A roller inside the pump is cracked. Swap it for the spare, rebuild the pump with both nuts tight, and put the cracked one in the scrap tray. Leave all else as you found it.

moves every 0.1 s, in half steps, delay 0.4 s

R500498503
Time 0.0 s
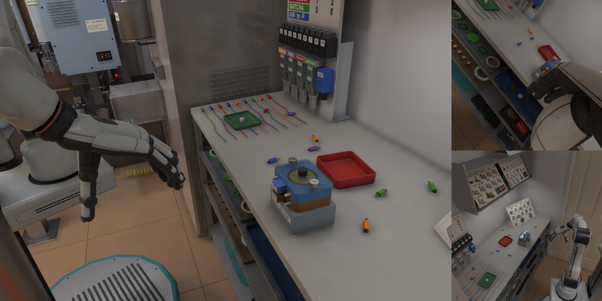C529 R447589373500600500578500563136t521485675i530648677m506649678r482650673l460647646e378488432

hold
Ri501500500m501500500r500485502l500497502
Ri503500500m502500500r501441491l502469509
Ri503500500m503500500r502416458l509424494
Rr503430424l510414454
Rr501468434l506446436
Rr501495466l501486452
Ri501500500l500501478
Ri501498501r501500498l501501491
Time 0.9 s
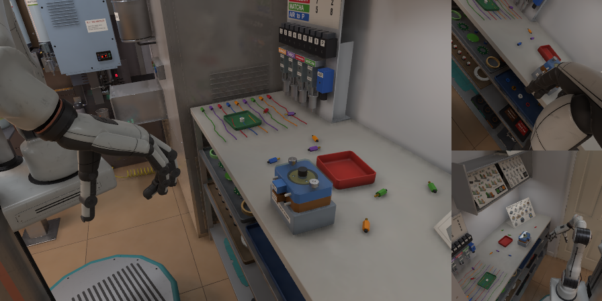C529 R447589373500600500578500563136t521485675i533648677m508649678r484573646l466588650e378488432

R511500512503496503500t500506501i500491501m500494500r501500498
R526500527506490506500t500511502i500486501m500488500
R544500543511484509500t500512501i500488500m500488500
R554500554514480512500t500513500i500490499m500488500
R560502559514480514500t500510500i500489500m500488500
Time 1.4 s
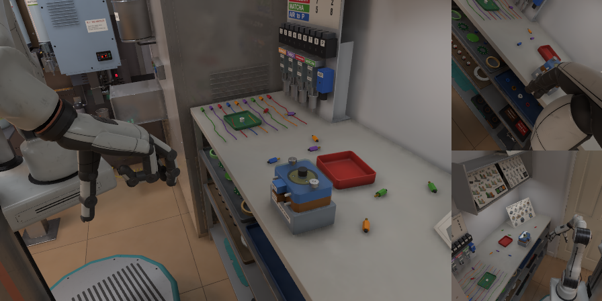C529 R448589373499600500578500563136t521484675i534647677m509649678r486557595l469555586e378488432

R562502562514480514500t500511500i500488500m500488500
R561500564514478514500t500512500i500487500m500488500
R559500562514478514500t500511500i500488500m500488500
R557500556511482514500t500510500i500488500m500488500
R547502546508484511500t500510500i500488500m500488500
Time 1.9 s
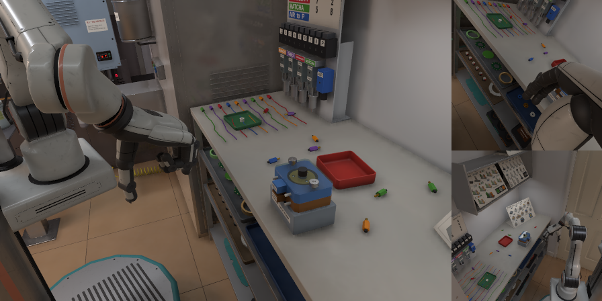C529 R460589387487599510566501575103t522503677i533626678m509629678r486557594l470555585e386491427

R528500532507490507500t500510500i500488500m500488500
R510500516t500510500i500495500m500488500
Rt500510500i500495500m500495500
R497498500t500509500i500497500m500495500
Rt500502499i500496499m500498499
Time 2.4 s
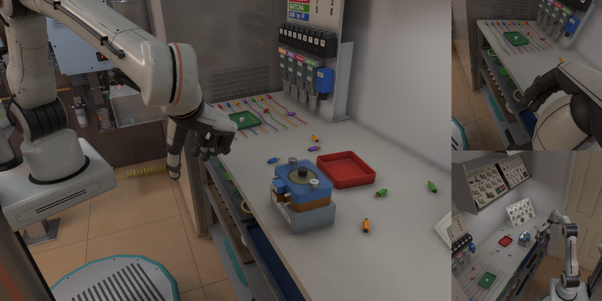C529 R474589401472595515551501586066t521520677i533606678m509610678r486557594l470555585e402498422

Rt501509498i500493499m500492498r500501497l501501497
Rt500501500i500499500m500499500r499500500l501500500
R497498503t500510499i500497500m500497500r500500498l500500499
Rt499498501i500504501m500503501r500500502l500500502
hold
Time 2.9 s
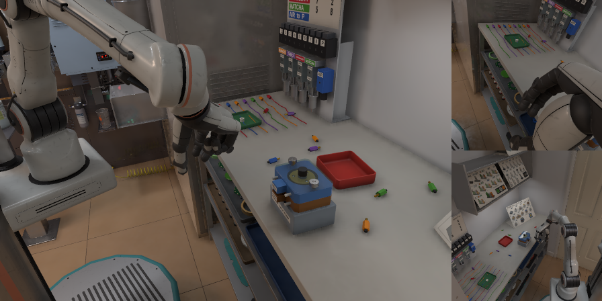C529 R475589402471594516551500586045t522532676i533598678m509599677r486557594l470555585e404499422

R499498501
hold
B501499500
B506490500
B513478500
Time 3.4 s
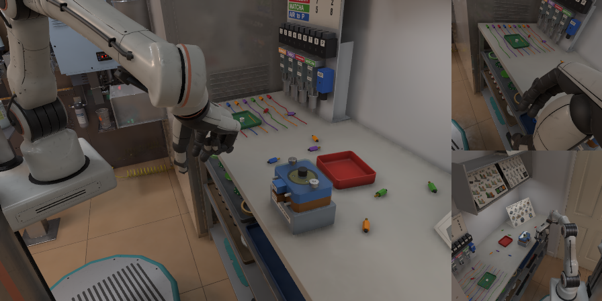C529 R475589402472594516551500586041t521536676i534598678m509598678r486557593l470555585e404499422

B518469500
B519467500
B514475500
hold
hold
hold
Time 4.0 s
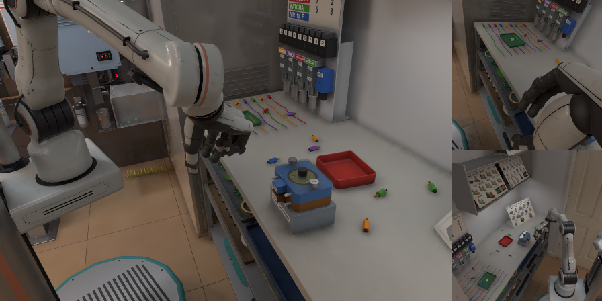C529 R481589400472595516551500586043t521534677i534599678m509599678r486557594l470556585e412499419

hold
hold
hold
hold
R521500499499510496500
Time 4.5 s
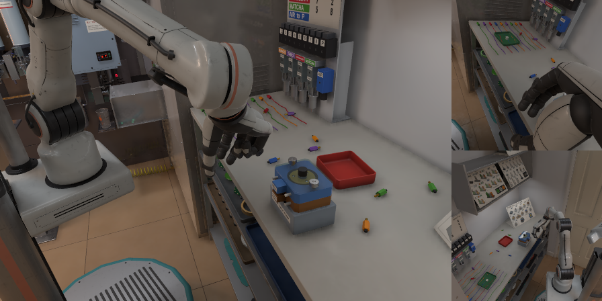C529 R490589396472595516551500586043t521534677i533599678m509599678r486557594l470556585e419499416

R547500497496520493500
R562502493493526490500
R569500494490530487500
R572500494490532487500
R569500494489532488500
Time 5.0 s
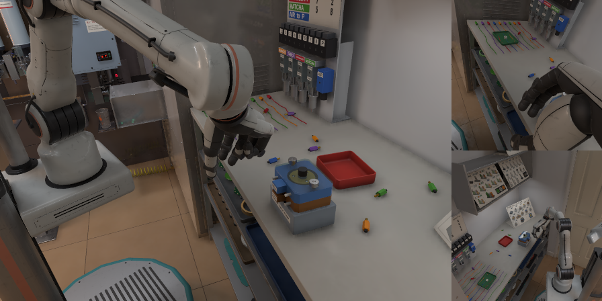C529 R492589396473595517553500585043t521534677i533599678m509599678r486557594l470556585e419499416

R572502494488532487500
R571500496488532487500
R571500496488532487500
R572500497486532488500
R574500496485532490500
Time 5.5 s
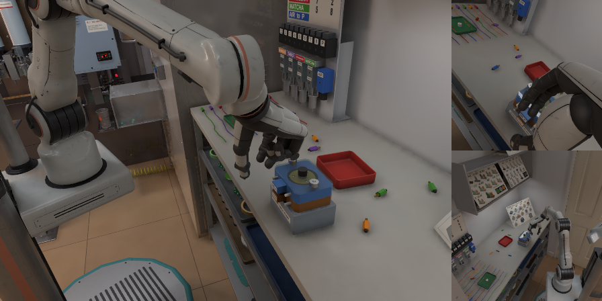C529 R512590394484597516574501567043t521534677i533599678m509599678r486557594l470556585e421500417

R574500496485532490500
R568500496485530490500
R557498498487524490500
R531498501493514493500
R508498500496504496500
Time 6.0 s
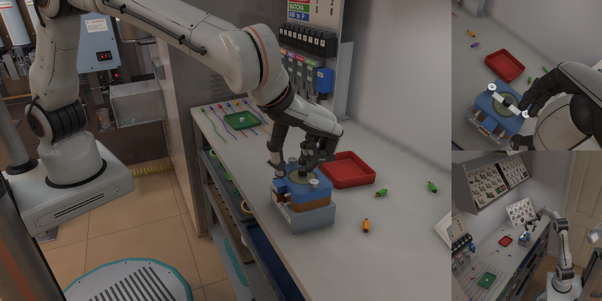C529 R530592392493599509589502545043t521534677i533599678m509599678r486557594l470556585e423500420

hold
R499496501
hold
hold
R487514515500498500500t500503500i500496500m500498500
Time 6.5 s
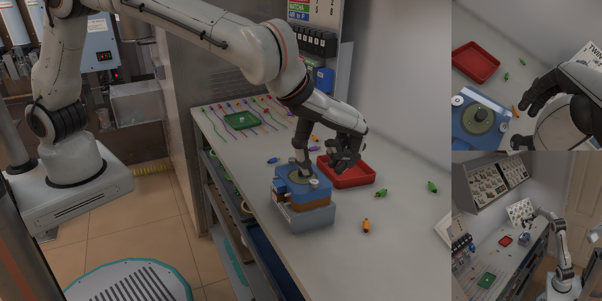C529 R544592390499600501596501526043t521534677i533599678m509599678r486557594l470556585e426500422

R478530529500496500500t500506500i500494500m500495500
R482540525499496499500t500505500
R493540507t500501500i500498500m501500500
R497536500t501507499i500496499m500497499r500500498l500500498
R497524500t500501500i500499500m500498500r500499500l501500500
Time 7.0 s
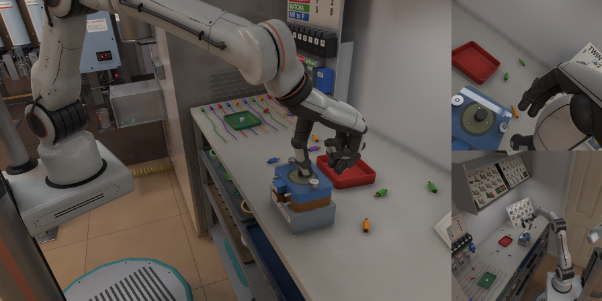C529 R544593391500600500596500527042t521535677i533598678m509599678r486557594l470556585e425500423

R499508501t500506499i500497499m500497499r500500499l500500499
R499502501t499497500i500502500m500500501r500500501l500500501
Rt499496501
hold
R500500500t499495501
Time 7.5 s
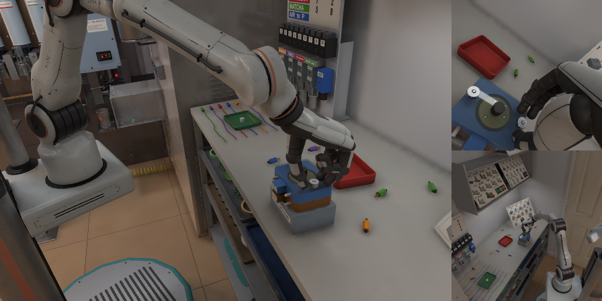C529 R542603394500600500596500529028t522543676i534591678m509593677r486557593l470556584e426500423

R519498491
R540496484
R550496494
R544496511t500502500
R529496530t501503500
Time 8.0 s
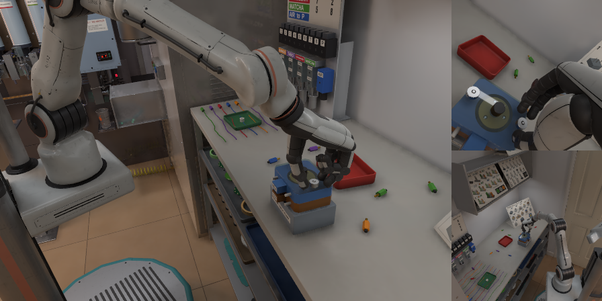C529 R542603394500600500596500529030t522542676i534593678m509593678r486557594l469556585e426500423

R513496543t502503500
R489496544t503502500
R469498540t505501500
R457496516t503499500
R455498493
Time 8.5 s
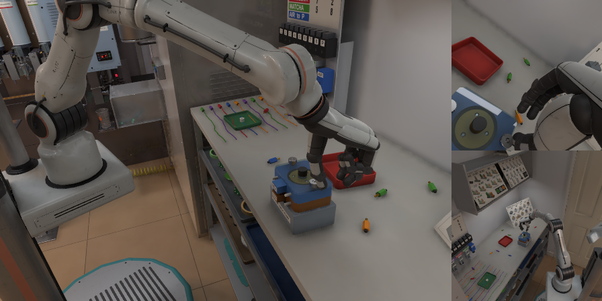C529 R553603394500600500596500529033t519539677i534593678m509593678r486557594l469556585e434506422

R468498472t500499500
R484498460t499499500
R507498458t497499500
R526496464t496501500
R540498487t495503499
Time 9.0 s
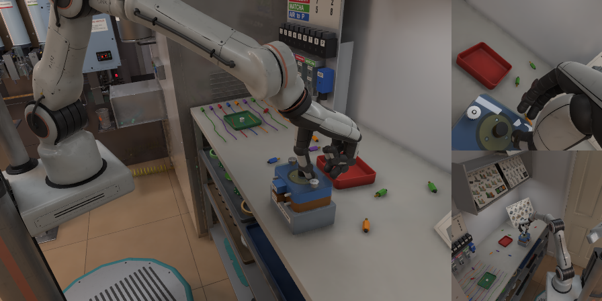C529 R546602401501600499596499529031t523541677i534593678m509593678r486557594l469556585e427500426

R542498509t497505499
R530498532t500504499
R513496543
R491496542t503501500
R471498536t505499501
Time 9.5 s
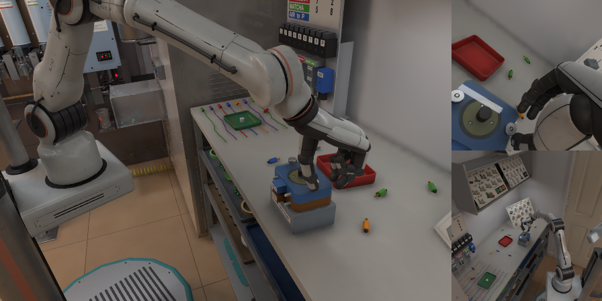C529 R549602392500600500596500529034t520538677i534593678m509593678r486557594l469556585e431504421

R460496516
R458498493t502496501
R468498472t500497500
R483498459
R507498461
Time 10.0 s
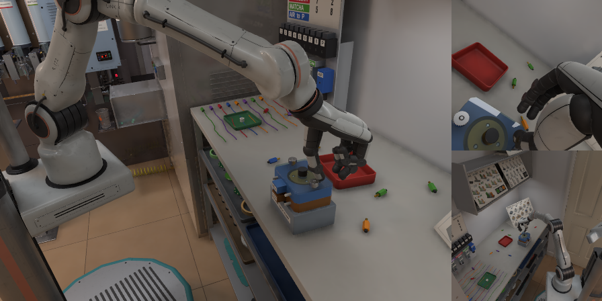C529 R551602401500600500596500529028t520543676i534593678m509593678r486557594l469556585e431503425

R526498467t496500500
R540500484t495503500
R542498507t497506499
R532498530t499506499
R513496543t501504499
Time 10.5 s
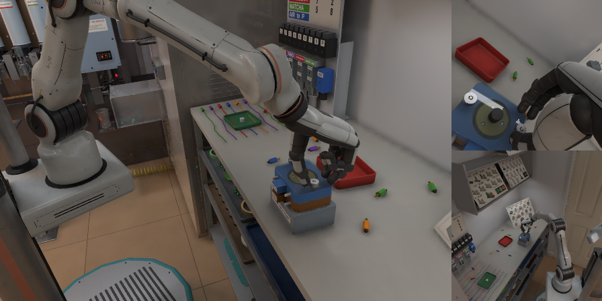C529 R545602395501600500596499528035t524536677i534593678m509593678r486557594l469556585e427501423

R491496542t503502500
R472498535
R461498515t504499501
R458498493t502497501
R468498472t500497501
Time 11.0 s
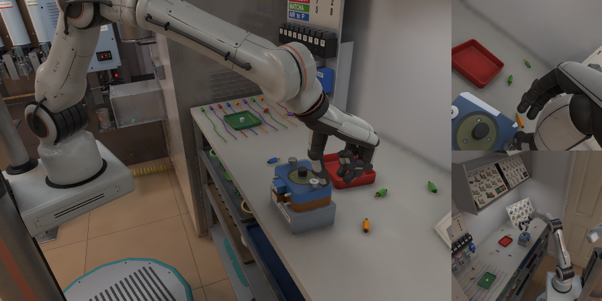C529 R553602397500600500596500529030t516542676i534593678m509593678r486557594l469556585e433505423

R484498460t499496500
R507498458t497497500
R526496464t495499500
R540498487t495503499
R542498509t497505499
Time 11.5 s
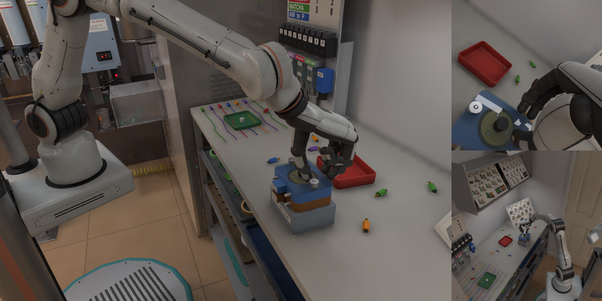C529 R545602399501600499596499529030t524542677i534593678m509593678r486557594l469556585e427500425

R530498529t500504499
R515496541t501504499
R492496544t503503500
R474498536t506501500
R460498513t504499501
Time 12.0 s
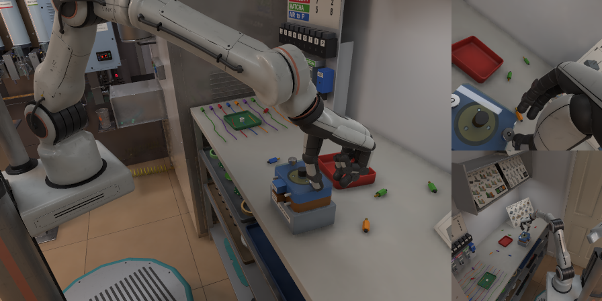C529 R551602393500600500596500529034t518538677i534593678m509593678r486557594l469556585e432505421

R459498492t503496501
R469498474t500496501
R481498460
R491498462t496497500
R494498470
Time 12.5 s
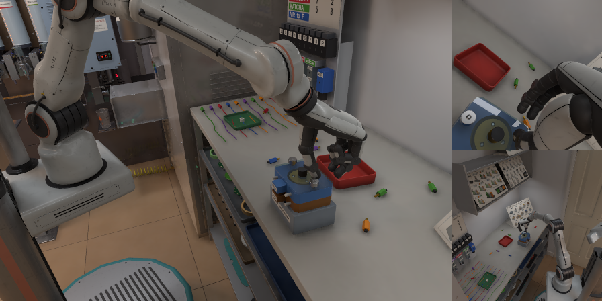C529 R548602401501600499596500529028t522543676i534593678m509593678r486557594l469556585e429501425

R490500493t497500500
R484502507t500501500
R487498510
hold
hold
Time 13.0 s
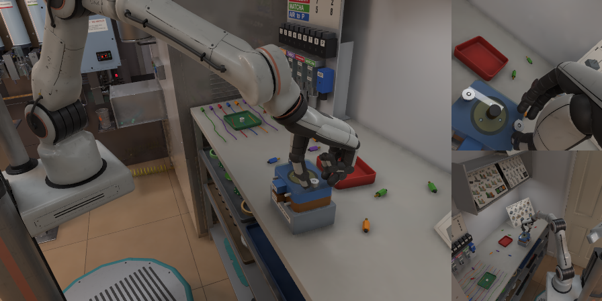C529 R543602393501600500596499529033t521539677i534593678m509593678r486557594l469556585e427501423

hold
R523496492
R544496485
R550498494
R542498512500500500500
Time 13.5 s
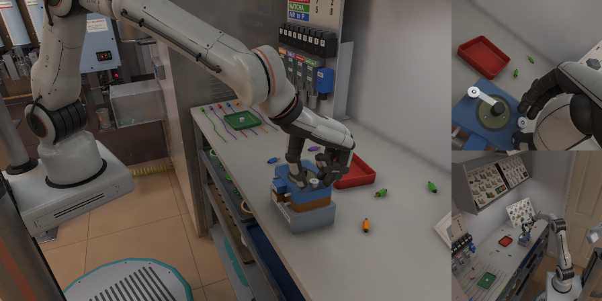C529 R541603394500600500596500529032t521539677i534593678m509593678r486557594l469556585e425500423

R529496530t502503500
R512496541t502503500
R489498541t503501500
R471498536t506501500
R459498515t503499500
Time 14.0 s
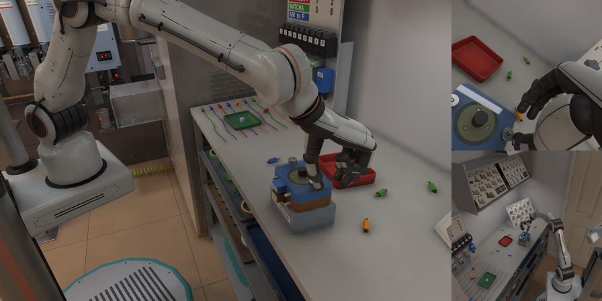C529 R551602393499600500596501529034t520538677i534593678m509593678r486557594l469556585e433505421

R456498495
R469498474t499497500
R485498461
R505500459t496497500
R525500465t493499500
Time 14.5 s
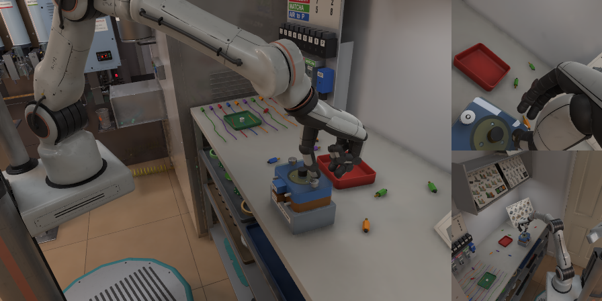C529 R548602401500600499596500529029t523542676i534593678m509593678r486557594l469556585e429502425

R539500485
R541498508t496506500
R528498529
R512496541t501504500
R491498539t503502500
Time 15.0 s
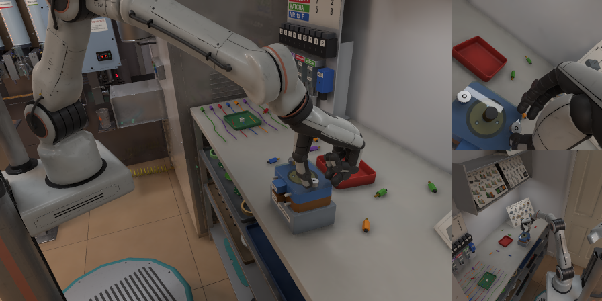C529 R546602393500600500596500529037t522535677i534593678m509593678r486557594l469556585e429503422

R472498535t505501500
R461498515t505498500
R459498495t503495500
R467498474t502492501
R481498460t499492501
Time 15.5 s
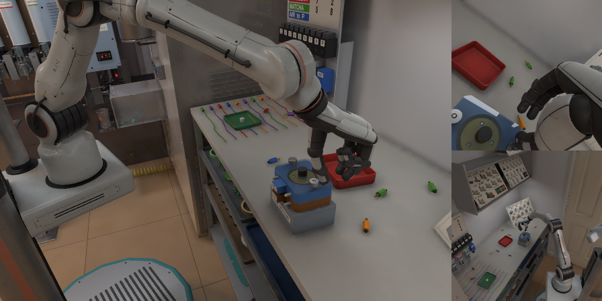C529 R552602399500600500596500529028t517544676i534593678m509593678r486557594l469556585e432504424

R504500458t496493501
R525500462t494496501
R539500485t494501500
R541498508t496504500
R528498529t499505500
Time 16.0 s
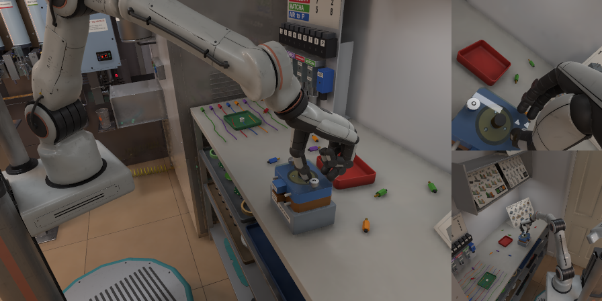C529 R545602398500600500596500529029t526543676i534593678m509593678r486557594l469556585e427500424

R513496540
R491498542t504504500
R472498538t507502500
R459498517t509498501
R458498493t506495501
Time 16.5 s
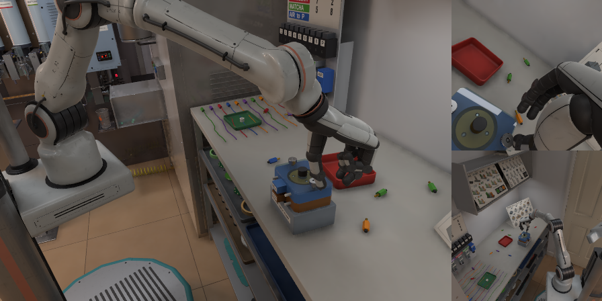C529 R552602394499600500596501529035t516537677i534593678m509593678r486557594l469556585e433506422

R468498472
R484498460t499495500
R507500461t497497500
R525500468t494499500
R537498487t494503499
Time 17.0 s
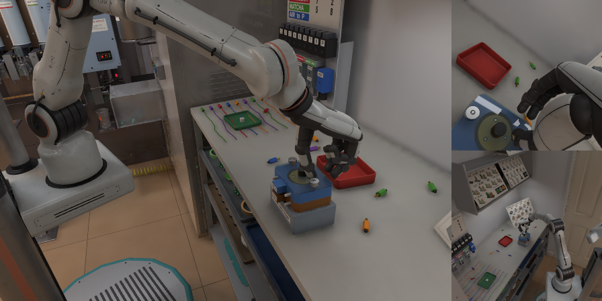C529 R546602400500600499596500529028t524543677i534593678m509593678r486557594l469556585e427501425

R541496508t496506499
R530498529t499507499
R515498541
R491498542t503503499
R472498535t505501500
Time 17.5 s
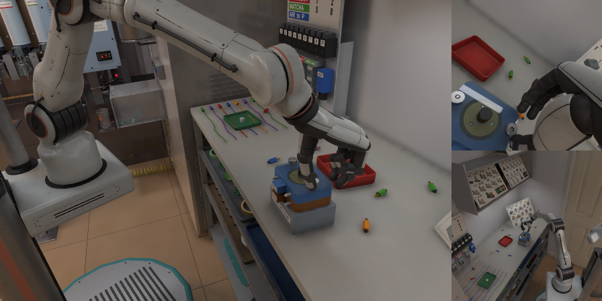C529 R548602392500600500596500529038t522534678i534593678m509593678r486557594l469556585e431504421

R460498516t505499500
R458498493t503497501
R468498472t501496501
R482498461t498495501
R492498463t496496501
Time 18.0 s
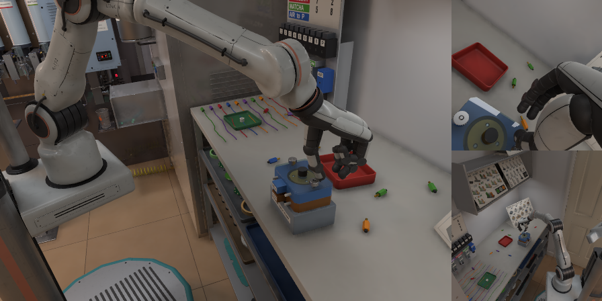C529 R551602401500600499596500529027t520544675i534593678m509593678r486557594l469556585e431503425

R494498470t495498500
R489502491t496500500
R484504507t499501500
R489500508
hold
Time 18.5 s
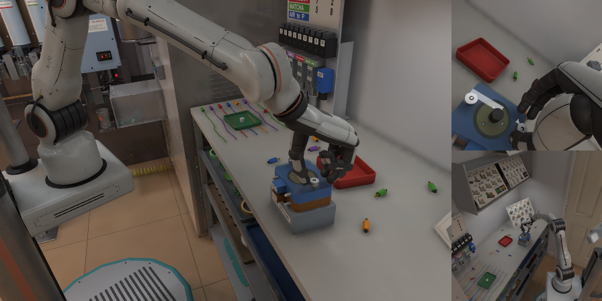C529 R544602396500600500596500529033t525539677i534593678m509593678r486557594l469556585e427501423

R499498501t501501500
hold
hold
hold
hold
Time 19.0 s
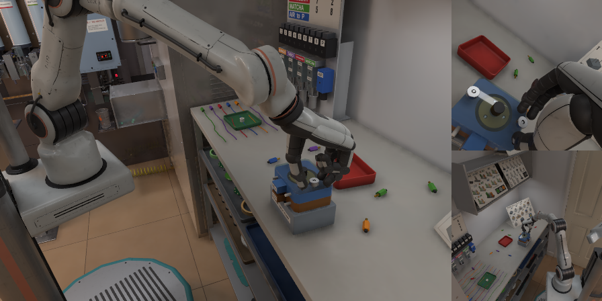C529 R541603394500600500596500529032t521539677i534593678m509593678r486557594l469556585e425500423

R497496500
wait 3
Rt500505500i500496500m500495500
hold
Rt500505500i500496500m500494500
Rt500505500i500496500m500494500
Rt500504500i500496500m500494500
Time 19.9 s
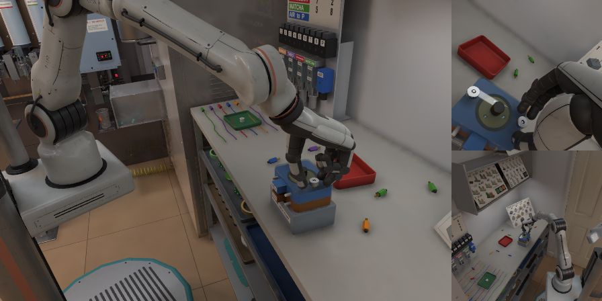C529 R541602394500600500596500529032t521540677i534593678m509593678r486557594l469556585e425500423

Rt500505500i500495500m500494500
Rt500505500i500495500m500494500
Rt499500500i500495500m500498500
Rt500503498i500499499m500498498
Rt501508497i499498498m500496497r500500497l501500497
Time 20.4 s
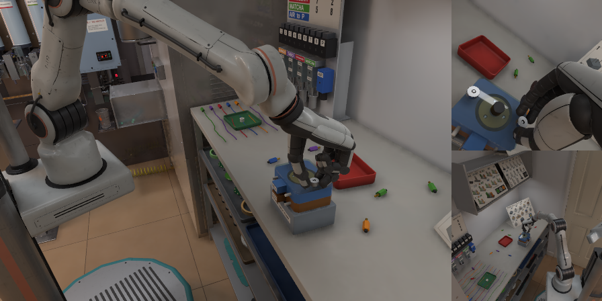C529 R541602394500600500596500529015t522548677i534586678m509583678r486557594l469556585e425500423

Rt501513496i499497498m500494497r500500496l501501496
Ri499496499r500500496
R499496501500492500500t501511497r500500496l501501496
R499496501500478500500t501510497i499495499r500500496
R499498501500468500500r500500496l501501497
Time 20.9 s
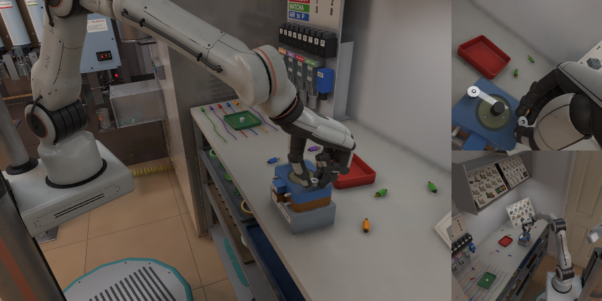C529 R541603394500600500596500529011t522550676i534584677m509581678r486557592l470556583e425500423

R497498503500464500500r500501496l500501497
R497496503500464500500
R497492503503466500500t499510497r499501496l500501497
R497484503501474501500
R497472503501484501500r499501497l500501497
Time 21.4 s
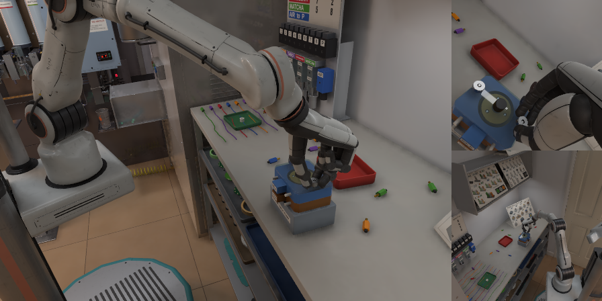C529 R541602394500600499589500545010t523551676i534584678m509580678r486557586l470557578e428502421

R497470503
R497486500t501504499r500502498
Rt500501500r500502499
R499500499500500500500t500502500i500499500m500499500r500502499
Rt499495503i501499501m500499502r500497514l501496512
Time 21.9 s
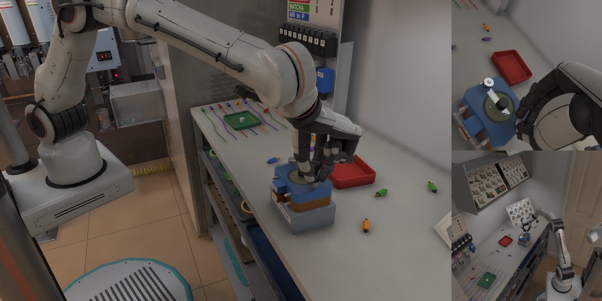C529 R542599394500600500576500565000t522558674i533580677m509578677r486558581l469559573e432507417

Rt499496503r500497514
Rt499498502i501498501m500498501
Rt500491500i500507500m500511500
Rt500486500i500513500m500517500
Rt500485500i500514500m500517500
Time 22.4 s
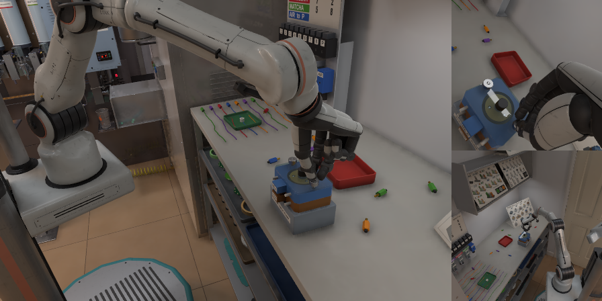C529 R541598394500600500576500565000t521558675i533579677m509575677r486557587l470556579e432507417

hold
hold
hold
R499502501500508500500
R499506501500524500500
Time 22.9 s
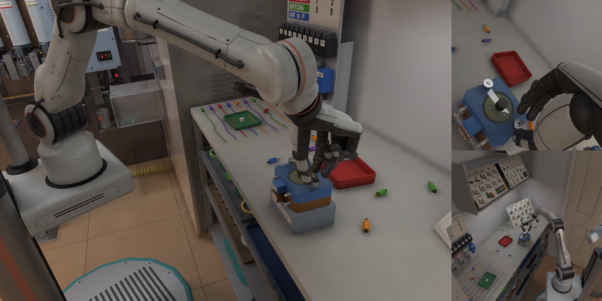C529 R541598394500600500576500565028t521542676i534591678m509592678r486557594l470555585e432507417

R497510503500534500500
R497510503500536500500
R499510501499536499500
R500510500499536499500
R499508501499528499500
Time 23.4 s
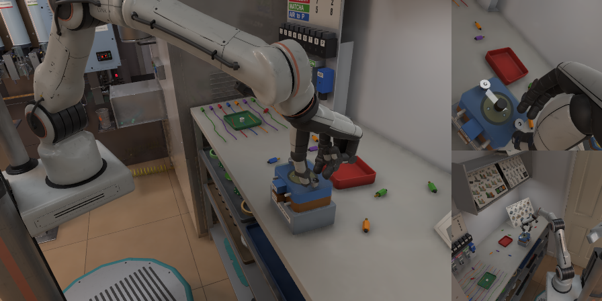C529 R541599394499600500583500556031t521540676i534593678m509593678r486557594l470555585e431505418

R499502501499514499500
hold
hold
hold
R521496493
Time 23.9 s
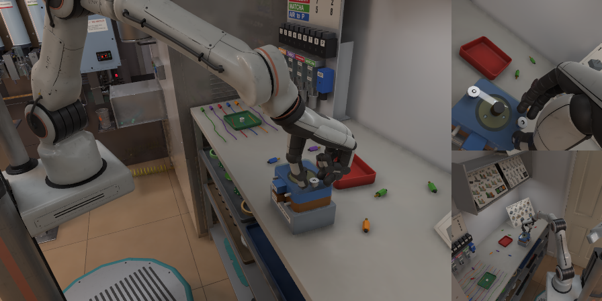C529 R542602394499600501596500529031t521540676i534593678m509593678r486557594l470555585e426501423

R544494488
R548498495
R542498512
R526498530t502503500
R512498541
R489498541t503501500
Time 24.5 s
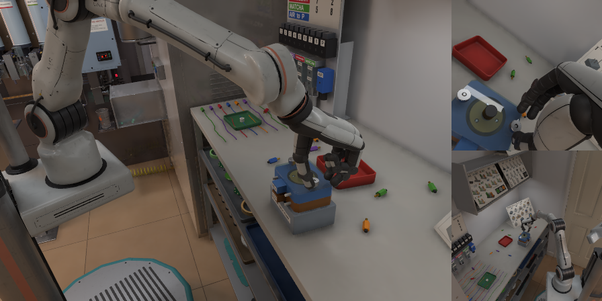C529 R546602392499600500596501529034t520538677i534593678m509593678r486557594l470555585e429503422

R471498533t503499500
R460496513t501499500
R458498493t500497500
R469498474t499498500
R485498461
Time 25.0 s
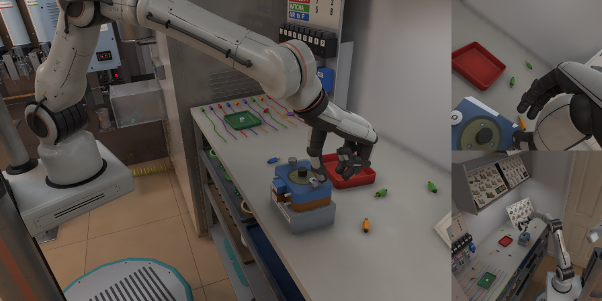C529 R552602399499600500596501529030t521541676i534593678m509593678r486557594l470555585e432504424

R505500462t497500500
R525500468
R538498488t497503500
R539498509t499504500
R529498530
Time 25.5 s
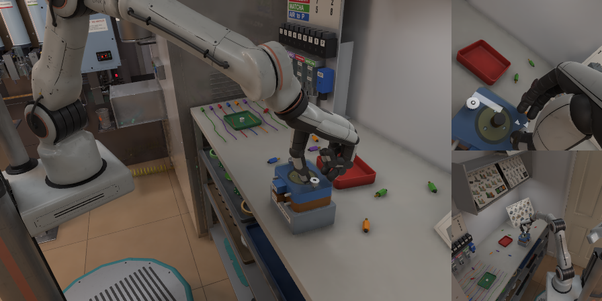C529 R544602397500600500596500529034t524538677i534593678m509593678r486557594l470555585e427501424

R513498540t501502500
R491498539t503501500
R472498532t503499500
R462496512
R458498493t500497500
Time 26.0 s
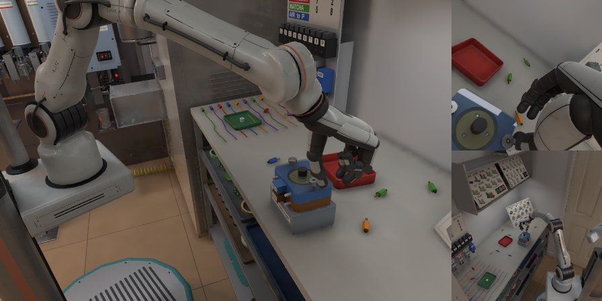C529 R553602395499600500596501529031t518541677i534593678m509593678r486557594l470555585e433506422

R468498472
R484498463t499498500
R507500461t497499500
R526498467t497501500
R538498488
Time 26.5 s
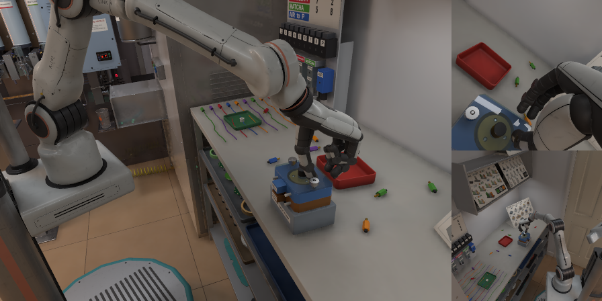C529 R546602400500600500596500529030t523542676i534593678m509593678r486557594l470555585e427501425

R539498509t500504500
R528498529
R513498540
R492498541t502500500
R472498535
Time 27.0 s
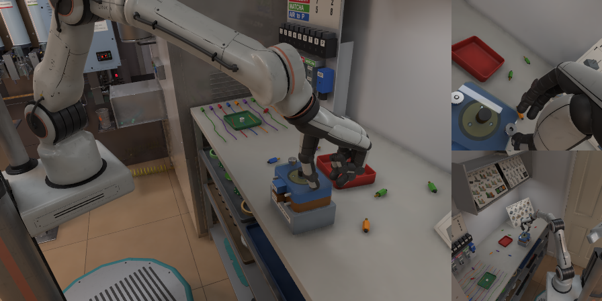C529 R549602392500600500596500529034t520538677i534593678m509593678r486557594l470555585e431504421

R462496512
R458498493t500497500
R469498474t500498500
R481498463
R489500463t498499500
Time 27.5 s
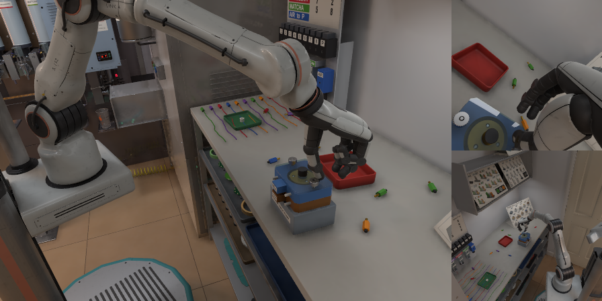C529 R551602401500600500596500529029t521543676i534593678m509593678r486557594l470555585e431503425

R494500473t497501500
R490502493
R484502507t500501500
R487502507
hold
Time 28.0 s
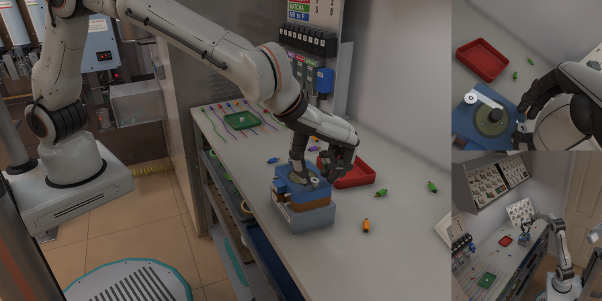C529 R544602395500600500596500529033t522539677i534593678m509593678r486557594l470555585e427501423

R499498501
hold
Rt500503500i500498500m500498500
Rt500505500i500496500m500496500
Rt500505500i500496500m500496500
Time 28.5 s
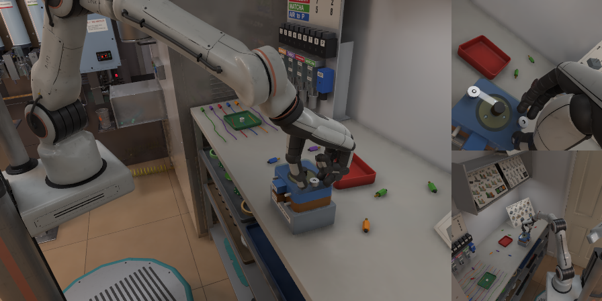C529 R541603394500600500596500529032t521540677i534593678m509593678r486557594l470555585e426500423

Rt500505500i500496500m500496500
Rt500504500i500496500m500496500
Rt500504500i500495500m500496500
Rt500504500i500495500m500495500
Rt500504500i500495500m500495500
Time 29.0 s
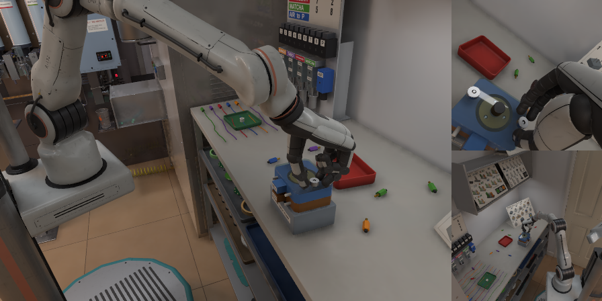C529 R541603394500600500596500529023t521545677i534589678m509589678r486557594l470555585e426500423

Rt500499500i500495500m500495500
Ri499500500m500495500
Rt500506498i499499499m500499499
Rt501512497i499498499m500499499r500501496l500501497
R497498500500498500500t501513497i499496499r500500496l501501496
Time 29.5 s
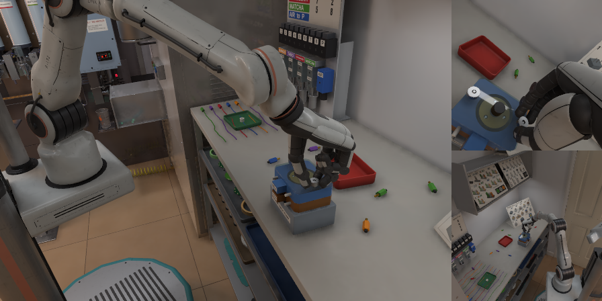C529 R541603394500600500596500529012t521549677i534583678m509583678r486557594l470555585e426500423

R499496501500486500500t500509498m500498499r500500496
R499498501500472500500t500507498m500497498r500500496l501501496
R499498501500464500500t500508498i499494498m500496498r500500496
R500498500500464500500t501510497r500501496l501501497
R499494501500464500500t501511497m499496498r500501496l500501497
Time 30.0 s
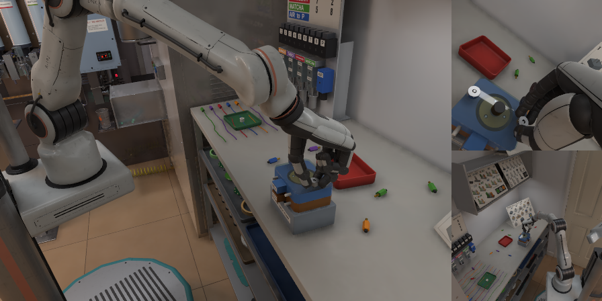C529 R541603394500600500596500529010t522551676i534583678m509582678r486558591l470556582e426500423

R499490501501466499500r500501496l500501497
R499480501503478500500r500501496l500501497
R499476501501490501500r499501497l500501497
R499480501
Ri499494498r499502498l500501498
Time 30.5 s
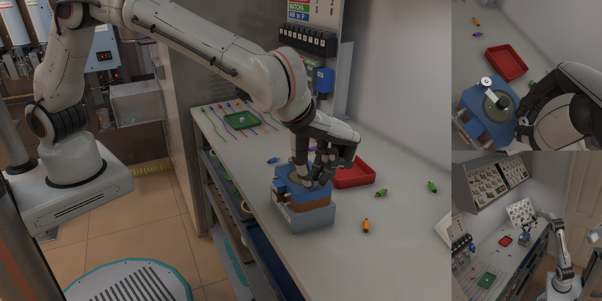C529 R541602394500600499580500559010t521551677i534582678m509582677r486558584l470558576e431505419

hold
hold
R496492479500512500500
R495490455500526500500
R494508442500534500500
R494536439500536500500
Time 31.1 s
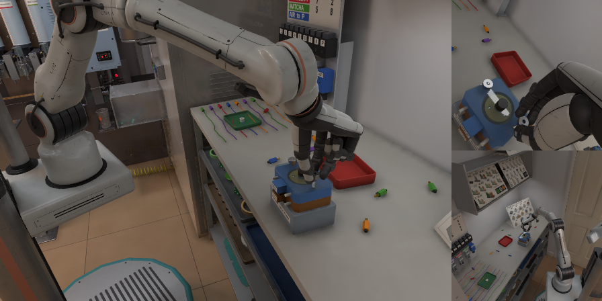C529 R542598394500600500576500565010t521551677i534582678m508582677r485560580l469560572e433507417

R494564439499536499500
R493580440499534499500
R494588442499534499500
R496588446499532499500
R495582460496524498500
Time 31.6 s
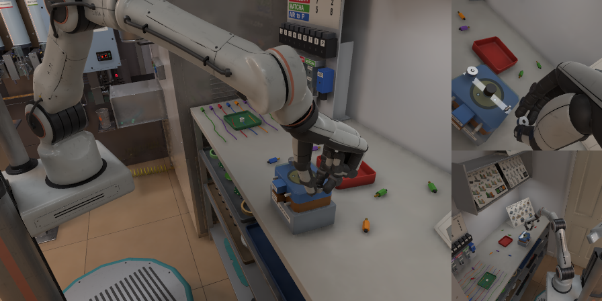C529 R541600384499600500587500549010t521551677i534582678m508582677r485560580l469560572e431506415

R496572476496516498500
R497556491
R499534499
R499516501
R499504501499500499500
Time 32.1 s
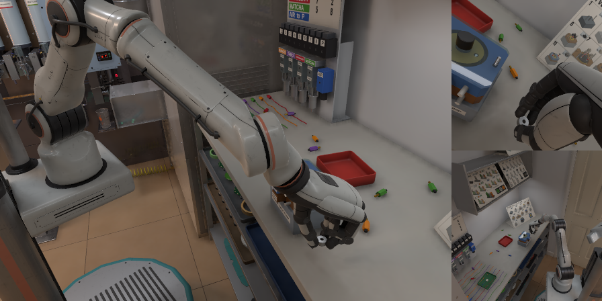C529 R540622369499600502598501520010t521551676i534582678m508582677r485560580l469560572e434512409

R499498501
hold
Rt500508498i499495498m500497499
Rt500503500i500498500m500499500
R499496501t500499500i500501500m500501500
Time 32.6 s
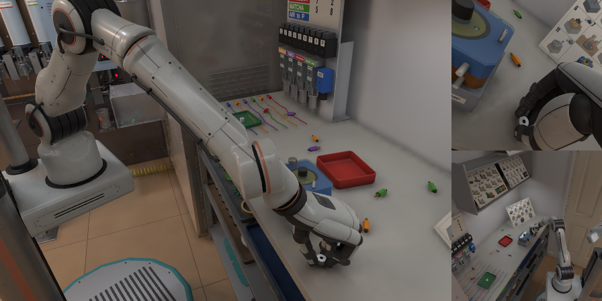C529 R540633366500600500599500516010t521551676i534582678m508582677r485560580l469560572e436515407

Ri500502500m500501500
R499498501t500498499m500502499
Rt500498500i500503500m500503500
R499496501t500494500i500506500m500506500r500499502l500499502
R499486501t500492500i500509500m500509501r501496504
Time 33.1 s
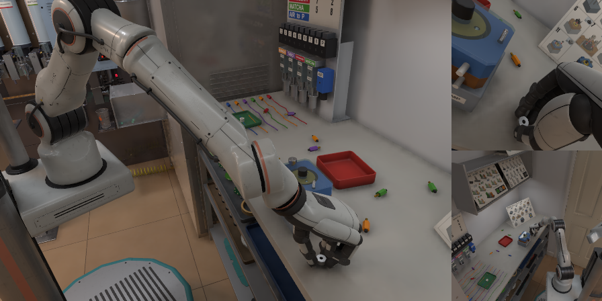C529 R540633366500600500599500516011t521550677i534583678m508582678r485560580l469560572e436515407

R499476501i500506500r500498508l501497507
R497460506r500499506l501498504
R497444514r500500504l501498507
R495426532500498500500m501500500r500500503l501499506
R493416548500496500500r500500503
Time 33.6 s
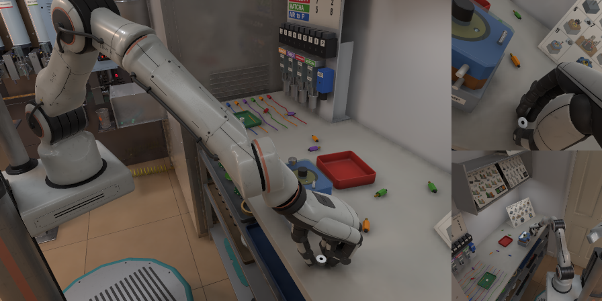C529 R540631367500600500599500515024t521544677i534590678m508589677r486559582l468559574e435514408

R493412556500494500500r500500503
R492414561r500500503l500500501
R490420568501494501500r500500503
R490432576501494501500
R490456590501492501500
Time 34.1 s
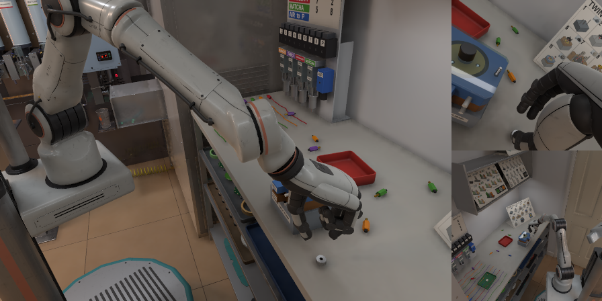C529 R539615373501600500599499517031t521540676i534593678m509593678r486557590l470556583e429506414

R488482600500492503500
R488496603500492503500
R488496600501492501500
R490498587503492500500
R491502566
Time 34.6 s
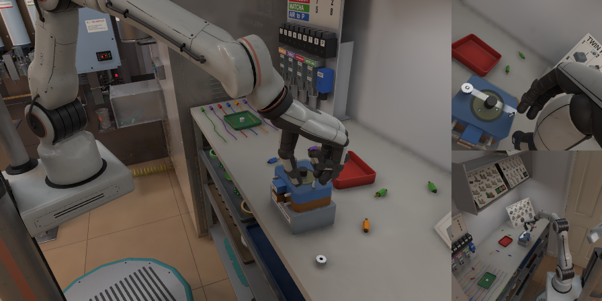C529 R537597392501600500598499522031t521540676i534593678m509593678r486557593l469556584e420496425

R494502537
R497500511501498501500
hold
hold
R497498500
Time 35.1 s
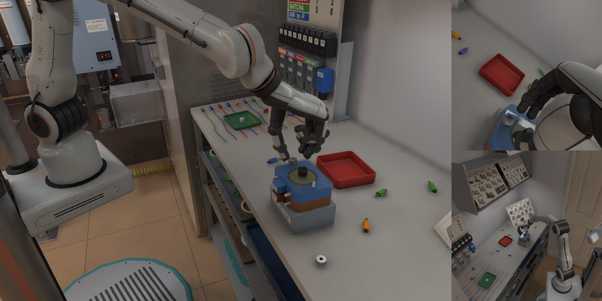C529 R535596415500600499596500528031t521540676i534593678m509593678r486557593l469556584e414492434

hold
R497504503
R497518508
R496526510
R497524506
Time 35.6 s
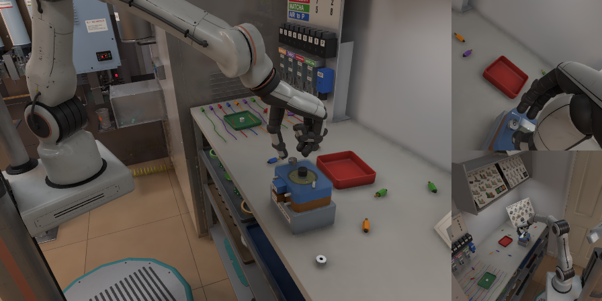C529 R534597418500600500596500529031t521540676i534593678m509593678r486557593l469556584e414492434

R499516501
R499508501
hold
hold
hold
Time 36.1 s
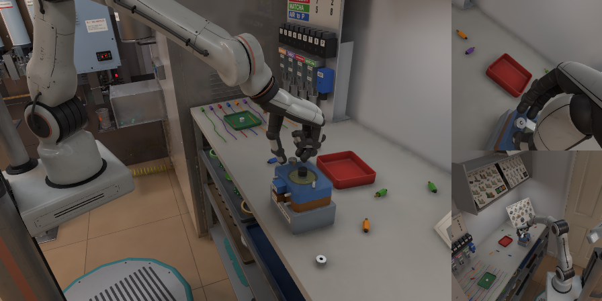C529 R534602419499600500596501529031t521540676i534593678m509593678r486557593l469556584e416493434

R521496491
R544496485
R550498494
R544498511t501501500
R529498530500500497500t502502500
R513498543
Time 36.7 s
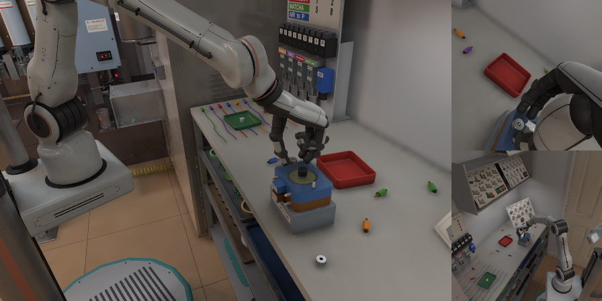C529 R537602418500600500596500529031t521540676i534593678m509593678r486557593l469556584e417494434

R489498544t503501500
R469498538t506500500
R457496516t502499500
R455498493t500498500
R465498472
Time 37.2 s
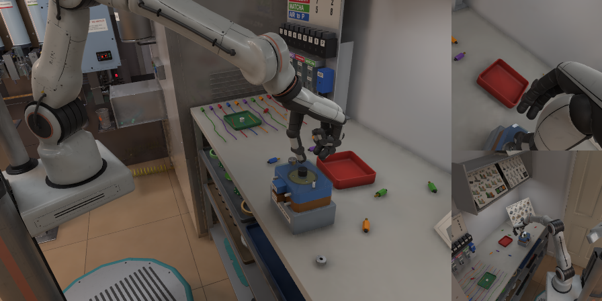C529 R546602423499600500596501529031t520541677i534593678m509593678r486557593l469556584e425497433

R484498460
R508498459t498500500
R526500467t497501500
R540500484t496503500
R542500507t498506499
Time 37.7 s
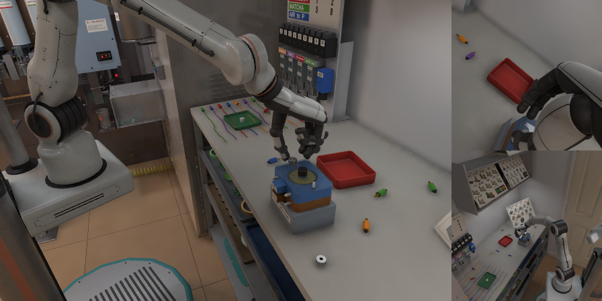C529 R537602423501600500596499529032t523540676i534593678m509593678r486557593l469556584e417493435

R532498530t500506499
R513498543t502504500
R491496542
R471496533t503499500
R459498515t502497500
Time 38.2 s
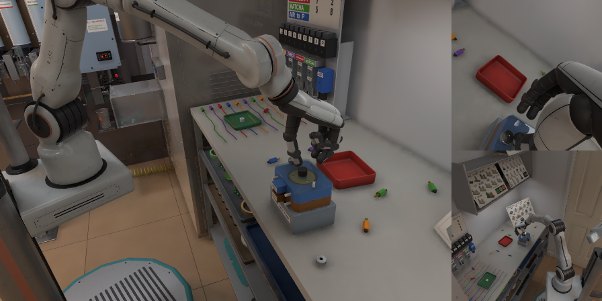C529 R545602418500600500596500529032t519540677i534593678m509593678r486557593l469556584e423497432

R458500493
R468498472
R485498461t498497501
R508498459
R526498464
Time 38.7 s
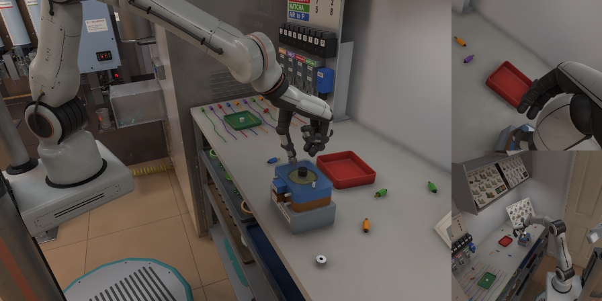C529 R540602426500600500596500529030t522542676i534593678m509593678r486557593l469556584e420494436

R540500484t497503499
R544500508t498505499
R530498529t500505499
R513496543t502504499
R489496544
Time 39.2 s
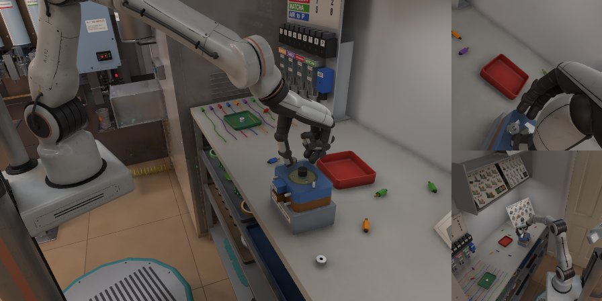C529 R540602417500600500596500529036t521536678i534593678m509593678r486557593l469556584e420495433

R472498535t506500500
R461498515t502499501
R458498493t502496501
R468498472t500497501
R484498460
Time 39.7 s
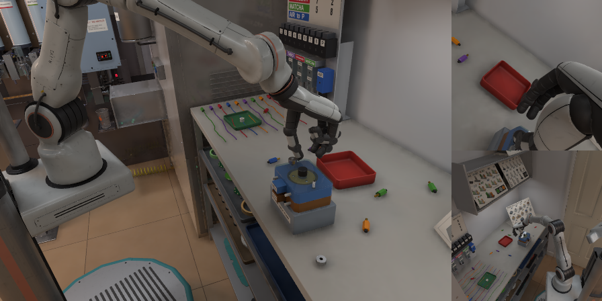C529 R544602425500600500596500529029t520543676i534593678m509593678r486557594l469556584e423496434

R507500458t497498500
R526498467
R540498487t497503499
R542498507
R530500529t500505499
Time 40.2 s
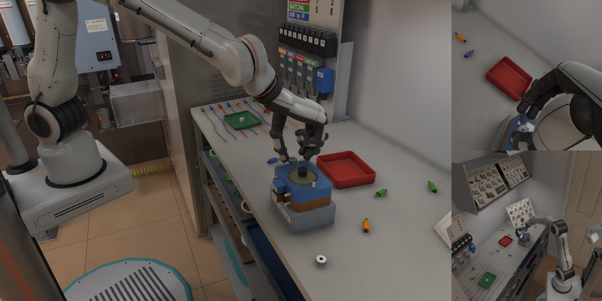C529 R537602420501600500596499529034t524538677i534593678m509593678r486557593l469556584e417493435

R513498543t502504500
R492496544t504503500
R472498535t506500501
R461498515t503499500
R459498492t502496501
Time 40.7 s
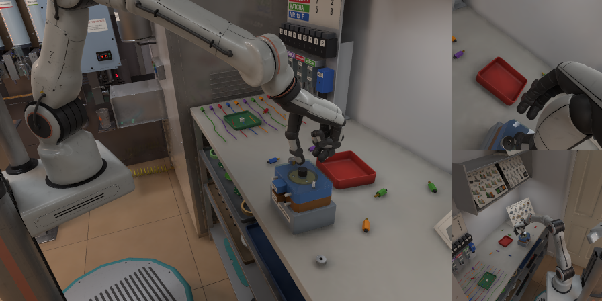C529 R545602419500600500596500529032t517539676i534593678m509593678r486557594l469556584e424497433

R468498472t500497500
R482498461
R492498463t497498500
R494498473t496500500
R489500491
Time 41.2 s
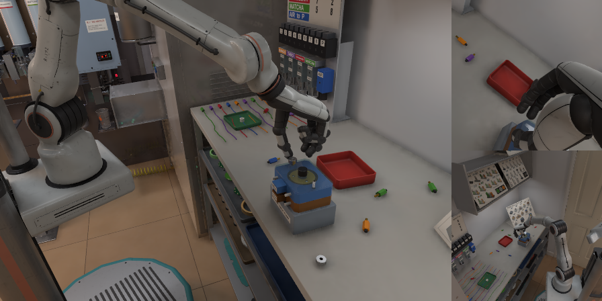C529 R538602425501600500596499529030t523542676i534593678m509593678r486557594l469556584e418494436

R486502505t500501500
R489500508
hold
hold
hold
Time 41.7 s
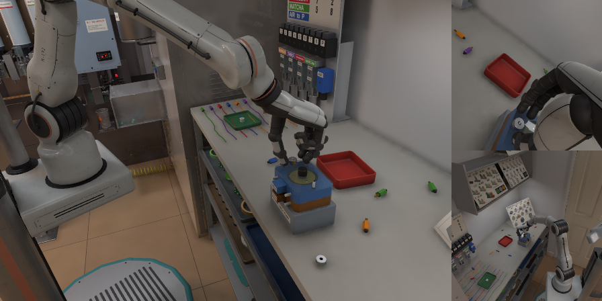C529 R535602418500600500596500529032t520539677i534593678m509593678r486557594l469556584e417493434

hold
R521498493
R544498488
R550500494
R542498509
R528496529t502505499
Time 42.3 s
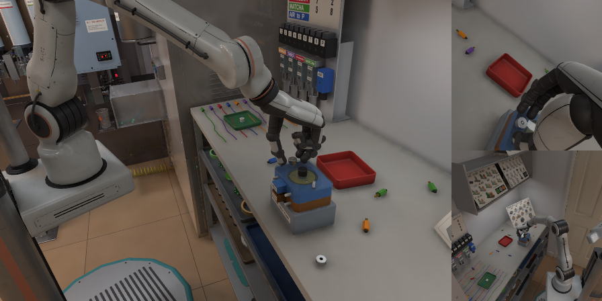C529 R534602419500600500596500529032t521540677i534593678m509593678r486557594l469556584e416493434

R512498541t503506499
R491498542t504503500
R471498533t505500501
R460496513t502499501
R458498493t501497501
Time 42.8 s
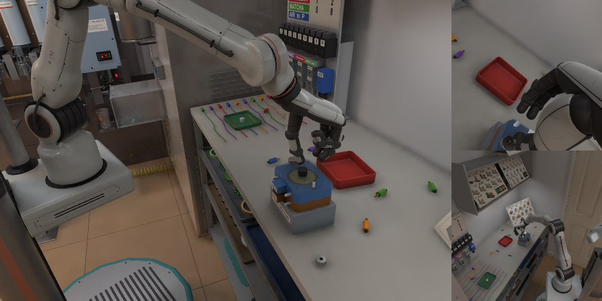C529 R546602420499600500596501529031t518541676i534593678m509593678r486557594l469556584e424497433

R469498474t499497500
R484498463t497496500
R507498461t496496500
R525498465t494498500
R539500485t494503499
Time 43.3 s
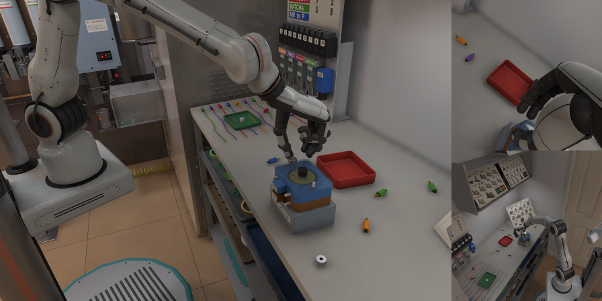C529 R538602425501600500596499529029t524543677i534593678m509593678r486557594l469556584e418494436

R539498507t496506499
R529498528t500506499
R513498540t502505499
R491498539t503503500
R471498533t505501501
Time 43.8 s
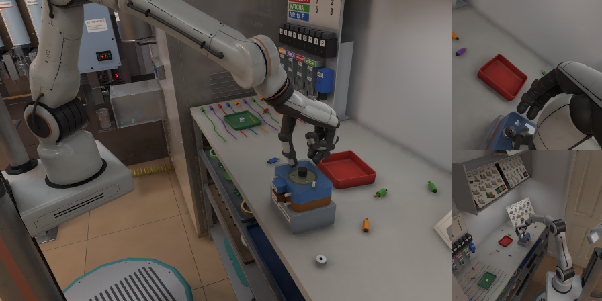C529 R543602417500600500596500529036t518536677i534593678m509593678r486557594l469556584e422496432

R461498515t504498501
R459498495
R468498472t502492502
R482498461t499492501
R507500461t497494501
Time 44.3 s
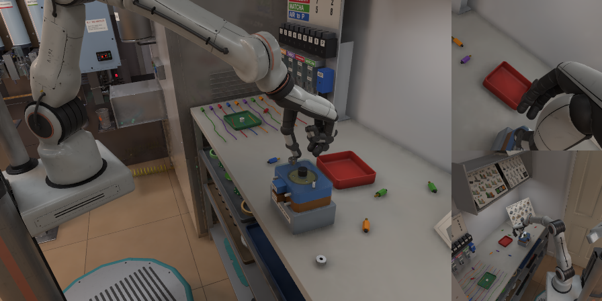C529 R543602425500600500596500529027t519545676i534593678m509593678r486557594l469556584e422495435

R526500467t494497500
R537498484
R541498505t496506499
R531498526t499508499
R513498540t502509499
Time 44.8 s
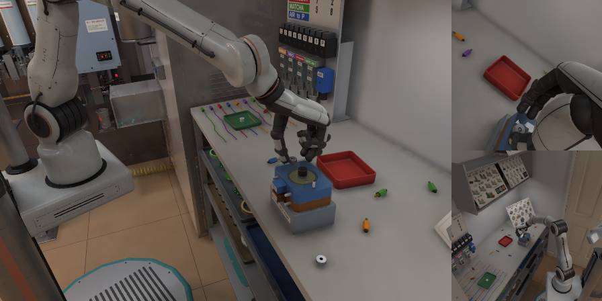C529 R538602419500600500596500529038t525534678i534593678m509593678r486557594l469556584e418494434

R492496541t505507499
R474498533t507503500
R461498515t506498500
R459498495
R469498474t501495501
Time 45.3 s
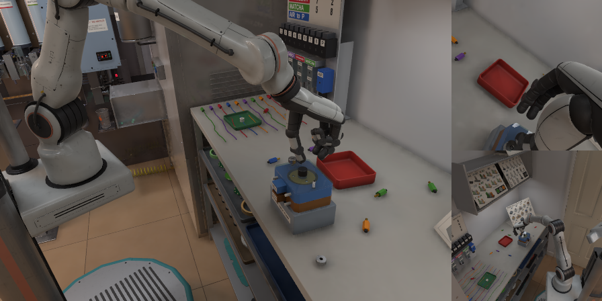C529 R545602422500600500596500529029t515543676i534593678m509593678r486557594l469556584e424497433

R484498463t498494501
R507498461t496495501
R526498467
R539498485t494502500
R541498505t496506499
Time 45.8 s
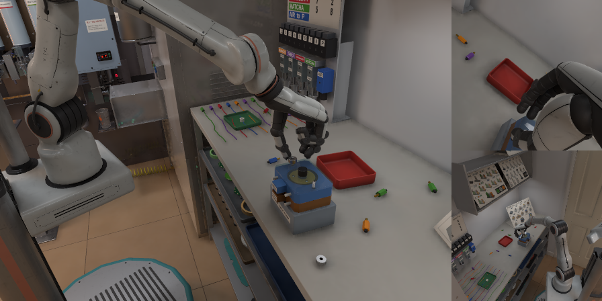C529 R537602423501600500596499529030t526542676i534593678m509593678r486557594l469556584e417493435

R531498526t499508499
R515496539t502508499
R491496542t504505500
R472498535t506502500
R461498515t506498501
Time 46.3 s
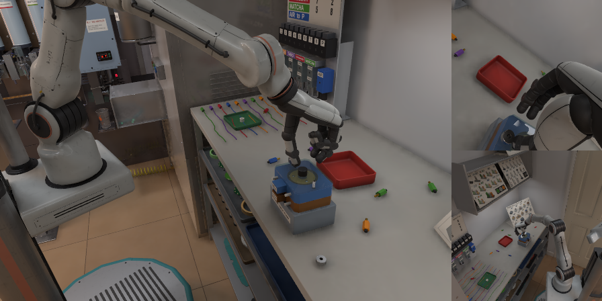C529 R544602418500600500596500529036t517535677i534593678m509593678r486557594l469556584e423497432

R461498493
R471498475t501495501
R487498463t498494501
R507498461t497496500
R526498467t494498500
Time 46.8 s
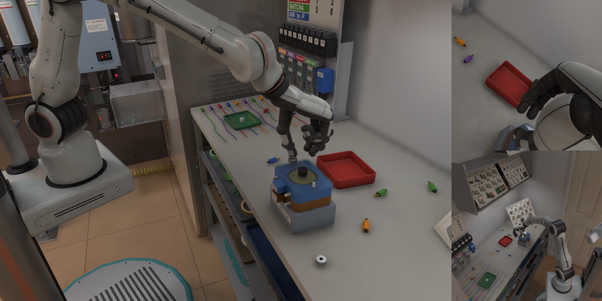C529 R540602426500600500596500529027t523545676i534593678m509593678r486557594l469556584e420494436

R539498485t494502499
R541498505t495506499
R531498526t499508499
R515498539t502508499
R492498541t504505499
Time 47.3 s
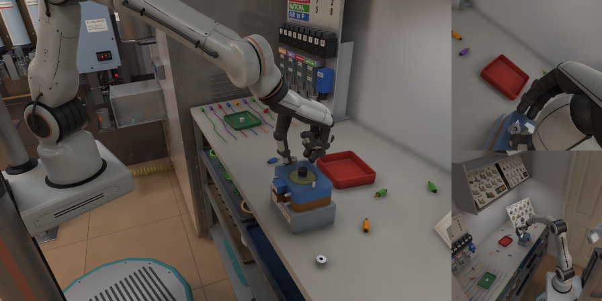C529 R540602418500600500596500529038t522533678i534593678m509593678r486557594l469556584e420495433

R472498535t506501500
R461498515t505498501
R461498493t503496501
R471498475t501496501
R482498464t499496501
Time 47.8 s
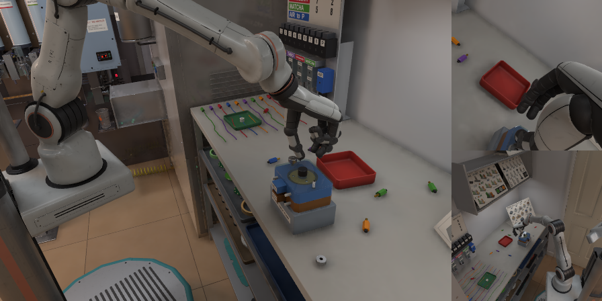C529 R544602425500600500596500529027t519545675i534593678m509593678r486557594l469556584e423496434

R492498463t498497501
R495498472t497499500
R489500491
R483502505t499501500
R489502508
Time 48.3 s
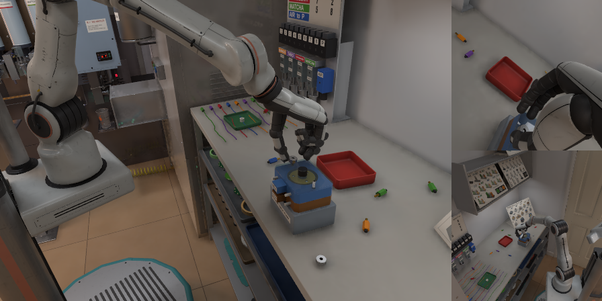C529 R536602421501600500596499529032t524539677i534593678m509593678r486557594l469556584e417493435

Rt500501500
hold
hold
Rt500504500i500497500m500497500
Rt500506500i500495500m500495500
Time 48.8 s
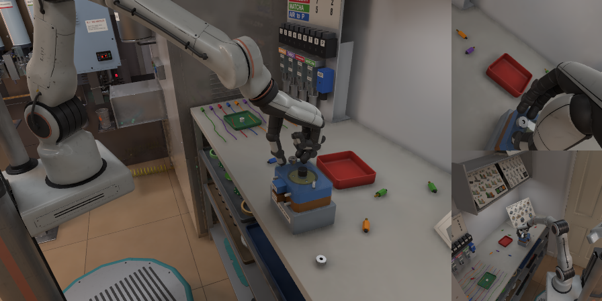C529 R534602419500600500596500529032t521540677i534593678m509593678r486557594l469556584e416493434

Rt500506500i500494500m500495500
Rt500506500i500494500m500495500
Rt500505500i500494500m500495500
Rt500505500i500494500m500495500
Rt500501500i500494500m500494500
Ri499499500m500494500
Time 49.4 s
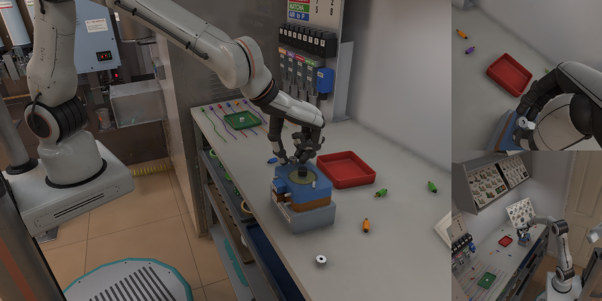C529 R534603419500600500596500529022t522545677i534588678m509589678r486557594l469556584e416493434

Rt500503499i499497499m500499499
Rt500509498i499496499m499499499r500500499
Rt500513496i499494498m499498498r500500496l501501496
Rt500511497
R497498500500498500500t501510497m500496498r500500496
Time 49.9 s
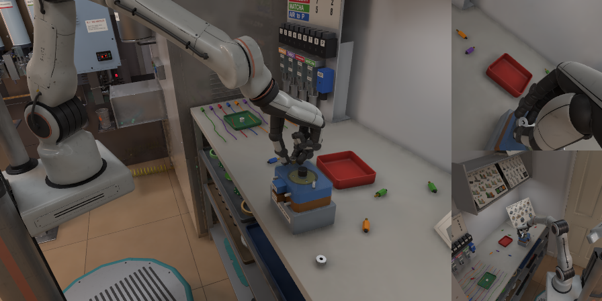C529 R534602419500600500596500529012t522548678i534581679m509581679r486557594l469556584e416493434

R499498501500484500500r500500496l501501497
R499498501500472500500i499494498r500500496l501501497
R500498500500466500500t501510497r500501496l501501497
R499498499500464500500t501511497i499493498m500496498r500501496l500501497
R497494500500466500500t501513497m500495498r500501496l500501497
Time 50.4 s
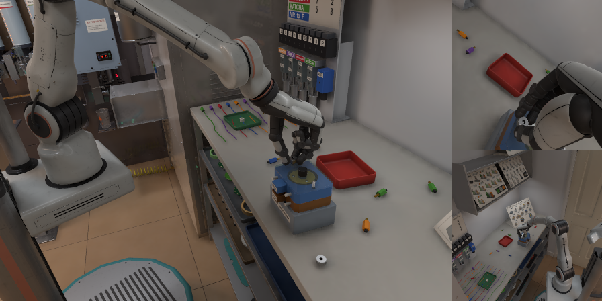C529 R534603419500600500596500530010t521551677i534581679m509582678r486557589l470557580e416493434

R497490500500468500500r499501496l500501497
R499480501501478501500l500501497
R499476501501488501500i498493497r499502498
R499480501
R497492500
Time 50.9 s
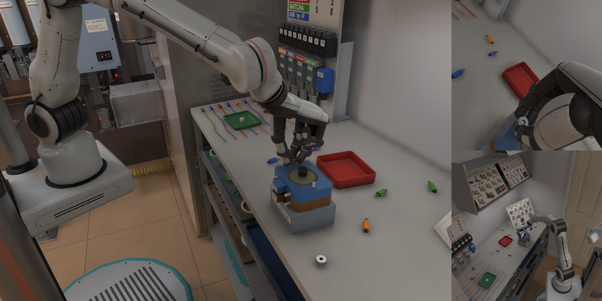C529 R534602419500600499582500557009t521551677i535581679m509582678r486558583l470558575e421496430

Rt502512496r500502499
hold
R497498497500502500500
R500492477500510500500
R502486451500520500500
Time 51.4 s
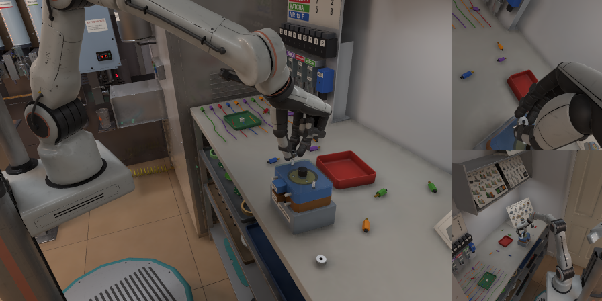C529 R534598419500600500575500566009t521551677i534581678m509582678r485560580l469559573e423497429

R506488428500528500500
R506496417500532500500
R506500411500534500500
R506502411499534499500
R506516417499532499500
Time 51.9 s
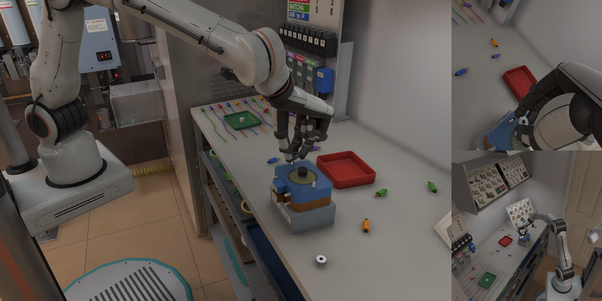C529 R535597414500600500580500560009t522551677i534581678m509582678r486561580l469559572e422497428

R507534424499530499500
R504564441497524500500
R502586462496516498500
R501596475497510497500
R500594477499508499500
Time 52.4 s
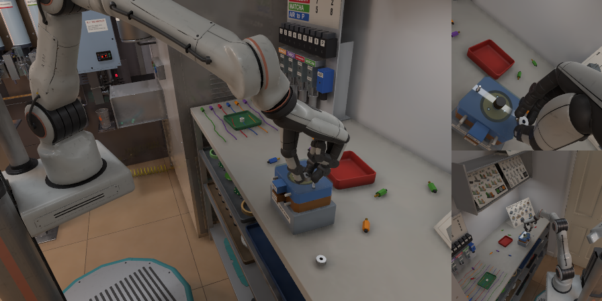C529 R537598390499600501595500532009t522551677i534581678m509582678r486561580l469559572e423499422

R500586483497508500500
R499570490
R499548499
R499532501
R497516503
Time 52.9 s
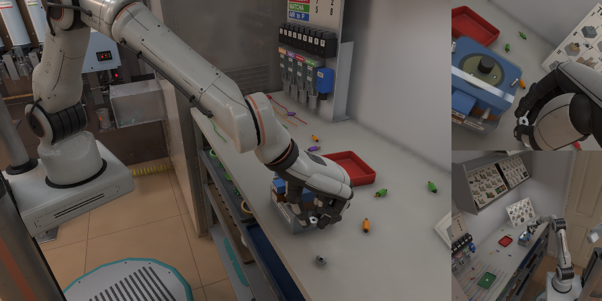C529 R538620378499600501598500518009t522551677i534581678m509582678r486561580l469559572e430506415

hold
hold
R499498501t500506498i499496499m500497499
Rt499500500i500499500m500499500
Rt500499500i500501500m500501500
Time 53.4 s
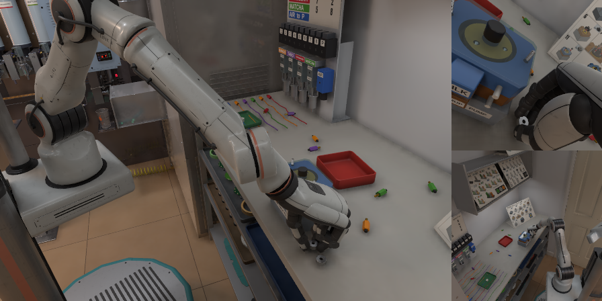C529 R538633377499600500599501516009t522551677i534581678m509582678r486561580l469559572e434510412

Rt500499500i500502500m500502500
Rt500498500i500502500m500503500
R499496501t500497500i500503500m500503500
R499488501t500491500i499508500m500509500r500497504l501497503
R499478501t500487500i499513500m500513500r500498504l501496505
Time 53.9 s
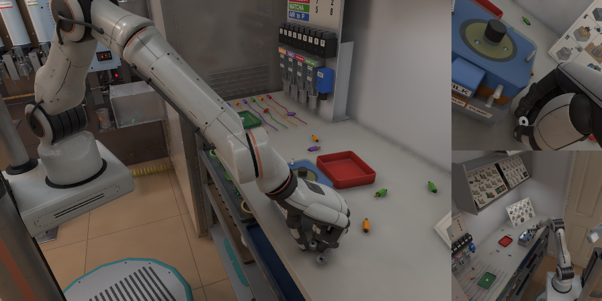C529 R538633377500600500599500516011t521550677i535582679m509582678r486561580l469559572e434510413

R499464501t500484500i499516500m500516500r500497509l501498508
R497450506t500484500i500517500m500516500r500500506l500499505
R497428514t500483500i500517500m500517500r500499504
R497416523500498500500t500483500i500517500m500517500r500500503l500500502
R497410528500496500500t500482500i500517500m500517500r500500503l501500502
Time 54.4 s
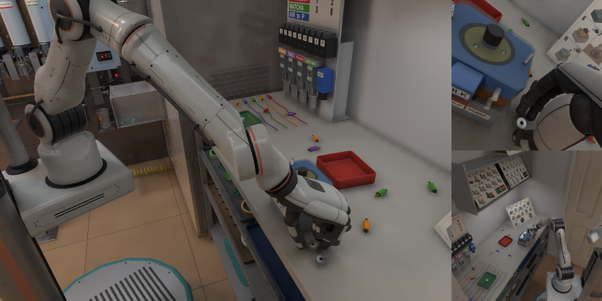C529 R538630377500600500599500516030t521541677i534591679m509592678r486559583l469557575e433509413

R496410531501494501500t500482500i500517500m500517500r500500503l501500502
R495414541501494501500t500482499i500517499m500517499r500500503l501500503
R493426554501492501500t500483499i500517499m500517499r500499502
R491456575500490500500t500484499i500515500m500516500
R490484587500488500500
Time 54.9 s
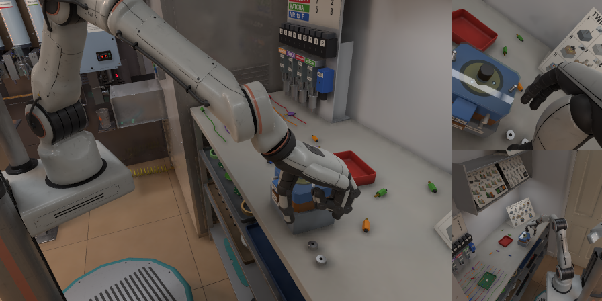C529 R538611381501600500599500517083t521514677i534619679m509620678r486558591l469556582e426502419

R491500578501490501500i500504500
R493504559501492501500
R495504535
hold
hold
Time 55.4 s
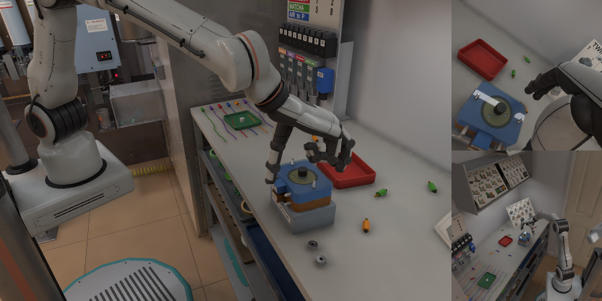C529 R536597397501600499597499525136t521487676i534645678m509646678r486557593l470556584e418495428

hold
hold
R497516500500498500500
R497536500
R499544501
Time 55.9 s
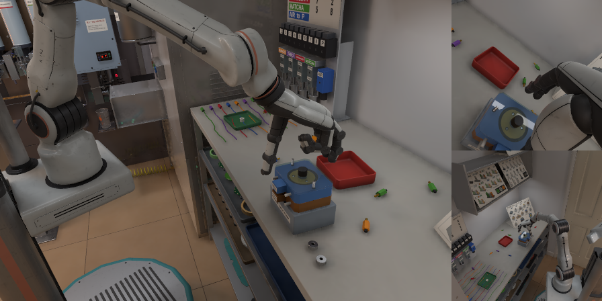C529 R535597406500600500596500528136t521487676i534646678m509646678r486557593l470556584e417494430

R499538501
R499530501
R497522500
R497512500
hold
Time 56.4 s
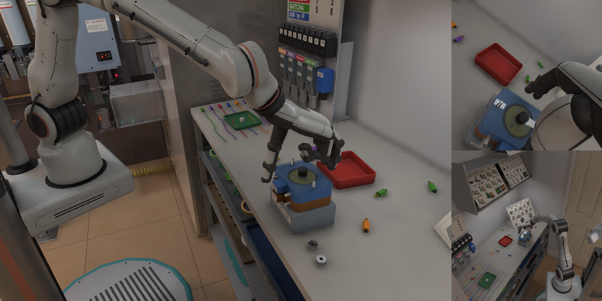C529 R535604406500600500596500529136t521487676i534646678m509647678r486557593l470556584e420495429

hold
hold
Rt500507501i500495500m500495500
Rt500513501i500490500m500489500
Rt500512500i500489500m500489500
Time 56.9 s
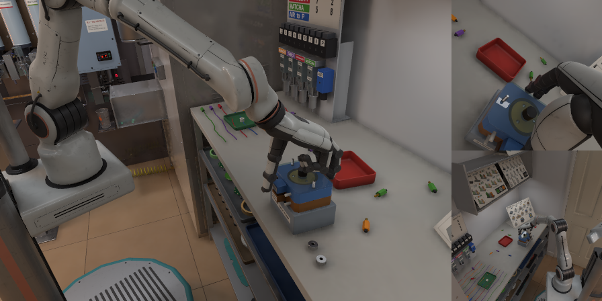C529 R535609406500600500596500529136t521487676i534646678m509647678r486557593l470556585e421497428

Rt500510500i500489500m500488500
Rt500500501i500499500m499500500
Rt501508502i499498501m500498500r500500497l500500498
Rt501517502i499495501m500495500r500500496l501500496
Rt501519501i499492501m500493500r500500496
R499492501t500518501i500491501m500492500r500500496l501501496
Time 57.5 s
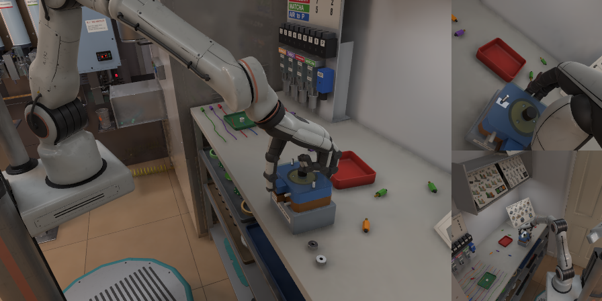C529 R535609406500600500596500529116t521497676i534635678m509635678r486557593l470556585e421497428

R499484501i500490501m500491500r500500496l501501496
R499470501r500501496
R497458503r500501496l500501497
R499446501r499501496l500501497
R499444501
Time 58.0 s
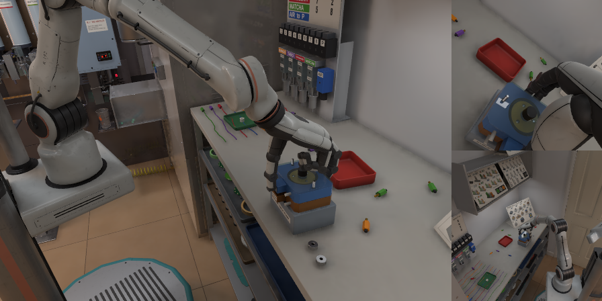C529 R535609406500600500596500529115t522500677i534636678m509636678r486557588l470556579e421496428

R499456501r499501497l500501497
R497478503
hold
R497498500r500502498l500501499
hold
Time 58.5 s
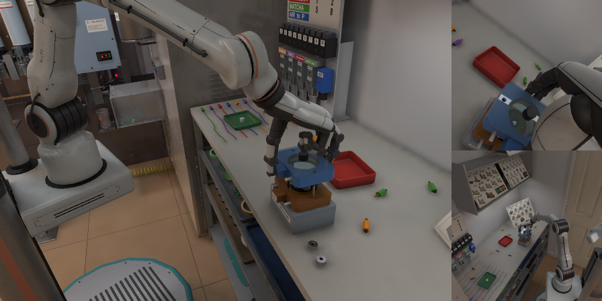C529 R535598406500600500596500529115t521500677i534635678m509636678r486558583l470558575e418494430

hold
R496494531
R496492562
R497492589
R496494603
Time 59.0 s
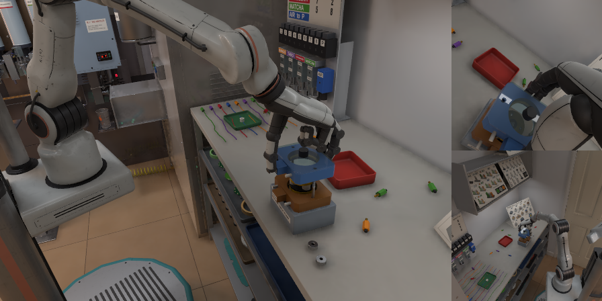C529 R535596406500600500596500529115t521500677i534635678m509636678r486560580l469559572e417494430

R496500612
R496512603
R497546578
R497580555
R498600535
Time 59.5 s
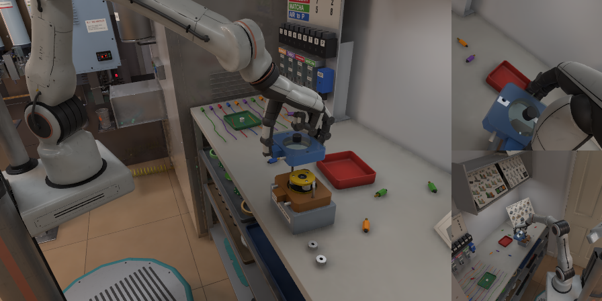C529 R535596426500600500596500529115t521500677i534635678m509636678r486560579l469560572e413492436

R498602527
R497594520
R498580513
R498556504
R497534500
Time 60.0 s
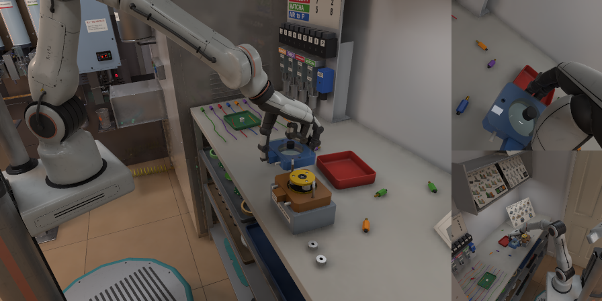C529 R535611442499600499596501529115t521500677i534635678m509636678r486560579l469560572e417493441

R499514499
hold
hold
hold
hold
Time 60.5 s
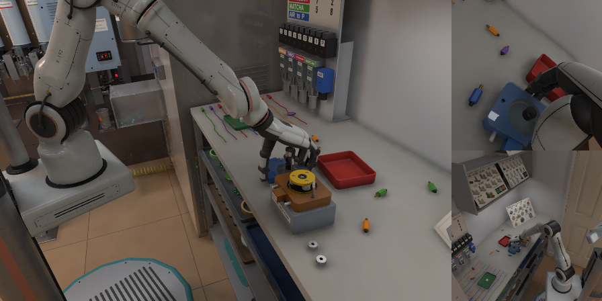C529 R535631446500600500596501529115t521500677i534635678m509636678r486560579l469560572e427498440

Rt500509501i500495501m500496500
Rt500499500i500499500m500499500
R497498500i500501500m500501500
Rt500499500i500502500m500502500
Rt500499500i500503500m500503500
R497496500t500498500i500503500m500503500
R497486500t500491499i500508500m500508500r500500504l501497503
R499474499i500506500r500498505l500498504
R502456496i500504500r500498510l501497508
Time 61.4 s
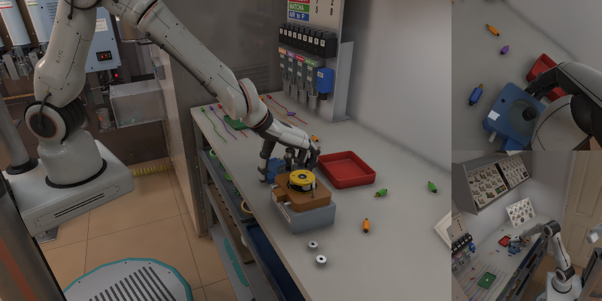C529 R535631446500600500596500529119t521497677i534637678m509637678r486560579l469560572e428498440

R506440494l500500505
R510434490t500499500l501499503
R512440489r500500503l501500502
R506466492r500500503l501500502
R502488496r500500503l500500502
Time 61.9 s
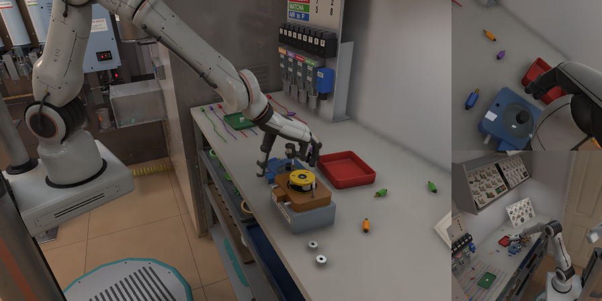C529 R535624445500600500596500529136t521488676i534646678m509646678r486558587l469556579e425496440

Rr500499502l500500503
hold
R500496497
R502488479500494500500l501499501
R507476455500486500500
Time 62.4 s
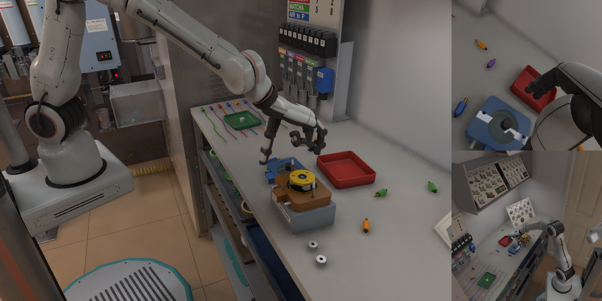C529 R537614443500600500596500529136t521487676i534646678m509646678r486558593l469556582e421494440

R513466432500480500500
R515460417500476500500
R516460410500474500500
R516464410501472501500
R515484408501472501500
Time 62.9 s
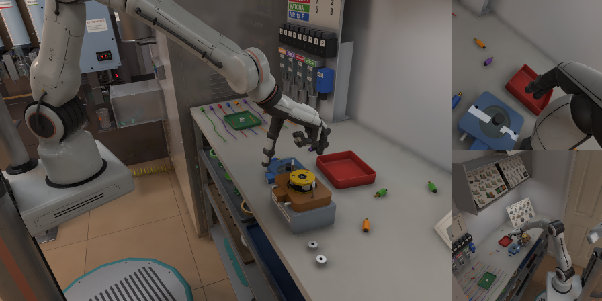C529 R539611437500600499593500536136t521487676i534646678m509646678r486557594l470555585e421495438

R516506404500472500500
R516528410500474500500
R514542420500476500500
R510546435500482500500
R508540453500488500500
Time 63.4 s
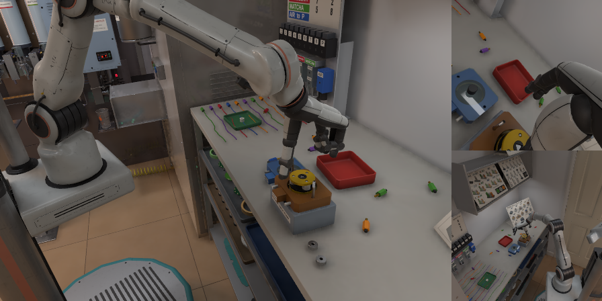C529 R543603415500600500583500556136t521487676i534646678m509646678r486557594l470555585e429501427

R503522477500494500500
R500506494
R497498500497500500500
hold
hold
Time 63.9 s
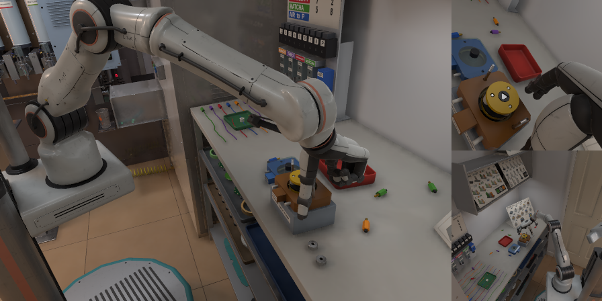C529 R547613395500600501569500572136t521487676i534646678m509646678r486557594l470555585e441516413

R488482514500514500500
R478464524500528500500
R471454530499534499500
R470458529500534500500
R470458529500536500500
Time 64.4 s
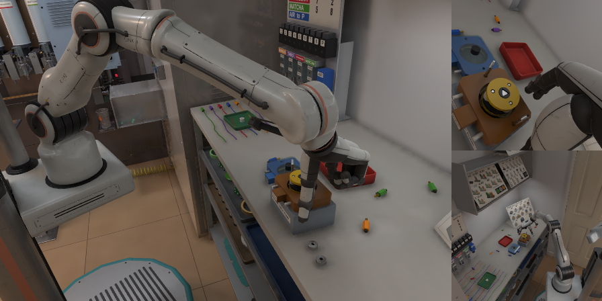C529 R547614394500600500570500572136t521487676i534646678m509646678r486557594l470555585e442517413

R470458529500534500500
R471458530500534500500
R474462525500530500500
R483476517500518500500
R493492507
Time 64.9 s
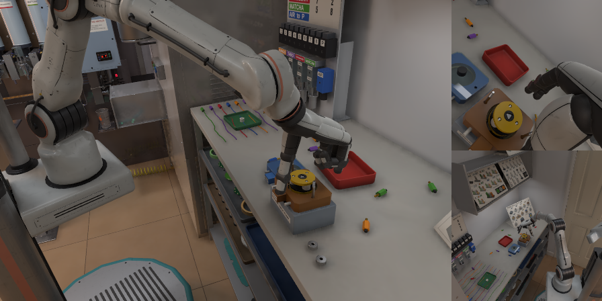C529 R540605401500600500588500548136t521487676i534646678m509646678r486557594l470555585e428502423

hold
hold
hold
hold
R499524501
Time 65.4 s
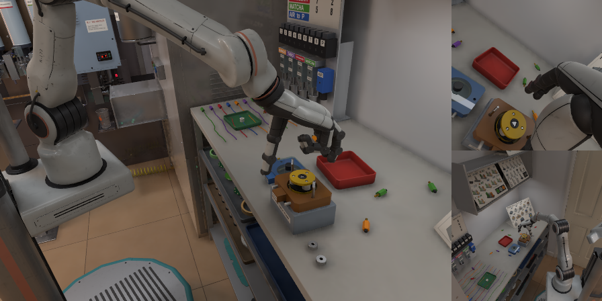C529 R535597406500600500596500528136t521487676i534646678m509646678r486557594l470555585e417494430

R499552501
R499568501
R497564500
R497550500
R497536500499500499500
R499518501
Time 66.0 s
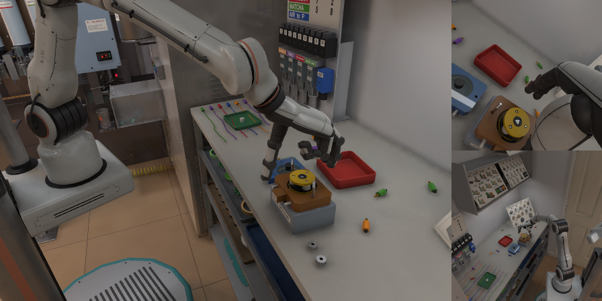C529 R535603406500600500596500529136t521487676i534646678m509646678r486557594l470555585e419495429

hold
R497500500
hold
Rt500504501i499497500m500497500
Rt500510501i499492500m500492500
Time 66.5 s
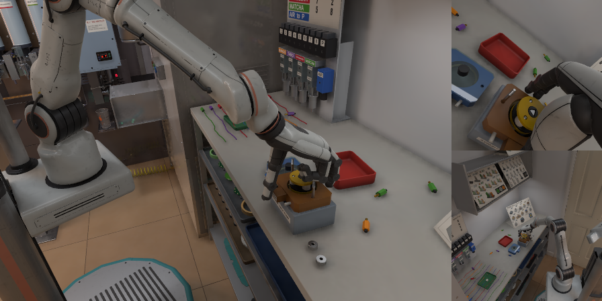C529 R535615406500600500596500529136t521487676i534646678m509646678r486557593l470555585e424498427

Rt500513500i500489500m500488500
Rt500510500i500489500m500488500
Rt500502500i500494500m500497500
Rt500505502i500499501r500501499l500500499
Rt500514502i500497501m500497500r500500496l501500496
Rt501520502i499493501m499493500
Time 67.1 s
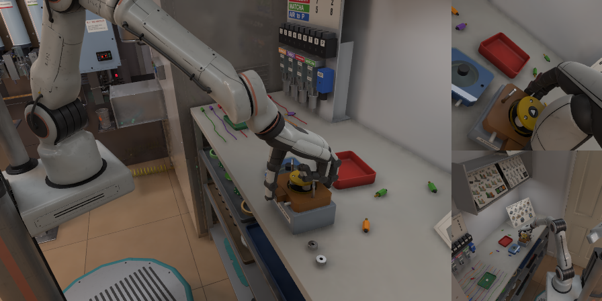C529 R535615406500600500596500529120t521497677i533637678m509638678r486557594l470555585e424498427

R499496501t501518502r500500496l501501496
R499490501t501517501i499490501m500490500r500500496l501501496
R499478501i500490501r500500496
R500460500t500517501r500501496l500501497
R499450501m500491500r500501496l500501497
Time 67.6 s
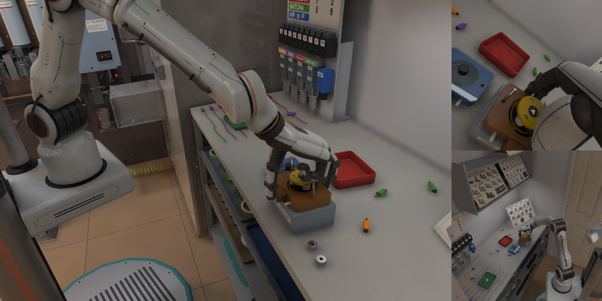C529 R535615406500600500596500529116t521498677i534635678m509636678r486557591l470555582e424498427

R499442501
R497442500r499501496l500501497
R499442501
R497448503
R499468501r500502499l500501498
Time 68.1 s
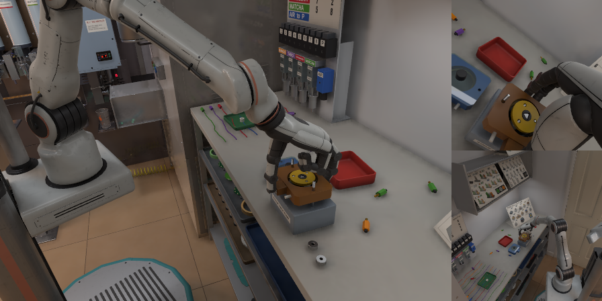C529 R535609406500600500596500529115t521499677i534635678m509635678r486558584l470557576e421496428

hold
R497498500
Rr499502499
R501496499
R516492482500506500500
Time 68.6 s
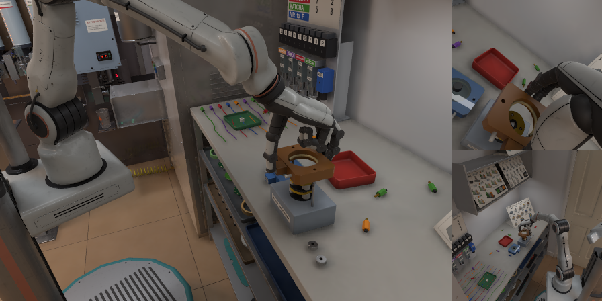C529 R535596406500600500596500529115t521499677i534635678m509635678r486559580l469558573e417494430

R535488461500512500500
R554490440500516500500
R562498429500520500500
R568506424499522499500
R565514426499522496500
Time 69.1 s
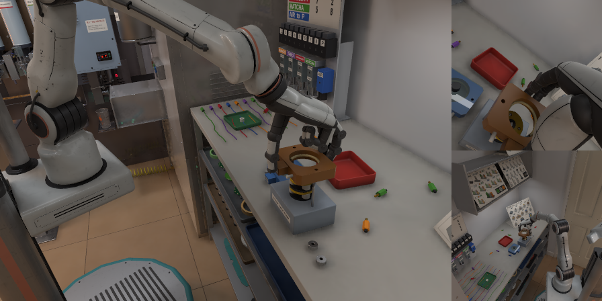C529 R537596404500600500596500527115t521499677i534635678m509635678r485561579l469559572e418495429

R559536432499520496500
R554556438497518497500
R552566442497518497500
R551566443499518496500
R549568444499516496500
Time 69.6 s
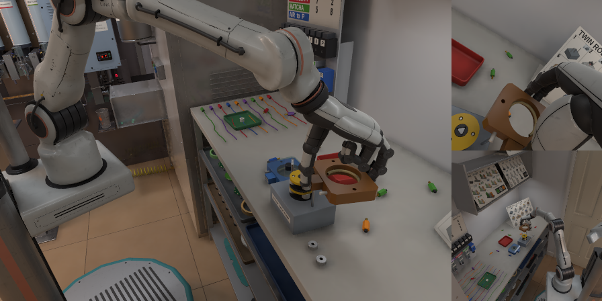C529 R554597385499600501600501509115t521499677i534635678m509635678r485561579l469559572e432505421

R548568446497516497500
R536566460497512497500
R523560475496508496500
R510548487
R503530497
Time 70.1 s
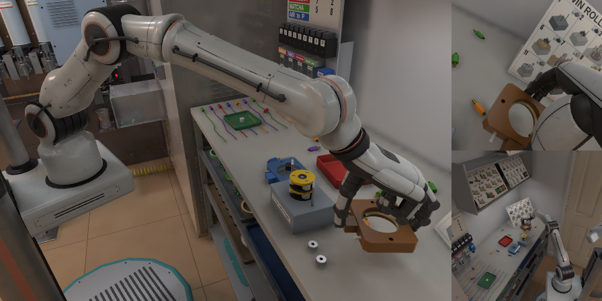C529 R567613370498600501600502494115t521499677i534635678m509635678r485561579l469559572e447524411

R499512501
hold
hold
hold
Rt500513501i499493501m500493500
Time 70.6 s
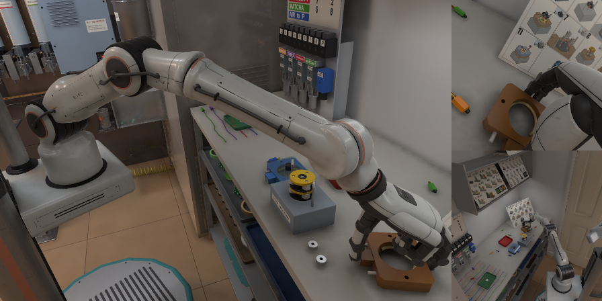C529 R574630362499600500599501486115t521499677i534635678m509635678r485561579l469559572e453536408

Rt500504500i500498500m500498500
R499496501t500499500i500501500m500501500
Rt500499500i500502500m500502500
Rt500499500i500502500m500502500
R497496500t500499500i500502500m500503500
R497488500t500495500i500506500m500507500r500499502l500499502
R497478500t500492499i500507500m500507500r500500505
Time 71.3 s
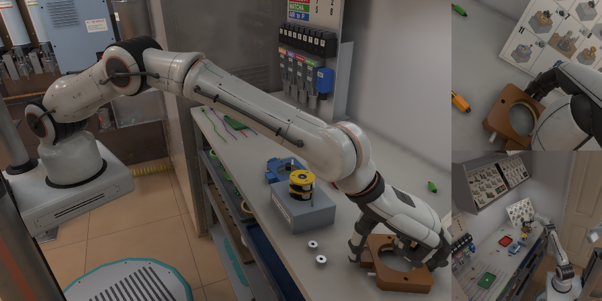C529 R574631362500600500599500486117t521497677i534635678m509635678r485561579l469559572e453536408

R499468501t500494500r500498505l500499506
R499466501r500497509l502496506
R499476501l502498508
Rr500501505
Rr500500503l500501504
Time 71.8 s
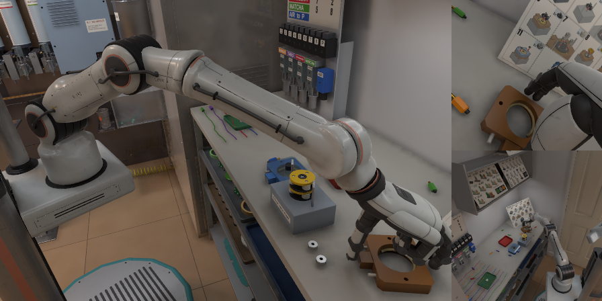C529 R574628362500600500599500486130t521491677i534643678m509643678r486560582l468558573e452535408

Rr500500503
R496496504t500504500i500497500m499498500r500499503l500500502
R484482518500498500500t500510500i500492500m499492500
R472466532500494500500t500513500i500489500m500488500
R461448546500492500500t500512500i500489500m500488500
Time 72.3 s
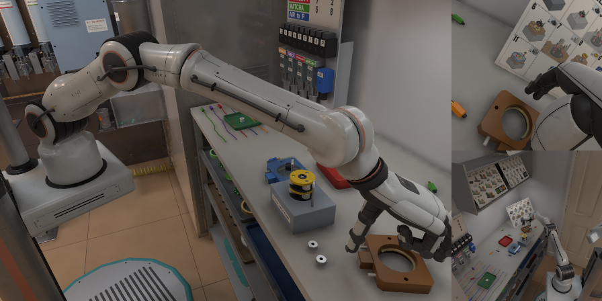C529 R574624362500600500599500486135t521488676i534644678m509644678r486558591l470556582e452534409

R452442557500490500500t500512500i500489500m500488500
R448438561500488500500t500513500i500489500m500488500
R446438562501488501500t500512500i500489500m500488500
R448440561503488503500t500504500i500489500m500490500
R449442563503488503500t500505500i500498500m500497500r500500499l501500499
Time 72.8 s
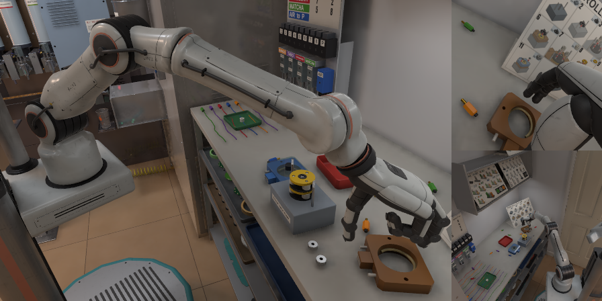C529 R569618368500600500599500490109t521502677i534632678m509633678r486558594l469556585e447524412

R446452565501486504500t501500500i500499500m500498500l501500500
R440464571501486504500t500501500i500498500m500498500
R439484575503486503500t500510500i500492500m500493499r500500498l500500498
R440502574501486501500t500502500i500499500m500498500r500499500l500499500
R448510564503488503500t500506500i500497500m500497500l501500500
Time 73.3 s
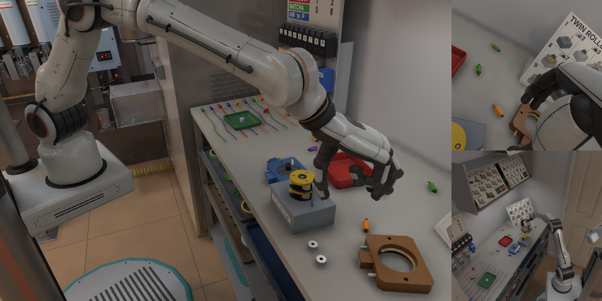C529 R556602385501600499600499500080t521515677i534616678m509617678r486558594l469556585e433505422

R461508549503490503500t500496500i500502500m500503500l500500501
R477504528m500502500
R491500508
hold
hold
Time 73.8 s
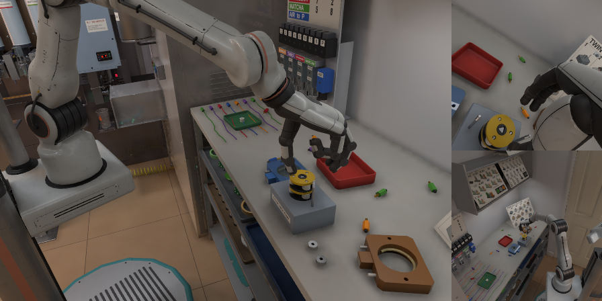C529 R541599403501600499599499512071t521521677i534614678m509613678r486557593l470555584e419495430

hold
R497522500500498500500
R497544500
R499556501
R500552500
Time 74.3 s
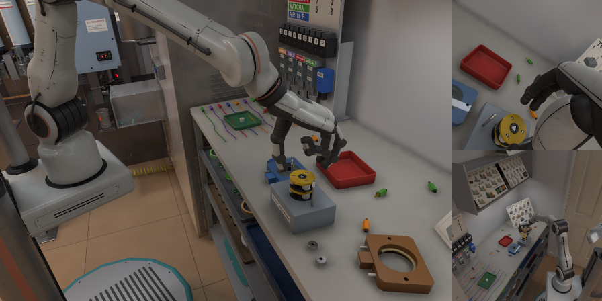C529 R538599407500600500599500515075t521518677i534614678m509615678r486557593l469555584e418494432

R499542501
R497528500
R497514500
hold
hold
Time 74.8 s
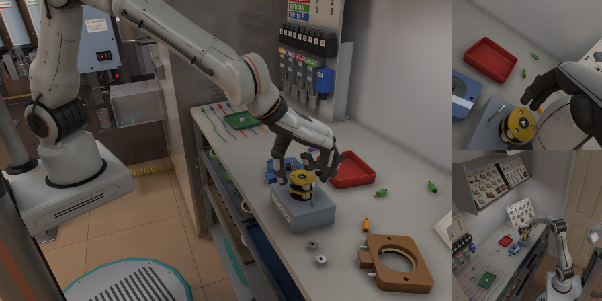C529 R538610407500600500599500516075t521518677i534614678m509615678r486557593l469555584e422496430

Rt500503500i500497500m500497500
Rt500509500i500491500m500492500
Rt500512500i500488500m500488500
Rt500511500i500487500m500488500
Rt500510500i500493500m500488500
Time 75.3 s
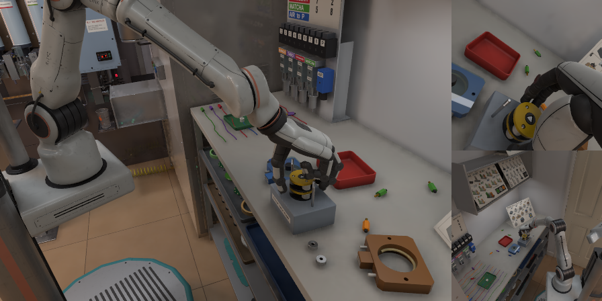C529 R538614407500600500599500516075t521518677i534614678m509615678r486557593l469555584e423497429

Rt500501499i500498499m500500499l501500500
Rt501506499i499497499m500500499r500501498l501500498
Rt501511498i499495499m500498498r500500496l501501496
R499496501t501512498i499494499m500496499r500500496
R499490501t501513498i499491499m500494499r500500496l501501496
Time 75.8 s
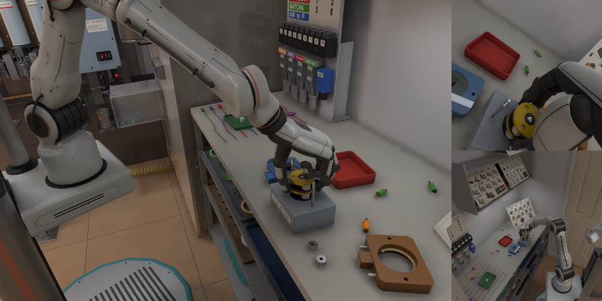C529 R538614407500600500599500516053t521527677i534602679m509602679r486557593l469555584e423497429

R499480501r500500496l501501497
R499472501r500501496l501501497
R499466501r500501496l500501497
R497462500
R497464500i499492498r500501496l500501497
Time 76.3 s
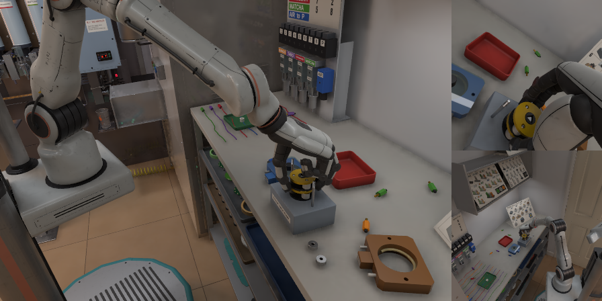C529 R538613407500600500599500516052t522529677i534603678m509602678r486557588l470557579e423497429

R499476501
Rr499501497l500501497
hold
Rr499502498
hold
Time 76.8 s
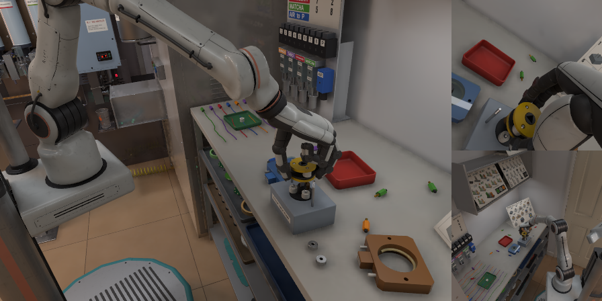C529 R538605407500600500599500516052t522529677i534602678m509602678r486558583l470558575e420495430

hold
R500480480
R504464458
R509468428
R512488411
R515512406
R515532408
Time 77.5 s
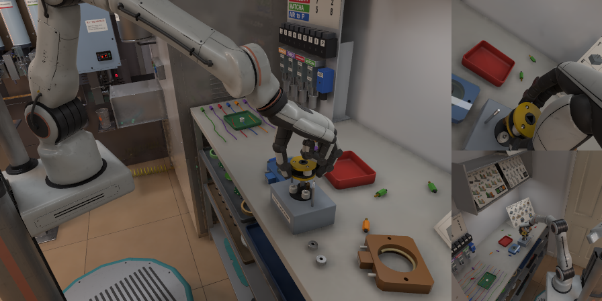C529 R538603405500600500599500516052t522529677i534602678m509602678r485560580l469559572e420495430

R512552420
R509564425
R509570428
R510566432
R508558442
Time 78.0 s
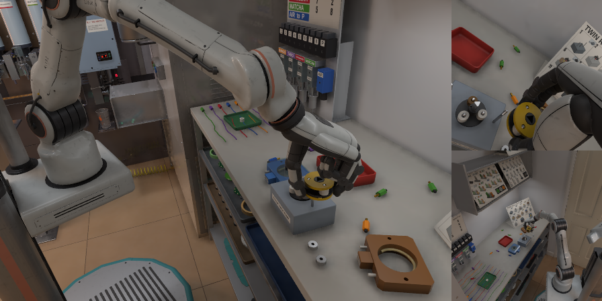C529 R542603383500600501599500516052t522529677i534602678m509602678r485560580l469559572e427502420

R505546453
R503522477
R500504494
hold
R499498501497500500500
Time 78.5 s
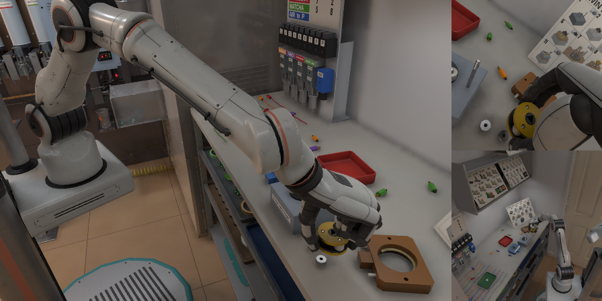C529 R545621363499600501599501516052t522529677i534602678m509602678r485560580l469559572e436515407

R499498501
hold
R497498506
R485502525
R475508546
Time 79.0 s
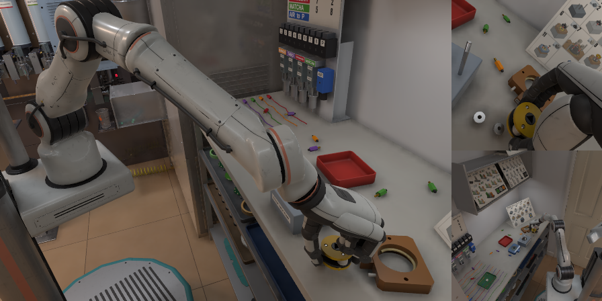C529 R545624360500600500599500516052t522529677i534602678m509602678r485560580l469559572e437517405

R472514555
R475522549
R484528529
R493524510
R499514501
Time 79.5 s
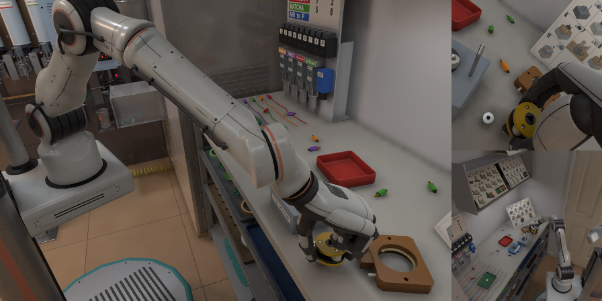C529 R543625365500600500599500516052t522529677i534602678m509602678r485560580l469559572e435514408

hold
hold
Rt500510499i499494499m500496499r500501499
Rt500503500i500498500m500499500
Rt500499500i500501500m500501500r500499500
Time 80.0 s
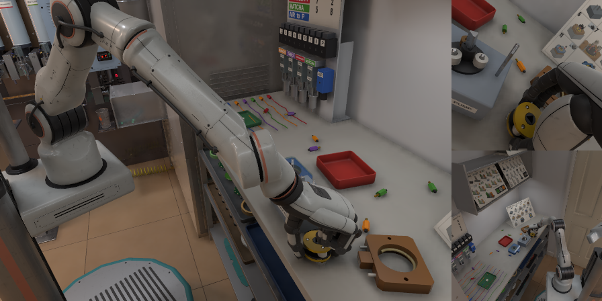C529 R539631372500600500599500516052t522528677i534602678m509602678r485560580l469559572e435512410

Rt500499500r500499500
Rt500498500i500502500m500502500
R499494501t500498500i500502500m500503500
R499482501t500495500i500507500m500507500r500500502l500499502
R499466501t500494500i500509500m500509500r500499506
R499450501i500507500r500499505l501497507
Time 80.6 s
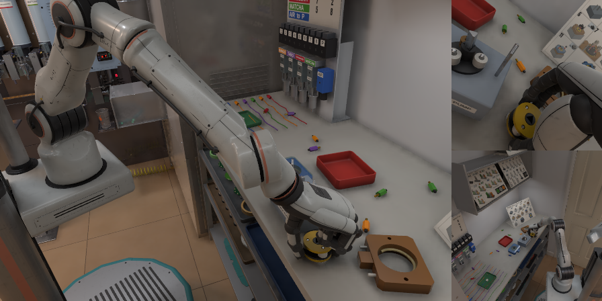C529 R539631371500600500599500516056t521526677i534604678m509603678r486559580l469559572e435512410

R499442501r500498509l501499504
R499460501l502497505
Rr500499506l501498504
Rl501498504
Rr500500503
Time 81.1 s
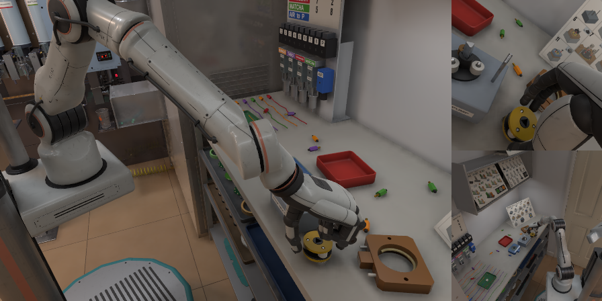C529 R539625372500600500599500516071t521520677i534613678m509613678r486558585l469557575e433510411

R498494504500502500500t500503500i500497500m500497500l500501503
R498480521500508500500t500509500i500491500m500491500
R499462542500514500500t500512500i500488500m500488500
R500446561500520500500t500512500i500487500m500488500
R501434571500526500500t500511500i500487500m500487500
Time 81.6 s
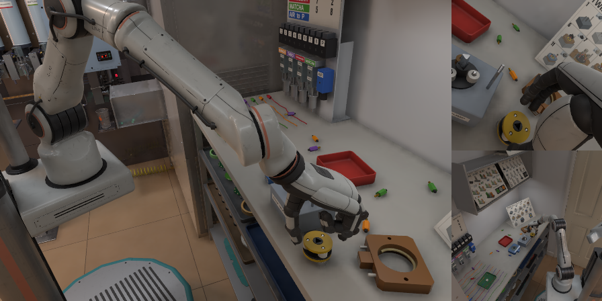C529 R539620371500600500599500516072t521520677i534613678m509613678r486557592l470554582e431508412

R503430578500528500500t500510500i500494500m500494500
R503432578499526501500t500504500i500495500m500495500
R501444576499526501500t500500499m500499500
R501458574500526500500t500505498i499495499m500495499r500501499l500500499
R501480574500524500500t500502500i500499500m500499500r500501500l501500500
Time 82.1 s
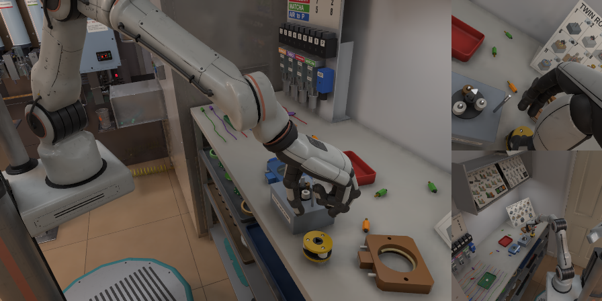C529 R540610383500600501600500500042t521534677i534597678m509598678r486557594l470555585e425500422

R501506571500524503500
R502530559500520503500i500502500
R501548533500510500500
R500550508
R497542500
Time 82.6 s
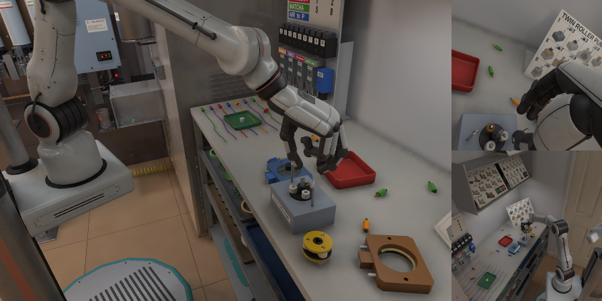C529 R541597401501600500597499477029t521541676i534591678m509591678r486557594l469555584e416493435

R499522499
R497510500
hold
hold
hold
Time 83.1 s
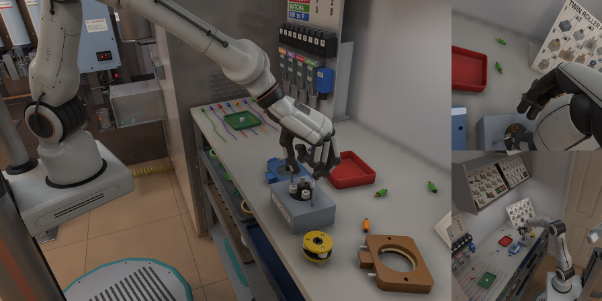C529 R541608411500600500594500467031t521540677i534592678m509592678r486557594l470555585e419494437

hold
R497498500
hold
R499498499
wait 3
R497516500500496500500
R497532500500490500500
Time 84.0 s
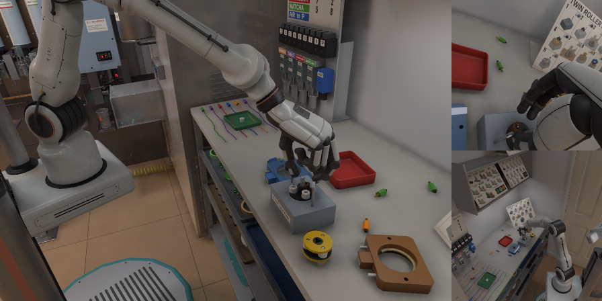C529 R541609411500600500594500467031t521540677i534592678m509592678r486557594l470555585e420494437

R497536500
R499524501
R499510501
hold
hold
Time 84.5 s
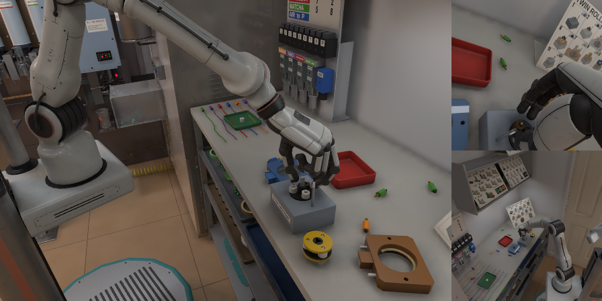C529 R541614411500600500596500471031t521540677i534592678m509592678r486557594l470555585e422495436

Rt500504500i500498500m500497500
Rt500506500i500495500m500495500
Rm500494500
Rt500506500i500495500m500494500
Rt500506500i500495500m500494500
Rt500506500i500495500m500494500
Rt500506500i500495500m500494500
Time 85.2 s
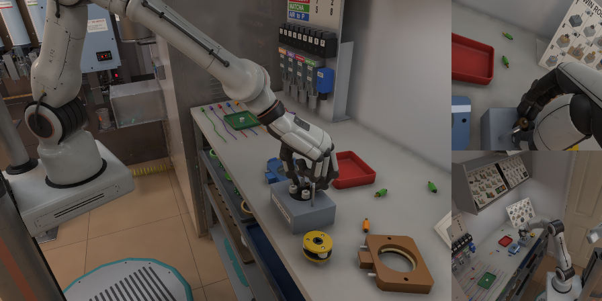C529 R541616411500600500596500471026t521543677i534590678m509590678r486557594l470555585e423496436

Rt500503499i500495500m500499499
Rt500501499i500495500m500500499
Rt500504499i500499500m500497499
Rt500508498i499499499m500495499r500500499l500500499
Rt501512497i499497498m500493498r500500496l500500496
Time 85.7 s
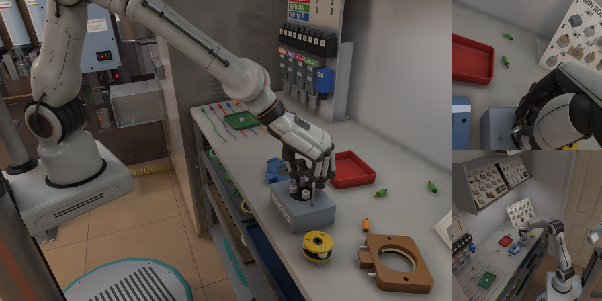C529 R541616411500600500596500471011t521549677i534582678m509581679r486557594l470555585e423496436

Rt501514496i499495498m500493497l501500496
R499496501r500500496l501501496
R499490501m499493497r500500496l501501496
R499482501r500500496
R499478501r500501496l500501497
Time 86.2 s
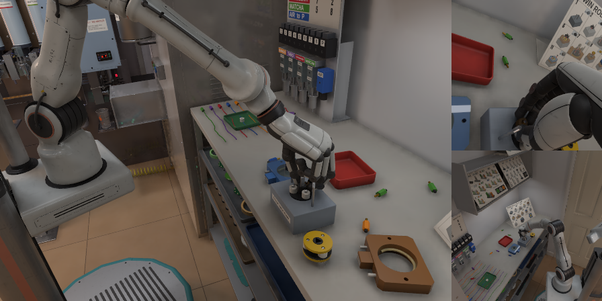C529 R541616411500600500596500471009t521551677i534581678m509581679r486557594l470555584e423496436

R499474501i499494498r499501496l500501497
R499474501
R497484500r499501496l500501497
hold
hold
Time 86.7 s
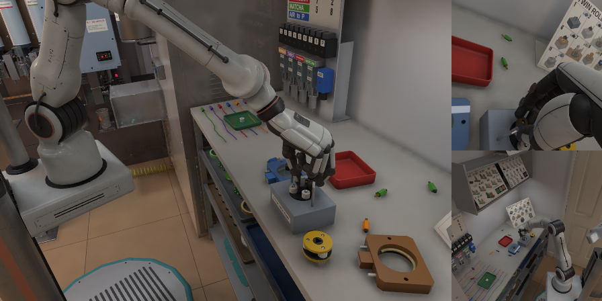C529 R541613411500600500596500471007t522552677i534581678m509580678r486557586l470557577e422495436

R499498501r500502498l500501499
R499494501
R499472501
R504454502
R529476511
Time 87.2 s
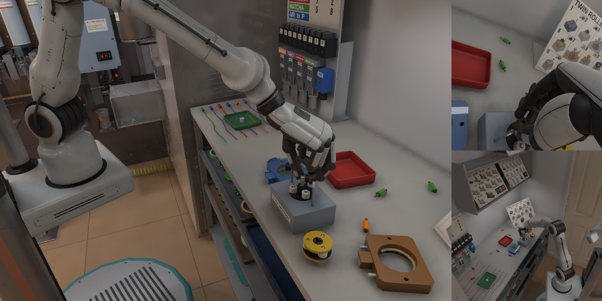C529 R541610411500600500596500471007t522552677i534580678m509580678r486559581l469558573e420495436

R559518521500502500500
R574552526500504503500
R576564527500504500500
R573570524500504497500
R565570521500504497500
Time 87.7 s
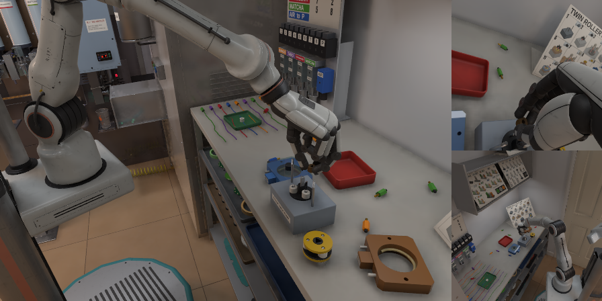C529 R546605412500600500596500471007t522552677i534580678m509580678r486560580l469559573e420494437

R548568515
R527562510499502496500
R510546504
R501532501
R497514500
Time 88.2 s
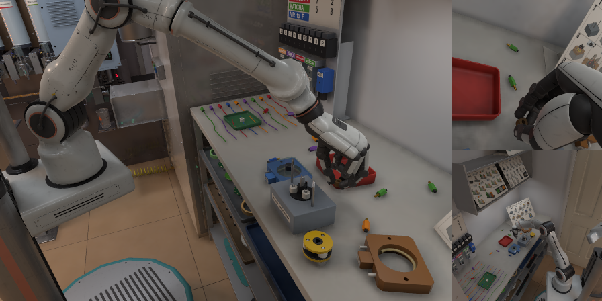C529 R565623418498600501594502467007t522552677i534580678m509580678r486560580l469559573e441508437

R497504500
hold
hold
R497496500t500506499i499497499m500497499
Rt500501500i500500501m500499500
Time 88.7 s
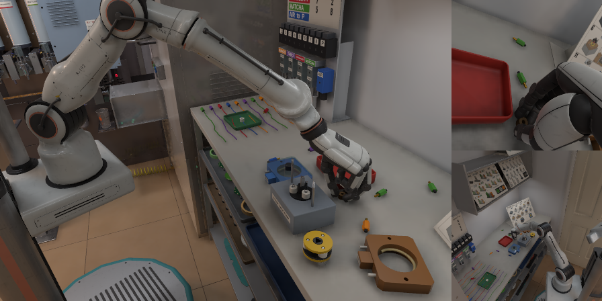C529 R568633419500600500594500467007t522552677i534580678m509580678r486560580l469559573e447514437

Rt500499500i500501500m500501500
R497498500t500499500i500502500m500502500
Rt500498499i500502499m500502499
R497494500t500498500i500503500m500503500
R497486500t500492500i500508500m500509500r500499502l501498503
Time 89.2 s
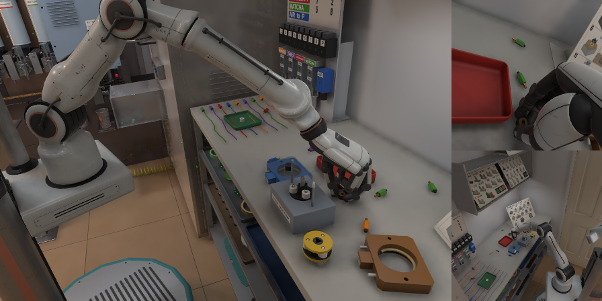C529 R568633419500600500594500467009t522551677i534581679m509581679r486560580l469559573e447514437

R499474501t500491500i500510500m500510500r500497509l501497505
R496456504l501497508
R490444515r500499504
R476456548r500500503l500500504
R461478581i499500500r500500503l500500503
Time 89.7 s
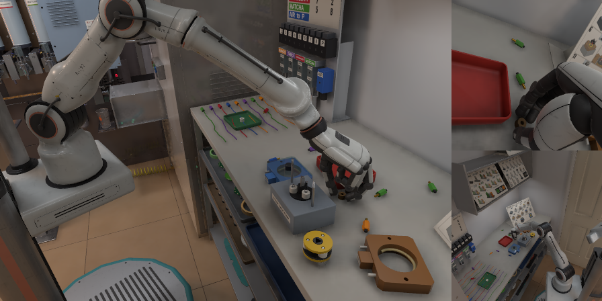C529 R568631419500600500594500467021t522545677i534587678m509588679r486559581l469558574e447514437

R453494598
R453496601r500500503l501500502
R453498601r500500503l501500502
R454498599
R451500599
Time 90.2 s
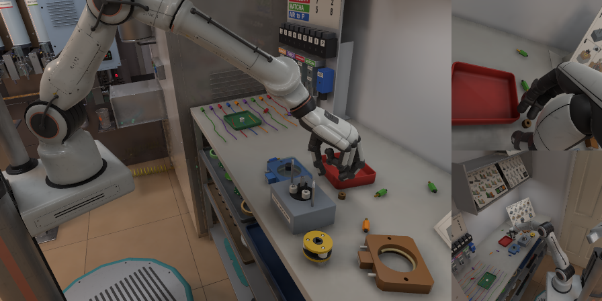C529 R562622431501600500594500466032t522540677i534593678m509593678r486557591l469556583e440507441

R453500598
R454502597
R453504598
R453504598
R453504598
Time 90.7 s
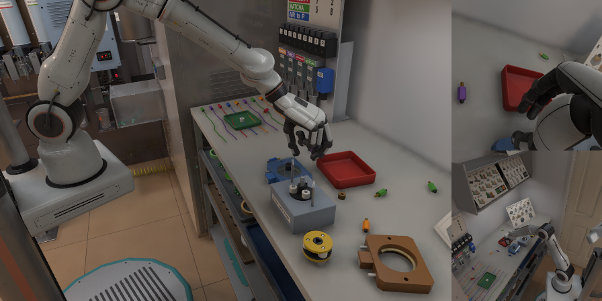C529 R550621458501600499594499466032t522540677i533593678m509593678r486557594l470556585e432501452

R453504598
R454504597
R454504599
R454504597
R454504597
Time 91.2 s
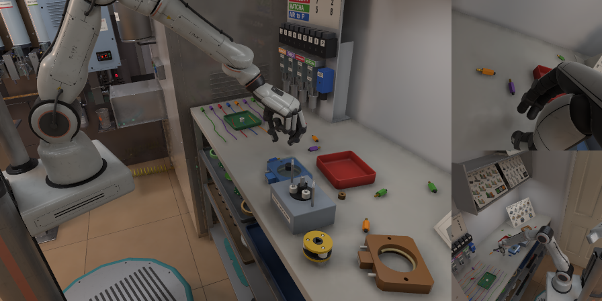C529 R538622485501600499594499466032t522540677i533593678m509593678r486557594l470556585e426498461

R453504595
R453504595
R454504597
R454504597
R454504597
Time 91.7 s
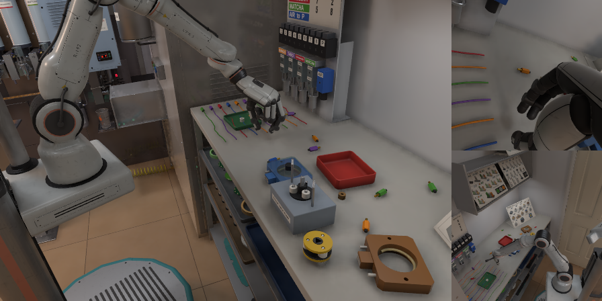C529 R526624512501600499594499466032t522540677i533593678m509593678r486557594l470556585e422499471

R456502595
R454504594
R462504578
R472502560
R484500532
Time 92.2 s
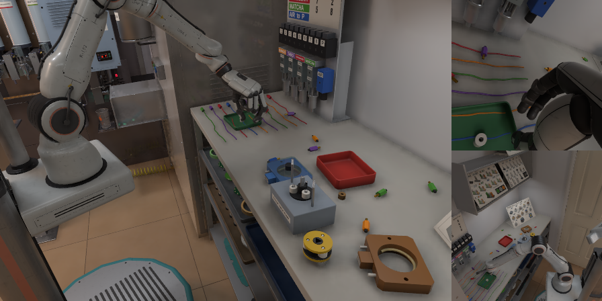C529 R514625539501600499594499466032t522540677i533593678m509593678r486557594l470556585e420503483

hold
hold
hold
R500498497501500501500
hold
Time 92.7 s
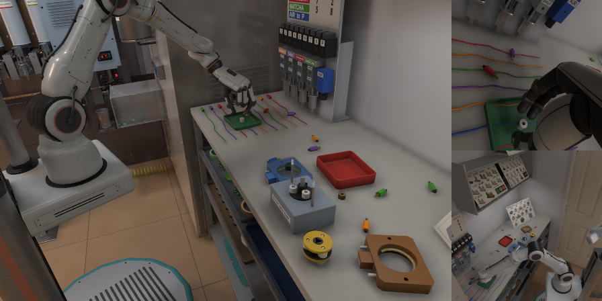C529 R506626555501600499594499466032t522540677i533593678m509593678r486557594l470556585e418508492

R503504492
R510516482
R512524478
R505526487
R499518496
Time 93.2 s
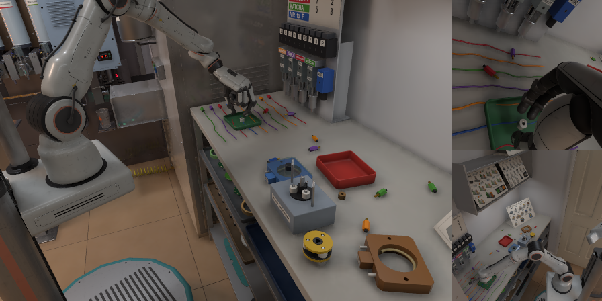C529 R506626555500600500594500467032t522540677i533593678m509593678r486557594l470556585e418508492

hold
hold
Rt500503500i500498500m500497500
Rt500505500i500496500m500495500
Ri500495500m500494500
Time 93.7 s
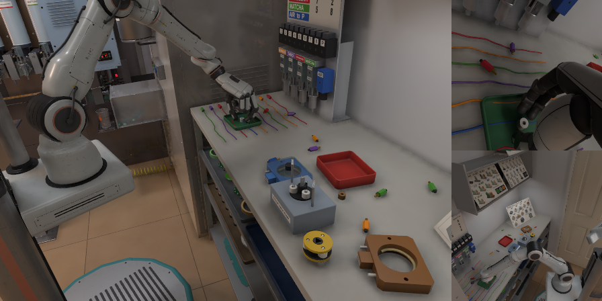C529 R508632552500600500594500466032t521540677i533593678m509593678r486557594l470556585e420509492

Rt500506500i500495500m500494500
R500502497t500506500i500495500m500494500
Rt500506500i500495500m500494500
Rt500507499i500495500m500494499
Rt500507499i500495500m500494499
R500502497t500506500i500495500m500495500
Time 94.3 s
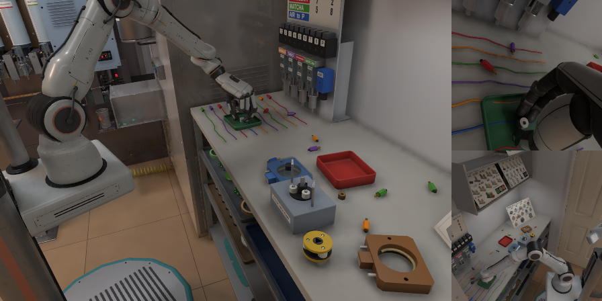C529 R508631552500600500594500466021t521544677i533587678m509586678r486557594l470556585e420509492

Rt500501500i500499500m501500500
Rt501505498i500499499m500499499r500500499l500500499
Rt501509497i499497499m500497498r500500496l500500496
R500500497t501512496i499496498m499495497l501500496
R500488497t501510497r500500496l501501496
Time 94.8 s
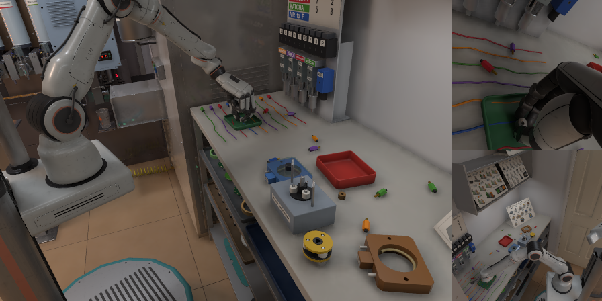C529 R508631552500600500594500466009t521549678i534581679m509579679r486557594l470556585e420509492

R500474494t501510497i499495498m500495498r500500496l501501496
R505458476r500500496
R511454451r500501496l501501497
R519460421r500501496l500501497
R522470401
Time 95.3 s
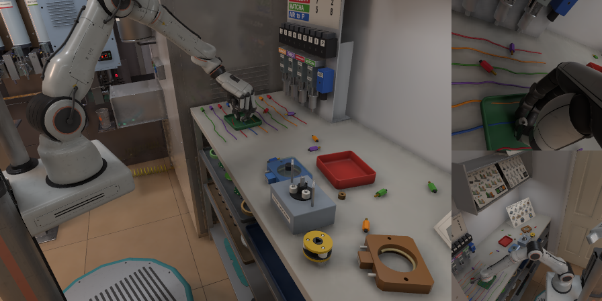C529 R508630552500600500594500466008t522551676i534581678m508579677r486557589l470556580e420509492

R525474393r499501496l500501497
R525476393
R525478396
R525478393r500502498l500501498
R525478396
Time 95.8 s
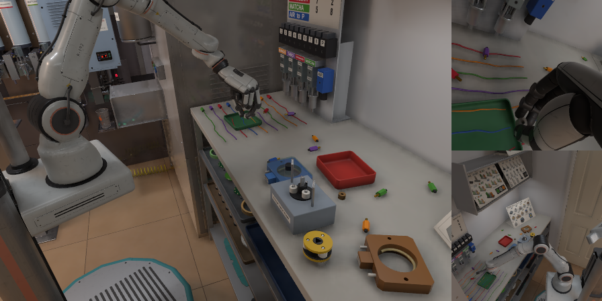C529 R512621534500600500594500467008t522551676i534581678m509579678r486558583l470558575e417501481

R525478396
R525476393
R524476392
R522476393
R525478396
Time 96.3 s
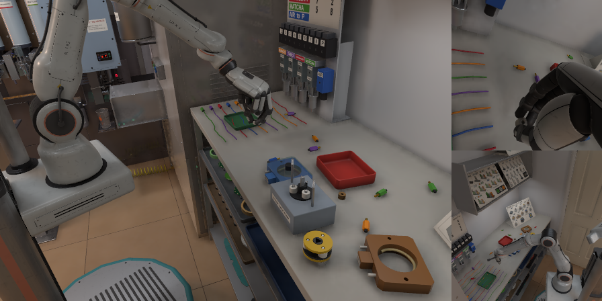C529 R519615506499600501594501467008t522551676i534581678m509579678r486560580l469559572e414494467

R525478396
R524478394
R522476396
R524476394
R525478396
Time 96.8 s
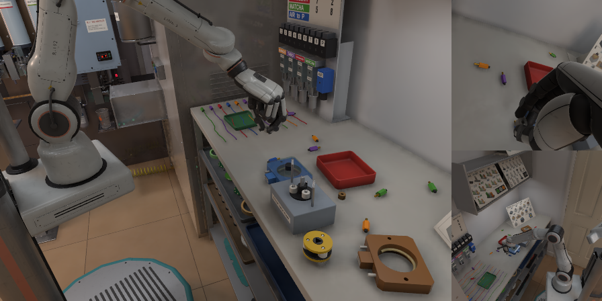C529 R526609477499600501594501467008t522551676i534581678m509579678r486560579l469559572e410490456

R525478396
R523478397
R523476397
R525476396
R522480396
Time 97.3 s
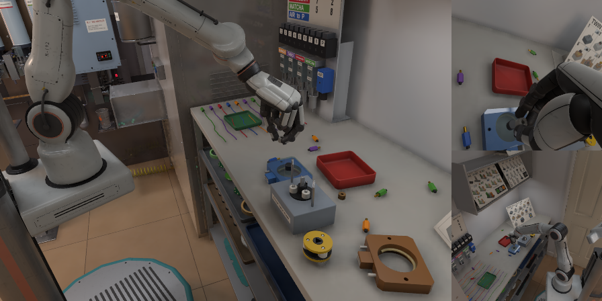C529 R533604448499600501594501467008t522551676i534581678m509579678r486560579l469559572e409490448

R520494403
R520510411497500497500t499509498m499494498r499501500
R511536445
R502554482
R497550500
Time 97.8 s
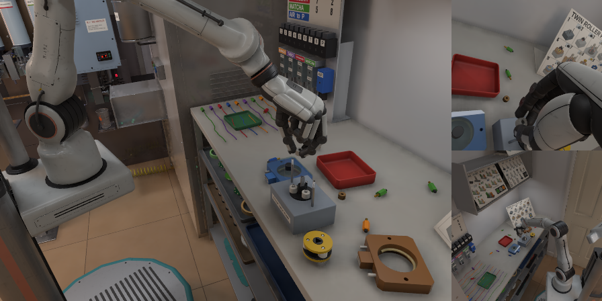C529 R539599420499600501594501467008t522551676i534581678m509579678r486560579l469559572e413491441

R497534503
R497512503
hold
hold
R497504500500502500500
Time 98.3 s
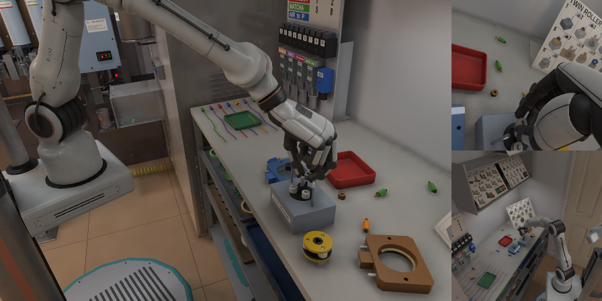C529 R542609410499600500594501467008t521551677i533581678m508578678r485561580l469559572e420495437

R496508498500504500500
R496510501
R496508501
R497512500
R499514499
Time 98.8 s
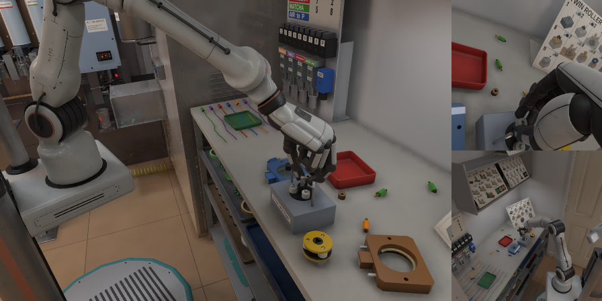C529 R542611410500600500594500466008t521551677i533581678m508578678r485561580l469559572e421495437

R499514501
R499514501
R497508500
hold
hold
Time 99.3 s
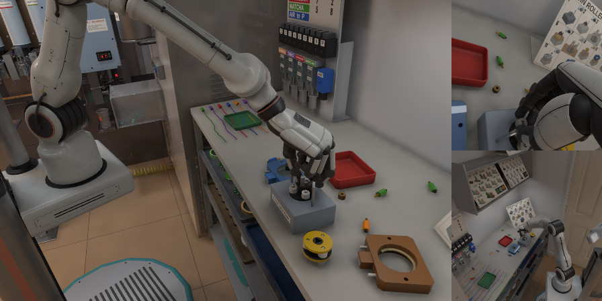C529 R541614410500600500594500465008t521551677i533580678m508578678r485561580l469559572e422496436

hold
Rt500505499i500498500m500497499
R500498500t500499500i500499500m500499500
Ri500501500m500501500
R499500501t500498500i500502500m500502500
Rt500498500i500503500m500503500
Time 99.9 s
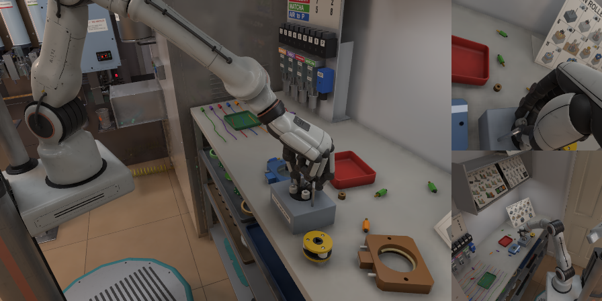C529 R541616410500600500594500465007t521551677i533581678m508579678r485561580l469559572e423496436

R497496500t500497500i500503500m500503500
R497488500t500491500i500508500m500510500r500500504l501498504
R499480501t500491500i500508500m500511500r500499506l500498504
R499470501t500495500r501495507l501497508
R497466500r500498508l500499505
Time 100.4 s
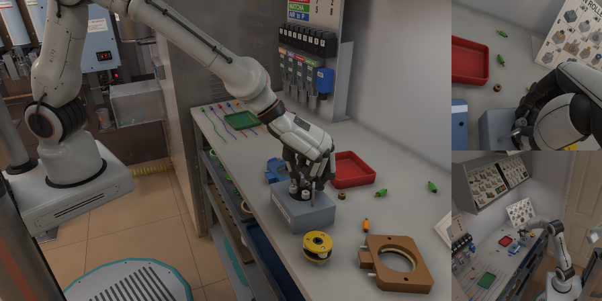C529 R541616410500600500594500465013t521548677i534583678m508581678r485561580l469559572e423496436

R497476500r500501505l501500505
Rr500501505l501500502
Rl501500502
Rl500500502
R499492501t500499500i500502500m501501500r500499502l500500502
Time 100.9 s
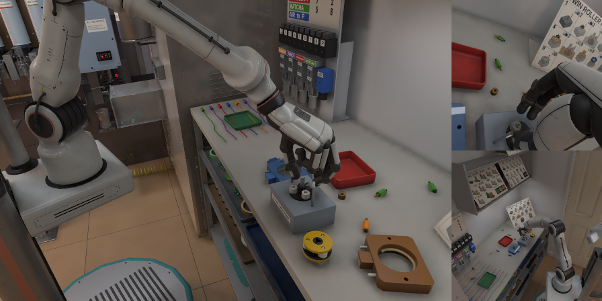C529 R541610410500600500594500465031t521540677i534592678m508593678r486557589l469556580e421495437

R499468501t500493500i500508500m501507500l500499502
R499444496500498500500t500487500i500513500m500512500l501499501
R498434474500490500500t500484500i500516500m500516500
R497444453500482500500t500484500i500515500m500515500
R496466438500476500500
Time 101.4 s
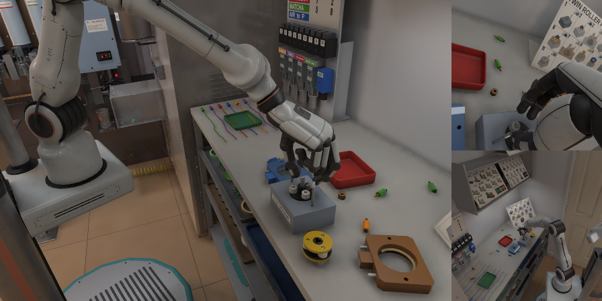C529 R541609410500600500594500465032t521540677i534593678m509593678r486557594l469556584e420495437

R494492431500474500500m500505499
R495514425503472500500
R495538422501472499500
R495562422500472500500
R495576425500472500500
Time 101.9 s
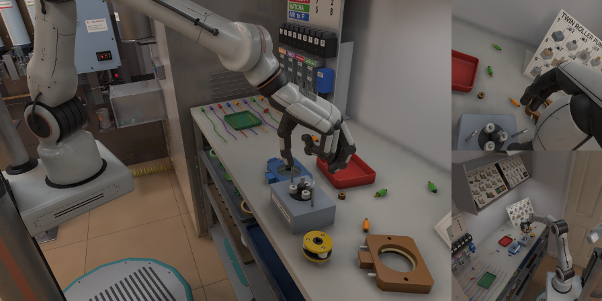C529 R541596400500600499598500479073t521519677i534614678m509614679r486557594l470556584e416493434

R496578429501474499500
R494568442500478497500
R494550459499486499500
R495524480499494499500
hold
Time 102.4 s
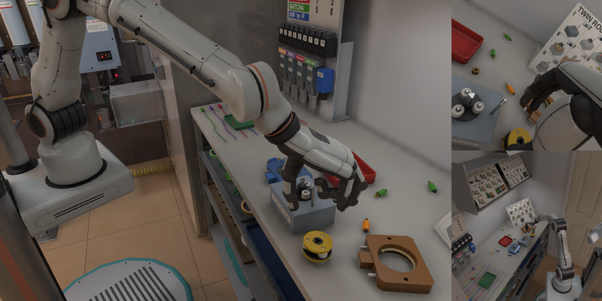C529 R540610379499600500600501506075t521518677i534614678m509615678r486557594l470556584e425501421

hold
hold
R499500501
R500500503
hold
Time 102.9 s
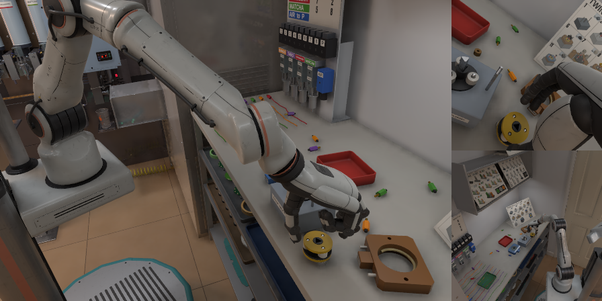C529 R539619372500600500599500515075t521518677i534614678m509615678r486557594l470556584e431508413

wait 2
R500518500
R501538499500498500500
R499546499
R499542499
R499534501
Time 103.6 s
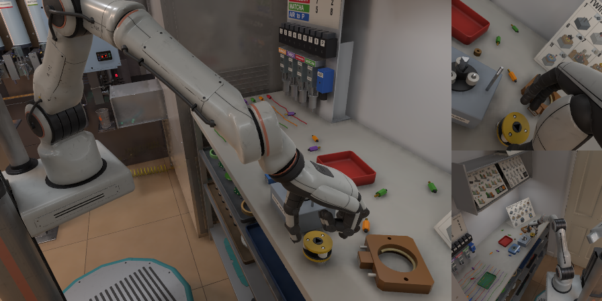C529 R540619372500600500599500515075t521518677i534614678m509615678r486557594l470556584e431508413

R499526501
R499512501
hold
hold
hold
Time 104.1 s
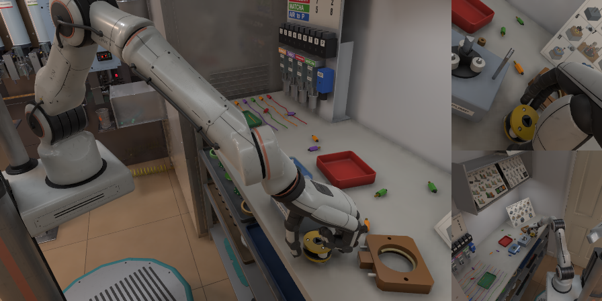C529 R540630371500600500599500516075t521518677i534614678m509615678r486557594l470556584e435512410

hold
Rt500508499i500494500m500495500
Rt500513499i500489500m500489500
Rt500513500i500488500m500488500
Rt500505500i500488500m500488500
Rt500499500i500499500m500501500
Rt501504499i499499499m500501499r500501498l500500499
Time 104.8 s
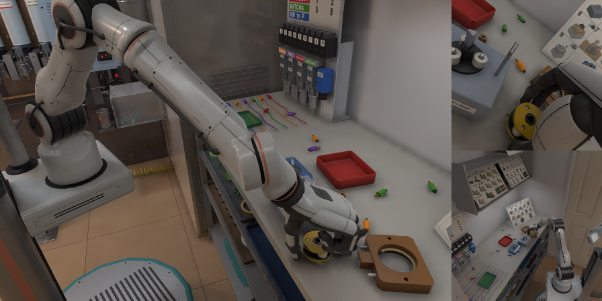C529 R540632371500600500599500516068t521522677i534611678m509612678r486557594l470556584e435513410

Rt501512498i499498499m500500499r500500496l501500496
Rt501512498i499495499m500496499r500500496
R499492501t501512498i499492499m500494499r500500496l501501496
R499480501r500500496l501501496
R498464504r500500496
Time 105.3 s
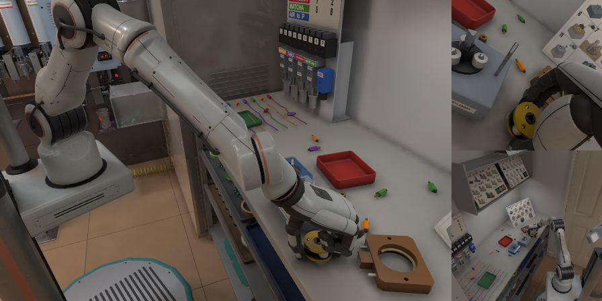C529 R540632371500600500599500516055t521528677i534604678m509604677r486557593l470556584e435513410

R497446511r500501496l500501497
R497432523r500501496l500501497
R496418534
R496414542r499501496l500501497
R496410548
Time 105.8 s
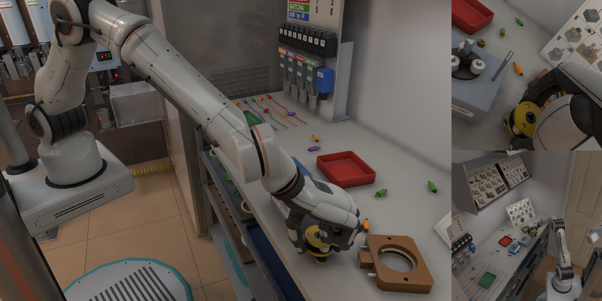C529 R540627372500600500599500516053t521529676i534604678m509603677r486557587l470557577e434511411

R496422556
R494440572r500502498l500501499
R494468586
R494490592
R494514583501498501500r499502499
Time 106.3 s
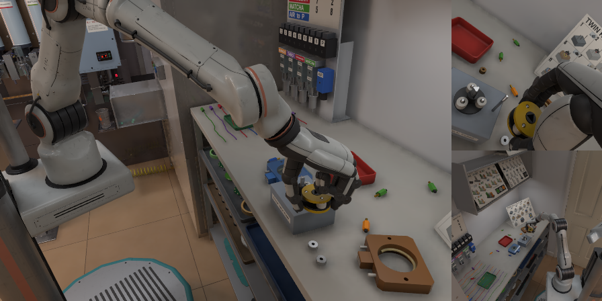C529 R539605382501600500599499516053t521529676i534604678m509603677r486558581l469558573e426502419

R494530561
R496530537
R498514516
hold
hold
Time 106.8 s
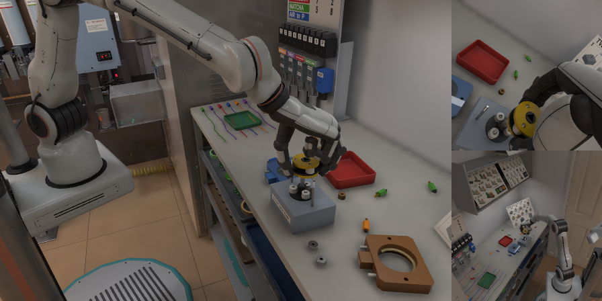C529 R538602404500600500599500516053t521529676i534604678m509603677r486561579l469559572e419495429

R497498500
R497504500
R497512500500498500500
R499516499
R499514499
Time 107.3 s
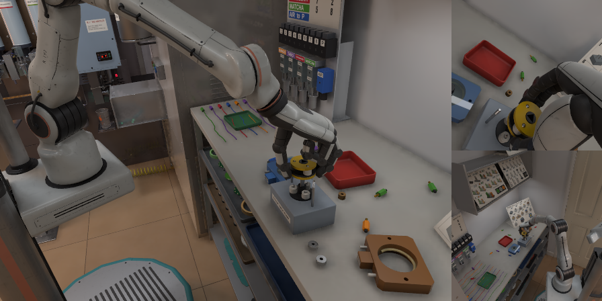C529 R538605407500600500599500517053t521529676i534604678m509603677r485561579l469559572e420495431

R497512500
R497512500
R499514501
R500518500499504499500
R500518500
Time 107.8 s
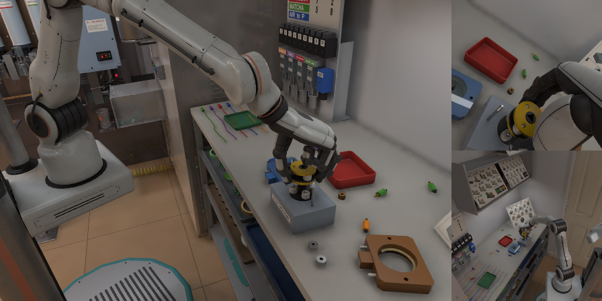C529 R538609406500600500598500517053t521529676i534604678m509603677r485561579l469559572e421496430

R499512501500502500500
R497510500
R499510501
R499508501
hold
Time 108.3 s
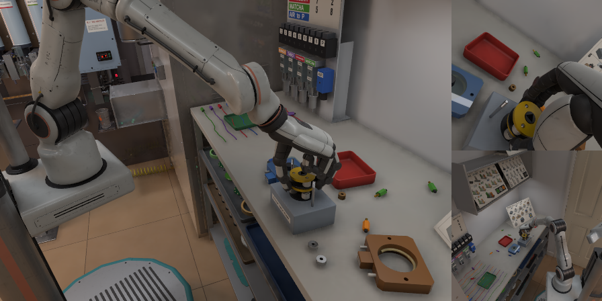C529 R538613406500600500599500516053t521529676i534603678m509603677r485561579l469559572e423497429

hold
Rt500506499i500497499m500498499
R499498501t500499500i500499500m500499500
Ri500501500m500501500
R497500500t500499500i500502500m500502500
R497500500t500499500i500503500m500503500
R499496501t500498500i500503500m500503500
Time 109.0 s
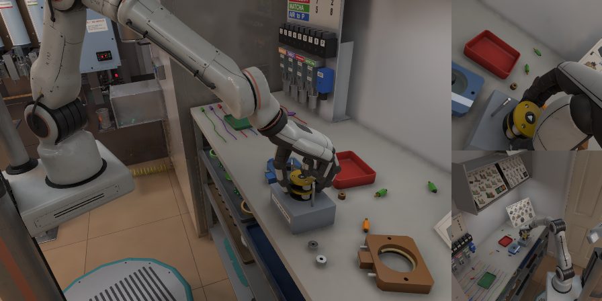C529 R538615406500600500599500515053t521528676i534603678m509603677r485561579l469559572e424498429

R499484501t500492500i500509500m500508500r500498505l501497503
R499472501t500487500i500513500m500513500l501496505
R497452500t500483500i500516500m500517500r500497510l501497508
R500436497500502500500t500482500i500517500m500518500r500499506l501499506
R519430474500506500500t500482500i500517500m500518500r500500505l501499504
R542440449500510500500t500482500i500517500m500517500r500500503l501500502
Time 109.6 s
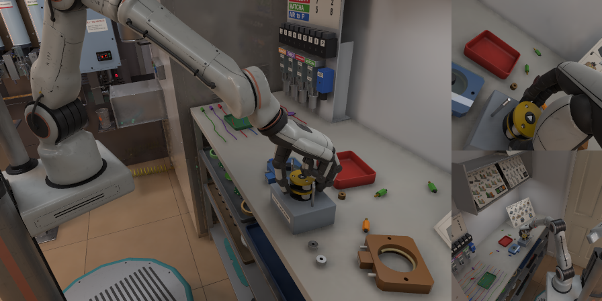C529 R538614406500600500599500515063t521524676i534609678m509608677r485560580l469559573e424497429

R558462428500514500500t500484499i500514500m500516500r500500503l500500503
R565486421500514500500t500491499i500509499
R564520422500514500500r500499502l500500502
R560548426499514499500
R555564430499514499500i500501500
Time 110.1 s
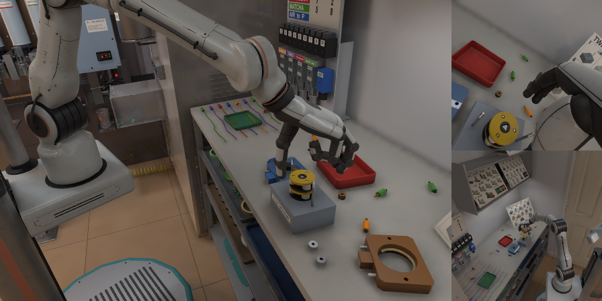C529 R543599400500600500599500511119t521496677i534637678m509636678r486558590l470555582e422497429

R554564432499514496500
R557566432499514496500
R555566433497514497500
R546558444496512496500
R535544455497508494500
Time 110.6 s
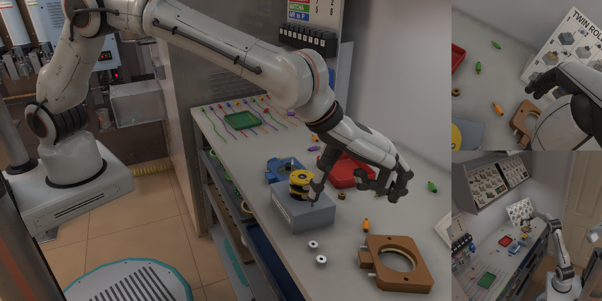C529 R560606380498600501600502498136t521487676i534646677m509646678r486557593l469555584e438511418

R520522475
R507506493497502497500
hold
hold
R499518501
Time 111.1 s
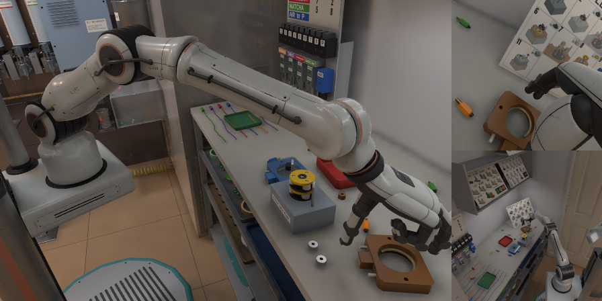C529 R573622363498600501599502487136t521487676i534646678m509646678r486557593l469555584e451532409

R499536501
R499540501
R499526501
R497512503
R499504501
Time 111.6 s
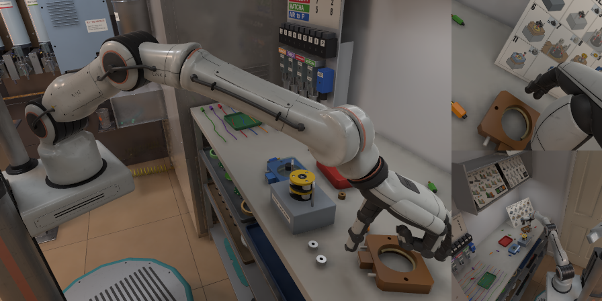C529 R574624362500600500599500486136t521487676i534646678m509646678r486557593l469555584e452534408

hold
hold
Rt500506501i500496500m500496500
Rt500512501i500491500m500491500
Rt500515501i500488500m500487500
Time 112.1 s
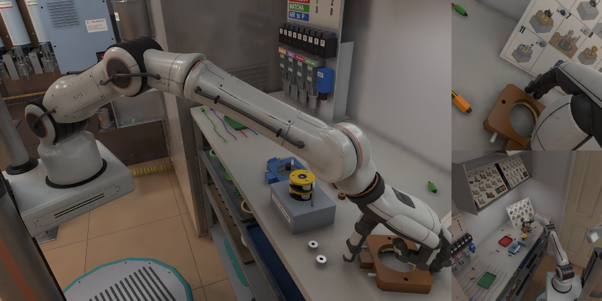C529 R574631362499600500599500486136t521487676i534646678m509646678r486557593l469555584e453537408

Rt500512500i500488500m500487500
Rt500500501i500500501m499500500
Rt500508502i499499501m499499501r500500498l501501498
Rt501517502i499496501m500496500r500500496l501501496
Rt501520501i499492501m500493500r500500496
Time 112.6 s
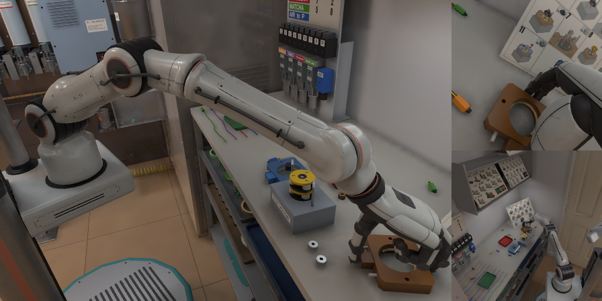C529 R574631362500600500599500486118t521498677i534637678m509637678r486557593l469555584e453537408

R499496501t501517501i500491501m500492500r500500496l501501496
R499486501t500517501i500489501m500490500r500500496l501501497
R497470503r500501496l501501497
R490448510500498500500r500501496l500501497
R478432521500494500500
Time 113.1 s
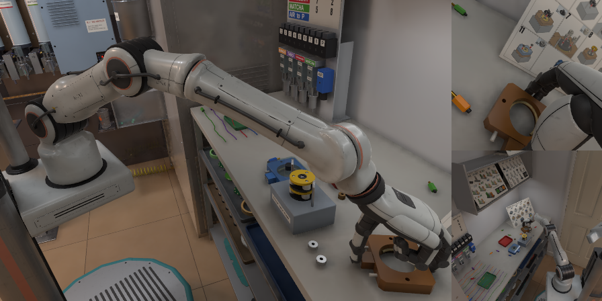C529 R574631362500600500599500486115t522500677i533637678m509637678r486557590l470556581e453537408

R464424537500490500500m500491500r500501496l500501497
R454422550500486500500
R446422557500482500500r500501497l500501497
R444426560501482501500r499502498
R444428560501482501500
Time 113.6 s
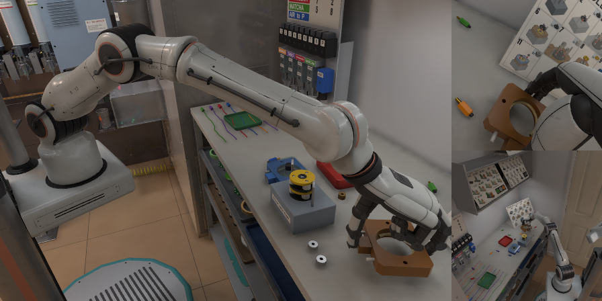C529 R572620365500600500599500489115t521500677i534636678m509636678r486558584l470558576e450530410

R443432562503482503500
R438448568503482503500r500502499
R433468575503478503500
R429486579501478504500
R429496576501478504500
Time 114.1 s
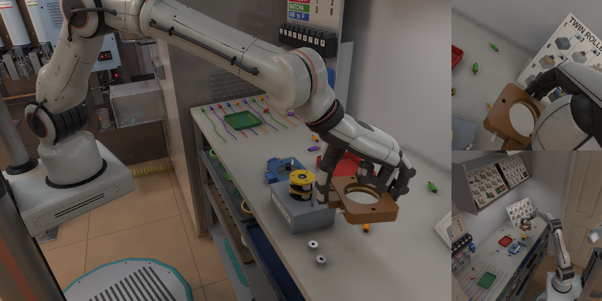C529 R558601381502600499600498505115t521500677i534636678m509636678r486560580l469559573e436509418

R439502567503480503500
R452504551503484503500
R472504529
R488500511
hold
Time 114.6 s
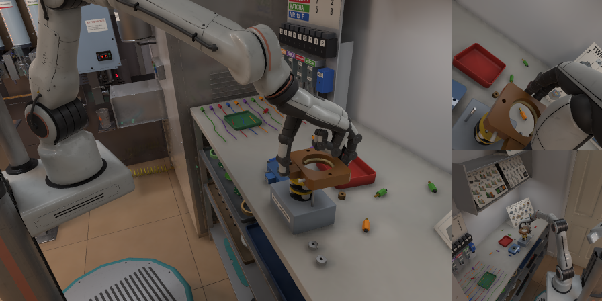C529 R540595401501600499597499523115t521500677i534636678m509636678r486561580l469559572e421496428

hold
R496502501
R494506503
R494510503
R496512501
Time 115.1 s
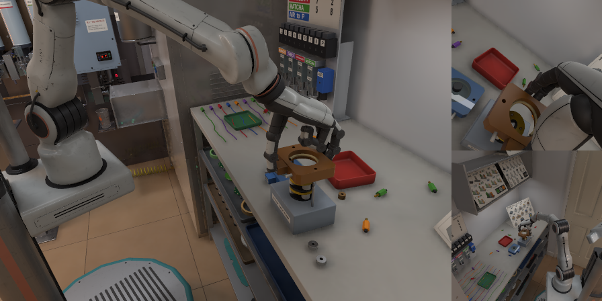C529 R535596406500600500596500528115t521500677i534636678m509636678r486561580l469559572e417494430

R497522500
R499536501
R497544503
R497546503
R496544501
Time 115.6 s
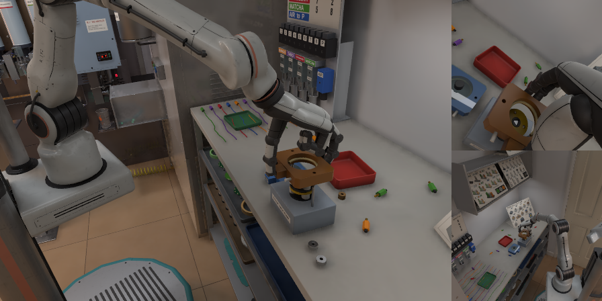C529 R535599406500600500596500528115t521500677i534636678m509636678r486561580l469559572e417494430

R497540500
R497530500
R497518503
R497506503
hold
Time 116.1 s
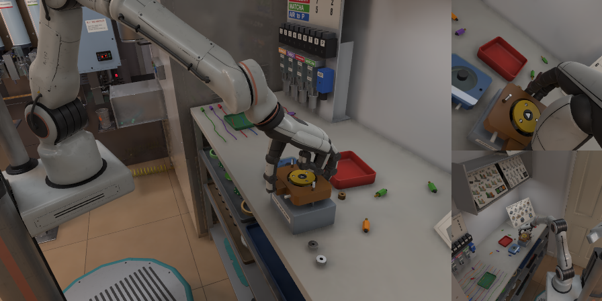C529 R535612406499600500596501528115t521500677i534636678m509636678r486561580l469559572e422497428

hold
Rt500509501i499495501m500496500
Rt500501500i500500501m500499500
Rt500499500i500501500m500501500
Rt500498500i500501500m500502500
Rt500498500i500502499m500502500
R499496501t500498500i500503500m500503500
R499488501t500492500i500508500m500508500r500497504l501498504
R499476501t501491499r500498504l500498504
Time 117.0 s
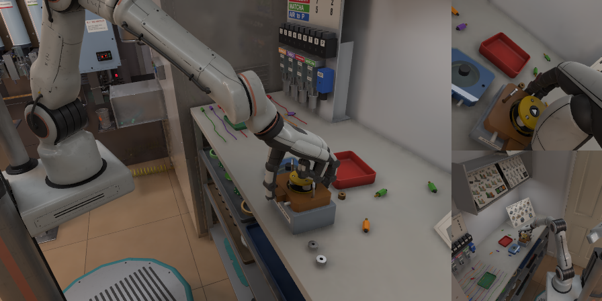C529 R535616406500600500596500528119t521498677i534638678m509638678r486561580l469559572e423498427

R497462508r500497509l501497505
R498456521l501499507
R499470554r500500505
R497492586t500499500r500500503l500500505
R496512600r500500503
R498524599500498500500l500500502
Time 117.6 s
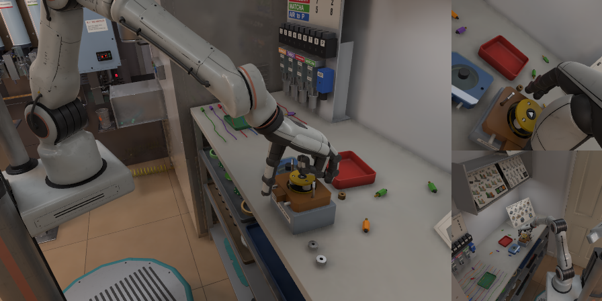C529 R535611407500600500596500528136t521488676i534646678m509646678r486559585l469557577e422497428

R498532596r500499502l501500501
R497536592r500499502
R498532579
R497524561
R498512532
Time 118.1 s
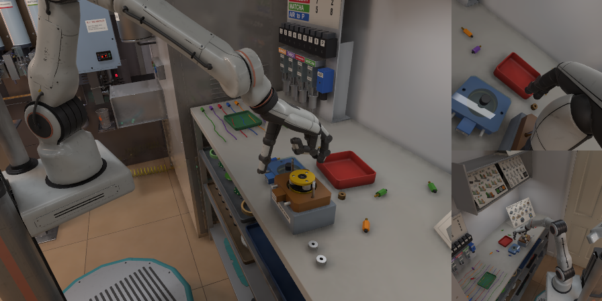C529 R535610428500600500596501529136t521487676i534645678m509646678r486558592l469556584e418494436

hold
hold
hold
hold
hold
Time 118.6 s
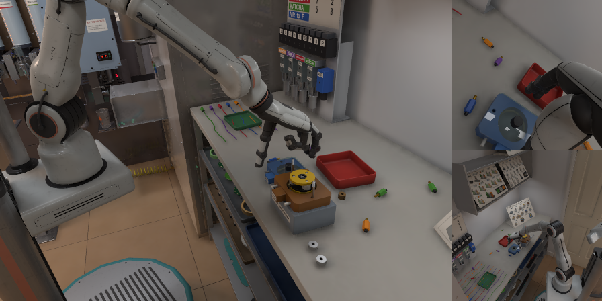C529 R534618446499600499596501529136t521487676i534645678m509646678r486557594l470556584e421494441

R500496500
hold
hold
R497498500
hold
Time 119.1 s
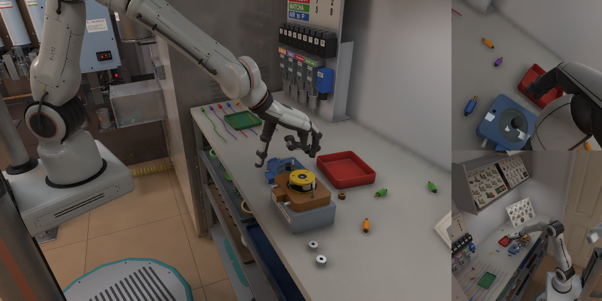C529 R535618446500600500596500529136t521487676i534645678m509646678r486557594l470556584e421494441

R497502500
R499520499
R497538497
R497546497
R499544499
R499536501
R497526500
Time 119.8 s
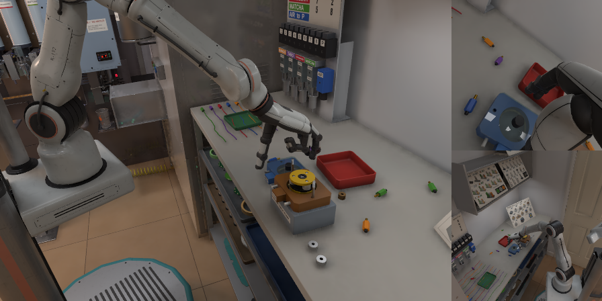C529 R535621446500600500596500529136t521487676i534645678m509646678r486557594l470556584e422495441

R497512500
hold
hold
hold
Rt500507501i500496500m500494500
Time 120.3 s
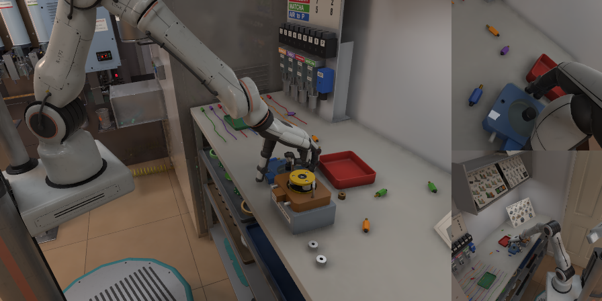C529 R535631446499600500596501529136t521487676i534645678m509646678r486557594l470556584e427498440

Rt500513501i500491500m500489500
Rt500513500i500492499m500488500
Rt500510499i500507498m500488500
Rt500500501i500505499m500499500
Rt500508502i500499501m500496500r500501497l500500498
Rt500516502i500490502m500493500r500500496l501500496
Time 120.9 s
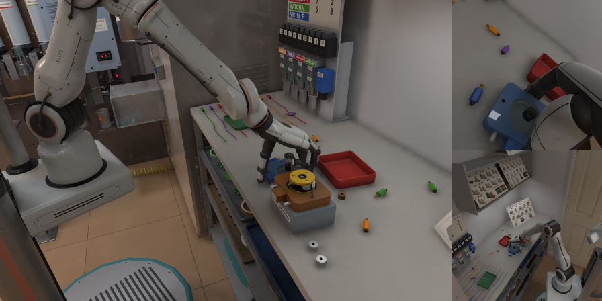C529 R535631446500600500596500529125t521494677i533640680m509640678r486557594l470556584e428498440

Rt500518501i500492502m500491500r500500496
R499492501t500517501i500494501m500489500r500500496l501501496
R499478501i499494501m500488500r500500496l501501496
R499456499r500500496
R499432493r500501496l500501497
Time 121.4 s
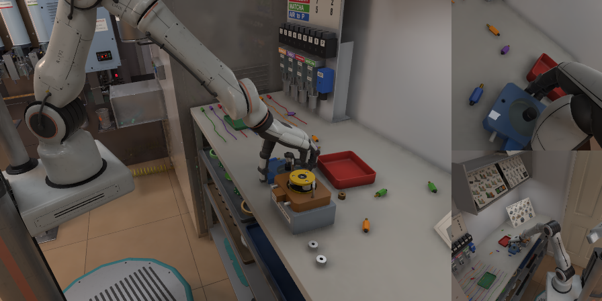C529 R534631446500600500596500529118t522498677i533640679m509636678r486557592l470556583e428498440

R497412486r499501496l500501497
R498398477500498500500
R498390469t499516501r499501497l500501497
R498394463
R500414445
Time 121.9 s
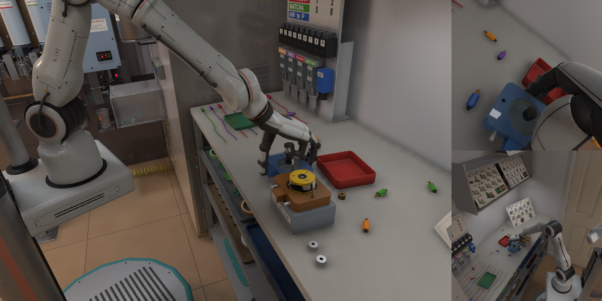C529 R535623445500600500596500529115t522500677i533637679m509636678r486557585l470557577e423496441

R499450415i500495501r500502498l500501499
R499480395501502501500
R500494390
R499498401r500502499
R499502418
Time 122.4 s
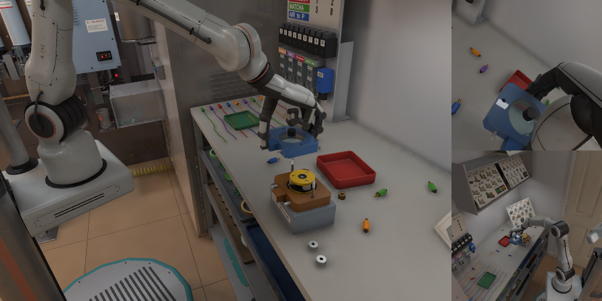C529 R535597436500600500595500530115t522500677i533637679m509636678r486558581l469559573e412491440

R498502446
R498500477
hold
hold
hold
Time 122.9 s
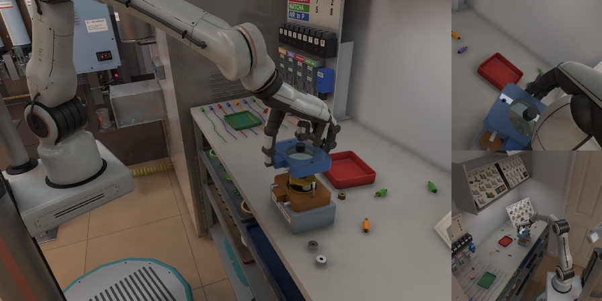C529 R535596409500600501596500529115t522500677i533637679m509636678r486561579l469560572e416493431

R499496501499500499500
R497498500
R497502500
R499504499
R500508500
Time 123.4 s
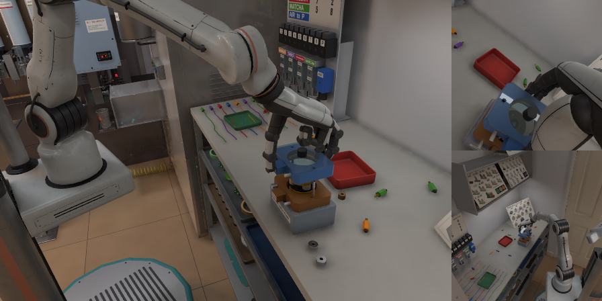C529 R535596406500600501596500529115t521500677i533637679m509636678r486561579l469560572e417494430

R500510500
R499518501
R500524503
R500524503
R499520501
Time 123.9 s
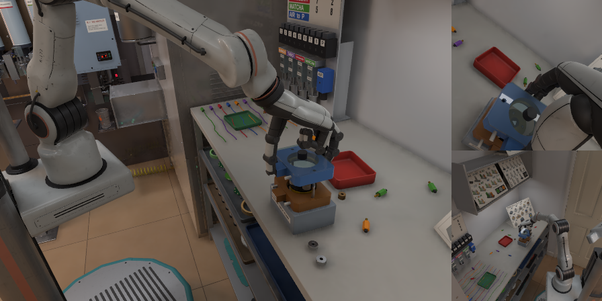C529 R535598406500600500596500529115t521500677i533637679m509636678r486561579l469560572e417494430

R497520500
R496520501
R497516500
R497512500
R497506500
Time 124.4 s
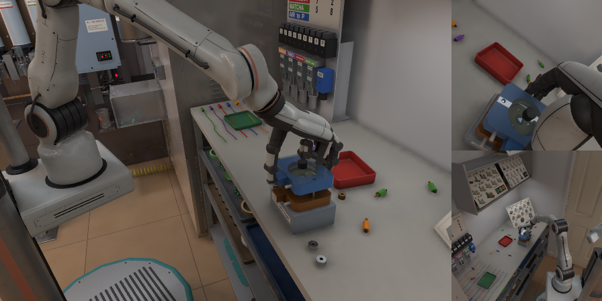C529 R535604406500600500596500529115t521500677i533637680m509636678r486561579l469560572e420495429

hold
hold
Rt500508501i500498500m500494500
Rt500499500i500499500m500499500
Ri500501500m500501500
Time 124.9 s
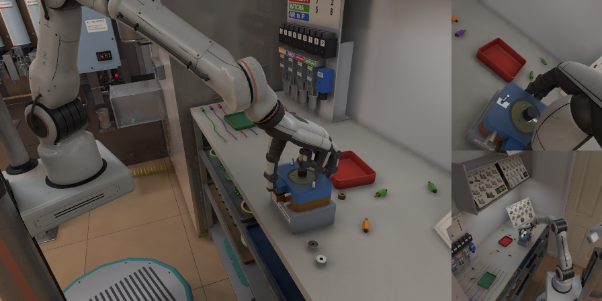C529 R535609406500600500596500529115t522500677i533637680m509636678r486561579l469560572e421496428

Rt500499500i500502500m500502500
Rt500499500i500502500m500502500
R499496501t500498500i500502500m500503500
R499488501t500492500i500505499m500507500r500498505l501497503
R497478503i500505499m500506500l500498504
R497470503t500494499r500497510l501497508
R499466501i500501500r500499506l500499505
R500476500i500499500r500500505
R497490500r500500503l501500502
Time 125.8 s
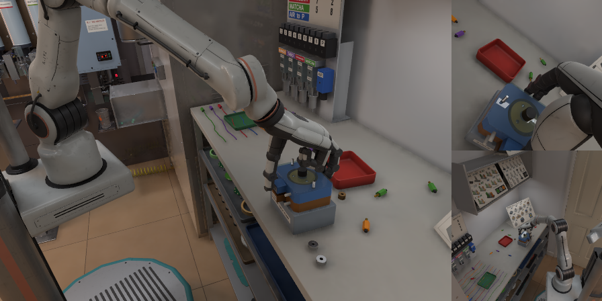C529 R535608406500600500596500529130t521492677i534643679m509643678r486560582l469558574e421496428

Rr500499504l501500502
Rr500500503l501500502
Rr500499502l500500503
hold
hold
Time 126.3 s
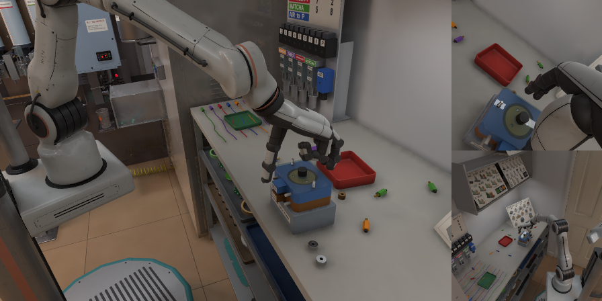C529 R535602406500600500596500529135t521489676i534644678m509645678r486558591l469556581e419495429

R497500503
hold
hold
hold
R500472497t500506500i500495500m500494500
R500452486500502500500t500512500i500489500m500489500
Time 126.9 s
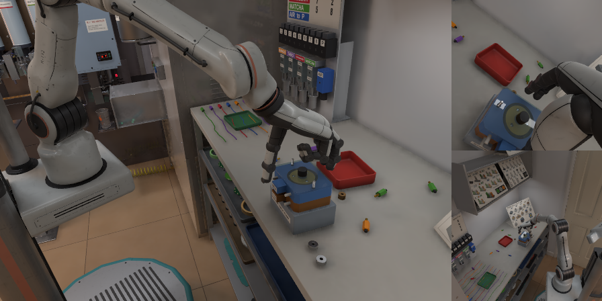C529 R535603406500600500596500529135t521489676i534645678m509645678r486557594l469556584e419495429

R502458453500508500500t500512500i500489500m500488500
R506486422500512500500t500511500i500489500m500488500
R511514407500512500500t500512500i500489500m500488500
R509536417500510500500t500513500i500489500m500488500
R506562439500508500500t500512500i500489500m500488500
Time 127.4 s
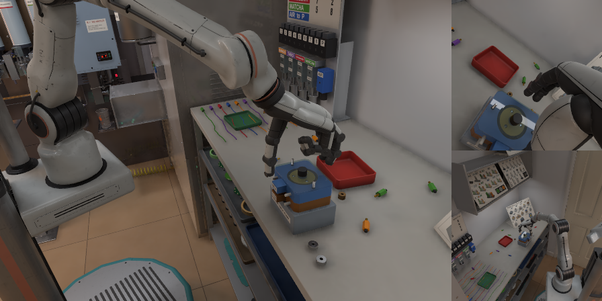C529 R535597403500600500596500528117t522498677i534636678m509637678r486557594l469556584e417494429

R504584460499506499500t500510500i500489500m500488500
R503596472497506500500t500510500i500489500m500488500
R502594476t500509500i500488500m500488500
R500582480499504499500t500509500i500488500m500488500
R499562484t500509500i500487500m500488500
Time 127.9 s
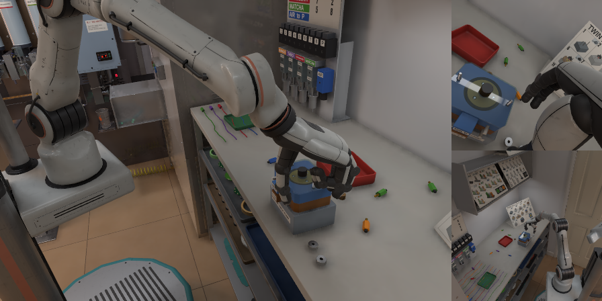C529 R537606383500600501598500519081t522516677i534618678m509618678r486557594l469556584e424500421

R500532492t500509500i500488500m500489500
R499510499t500510500i500494500m500495500
Rt500501500
Rt500508498i499494498m500495498r500501498l501500498
R499498501499500499500t500503500i500498500m500498500r499500500l501500500
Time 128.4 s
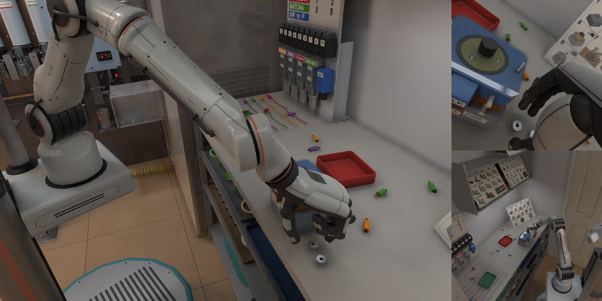C529 R538627377499600501599501516047t522530677i534599678m509598678r486557594l469556584e432508414

Rt500506499i500497499m500498499
R499500501t500498501i501502501m500501501r500500501
R501510501t500502500i500499500m500499500
R501520501t501511498i499495499m500495499r500501497l500500497
R501524501t500501500i500501500m500501500r500500501l500499500
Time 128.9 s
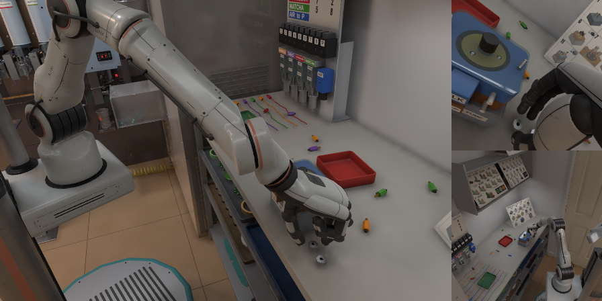C529 R538628377500600500599500516031t522539676i533592678m509592677r486557593l470556584e432508413

R499520501r500500501
hold
R499500501
hold
Rt500498501
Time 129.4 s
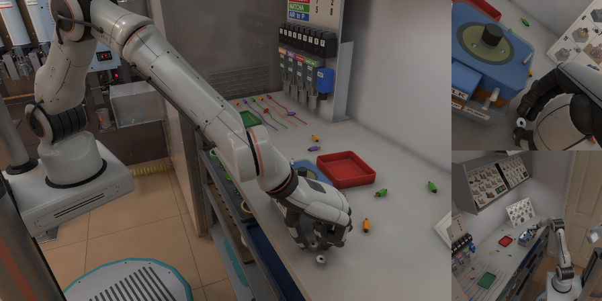C529 R538632377500600500599500516025t522544676i533590677m509591677r486557593l470555583e434510413

Rt500501500i500497500m500498500
Rt500504500i500495500m500496500
Ri500495500
Rt500504500i500495500m500496500
Rt500504500i500495500m500496500
Rt500504500i500495500m500496500
Rt500504500i500495500m500496500
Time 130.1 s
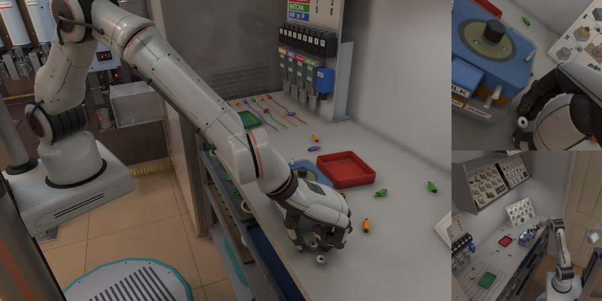C529 R538633377500600500599500516026t522542676i534589678m509590677r486557594l470555584e434510412

Rt500505500i500495500m500496500
Rt500505500i500494500m500496500
Rt500501500i500499500m500496501
Rm500496500
Rt500504499i499496499m500500499
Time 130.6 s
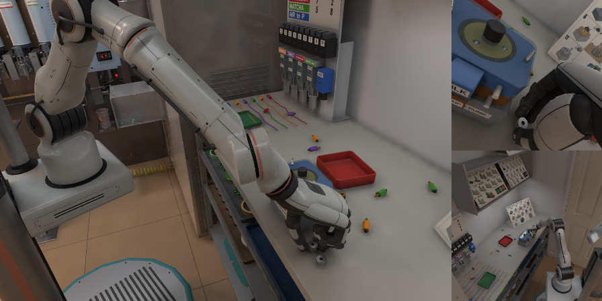C529 R538633377500600500599500516015t522546677i534582678m509584678r486557594l470555584e434510412

Rt500510497i499493498m500499498r500500498l500501499
Rt501514496i499492498m500497498r500500496l501501496
Rt501515496m500495498r500500496
R499490501i498493498r500500496l501501496
R499476501r500500496l501501496
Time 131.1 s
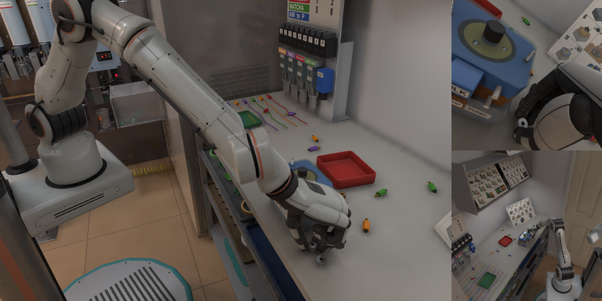C529 R538633377500600500599500516012t522547677i534580679m509581678r486557594l470555584e434510412

R498452504i498492497m499494498r500500496
R497436508500498500500r500501496l500501497
R497418517500494500500r500501496l500501497
R495406524500490500500
R495400530500488500500t502513496r499501496l500501497
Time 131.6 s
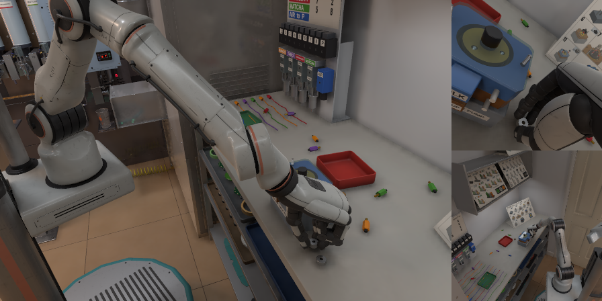C529 R538629377500600500599500516009t521550676i534579679m509581678r486557587l470557578e433509413

R495404535501488501500
R495424552500482503500
R493448571500474503500r500502499l500501499
R491474586501468501500
R489490593501464501500
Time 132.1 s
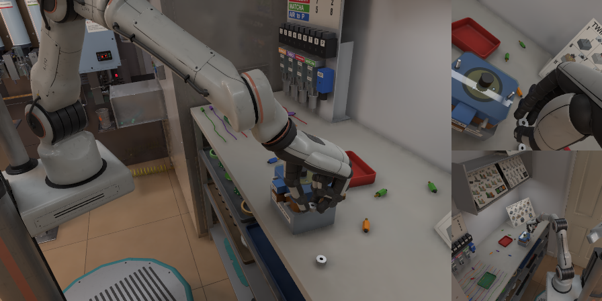C529 R538606382501600500597499523009t521550677i534578678m509581678r486558582l469558574e426502419

R488498597501464501500t503513496r499502499
R488500595501466501500
R488504580503470500500
R492508563503476500500
R496506537501486501500
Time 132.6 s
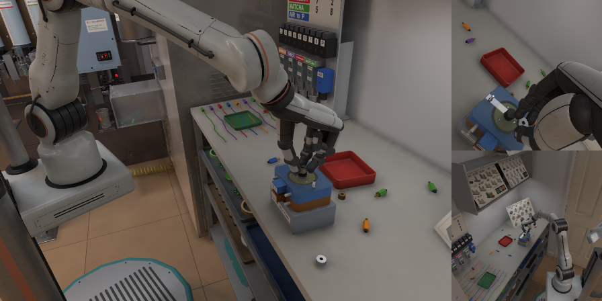C529 R536597403500600499588500548009t521550676i534579678m509581678r486560580l469560572e422497425

R497502514
hold
R497498500503500500500
R499498501503500500500
hold
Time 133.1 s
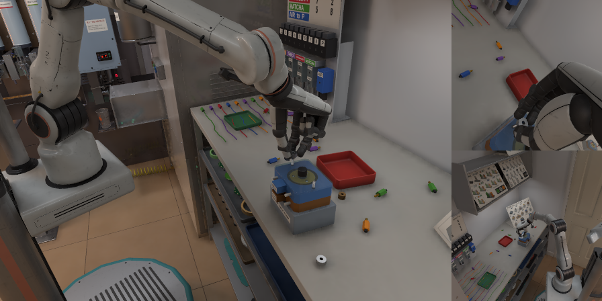C529 R534598419500600499576501565009t522550676i535579679m509581678r485561579l469560572e422497430

hold
R499504501
R498508504
R498512504
R499512501
R497514500500504500500
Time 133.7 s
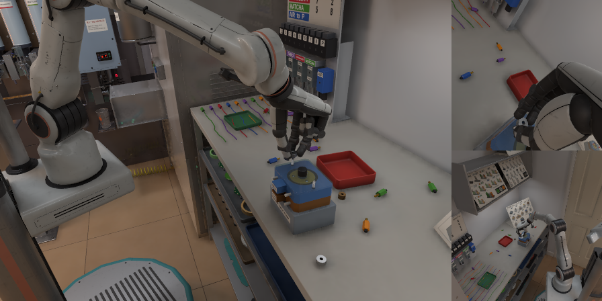C529 R534598419500600500576500565009t522550676i535579679m509581678r485561579l469560572e423497429

R499512501500510500500
R497506503500520500500t502512497i498491497m500494497
R497500503499530499500
R497500503499534499500
R497500503500532500500
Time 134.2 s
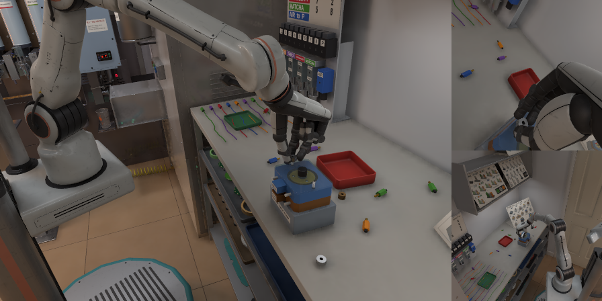C529 R534602419500600500577500564009t522550676i535579679m508581678r485561579l469560572e424497429

R499500501500532500500
R499500501499532499500
R497500503499520499500
hold
hold
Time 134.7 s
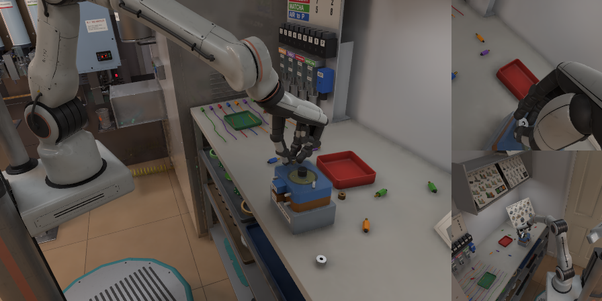C529 R534602420500600501591500543009t521549677i535577678m509580677r485561579l469560572e419494432

Rt502510497i498495498m500496498
R499498501t501503499i499498499m500499499
Rt500499500i500501500m500501500
R499500501t500499500i500501500m500501500
Rt500498500i500502500m500502500
R500498503t500498500i500502500m500502500
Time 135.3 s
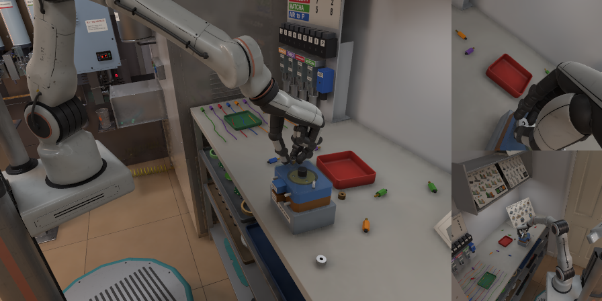C529 R534602420500600500596500528010t521548677i534578678m509581677r485561579l469560572e416493434

R512496521t501495500i500507500m500506500r500499502l500499502
R525494537t501492500i500513500m500511501r500500505l500500504
R535494536t502494499m500509500r500497508l501498505
R541496519r500499504l501497507
R538498497t499501499i499502500m500501500r501496506l501498505
R530498477t499502499r500498507l500500504
R512498461t496502500l501500502
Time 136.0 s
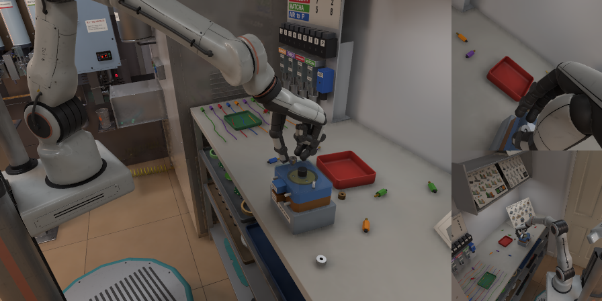C529 R536602422500600500596500529024t520539678i534583678m509586677r485561581l468559573e417493435

R495498455t493501500r500500503l501500502
R472498465t493497501
R459500481t494492501l500499502
R455498505t497491502
R461500523t501492501
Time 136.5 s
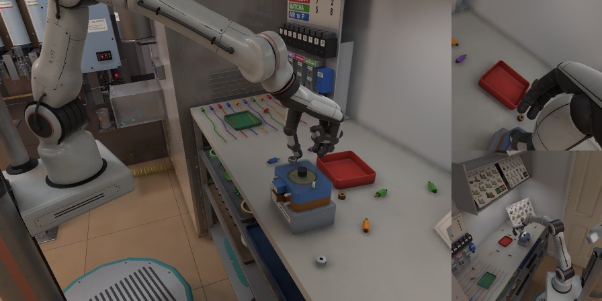C529 R546602422499600500596500528031t526541676i533593678m509593678r486557593l469557582e424497434

R482498536t503496501l501500501
R502500540t503499500
R521498533t503502500
R534498518t502504500
R537498495t501505500
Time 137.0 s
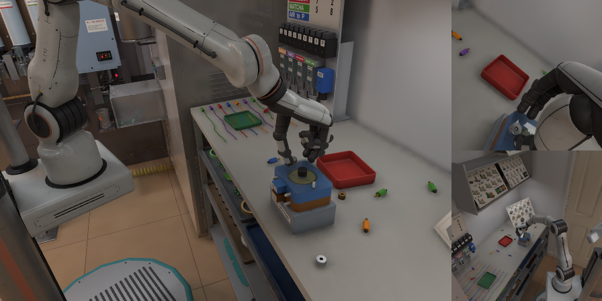C529 R538602419501600500596499528036t517536677i533593678m509593678r486557593l469556584e418494434

R530498477t499506499
R512498461t497504499
R495498455t493503499
R474500464t493498500
R461500479t494493501
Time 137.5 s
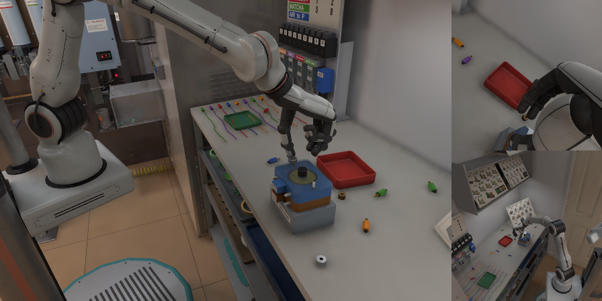C529 R543602426500600500596500528036t525536677i533593678m509593678r486557593l470556585e422496435

R455500502t496490502
R461500523t500490502
R479500539t503492502
R499500542t505497501
R521500533t505501501
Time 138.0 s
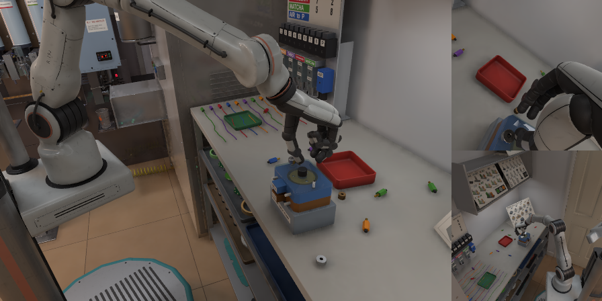C529 R542602417500600500596500528026t518545675i533593678m509593678r486557593l470556585e421496433

R534498518t504503500
R537498495t502505499
R530498477t500505499
R512498461t497504499
R495498455t492503499
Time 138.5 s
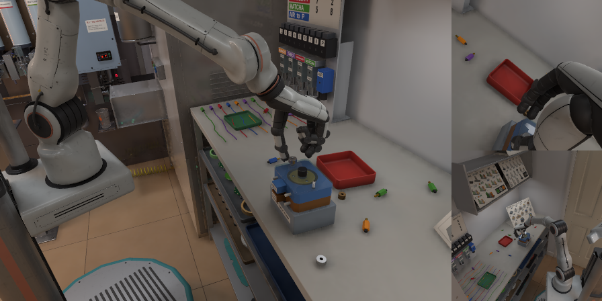C529 R539602425500600500596500528040t521532678i533593678m509593678r486557593l470556585e419494436

R472498465t492499500
R458500479t494494501
R455500502t496491502
R461500523t501491502
R478502541t503493502
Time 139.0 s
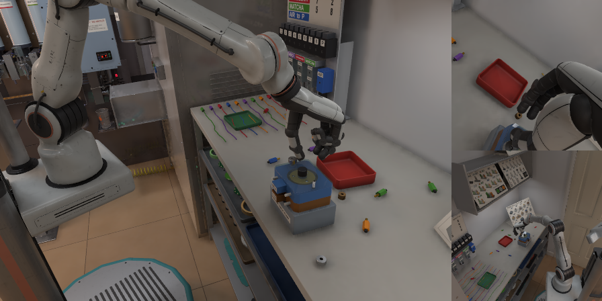C529 R546602421500600500596500528029t526543676i533593678m509593678r486557593l470556585e424497433

R498502544t506497501
R520500536t505501500
R536498518t504503499
R538498494t501504499
R529498475
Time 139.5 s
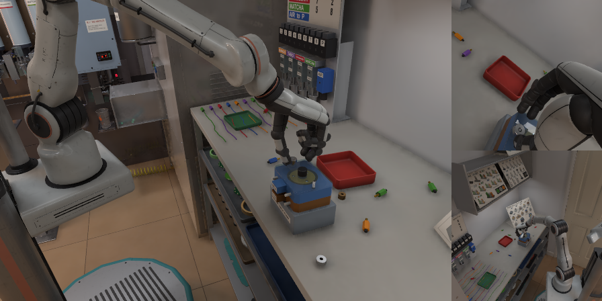C529 R537602421501600500596499528037t517535677i533593678m509593678r486557593l470556585e417493435

R512498461t497502500
R494498453t494501500
R472498465t494498500
R457498481t494494501
R453498503t497492501
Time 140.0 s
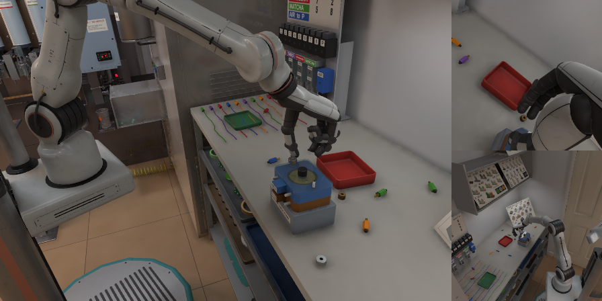C529 R545602425499600500596501528035t526537677i533593678m509593678r486557593l470556585e424496434

R460500525t501492502
R479502539t503495501
R500500544t504499501
R522500534t504501500
R536498518t502503500
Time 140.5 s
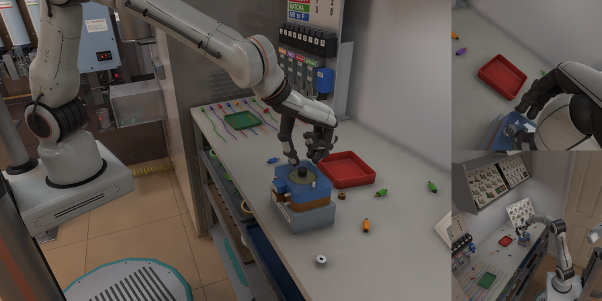C529 R539602418501600500596499528032t517540676i533593678m509593678r486557593l470556585e420495433

R537498495t501504499
R530498474t499504499
R514498459t498504499
R495498452t494502500
R472498465t495498500
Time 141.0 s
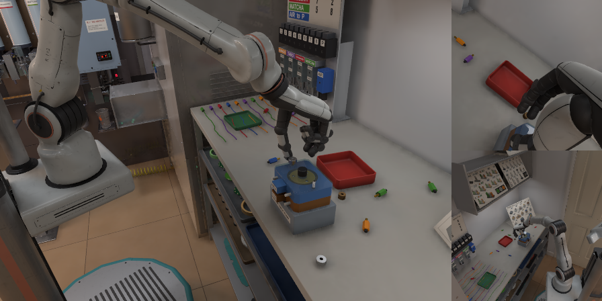C529 R540602426500600500596500528037t522534677i533593678m509593678r486557593l470556585e421495436

R457498481
R453498506t498494501
R458500523t501495501
R468500528t503497501
R480500519t504499501
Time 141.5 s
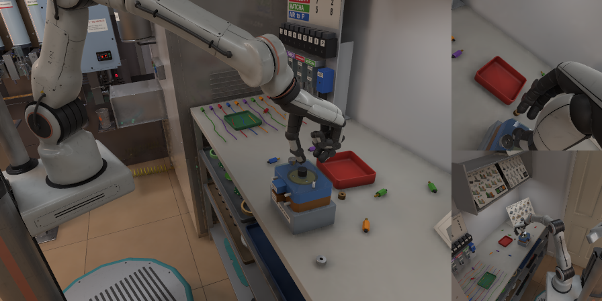C529 R544602418500600500596500528027t521544676i533593678m509593678r486557593l470556585e423497432

R486500500t502502500
R490500484t501503500
hold
hold
R497498500
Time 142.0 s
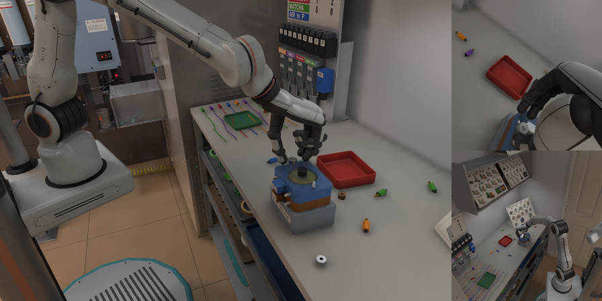C529 R535602421501600500596499528035t520537677i533593678m509593678r486557593l470556585e416493435

hold
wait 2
R512498524
R527498543
R537498539
R541496519
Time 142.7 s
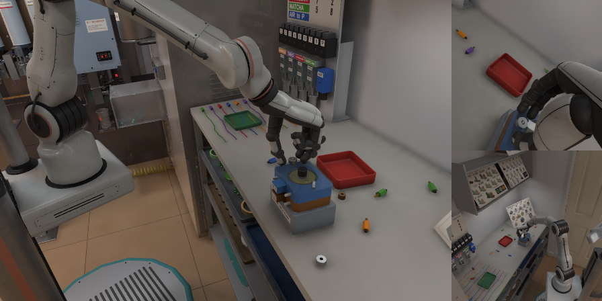C529 R534603419500600500596500528032t521540677i533593678m509593678r486557593l470556585e416493434

R540496495t499503499
R532498475
R514498459t496502499
R494498456
R474498467t498498500
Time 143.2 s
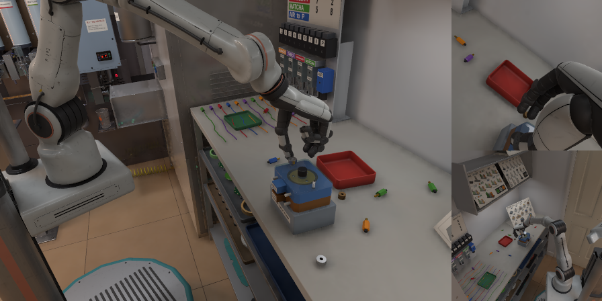C529 R541602426499600500596500528034t523538677i533593678m509593678r486557593l470556585e421495435

R458498482
R456498506t500497501
R463500525t502497501
R481500541
R503498544t504500500
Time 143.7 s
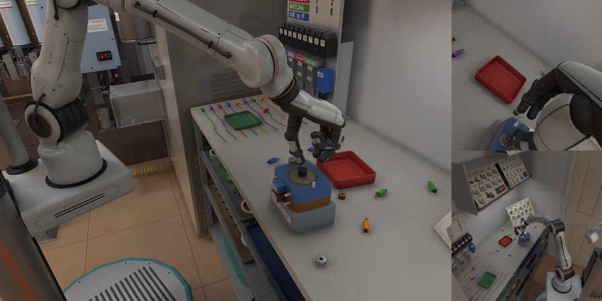C529 R544603417500600500596500528029t520543676i533593678m509593678r486557593l470556585e423497432

R525498537t503502500
R538498519t502504500
R540500495t500504500
R532498475t499503499
R512498461t497502499
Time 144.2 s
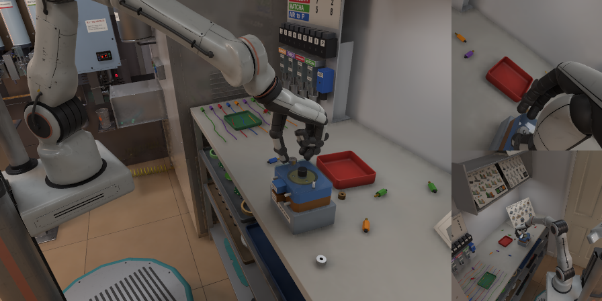C529 R537602424500600500596500528036t521536677i533593678m509593678r486557593l470556585e417493435

R494498456t496500499
R474498467t497497500
R458498482t497494501
R456498506
R461500526t501496501
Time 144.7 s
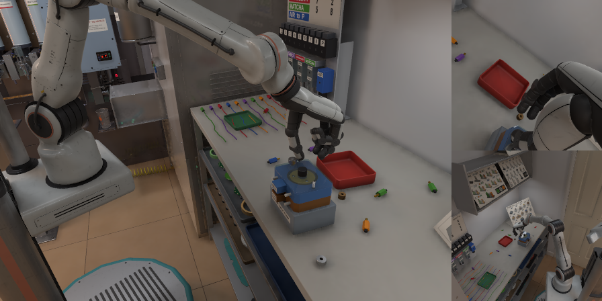C529 R546602421500600500596500528029t524543676i533593678m509593678r486557593l470556585e424497433

R481498541t503498501
R502498545
R525500537t503502500
R538500519
R540498495t500503500
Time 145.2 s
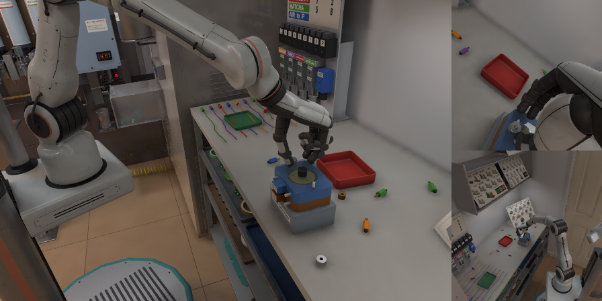C529 R537602419501600500596499528033t519538676i533593678m509593678r486557593l470556585e418494434

R532496475t499503500
R514498459
R494498453t496500500
R472498465t497498500
R458498482t496494500
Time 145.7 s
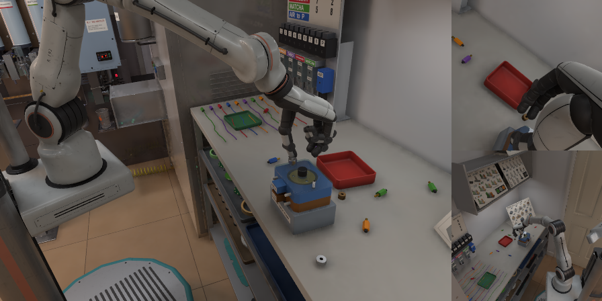C529 R544603426500600500596500528033t524539677i533593678m509593678r486557593l470556585e422496435

R456498506
R461500526t501495501
R482498539t503498501
R503498544
R523500536t503503500
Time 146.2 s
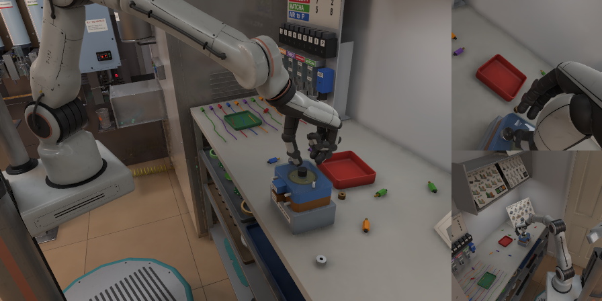C529 R541602417500600500596500528029t519543676i533593678m509593678r486557593l470556585e421496432

R536500518t502504499
R540498495t501504499
R533496474t499504499
R512498461t497502499
R494498456
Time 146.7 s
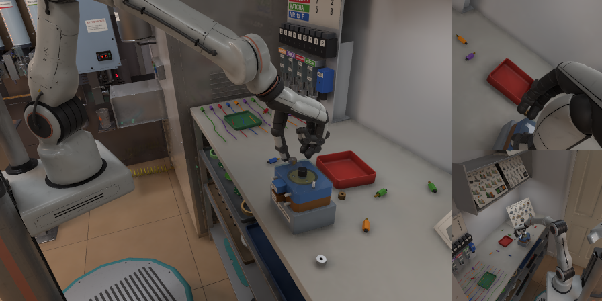C529 R539603425500600500596500528035t522536677i533593678m509593678r486557593l470556585e419494436

R472498468t497498500
R458498479t497494501
R456498506t499495502
R460500525t501494502
R471498528
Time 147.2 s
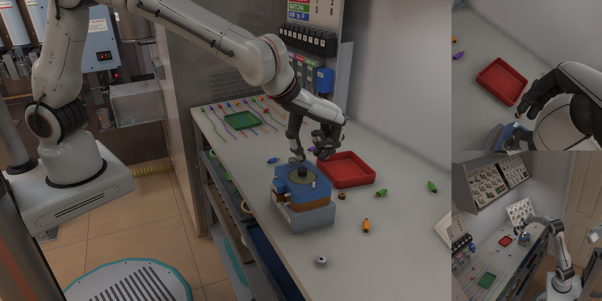C529 R545603419500600500596500528026t524545675i533593678m509593678r486557593l470556585e424497433

R480498519t503500500
R487500501t502502500
R492498486
R495498486t500502500
hold
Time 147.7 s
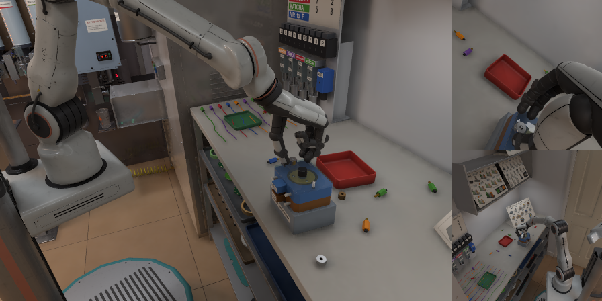C529 R536603420501600500596499528034t520538677i533593678m509593678r486557593l470556585e417493434

hold
Rt500504500i500497500m500497500
Rt500506500i500495500m500495500
Rt500506500i500495500m500495500
Rt500506500i500494500m500495500
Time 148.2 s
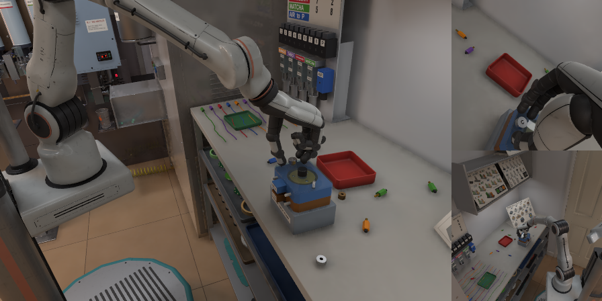C529 R534603419500600500596500528032t521540677i533593678m509593678r486557593l470556585e416493434

Rt500506500i500494500m500495500
Rt500506500i500494500m500495500
Rt500501499i500494500m500495500
Ri500499499m500495500
Rt500504499i500497499m500499500
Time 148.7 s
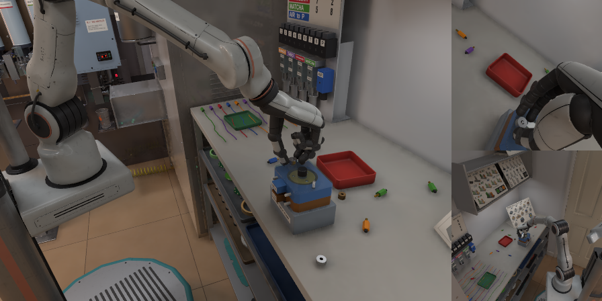C529 R534603419500600500596500528018t522548677i533586678m509587678r486557593l470556585e416493434

R497500500t501515497i499494498m500497498r500501498l500500498
Rt502522494i498490497m500494496r500500496l500500496
Rt501522493i498489496m500493496r500500496l501500496
R500498500500504500500t502522492i497488495m499492496r500500496l501501496
R500498500500520500500t502524491i497486495m499491496r500500496l501501496
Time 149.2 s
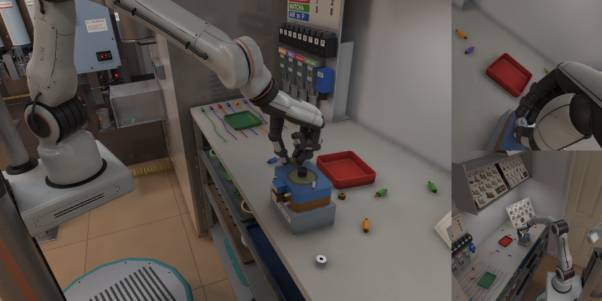C529 R534603419500600500596500528012t522549677i534583678m509582678r486557593l470556585e416493434

R500498500500536500500t503527490i497486495m499490495r500501496
R500498500500542500500m500491496r500501496l500501497
R500498500497538500500r499501496l500501497
R500498500497534500500t505526490r499501496l500501497
R500498500499532499500
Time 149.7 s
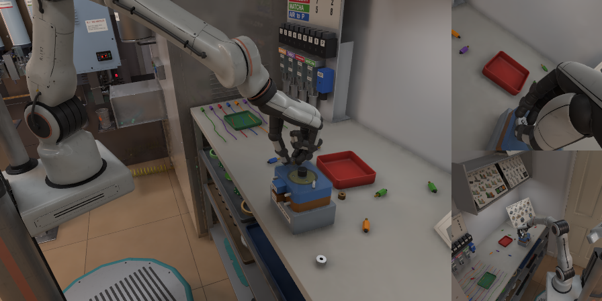C529 R534603419500600501598500519008t520552676i534582678m508581677r486557587l470557578e415492435

R500498500499532499500r500502498l500501497
R501498499497532500500
R501498499499532501500
R501498499500532500500t506526491i496486495r499502499
R501500499499536499500
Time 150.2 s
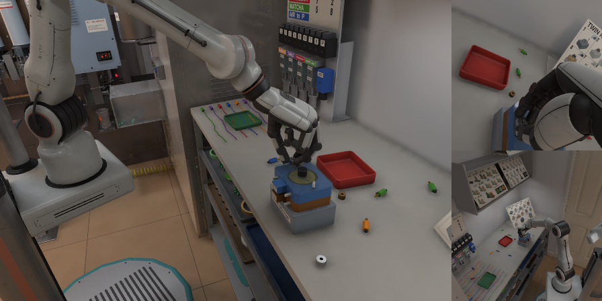C529 R534603419500600501599500488007t520552676i535581678m509581677r486558582l469558574e411491439

R499500499497540500500
R500500497499544501500
R500500497499552501500
R500500497499556501500
R500500497499560501500
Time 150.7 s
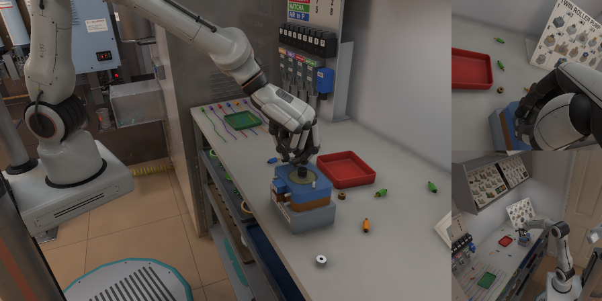C529 R534603419500600501589500454008t520552677i534581678m509580677r485561580l469559572e411490441

R500500497499560501500
R499500496499560501500
R499500496499560501500t507527490r500501499
R499500496499560501500
R497500494500562503500
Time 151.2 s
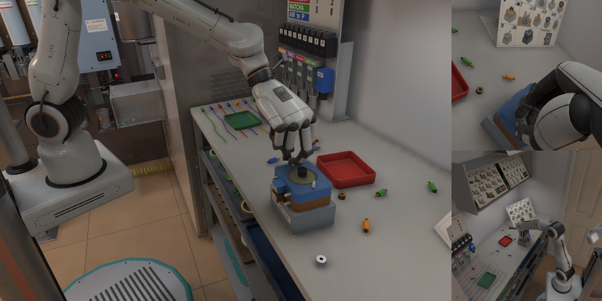C529 R534603420501600501555501417008t520552677i534581678m509580677r485561580l469559572e417492445

R497500494500560503500
R496502496500554503500
R496502496500534503500
Rt509528490
hold
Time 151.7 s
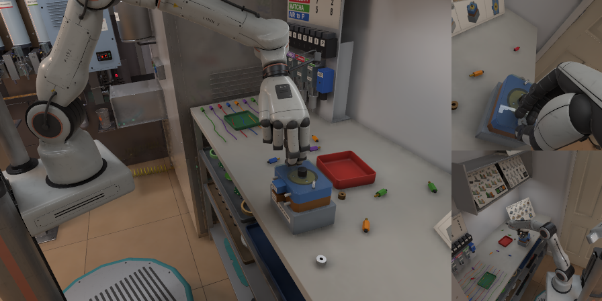C529 R534602420501600500502500400008t519551677i534580678m509580677r486561579l469559572e430499448

hold
R493500496500502500500t507520494i498491497m499493497
Rt502506498i499497499m500498499
Rt500499500i500501500m500501500
Rt500499500i500502500m500502500
Rt501499500i500502500m500503500
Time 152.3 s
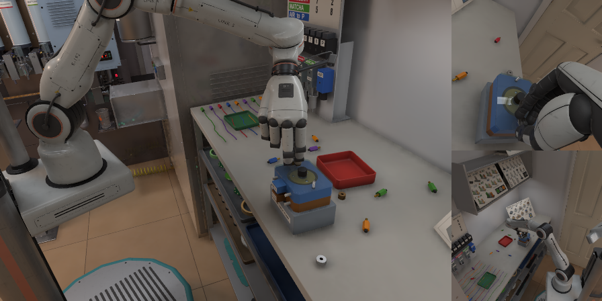C529 R535602420500600500483500401008t519551677i534580678m509581677r486561579l469559572e437505448

Rt501499499i500502500m500503500
Rt501495499i500506500m500506500r500499502l500499502
Rt502491499i500511500m500510501r500496505l500498505
Rt502492500i500509500m500508501r500495507l501497508
Rt502496500r500498508l501499506
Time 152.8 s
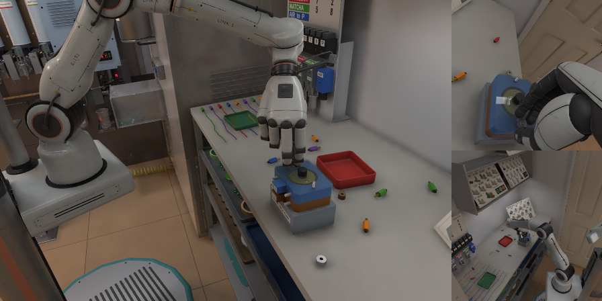C529 R534602419500600500482500402014t518547677i534582678m509583677r486561579l469559572e437504448

R499498501500494500500t501500500r500500506l501500503
R499498499500472500500r500501505l501500502
R499498499500452500500t500501500r500500503l500500502
R496496498499442499500r500500503l500500502
R497496500499440499500l500500502
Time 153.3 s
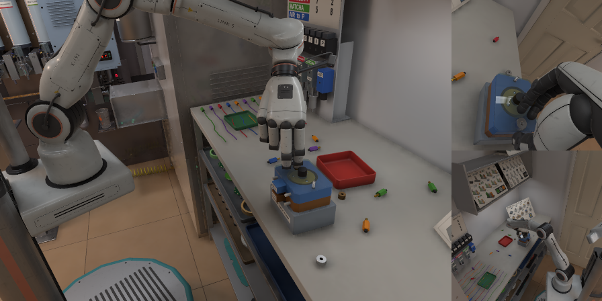C529 R534603419500600500482500402033t521539676i534592678m509593678r486557587l469556579e437505448

R497496500500440497500r500500502l501500502
R497498500501446499500
R497498500501468499500m501502501l501499501
R500500500
R500502500500498497500m501504502l500499501
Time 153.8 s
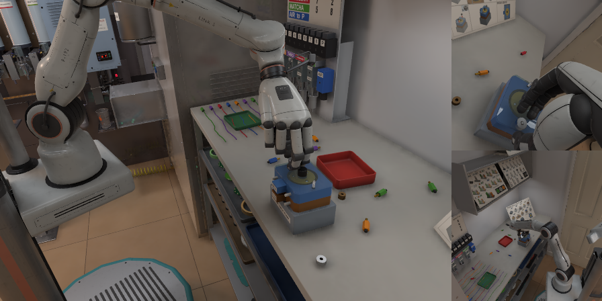C529 R534603419499600500524500403032t521540676i534593678m509593678r486557593l469556582e427497447

R500502500m501505502
hold
Rt500503500i500497500m500500501
Rt500504500i500495500m500497501
Rt500504500i500495500m500497501
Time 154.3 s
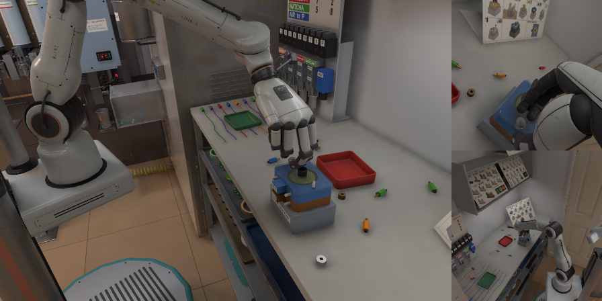C529 R534602419500600499548499412030t521540676i534593678m509590677r486557594l470555584e420494446

Rt500504500i500495500m500496500
Rt500503500i500495500m500495500
Rt500503500i500495500m500495500
Rt500504500i500495500m500495500
Ri500495500m500495500
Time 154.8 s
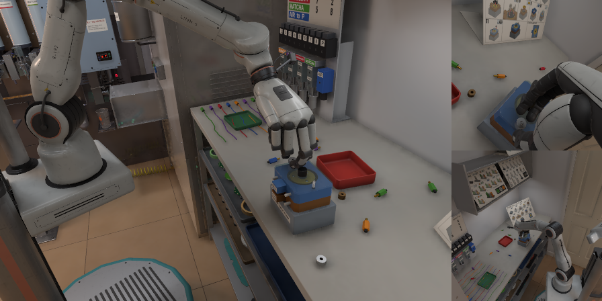C529 R534602419500600499548499412023t521543676i534589678m509587678r486557594l469555585e420494446

Rt500499500i500499500m500495500
Rt500501500i499498500m500499500
Rt501511497i498494498m500496498r500500498l501501498
Rt502520494i498490496m499494496r500500496l501501496
R497498500500506500500i498490496m499493496r500500496
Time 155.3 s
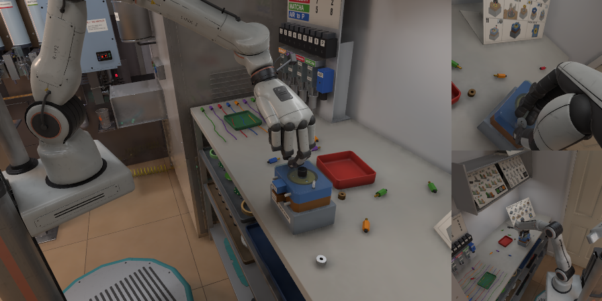C529 R534603419500600500548500412013t521547677i534582679m509580678r486557594l469555585e420494446

R497498500501528501500t502519494i498489496m500492496r500500496l501501496
R499498499501550501500t502518495r500500496l501501496
R500498500500558500500t503519494i498488496m500496498r500500496
R500498500500560500500t505522493i497488496m499494498r500501496l500501497
R500500500499560501500t507525492i497487496m499492497r500501496l500501497
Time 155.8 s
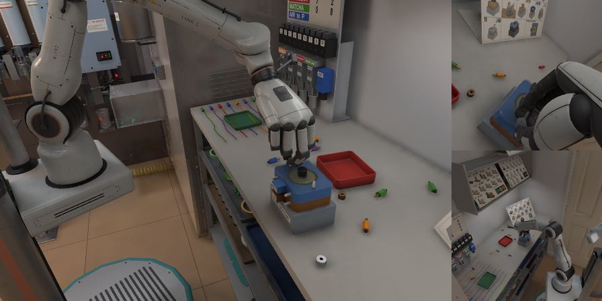C529 R534603419500600500544500410009t521549676i534582678m508577676r486557590l470556581e420494446

R499500499500554503500t508526491i497487495m500492496r500501496l500501497
R497500500501534501500t510525491m500491495r499501496l500501497
Rt511525491m499490495
Rt512525492m499489495r499502498l500501498
hold
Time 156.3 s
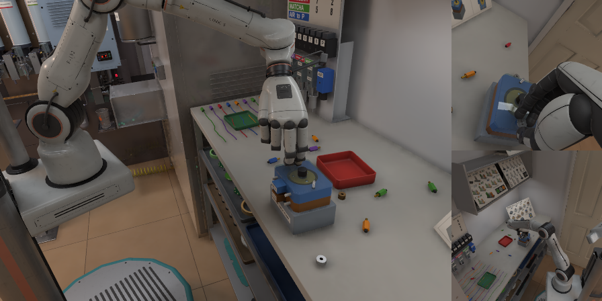C529 R534602419501600500491500400007t516550676i534579678m508577677r486558584l470558575e433501448

Rt509517495i497491497m500492497r500501499
R497498497t502505499i499498499m500498499r500499500l500500501
Rt500499500i500501500m500501500r500499501
Ri500501500m500501500
Rt501499499i500502500m500502500
Rt501499500i500502500m500503500
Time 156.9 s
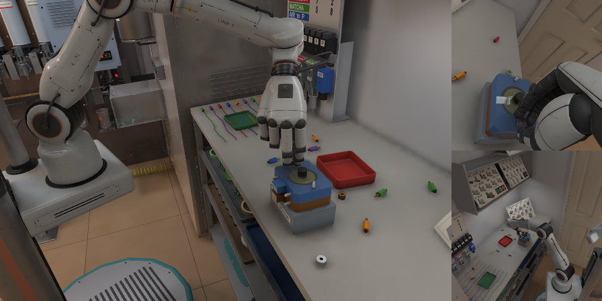C529 R534602419500600500482500402007t516550676i535579678m509578677r486560580l469559572e437505448

R497496500t502495500i500508500m500509500r500499502l501499502
R497486500t505490501i499513500m500512501r500500505l502496504
R499474499500498500500t506491501i499510500r500499505l501498504
R499466490500488500500t504497500l500499503
R500468480500480500500t502501500r500500503l501498504
R501478472500472500500r500500503l501498504
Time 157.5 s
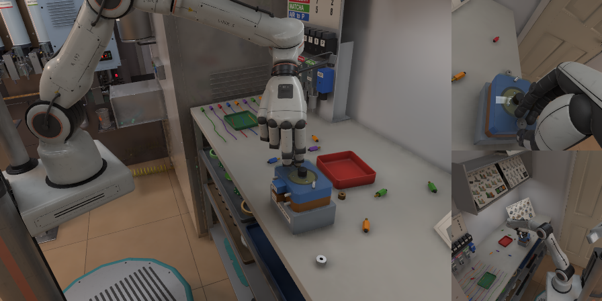C529 R534602419500600500482500402016t515546676i535583678m509583677r486558582l469559574e437505448

R501490466499466499500r500500503l501498504
R501494463499462499500r500500503l501500503
R501496463499462499500r500500503
R502498465500464497500r500500503l500501502
R502500465500464497500
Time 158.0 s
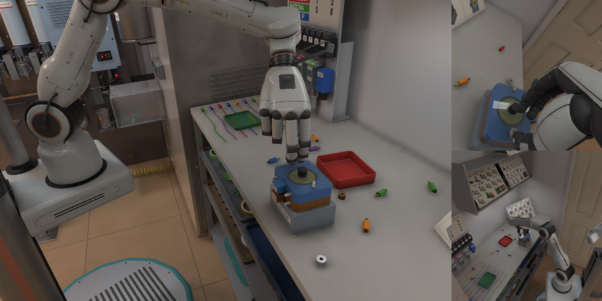C529 R535596415499600500496500400032t521539676i534593678m509593678r486558589l470555580e432501447

R502500465499464499500
R501502463499464499500
R501500463500464497500
R501500463500462497500
R502500465500462497500
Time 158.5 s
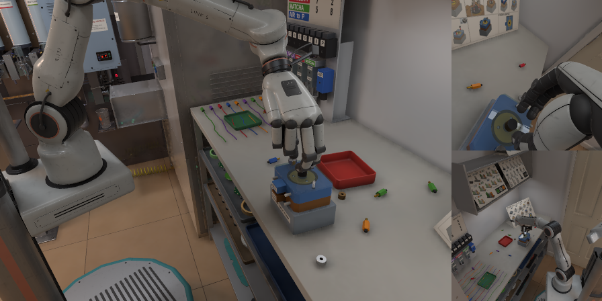C529 R536596405499600500531501405032t521540676i534593678m509593678r486557593l470555584e424496442

R502502465500464497500
R502504465500464497500
R501506463500464497500
R501510463500464497500
R502514465500464497500
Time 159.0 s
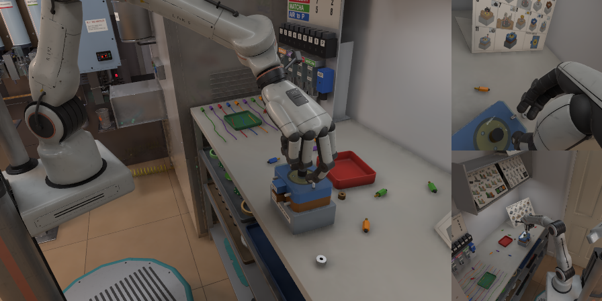C529 R537597396499600500562501422032t521540676i534593678m509593678r486557593l470555584e419494438

R501520466500466497500
R501526466501468499500
R502532468501468499500
R502540470500470497500
R502546470500470497500
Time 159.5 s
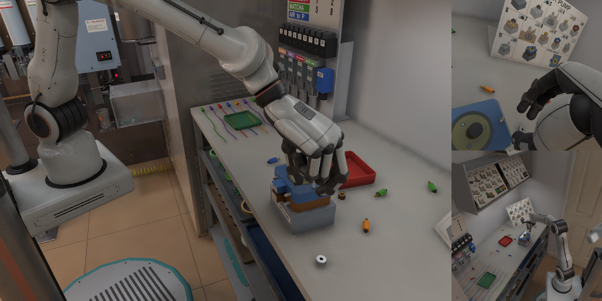C529 R538599386499600500585501448032t521540676i534593678m509593678r486557593l470555584e418494432

R502548470500468497500
R502552468500466497500
R504556466501466499500
R504558466501464499500
R502556468501466499500
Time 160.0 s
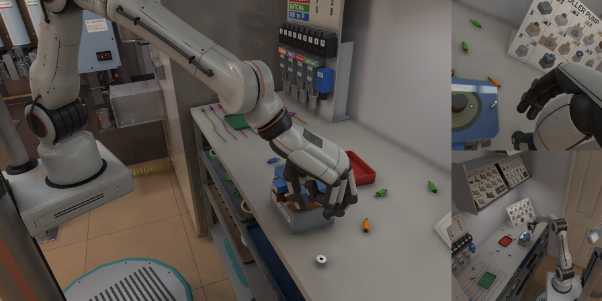C529 R539609377499600500597501476032t521540676i534593678m509593678r486557593l470555584e424499424

R501546472503472497500
R500526486503484497500
R499506496500496497500
hold
R499500501
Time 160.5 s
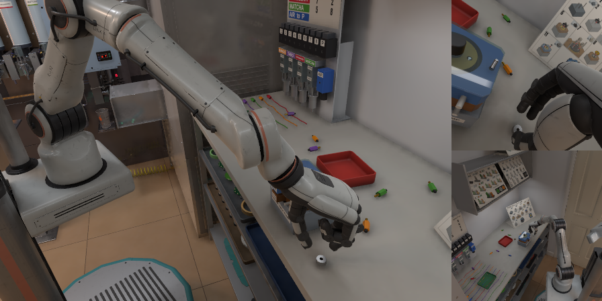C529 R540624368499600499600501508032t521540676i534593678m509593678r486557593l470555584e432510411

R499504501
R501514501
R501522501
R500524503
R499516501
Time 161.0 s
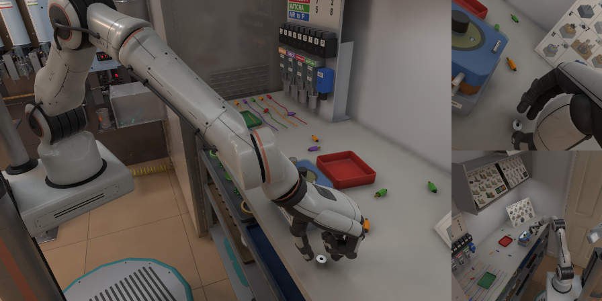C529 R540628366500600500599500515032t521540676i534593678m509593678r486557593l470555584e434513408

R499506501
R497502500
hold
hold
R499502501t500503500i500496500m500495499
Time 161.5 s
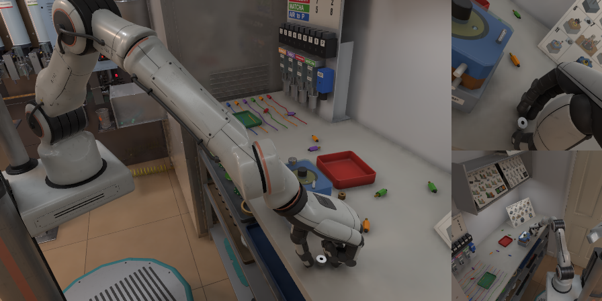C529 R540633366500600500599500515032t521540676i534593678m509593678r486557593l470555584e436515407

Rt500504500i500495500
Rm500495500
Rt500505500i499495500m500496500
Ri499495500m500496500
R499502501500500500500t500505500i500495500m500495500
Rt500506500i500495500m500495500
Rt500506500i500495500m500495500
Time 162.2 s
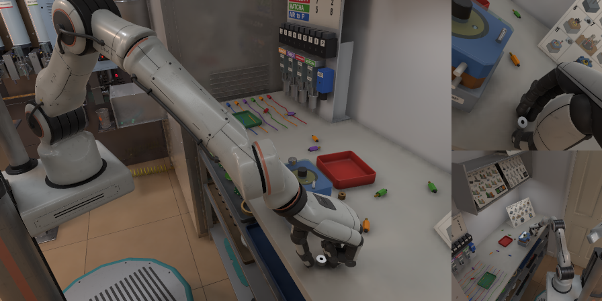C529 R540633366500600500599500515025t522542677i534589678m509588678r486557593l470555584e436515407

Rt500506500i500495500m500495500
Rt500502499i500499500m500495500
Rt500506498i500498499m500499499
Rt500511497i499496498m500498498r500500497l501501497
Rt501516496i499494498m500496497r500500496l501501496
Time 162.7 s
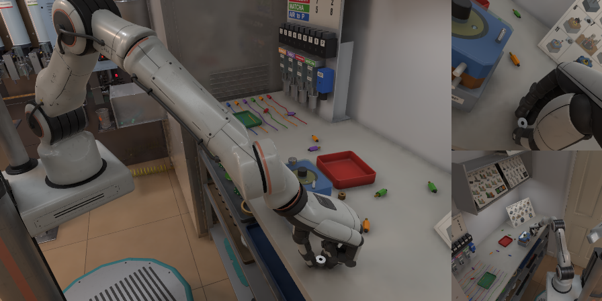C529 R540633366500600500599500515013t522546677i534582678m509581678r486557593l470555584e436515407

Rr500500496
R500498503i498493498m499494497r500500496l501501496
R500488503r500500496
R498470504500498500500r500501496l501501497
R498446510500494500500r500501496l500501497
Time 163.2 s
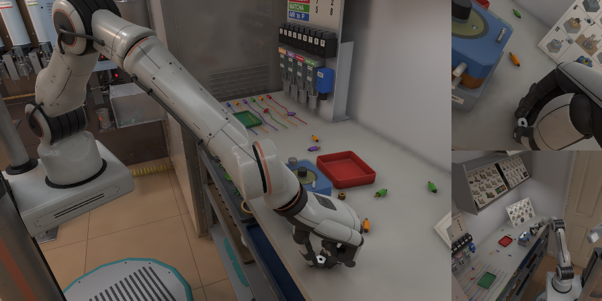C529 R540633366500600500599500515010t522549677i534580678m509580678r486558591l470556582e436515407

R500428523500488500500
R502416540500478500500r499501496l500501497
R503410552500470500500
R502408559500466500500r499501497l500501497
R500414561501464501500
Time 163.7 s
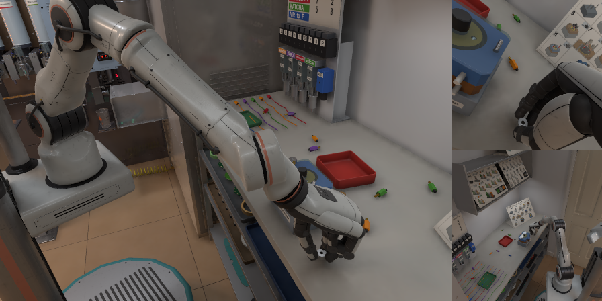C529 R540627367500600500599500517009t522549677i534581678m508579677r486558585l470557577e434513409

R501430562501464501500r500502498
R503450564501464501500
R501480562503466503500
R500500552503470503500
R499506528
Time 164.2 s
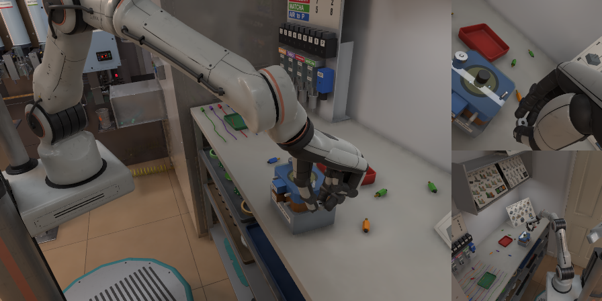C529 R541604380501600499590500543009t522549677i534581678m508579677r486559580l469559573e430506415

R498500510503496500500
hold
R497500500
hold
R499504501
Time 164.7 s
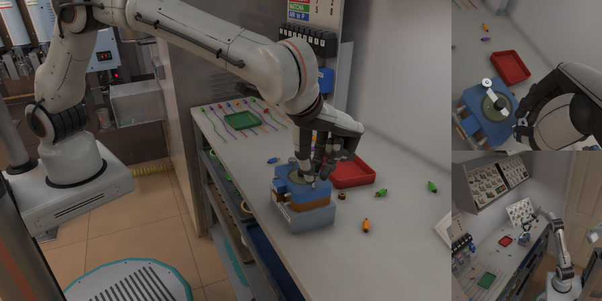C529 R542598394500600499576501565009t522549677i534581678m508579677r486560580l469559572e433507417

R498508504
R498514504
R497514503
R497516500500504500500
R499510501500512500500
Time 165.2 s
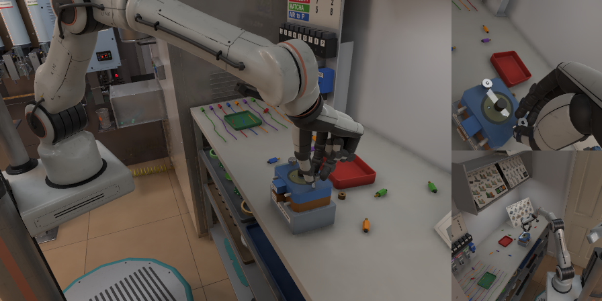C529 R542599394500600500576500565009t522549677i534581678m508579677r486560580l469559572e433507417

R499502501500522500500
R499502501500530500500
R499502501499534499500
R499500501499534499500
R499500501499534499500
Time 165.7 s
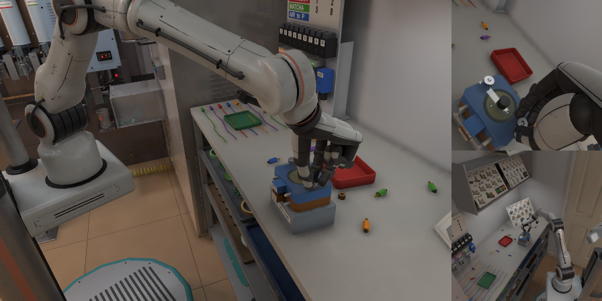C529 R542602394500600501578500562009t522549677i534580678m508579677r486560579l469559572e433507417

R499502501499528499500
R499500501499516499500t501513496i499493497m500496498
hold
hold
hold
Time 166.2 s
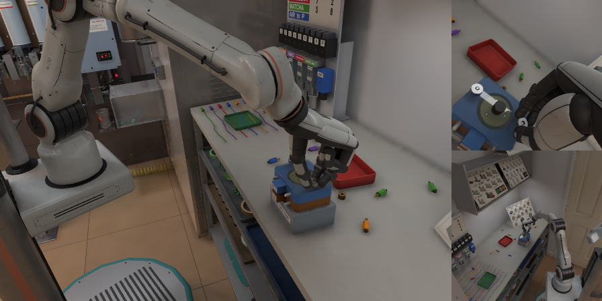C529 R542602394500600501593500536009t521549677i534580678m508579677r486560580l469559572e427501422

Rt501509498i499496499m500497499
Rt500502500i500499500m500499500
Rt500499500i500501500m500501500
Rt500499500i500501500m500502500
Rt500498500i500502500m500502500
R501498504t500498500i500503500m500503500
R511494523t500494499i500508500m500508500r500499502l500499502
R523494542t501491499i500510500m500511500r500496505l501496504
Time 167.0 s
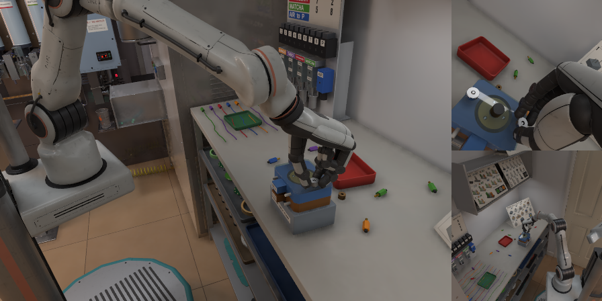C529 R542603394501600500596499529012t521547677i534581678m508580677r486560580l469559572e426500423

R533494537t501494499r500498508l501497507
R539496521t501499499i499504500m500505501r500499505l501499505
R538498497t499502499r500500503l501500503
R530498477500500500500t498504499r500500503l500500502
R512498461t495504499l500500502
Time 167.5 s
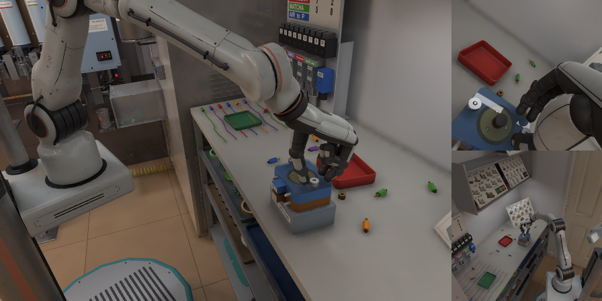C529 R545602400500600500596500529032t522536677i534590678m509590677r486558583l469556575e427500425

R497498453t491503499r500500503l500500502
R474498464t492498501r500500503l501500502
R458500482t494494502r500500503l501500502
R456498503r500500503l501500503
R464498523t501496501
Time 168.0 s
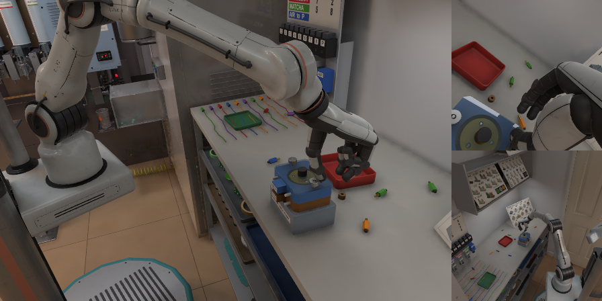C529 R553602396499600501596501528028t525543675i533592678m509593678r486558589l469556581e433505423

R484498538t503498501
R502498542t504500500
R522498534t505502500
R536500518t503505499
R538500497t501506499
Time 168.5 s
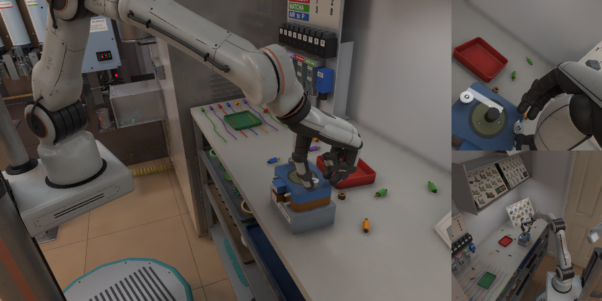C529 R544602395500600500596500529034t517537677i533592678m509593678r486557594l470555584e428501423

R532498475t499505499
R514496462
R495496457t494501500
R474498467t496498501
R459500484
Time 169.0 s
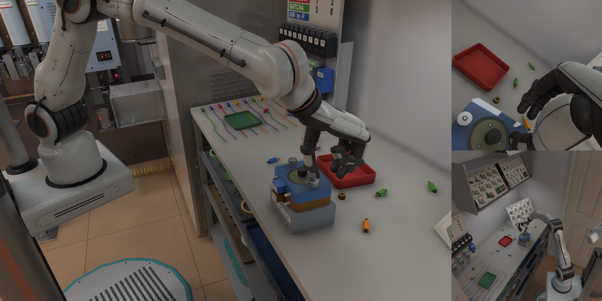C529 R551602400499600501596501529033t527538677i533592678m509593678r486557594l470556585e431503424

R456500503t498492502
R461500523t501492502
R479500539t504493501
R500500544t506497500
R522498534t505501500
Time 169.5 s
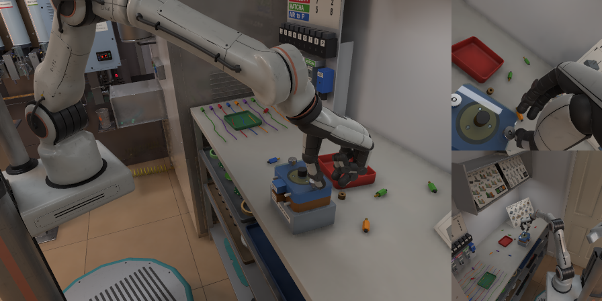C529 R548602392500600500596500529026t518545676i533592678m509593678r486557594l470556585e431504421

R536498518t503504500
R538498497t501505499
R529498478t499504499
R512498463t496503499
R494498456t493502500
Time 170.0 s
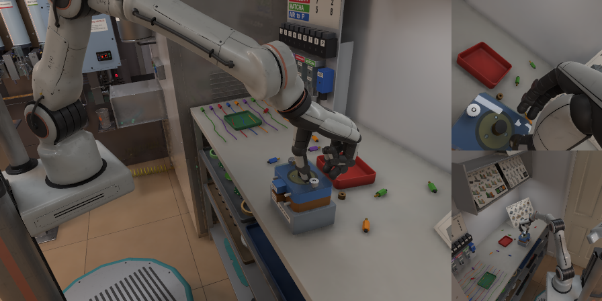C529 R547602401500600500596500529037t523534678i533592678m509593678r486557594l470556585e428501425

R472498465t494498500
R458500482t496495501
R456498503t499494501
R463498525t501494501
R481498541t504496501
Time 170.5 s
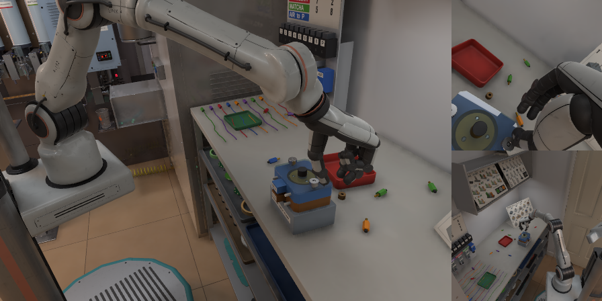C529 R552602394500600500596500529026t522545676i533592678m509593678r486558594l470556585e433506422

R502498545
R522500534t504502500
R535500519t502505499
R538498497
R530496477t499504499
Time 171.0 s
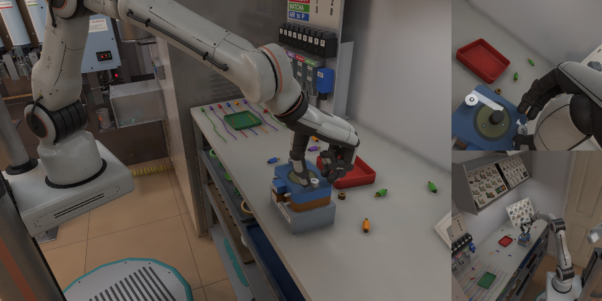C529 R544602398500600500596500529037t519534677i533592678m509593678r486557594l470556585e427501424

R514498462
R494498456t495501500
R471498467
R458498482t497495501
R455498505t499493502
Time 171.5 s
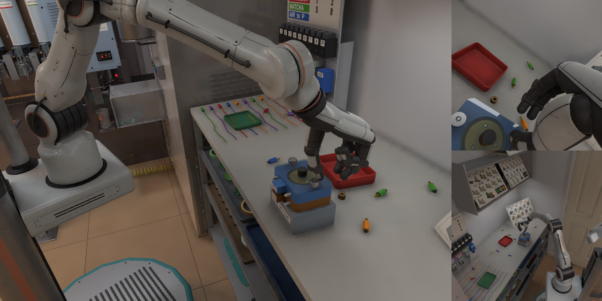C529 R553602398499600500596501529030t524541676i533592678m509593678r486558594l470556585e433505423

R461500526t501494502
R481500541t503496501
R502498545t504499500
R523498536t503501499
R538500519t502504499
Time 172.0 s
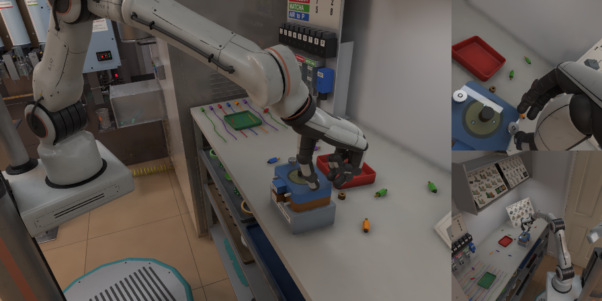C529 R547602392500600500596500529030t517541676i533592678m509593678r486557594l470556585e429503422

R538500497t500504499
R530498477t499504500
R512496461t497502500
R494496456t495501500
R472498465
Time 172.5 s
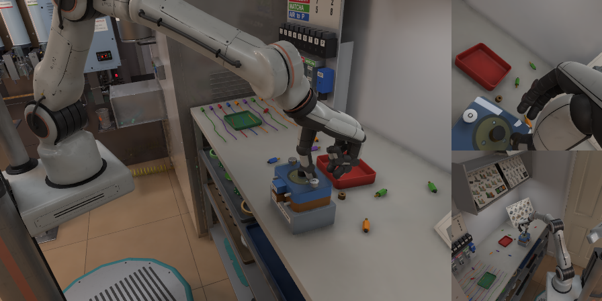C529 R550603401499600500596500529034t523537677i533592678m509593678r486557594l470556585e430502425

R457500481t497496501
R455498505t500495501
R460498525t501495501
R471498528t503497500
R481498521
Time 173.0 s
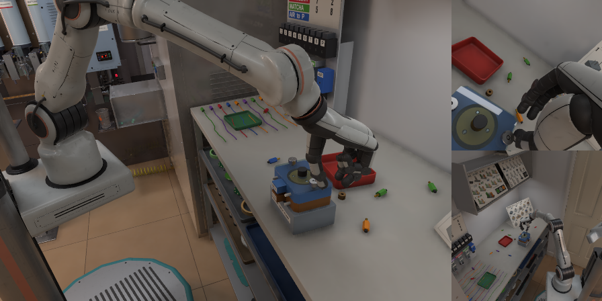C529 R550603392500600500596500529027t519544676i533592678m509593678r486557594l470556585e433505421

R487500501t502501500
R490500484t501502500
hold
R496498496
hold
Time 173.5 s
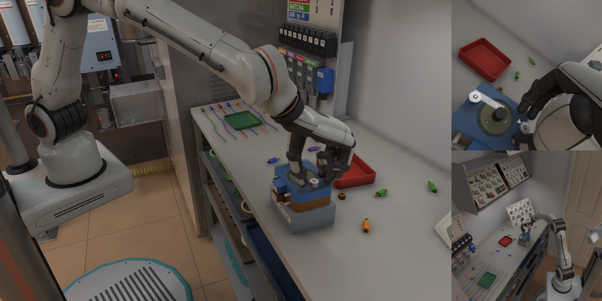C529 R542603396500600500596500529033t521538677i533592678m509593678r486557594l470556585e426500424

hold
R512494524
R526492544
R536494540
R539498518
R537500495
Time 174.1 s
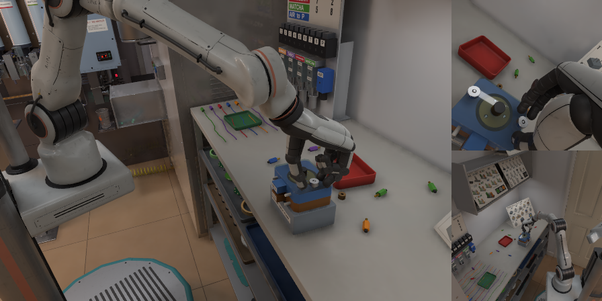C529 R542603394500600500596500529031t521540677i533592678m509593678r486557594l470556585e426500423

R530498477t498502499
R514498462t496502499
R494498456t494501500
R472498468t497498500
R458498482t497494501
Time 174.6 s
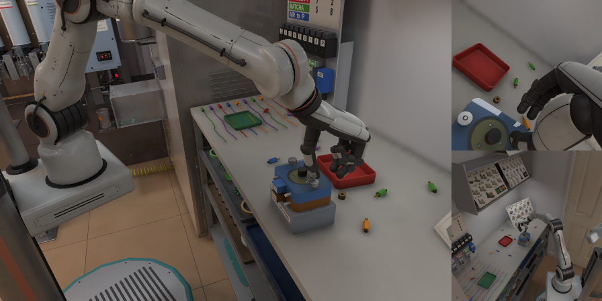C529 R551602400499600501596501529032t526539677i533592678m509593678r486557594l470556585e431503424

R456498503t500495501
R466500525t502494502
R482500539t503497501
R502498545t504500500
R523498536t503502500
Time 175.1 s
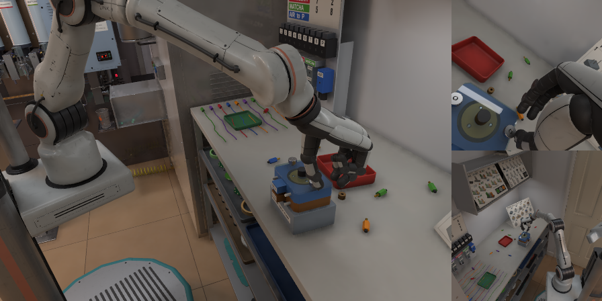C529 R547602392500600500596500529029t518542676i533592678m509593678r486557594l470556585e431504421

R538498519t502503499
R538500497t501504499
R532498475t499504499
R512498461
R494498456t496501500
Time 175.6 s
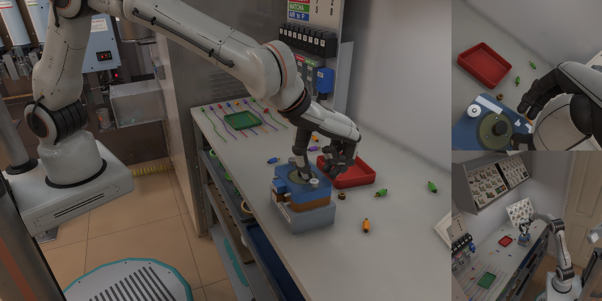C529 R546602401500600500596500529035t522536677i533592678m509593678r486557594l470556585e428501425

R471498467
R457498481t497495501
R453498503t498493502
R460500527t501492502
R479500542t503495501
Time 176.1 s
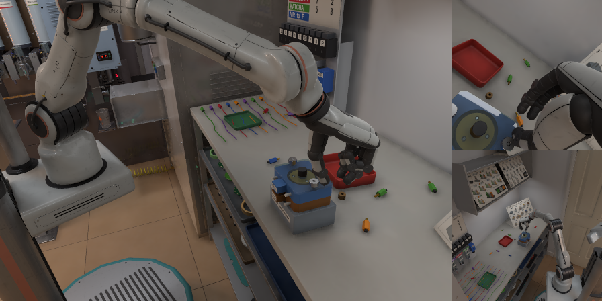C529 R552602394500600501596500529026t523546675i533592678m509593678r486558594l470556585e433506421

R502500545
R523500536t502501500
R535498519
R538498497t500504499
R533498477
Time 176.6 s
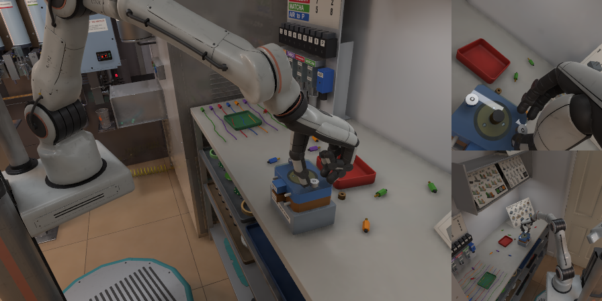C529 R544602398500600500596500529036t520536677i533592678m509593678r486557594l470556585e427501424

R512498461t497503499
R494498453t494502499
R471498464
R457500481t496495501
R456496506
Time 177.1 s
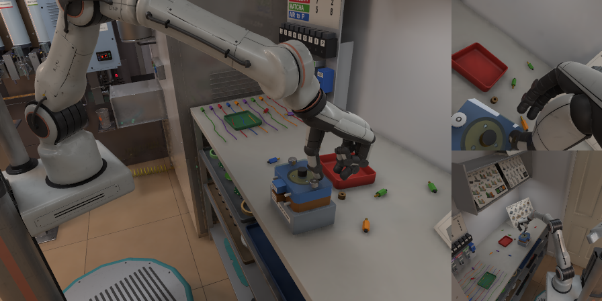C529 R553602398499600500596501529031t525540677i533592678m509593678r486558594l470556585e433505424

R463498527t501495502
R481498541t503498501
R502500545
R523500536t503502500
R538498519t502503499
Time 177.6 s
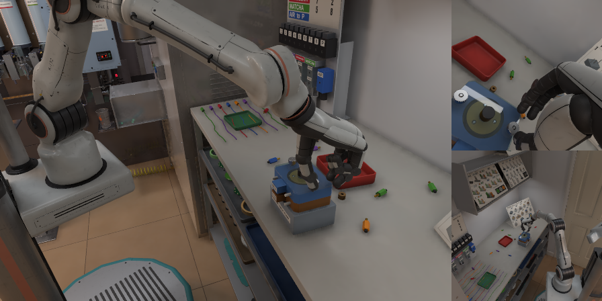C529 R545602393500600500596500529032t517539676i533592678m509593678r486557594l470556585e429503422

R540498495t501503499
R532498475t499503499
R514498462
R492496457t496500500
R471498467
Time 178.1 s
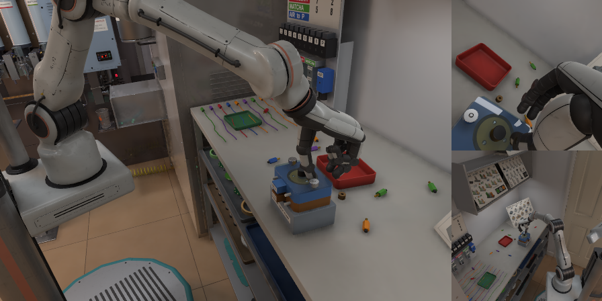C529 R550602401499600500596500529033t523539677i533592678m509593678r486557594l470556585e430502425

R457500481t497494501
R453498503
R461500526t501492502
R482500542t503496501
R502500545
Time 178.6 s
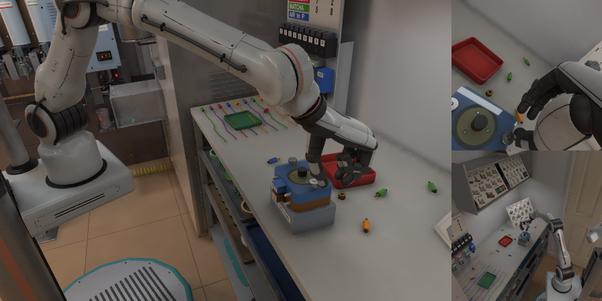C529 R550602392500600500596500529025t520546675i533592678m509593678r486557594l470556585e432505421

R523498536
R535498519t501503500
R538498497t500504500
R532498475
R512498461t497503499
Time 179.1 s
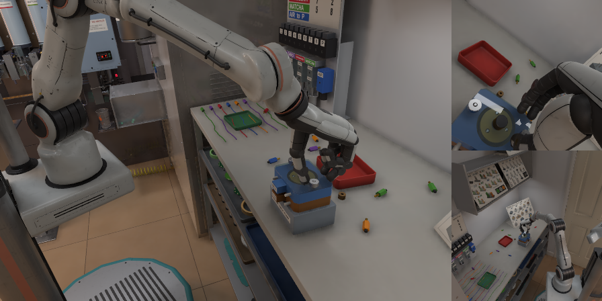C529 R545603400500600500596500529036t521536677i533592678m509593678r486557594l470556585e427500425

R492498455t494502499
R472498465
R458498482t496495501
R455498505t499495501
R460498525t501494501
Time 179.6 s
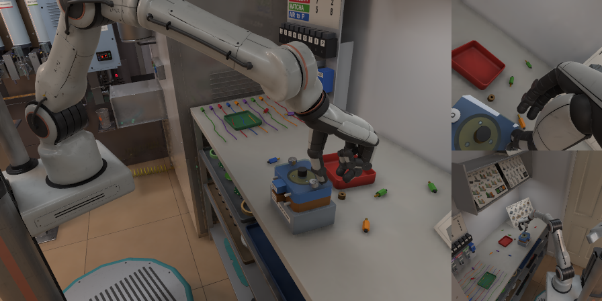C529 R553602396499600500596501529028t524543676i533592678m509593678r486557594l470556585e434506422

R470500529t503496501
R480500519t504499500
R486500500t502501500
R490498484t501502500
R495498486t500502500
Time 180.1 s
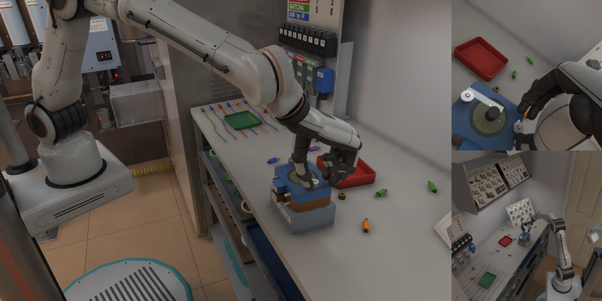C529 R544602395500600500596500529033t519538677i533592678m509593678r486557594l470556585e427501423

hold
hold
hold
Rt500506500i500496500m500495500
hold
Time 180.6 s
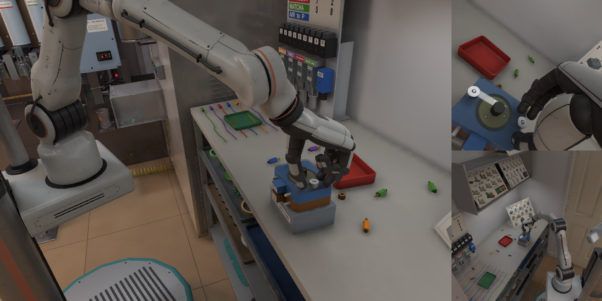C529 R541603394500600500596500529032t521539677i533592678m509593678r486557594l470556585e426500423

Rt500506500i500495500m500495500
Rt500505500i500495500m500495500
Rt500505500i500495500m500495500
Rt500505500i500495500m500495500
Rt500505500i500495500m500494500
Rt500500499i500500499m500495500
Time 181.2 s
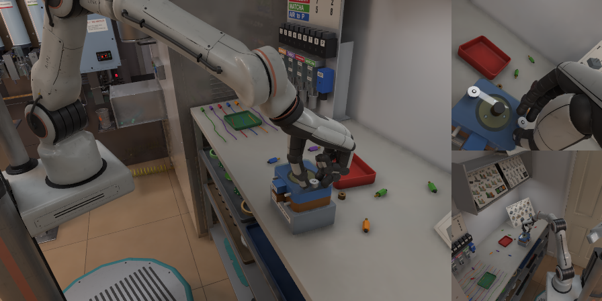C529 R541603394500600500596500529020t521546677i533588678m508588678r486557594l470556585e426500423

Rt500503499i500498499m500499499
Rt501513496i499494498m500496497r500500498l500500498
Rt502522493i498489497m500492495r500500496l500500496
Rr500500496l501500496
R499496501500514500500r500500496l501501496
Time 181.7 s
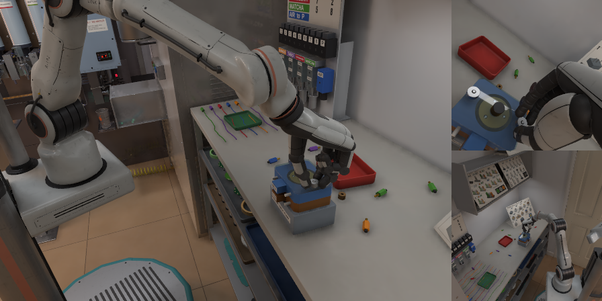C529 R541603394500600500596500529012t521549677i534584678m509581679r486557594l470556585e426500423

R499496501500538500500t502520493m499491496r500500496l501501496
R499496501499550499500t502523492i498489496m499490496r500500496
R499498501497548500500t503525491i498488496m499489495r500501496l500501497
R499498501497544500500t503526491i497487496r500501496l500501497
R499496501497542500500r499501496l500501497
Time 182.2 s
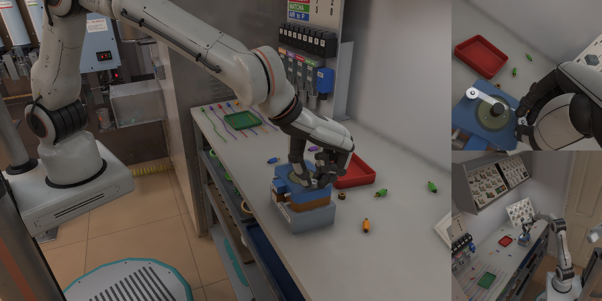C529 R541603394499600501598500521009t521551676i534582678m509581677r486557589l470556579e425500424

R500496500497538500500r499501496l500501497
R500498500497536500500i497487495
R500498500499536501500
R500498500499536501500i498487495r500502499l500501499
R500498500497536500500
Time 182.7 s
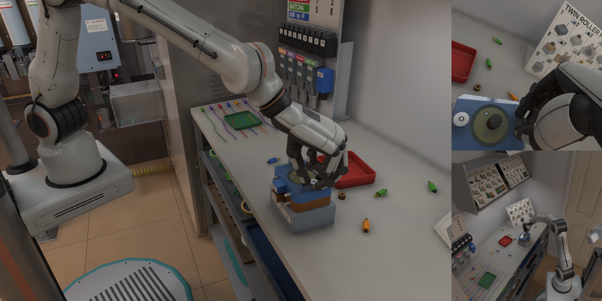C529 R541603394500600501598500478008t522552676i534582678m508580677r486558582l470558574e420496430

R499498499497538500500
R499498499499546501500
R499498499499552501500
R499498499497556503500
R499498499497558503500
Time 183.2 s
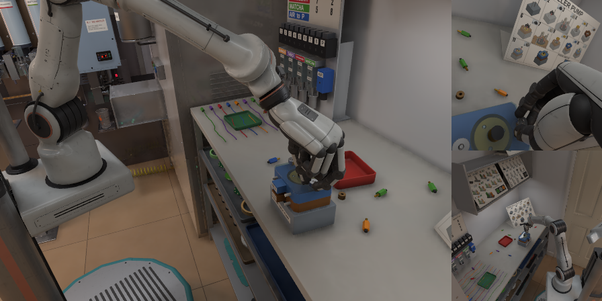C529 R541603395500600501584500446008t521552677i534581678m508580677r486560580l469559572e420495434

R500498497499560501500
R500498497499560501500
R497498497497560503500
R497498497498560504500
R497500497500560503500
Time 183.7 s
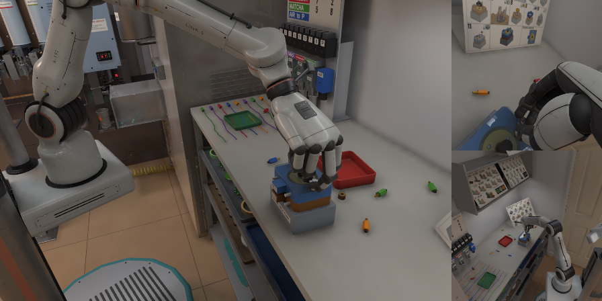C529 R541603395501600501548501412008t521551677i534581678m508580677r486560580l469559572e426497437

R496500496500558503500t507527490r499501499
R494500497500536503500
hold
Rt511527490
hold
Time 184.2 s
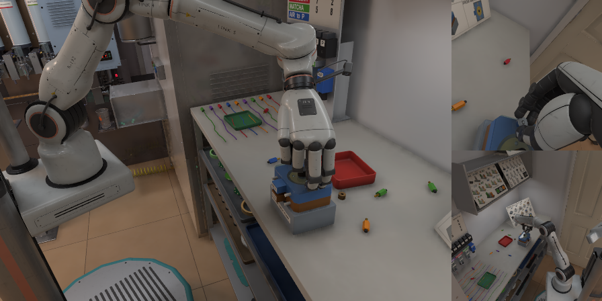C529 R542603395501600500493501400008t517551676i535580678m508580677r486560580l469559572e438506439

Rt509520494i497491497m500493497
R496498496t503507498i499497499m500498499
Rt500499500i500501500m500501500
Rt500499500m500502500
Rt500499500i500502500m500503500
Rt500499499i500502500m500503500
R496496498t501496499i500506500m500506500r500499502l500499502
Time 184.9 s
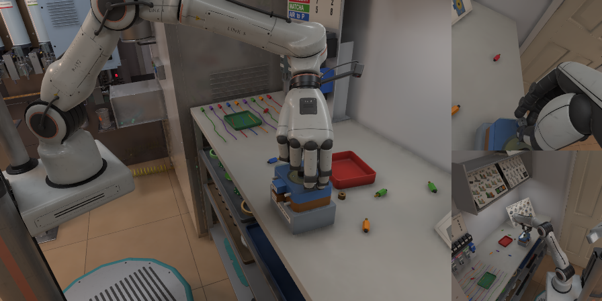C529 R542602395500600500483500401008t517551676i535581678m508579677r485561579l469559572e443510439

R497486500t504491499i500510500m500510500
R499476501t505491500i499508500m501509501r500497508l501497507
R503466509500492500500t504495500r500498506l501499504
R512466516500482500500t502500501l501498507
R521478524499474499500m500501500r500500503l501499506
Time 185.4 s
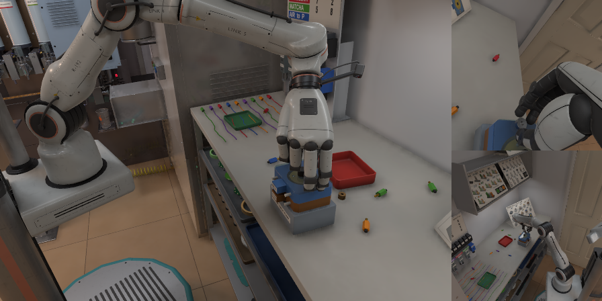C529 R541602394500600500483500401016t516546676i535585678m508584677r485561580l468559572e443510439

R526494527499468499500
R528506529500464500500r500500503
R529512530500462500500r500500503l501500502
R529516530500464497500r500500503l501500501
R530518532500462497500r500500503
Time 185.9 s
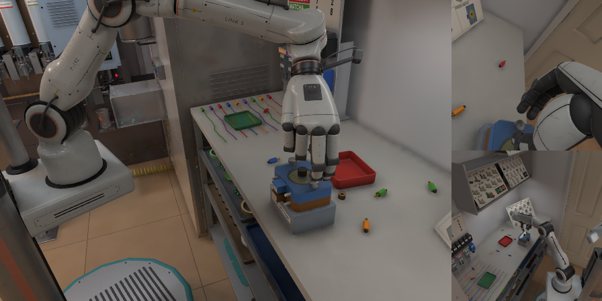C529 R545596397500600500495500400032t521539677i534592678m509593678r485558588l469556581e441508440

R529522530500462497500r500499502
R529526530500464497500
R529534530501464499500
R529542530501462499500
R529546530502462496500
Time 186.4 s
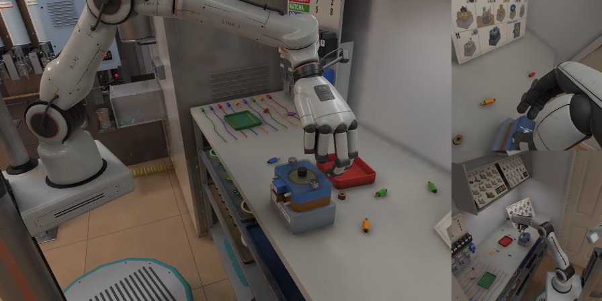C529 R553600405499600500529500404032t521540677i534592678m509593678r486558593l470556585e440507442

R529548530502464496500
R529552530502464496500
R528560529500464497500
R518564519501476499500
R508560509503488497500
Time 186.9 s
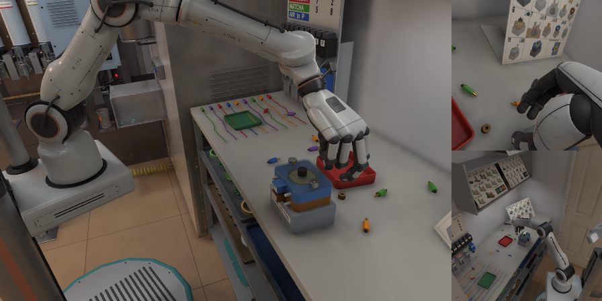C529 R562610413499600499561500420032t521540677i534592678m509593678r486557594l470556585e442509442

R501536501
hold
hold
hold
hold
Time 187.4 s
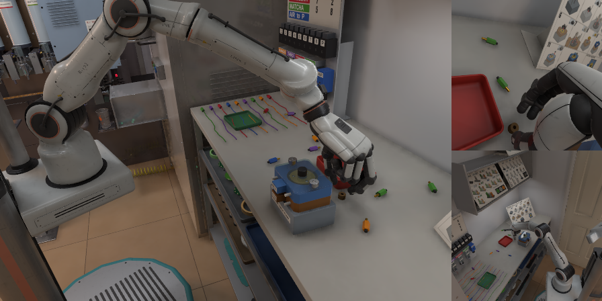C529 R568626419499600500579501438032t521540677i534592678m509593678r486557594l470556585e448514441

hold
hold
hold
R497496500
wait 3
R494508500
R493520501
R494524500
R497518500
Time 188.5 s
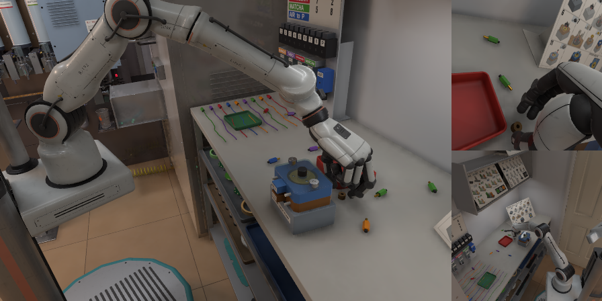C529 R568628419500600500579500438032t521540677i534592678m509593678r486557594l470556585e448515441

R497508500
hold
hold
Rt500506500i500496500m500495500
hold
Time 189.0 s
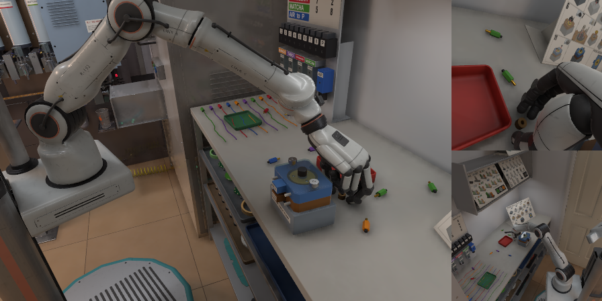C529 R568633419500600500579500438032t521540677i534592678m509593678r486557594l470556585e449516441

Rt500506500i500496500m500495500
Rt500505500i500496500m500495500
Rt500505500i500496500m500495500
Rt500506499i500495500m500495500
Rt500506499i500495500m500495500
Rt500505500i500495500m500495500
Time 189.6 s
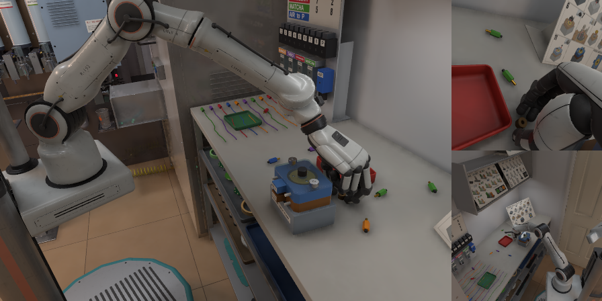C529 R568633419500600500579500438022t521545677i534589678m509588678r486557594l470556585e449516441

Rt500501500i499499500m500500499
Rt500505498i499498499m500499499r500500498l500500499
R497500500t501509497i499497498m500497498r500500496l501500496
Rt501510496i499495498r500500496
R497492500t501510497i499494498m500495498r500500496l501501496
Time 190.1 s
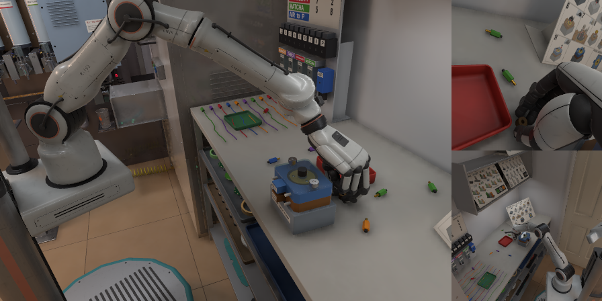C529 R568633419500600500579500438011t521550677i534583678m509581678r486557594l470556585e449516441

R497480500r500500496l501501496
R499460501t501508498r500501496
R498442504t501509498r500501496l500501497
R507442524500494500500r500501496l500501497
R519456560500484500500
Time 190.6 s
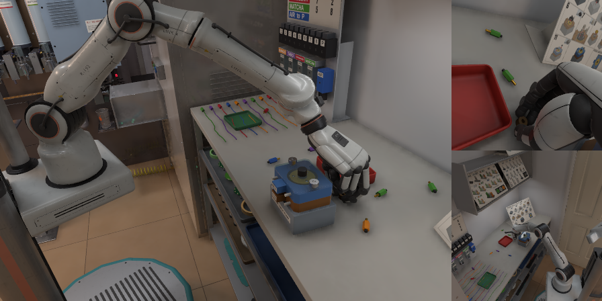C529 R568633419500600500579500438009t522552676i534583678m509581678r486557589l470556581e449516441

R528476587499478501500r500501496l500501497
R530490598500478500500
R528498590500480500500
R522500573501482499500r499502499l500501499
R515498547501488499500
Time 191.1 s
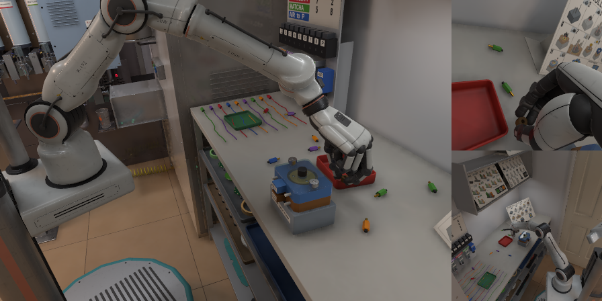C529 R570621425500600500582500443009t521552677i534583678m509581677r486557583l469558575e446513443

R505498520501494499500
Rr500502499
hold
hold
R497518506
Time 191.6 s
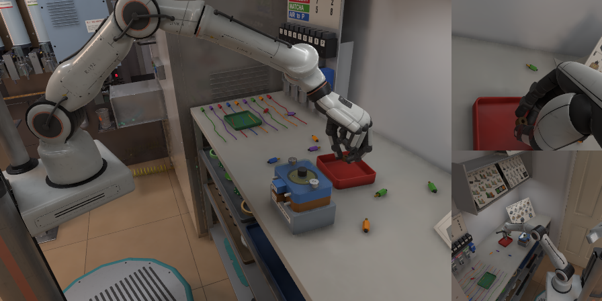C529 R577620446499600499591500457009t521552677i534583678m509581677r486559580l469559573e450517450

R497538511
R497546508
R497538503
R499526501
R499518501
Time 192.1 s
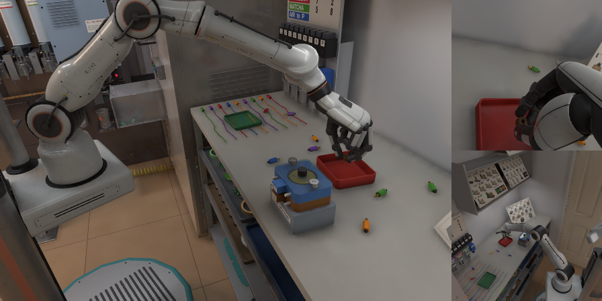C529 R578621447500600500591500458009t521552677i534583678m509581677r486561579l469560573e450517450

R497510500
hold
R497496500
hold
Rt501507498i499496499m500498499
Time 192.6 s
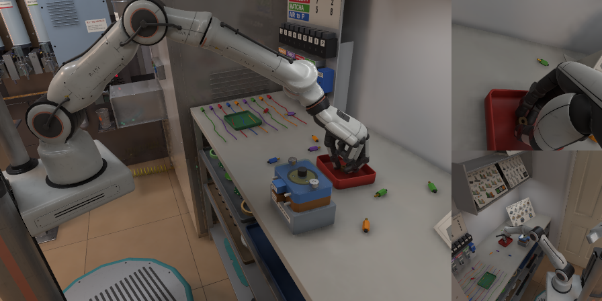C529 R578631448500600500591500458009t521552677i534583678m509581677r486561579l469560573e453521451

Rt500502500i500499500m500499500
R497496500t500499500i500501500m500501500
Rt500499500i500501500m500501500
Rt500498500i500502500m500502500
Rt500498500i500502500m500503500
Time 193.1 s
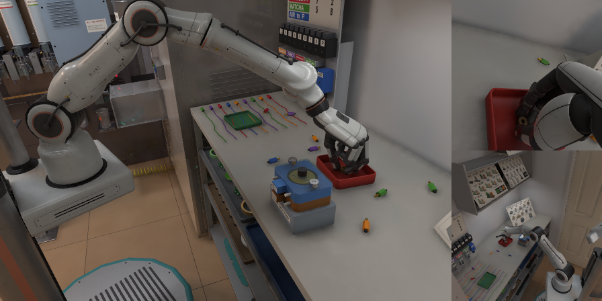C529 R578632448500600500591500458009t522552677i534583678m509581678r486561579l469560573e453521451

R499494501t500494500i500505500m500506500r500499502l500499502
R499480501t500489500i500510500m500511500l500500504
R497464500t500485500i500515500m500515500r500497508l500498505
R497444500t500486500i500513500m500514500r500498506l502497508
R494432500r500499504
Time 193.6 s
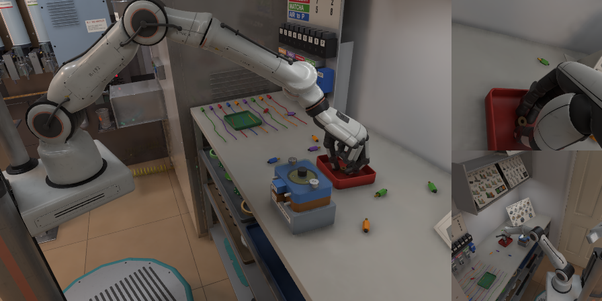C529 R578631448500600500591500458015t521548677i534586678m509584678r486561579l469560573e453521451

R489422500r500500503l501498504
R479422501r500500503l500500503
R462428501
R449438499r500500503l501500502
R449448499r500500503
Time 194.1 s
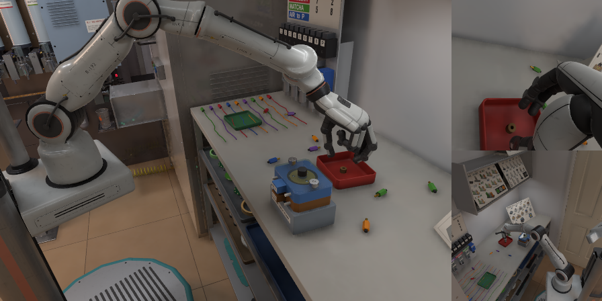C529 R577619448500600500591500458051t521531677i534603678m509603678r486558587l470556582e449516450

R459458501
R476480501r500499502
R489494500
hold
R499498499
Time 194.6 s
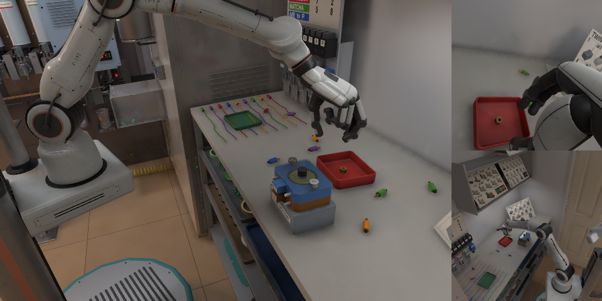C529 R567602448501600500591499458052t521530677i534603678m509603678r486558592l470555585e437505450

hold
hold
hold
hold
hold
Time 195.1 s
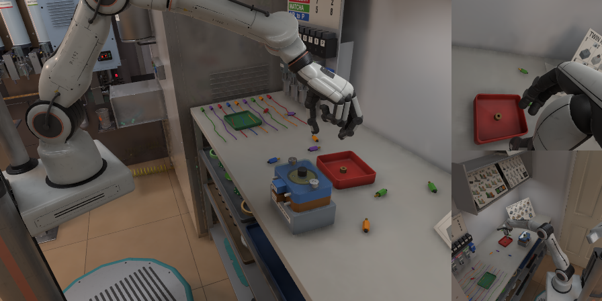C529 R565600448500600500591500458052t521530677i534603678m509603678r486557594l470555585e435503450

hold
hold
hold
hold
hold
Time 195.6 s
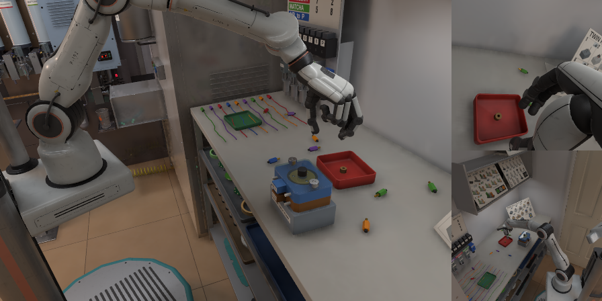C529 R565600448500600500591500458052t521530677i534603678m509603678r486557594l470555585e435503450

hold
hold
hold
hold
hold
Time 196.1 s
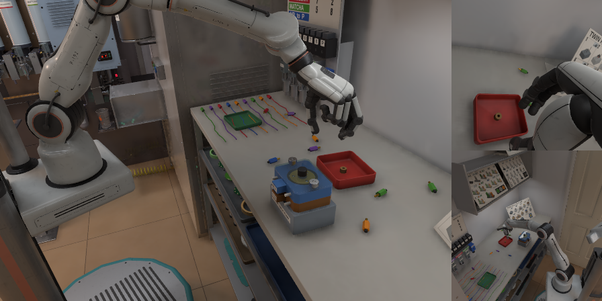C529 R565600448500600500591500458052t521530677i534603678m509603678r486557594l470555585e435503450

done
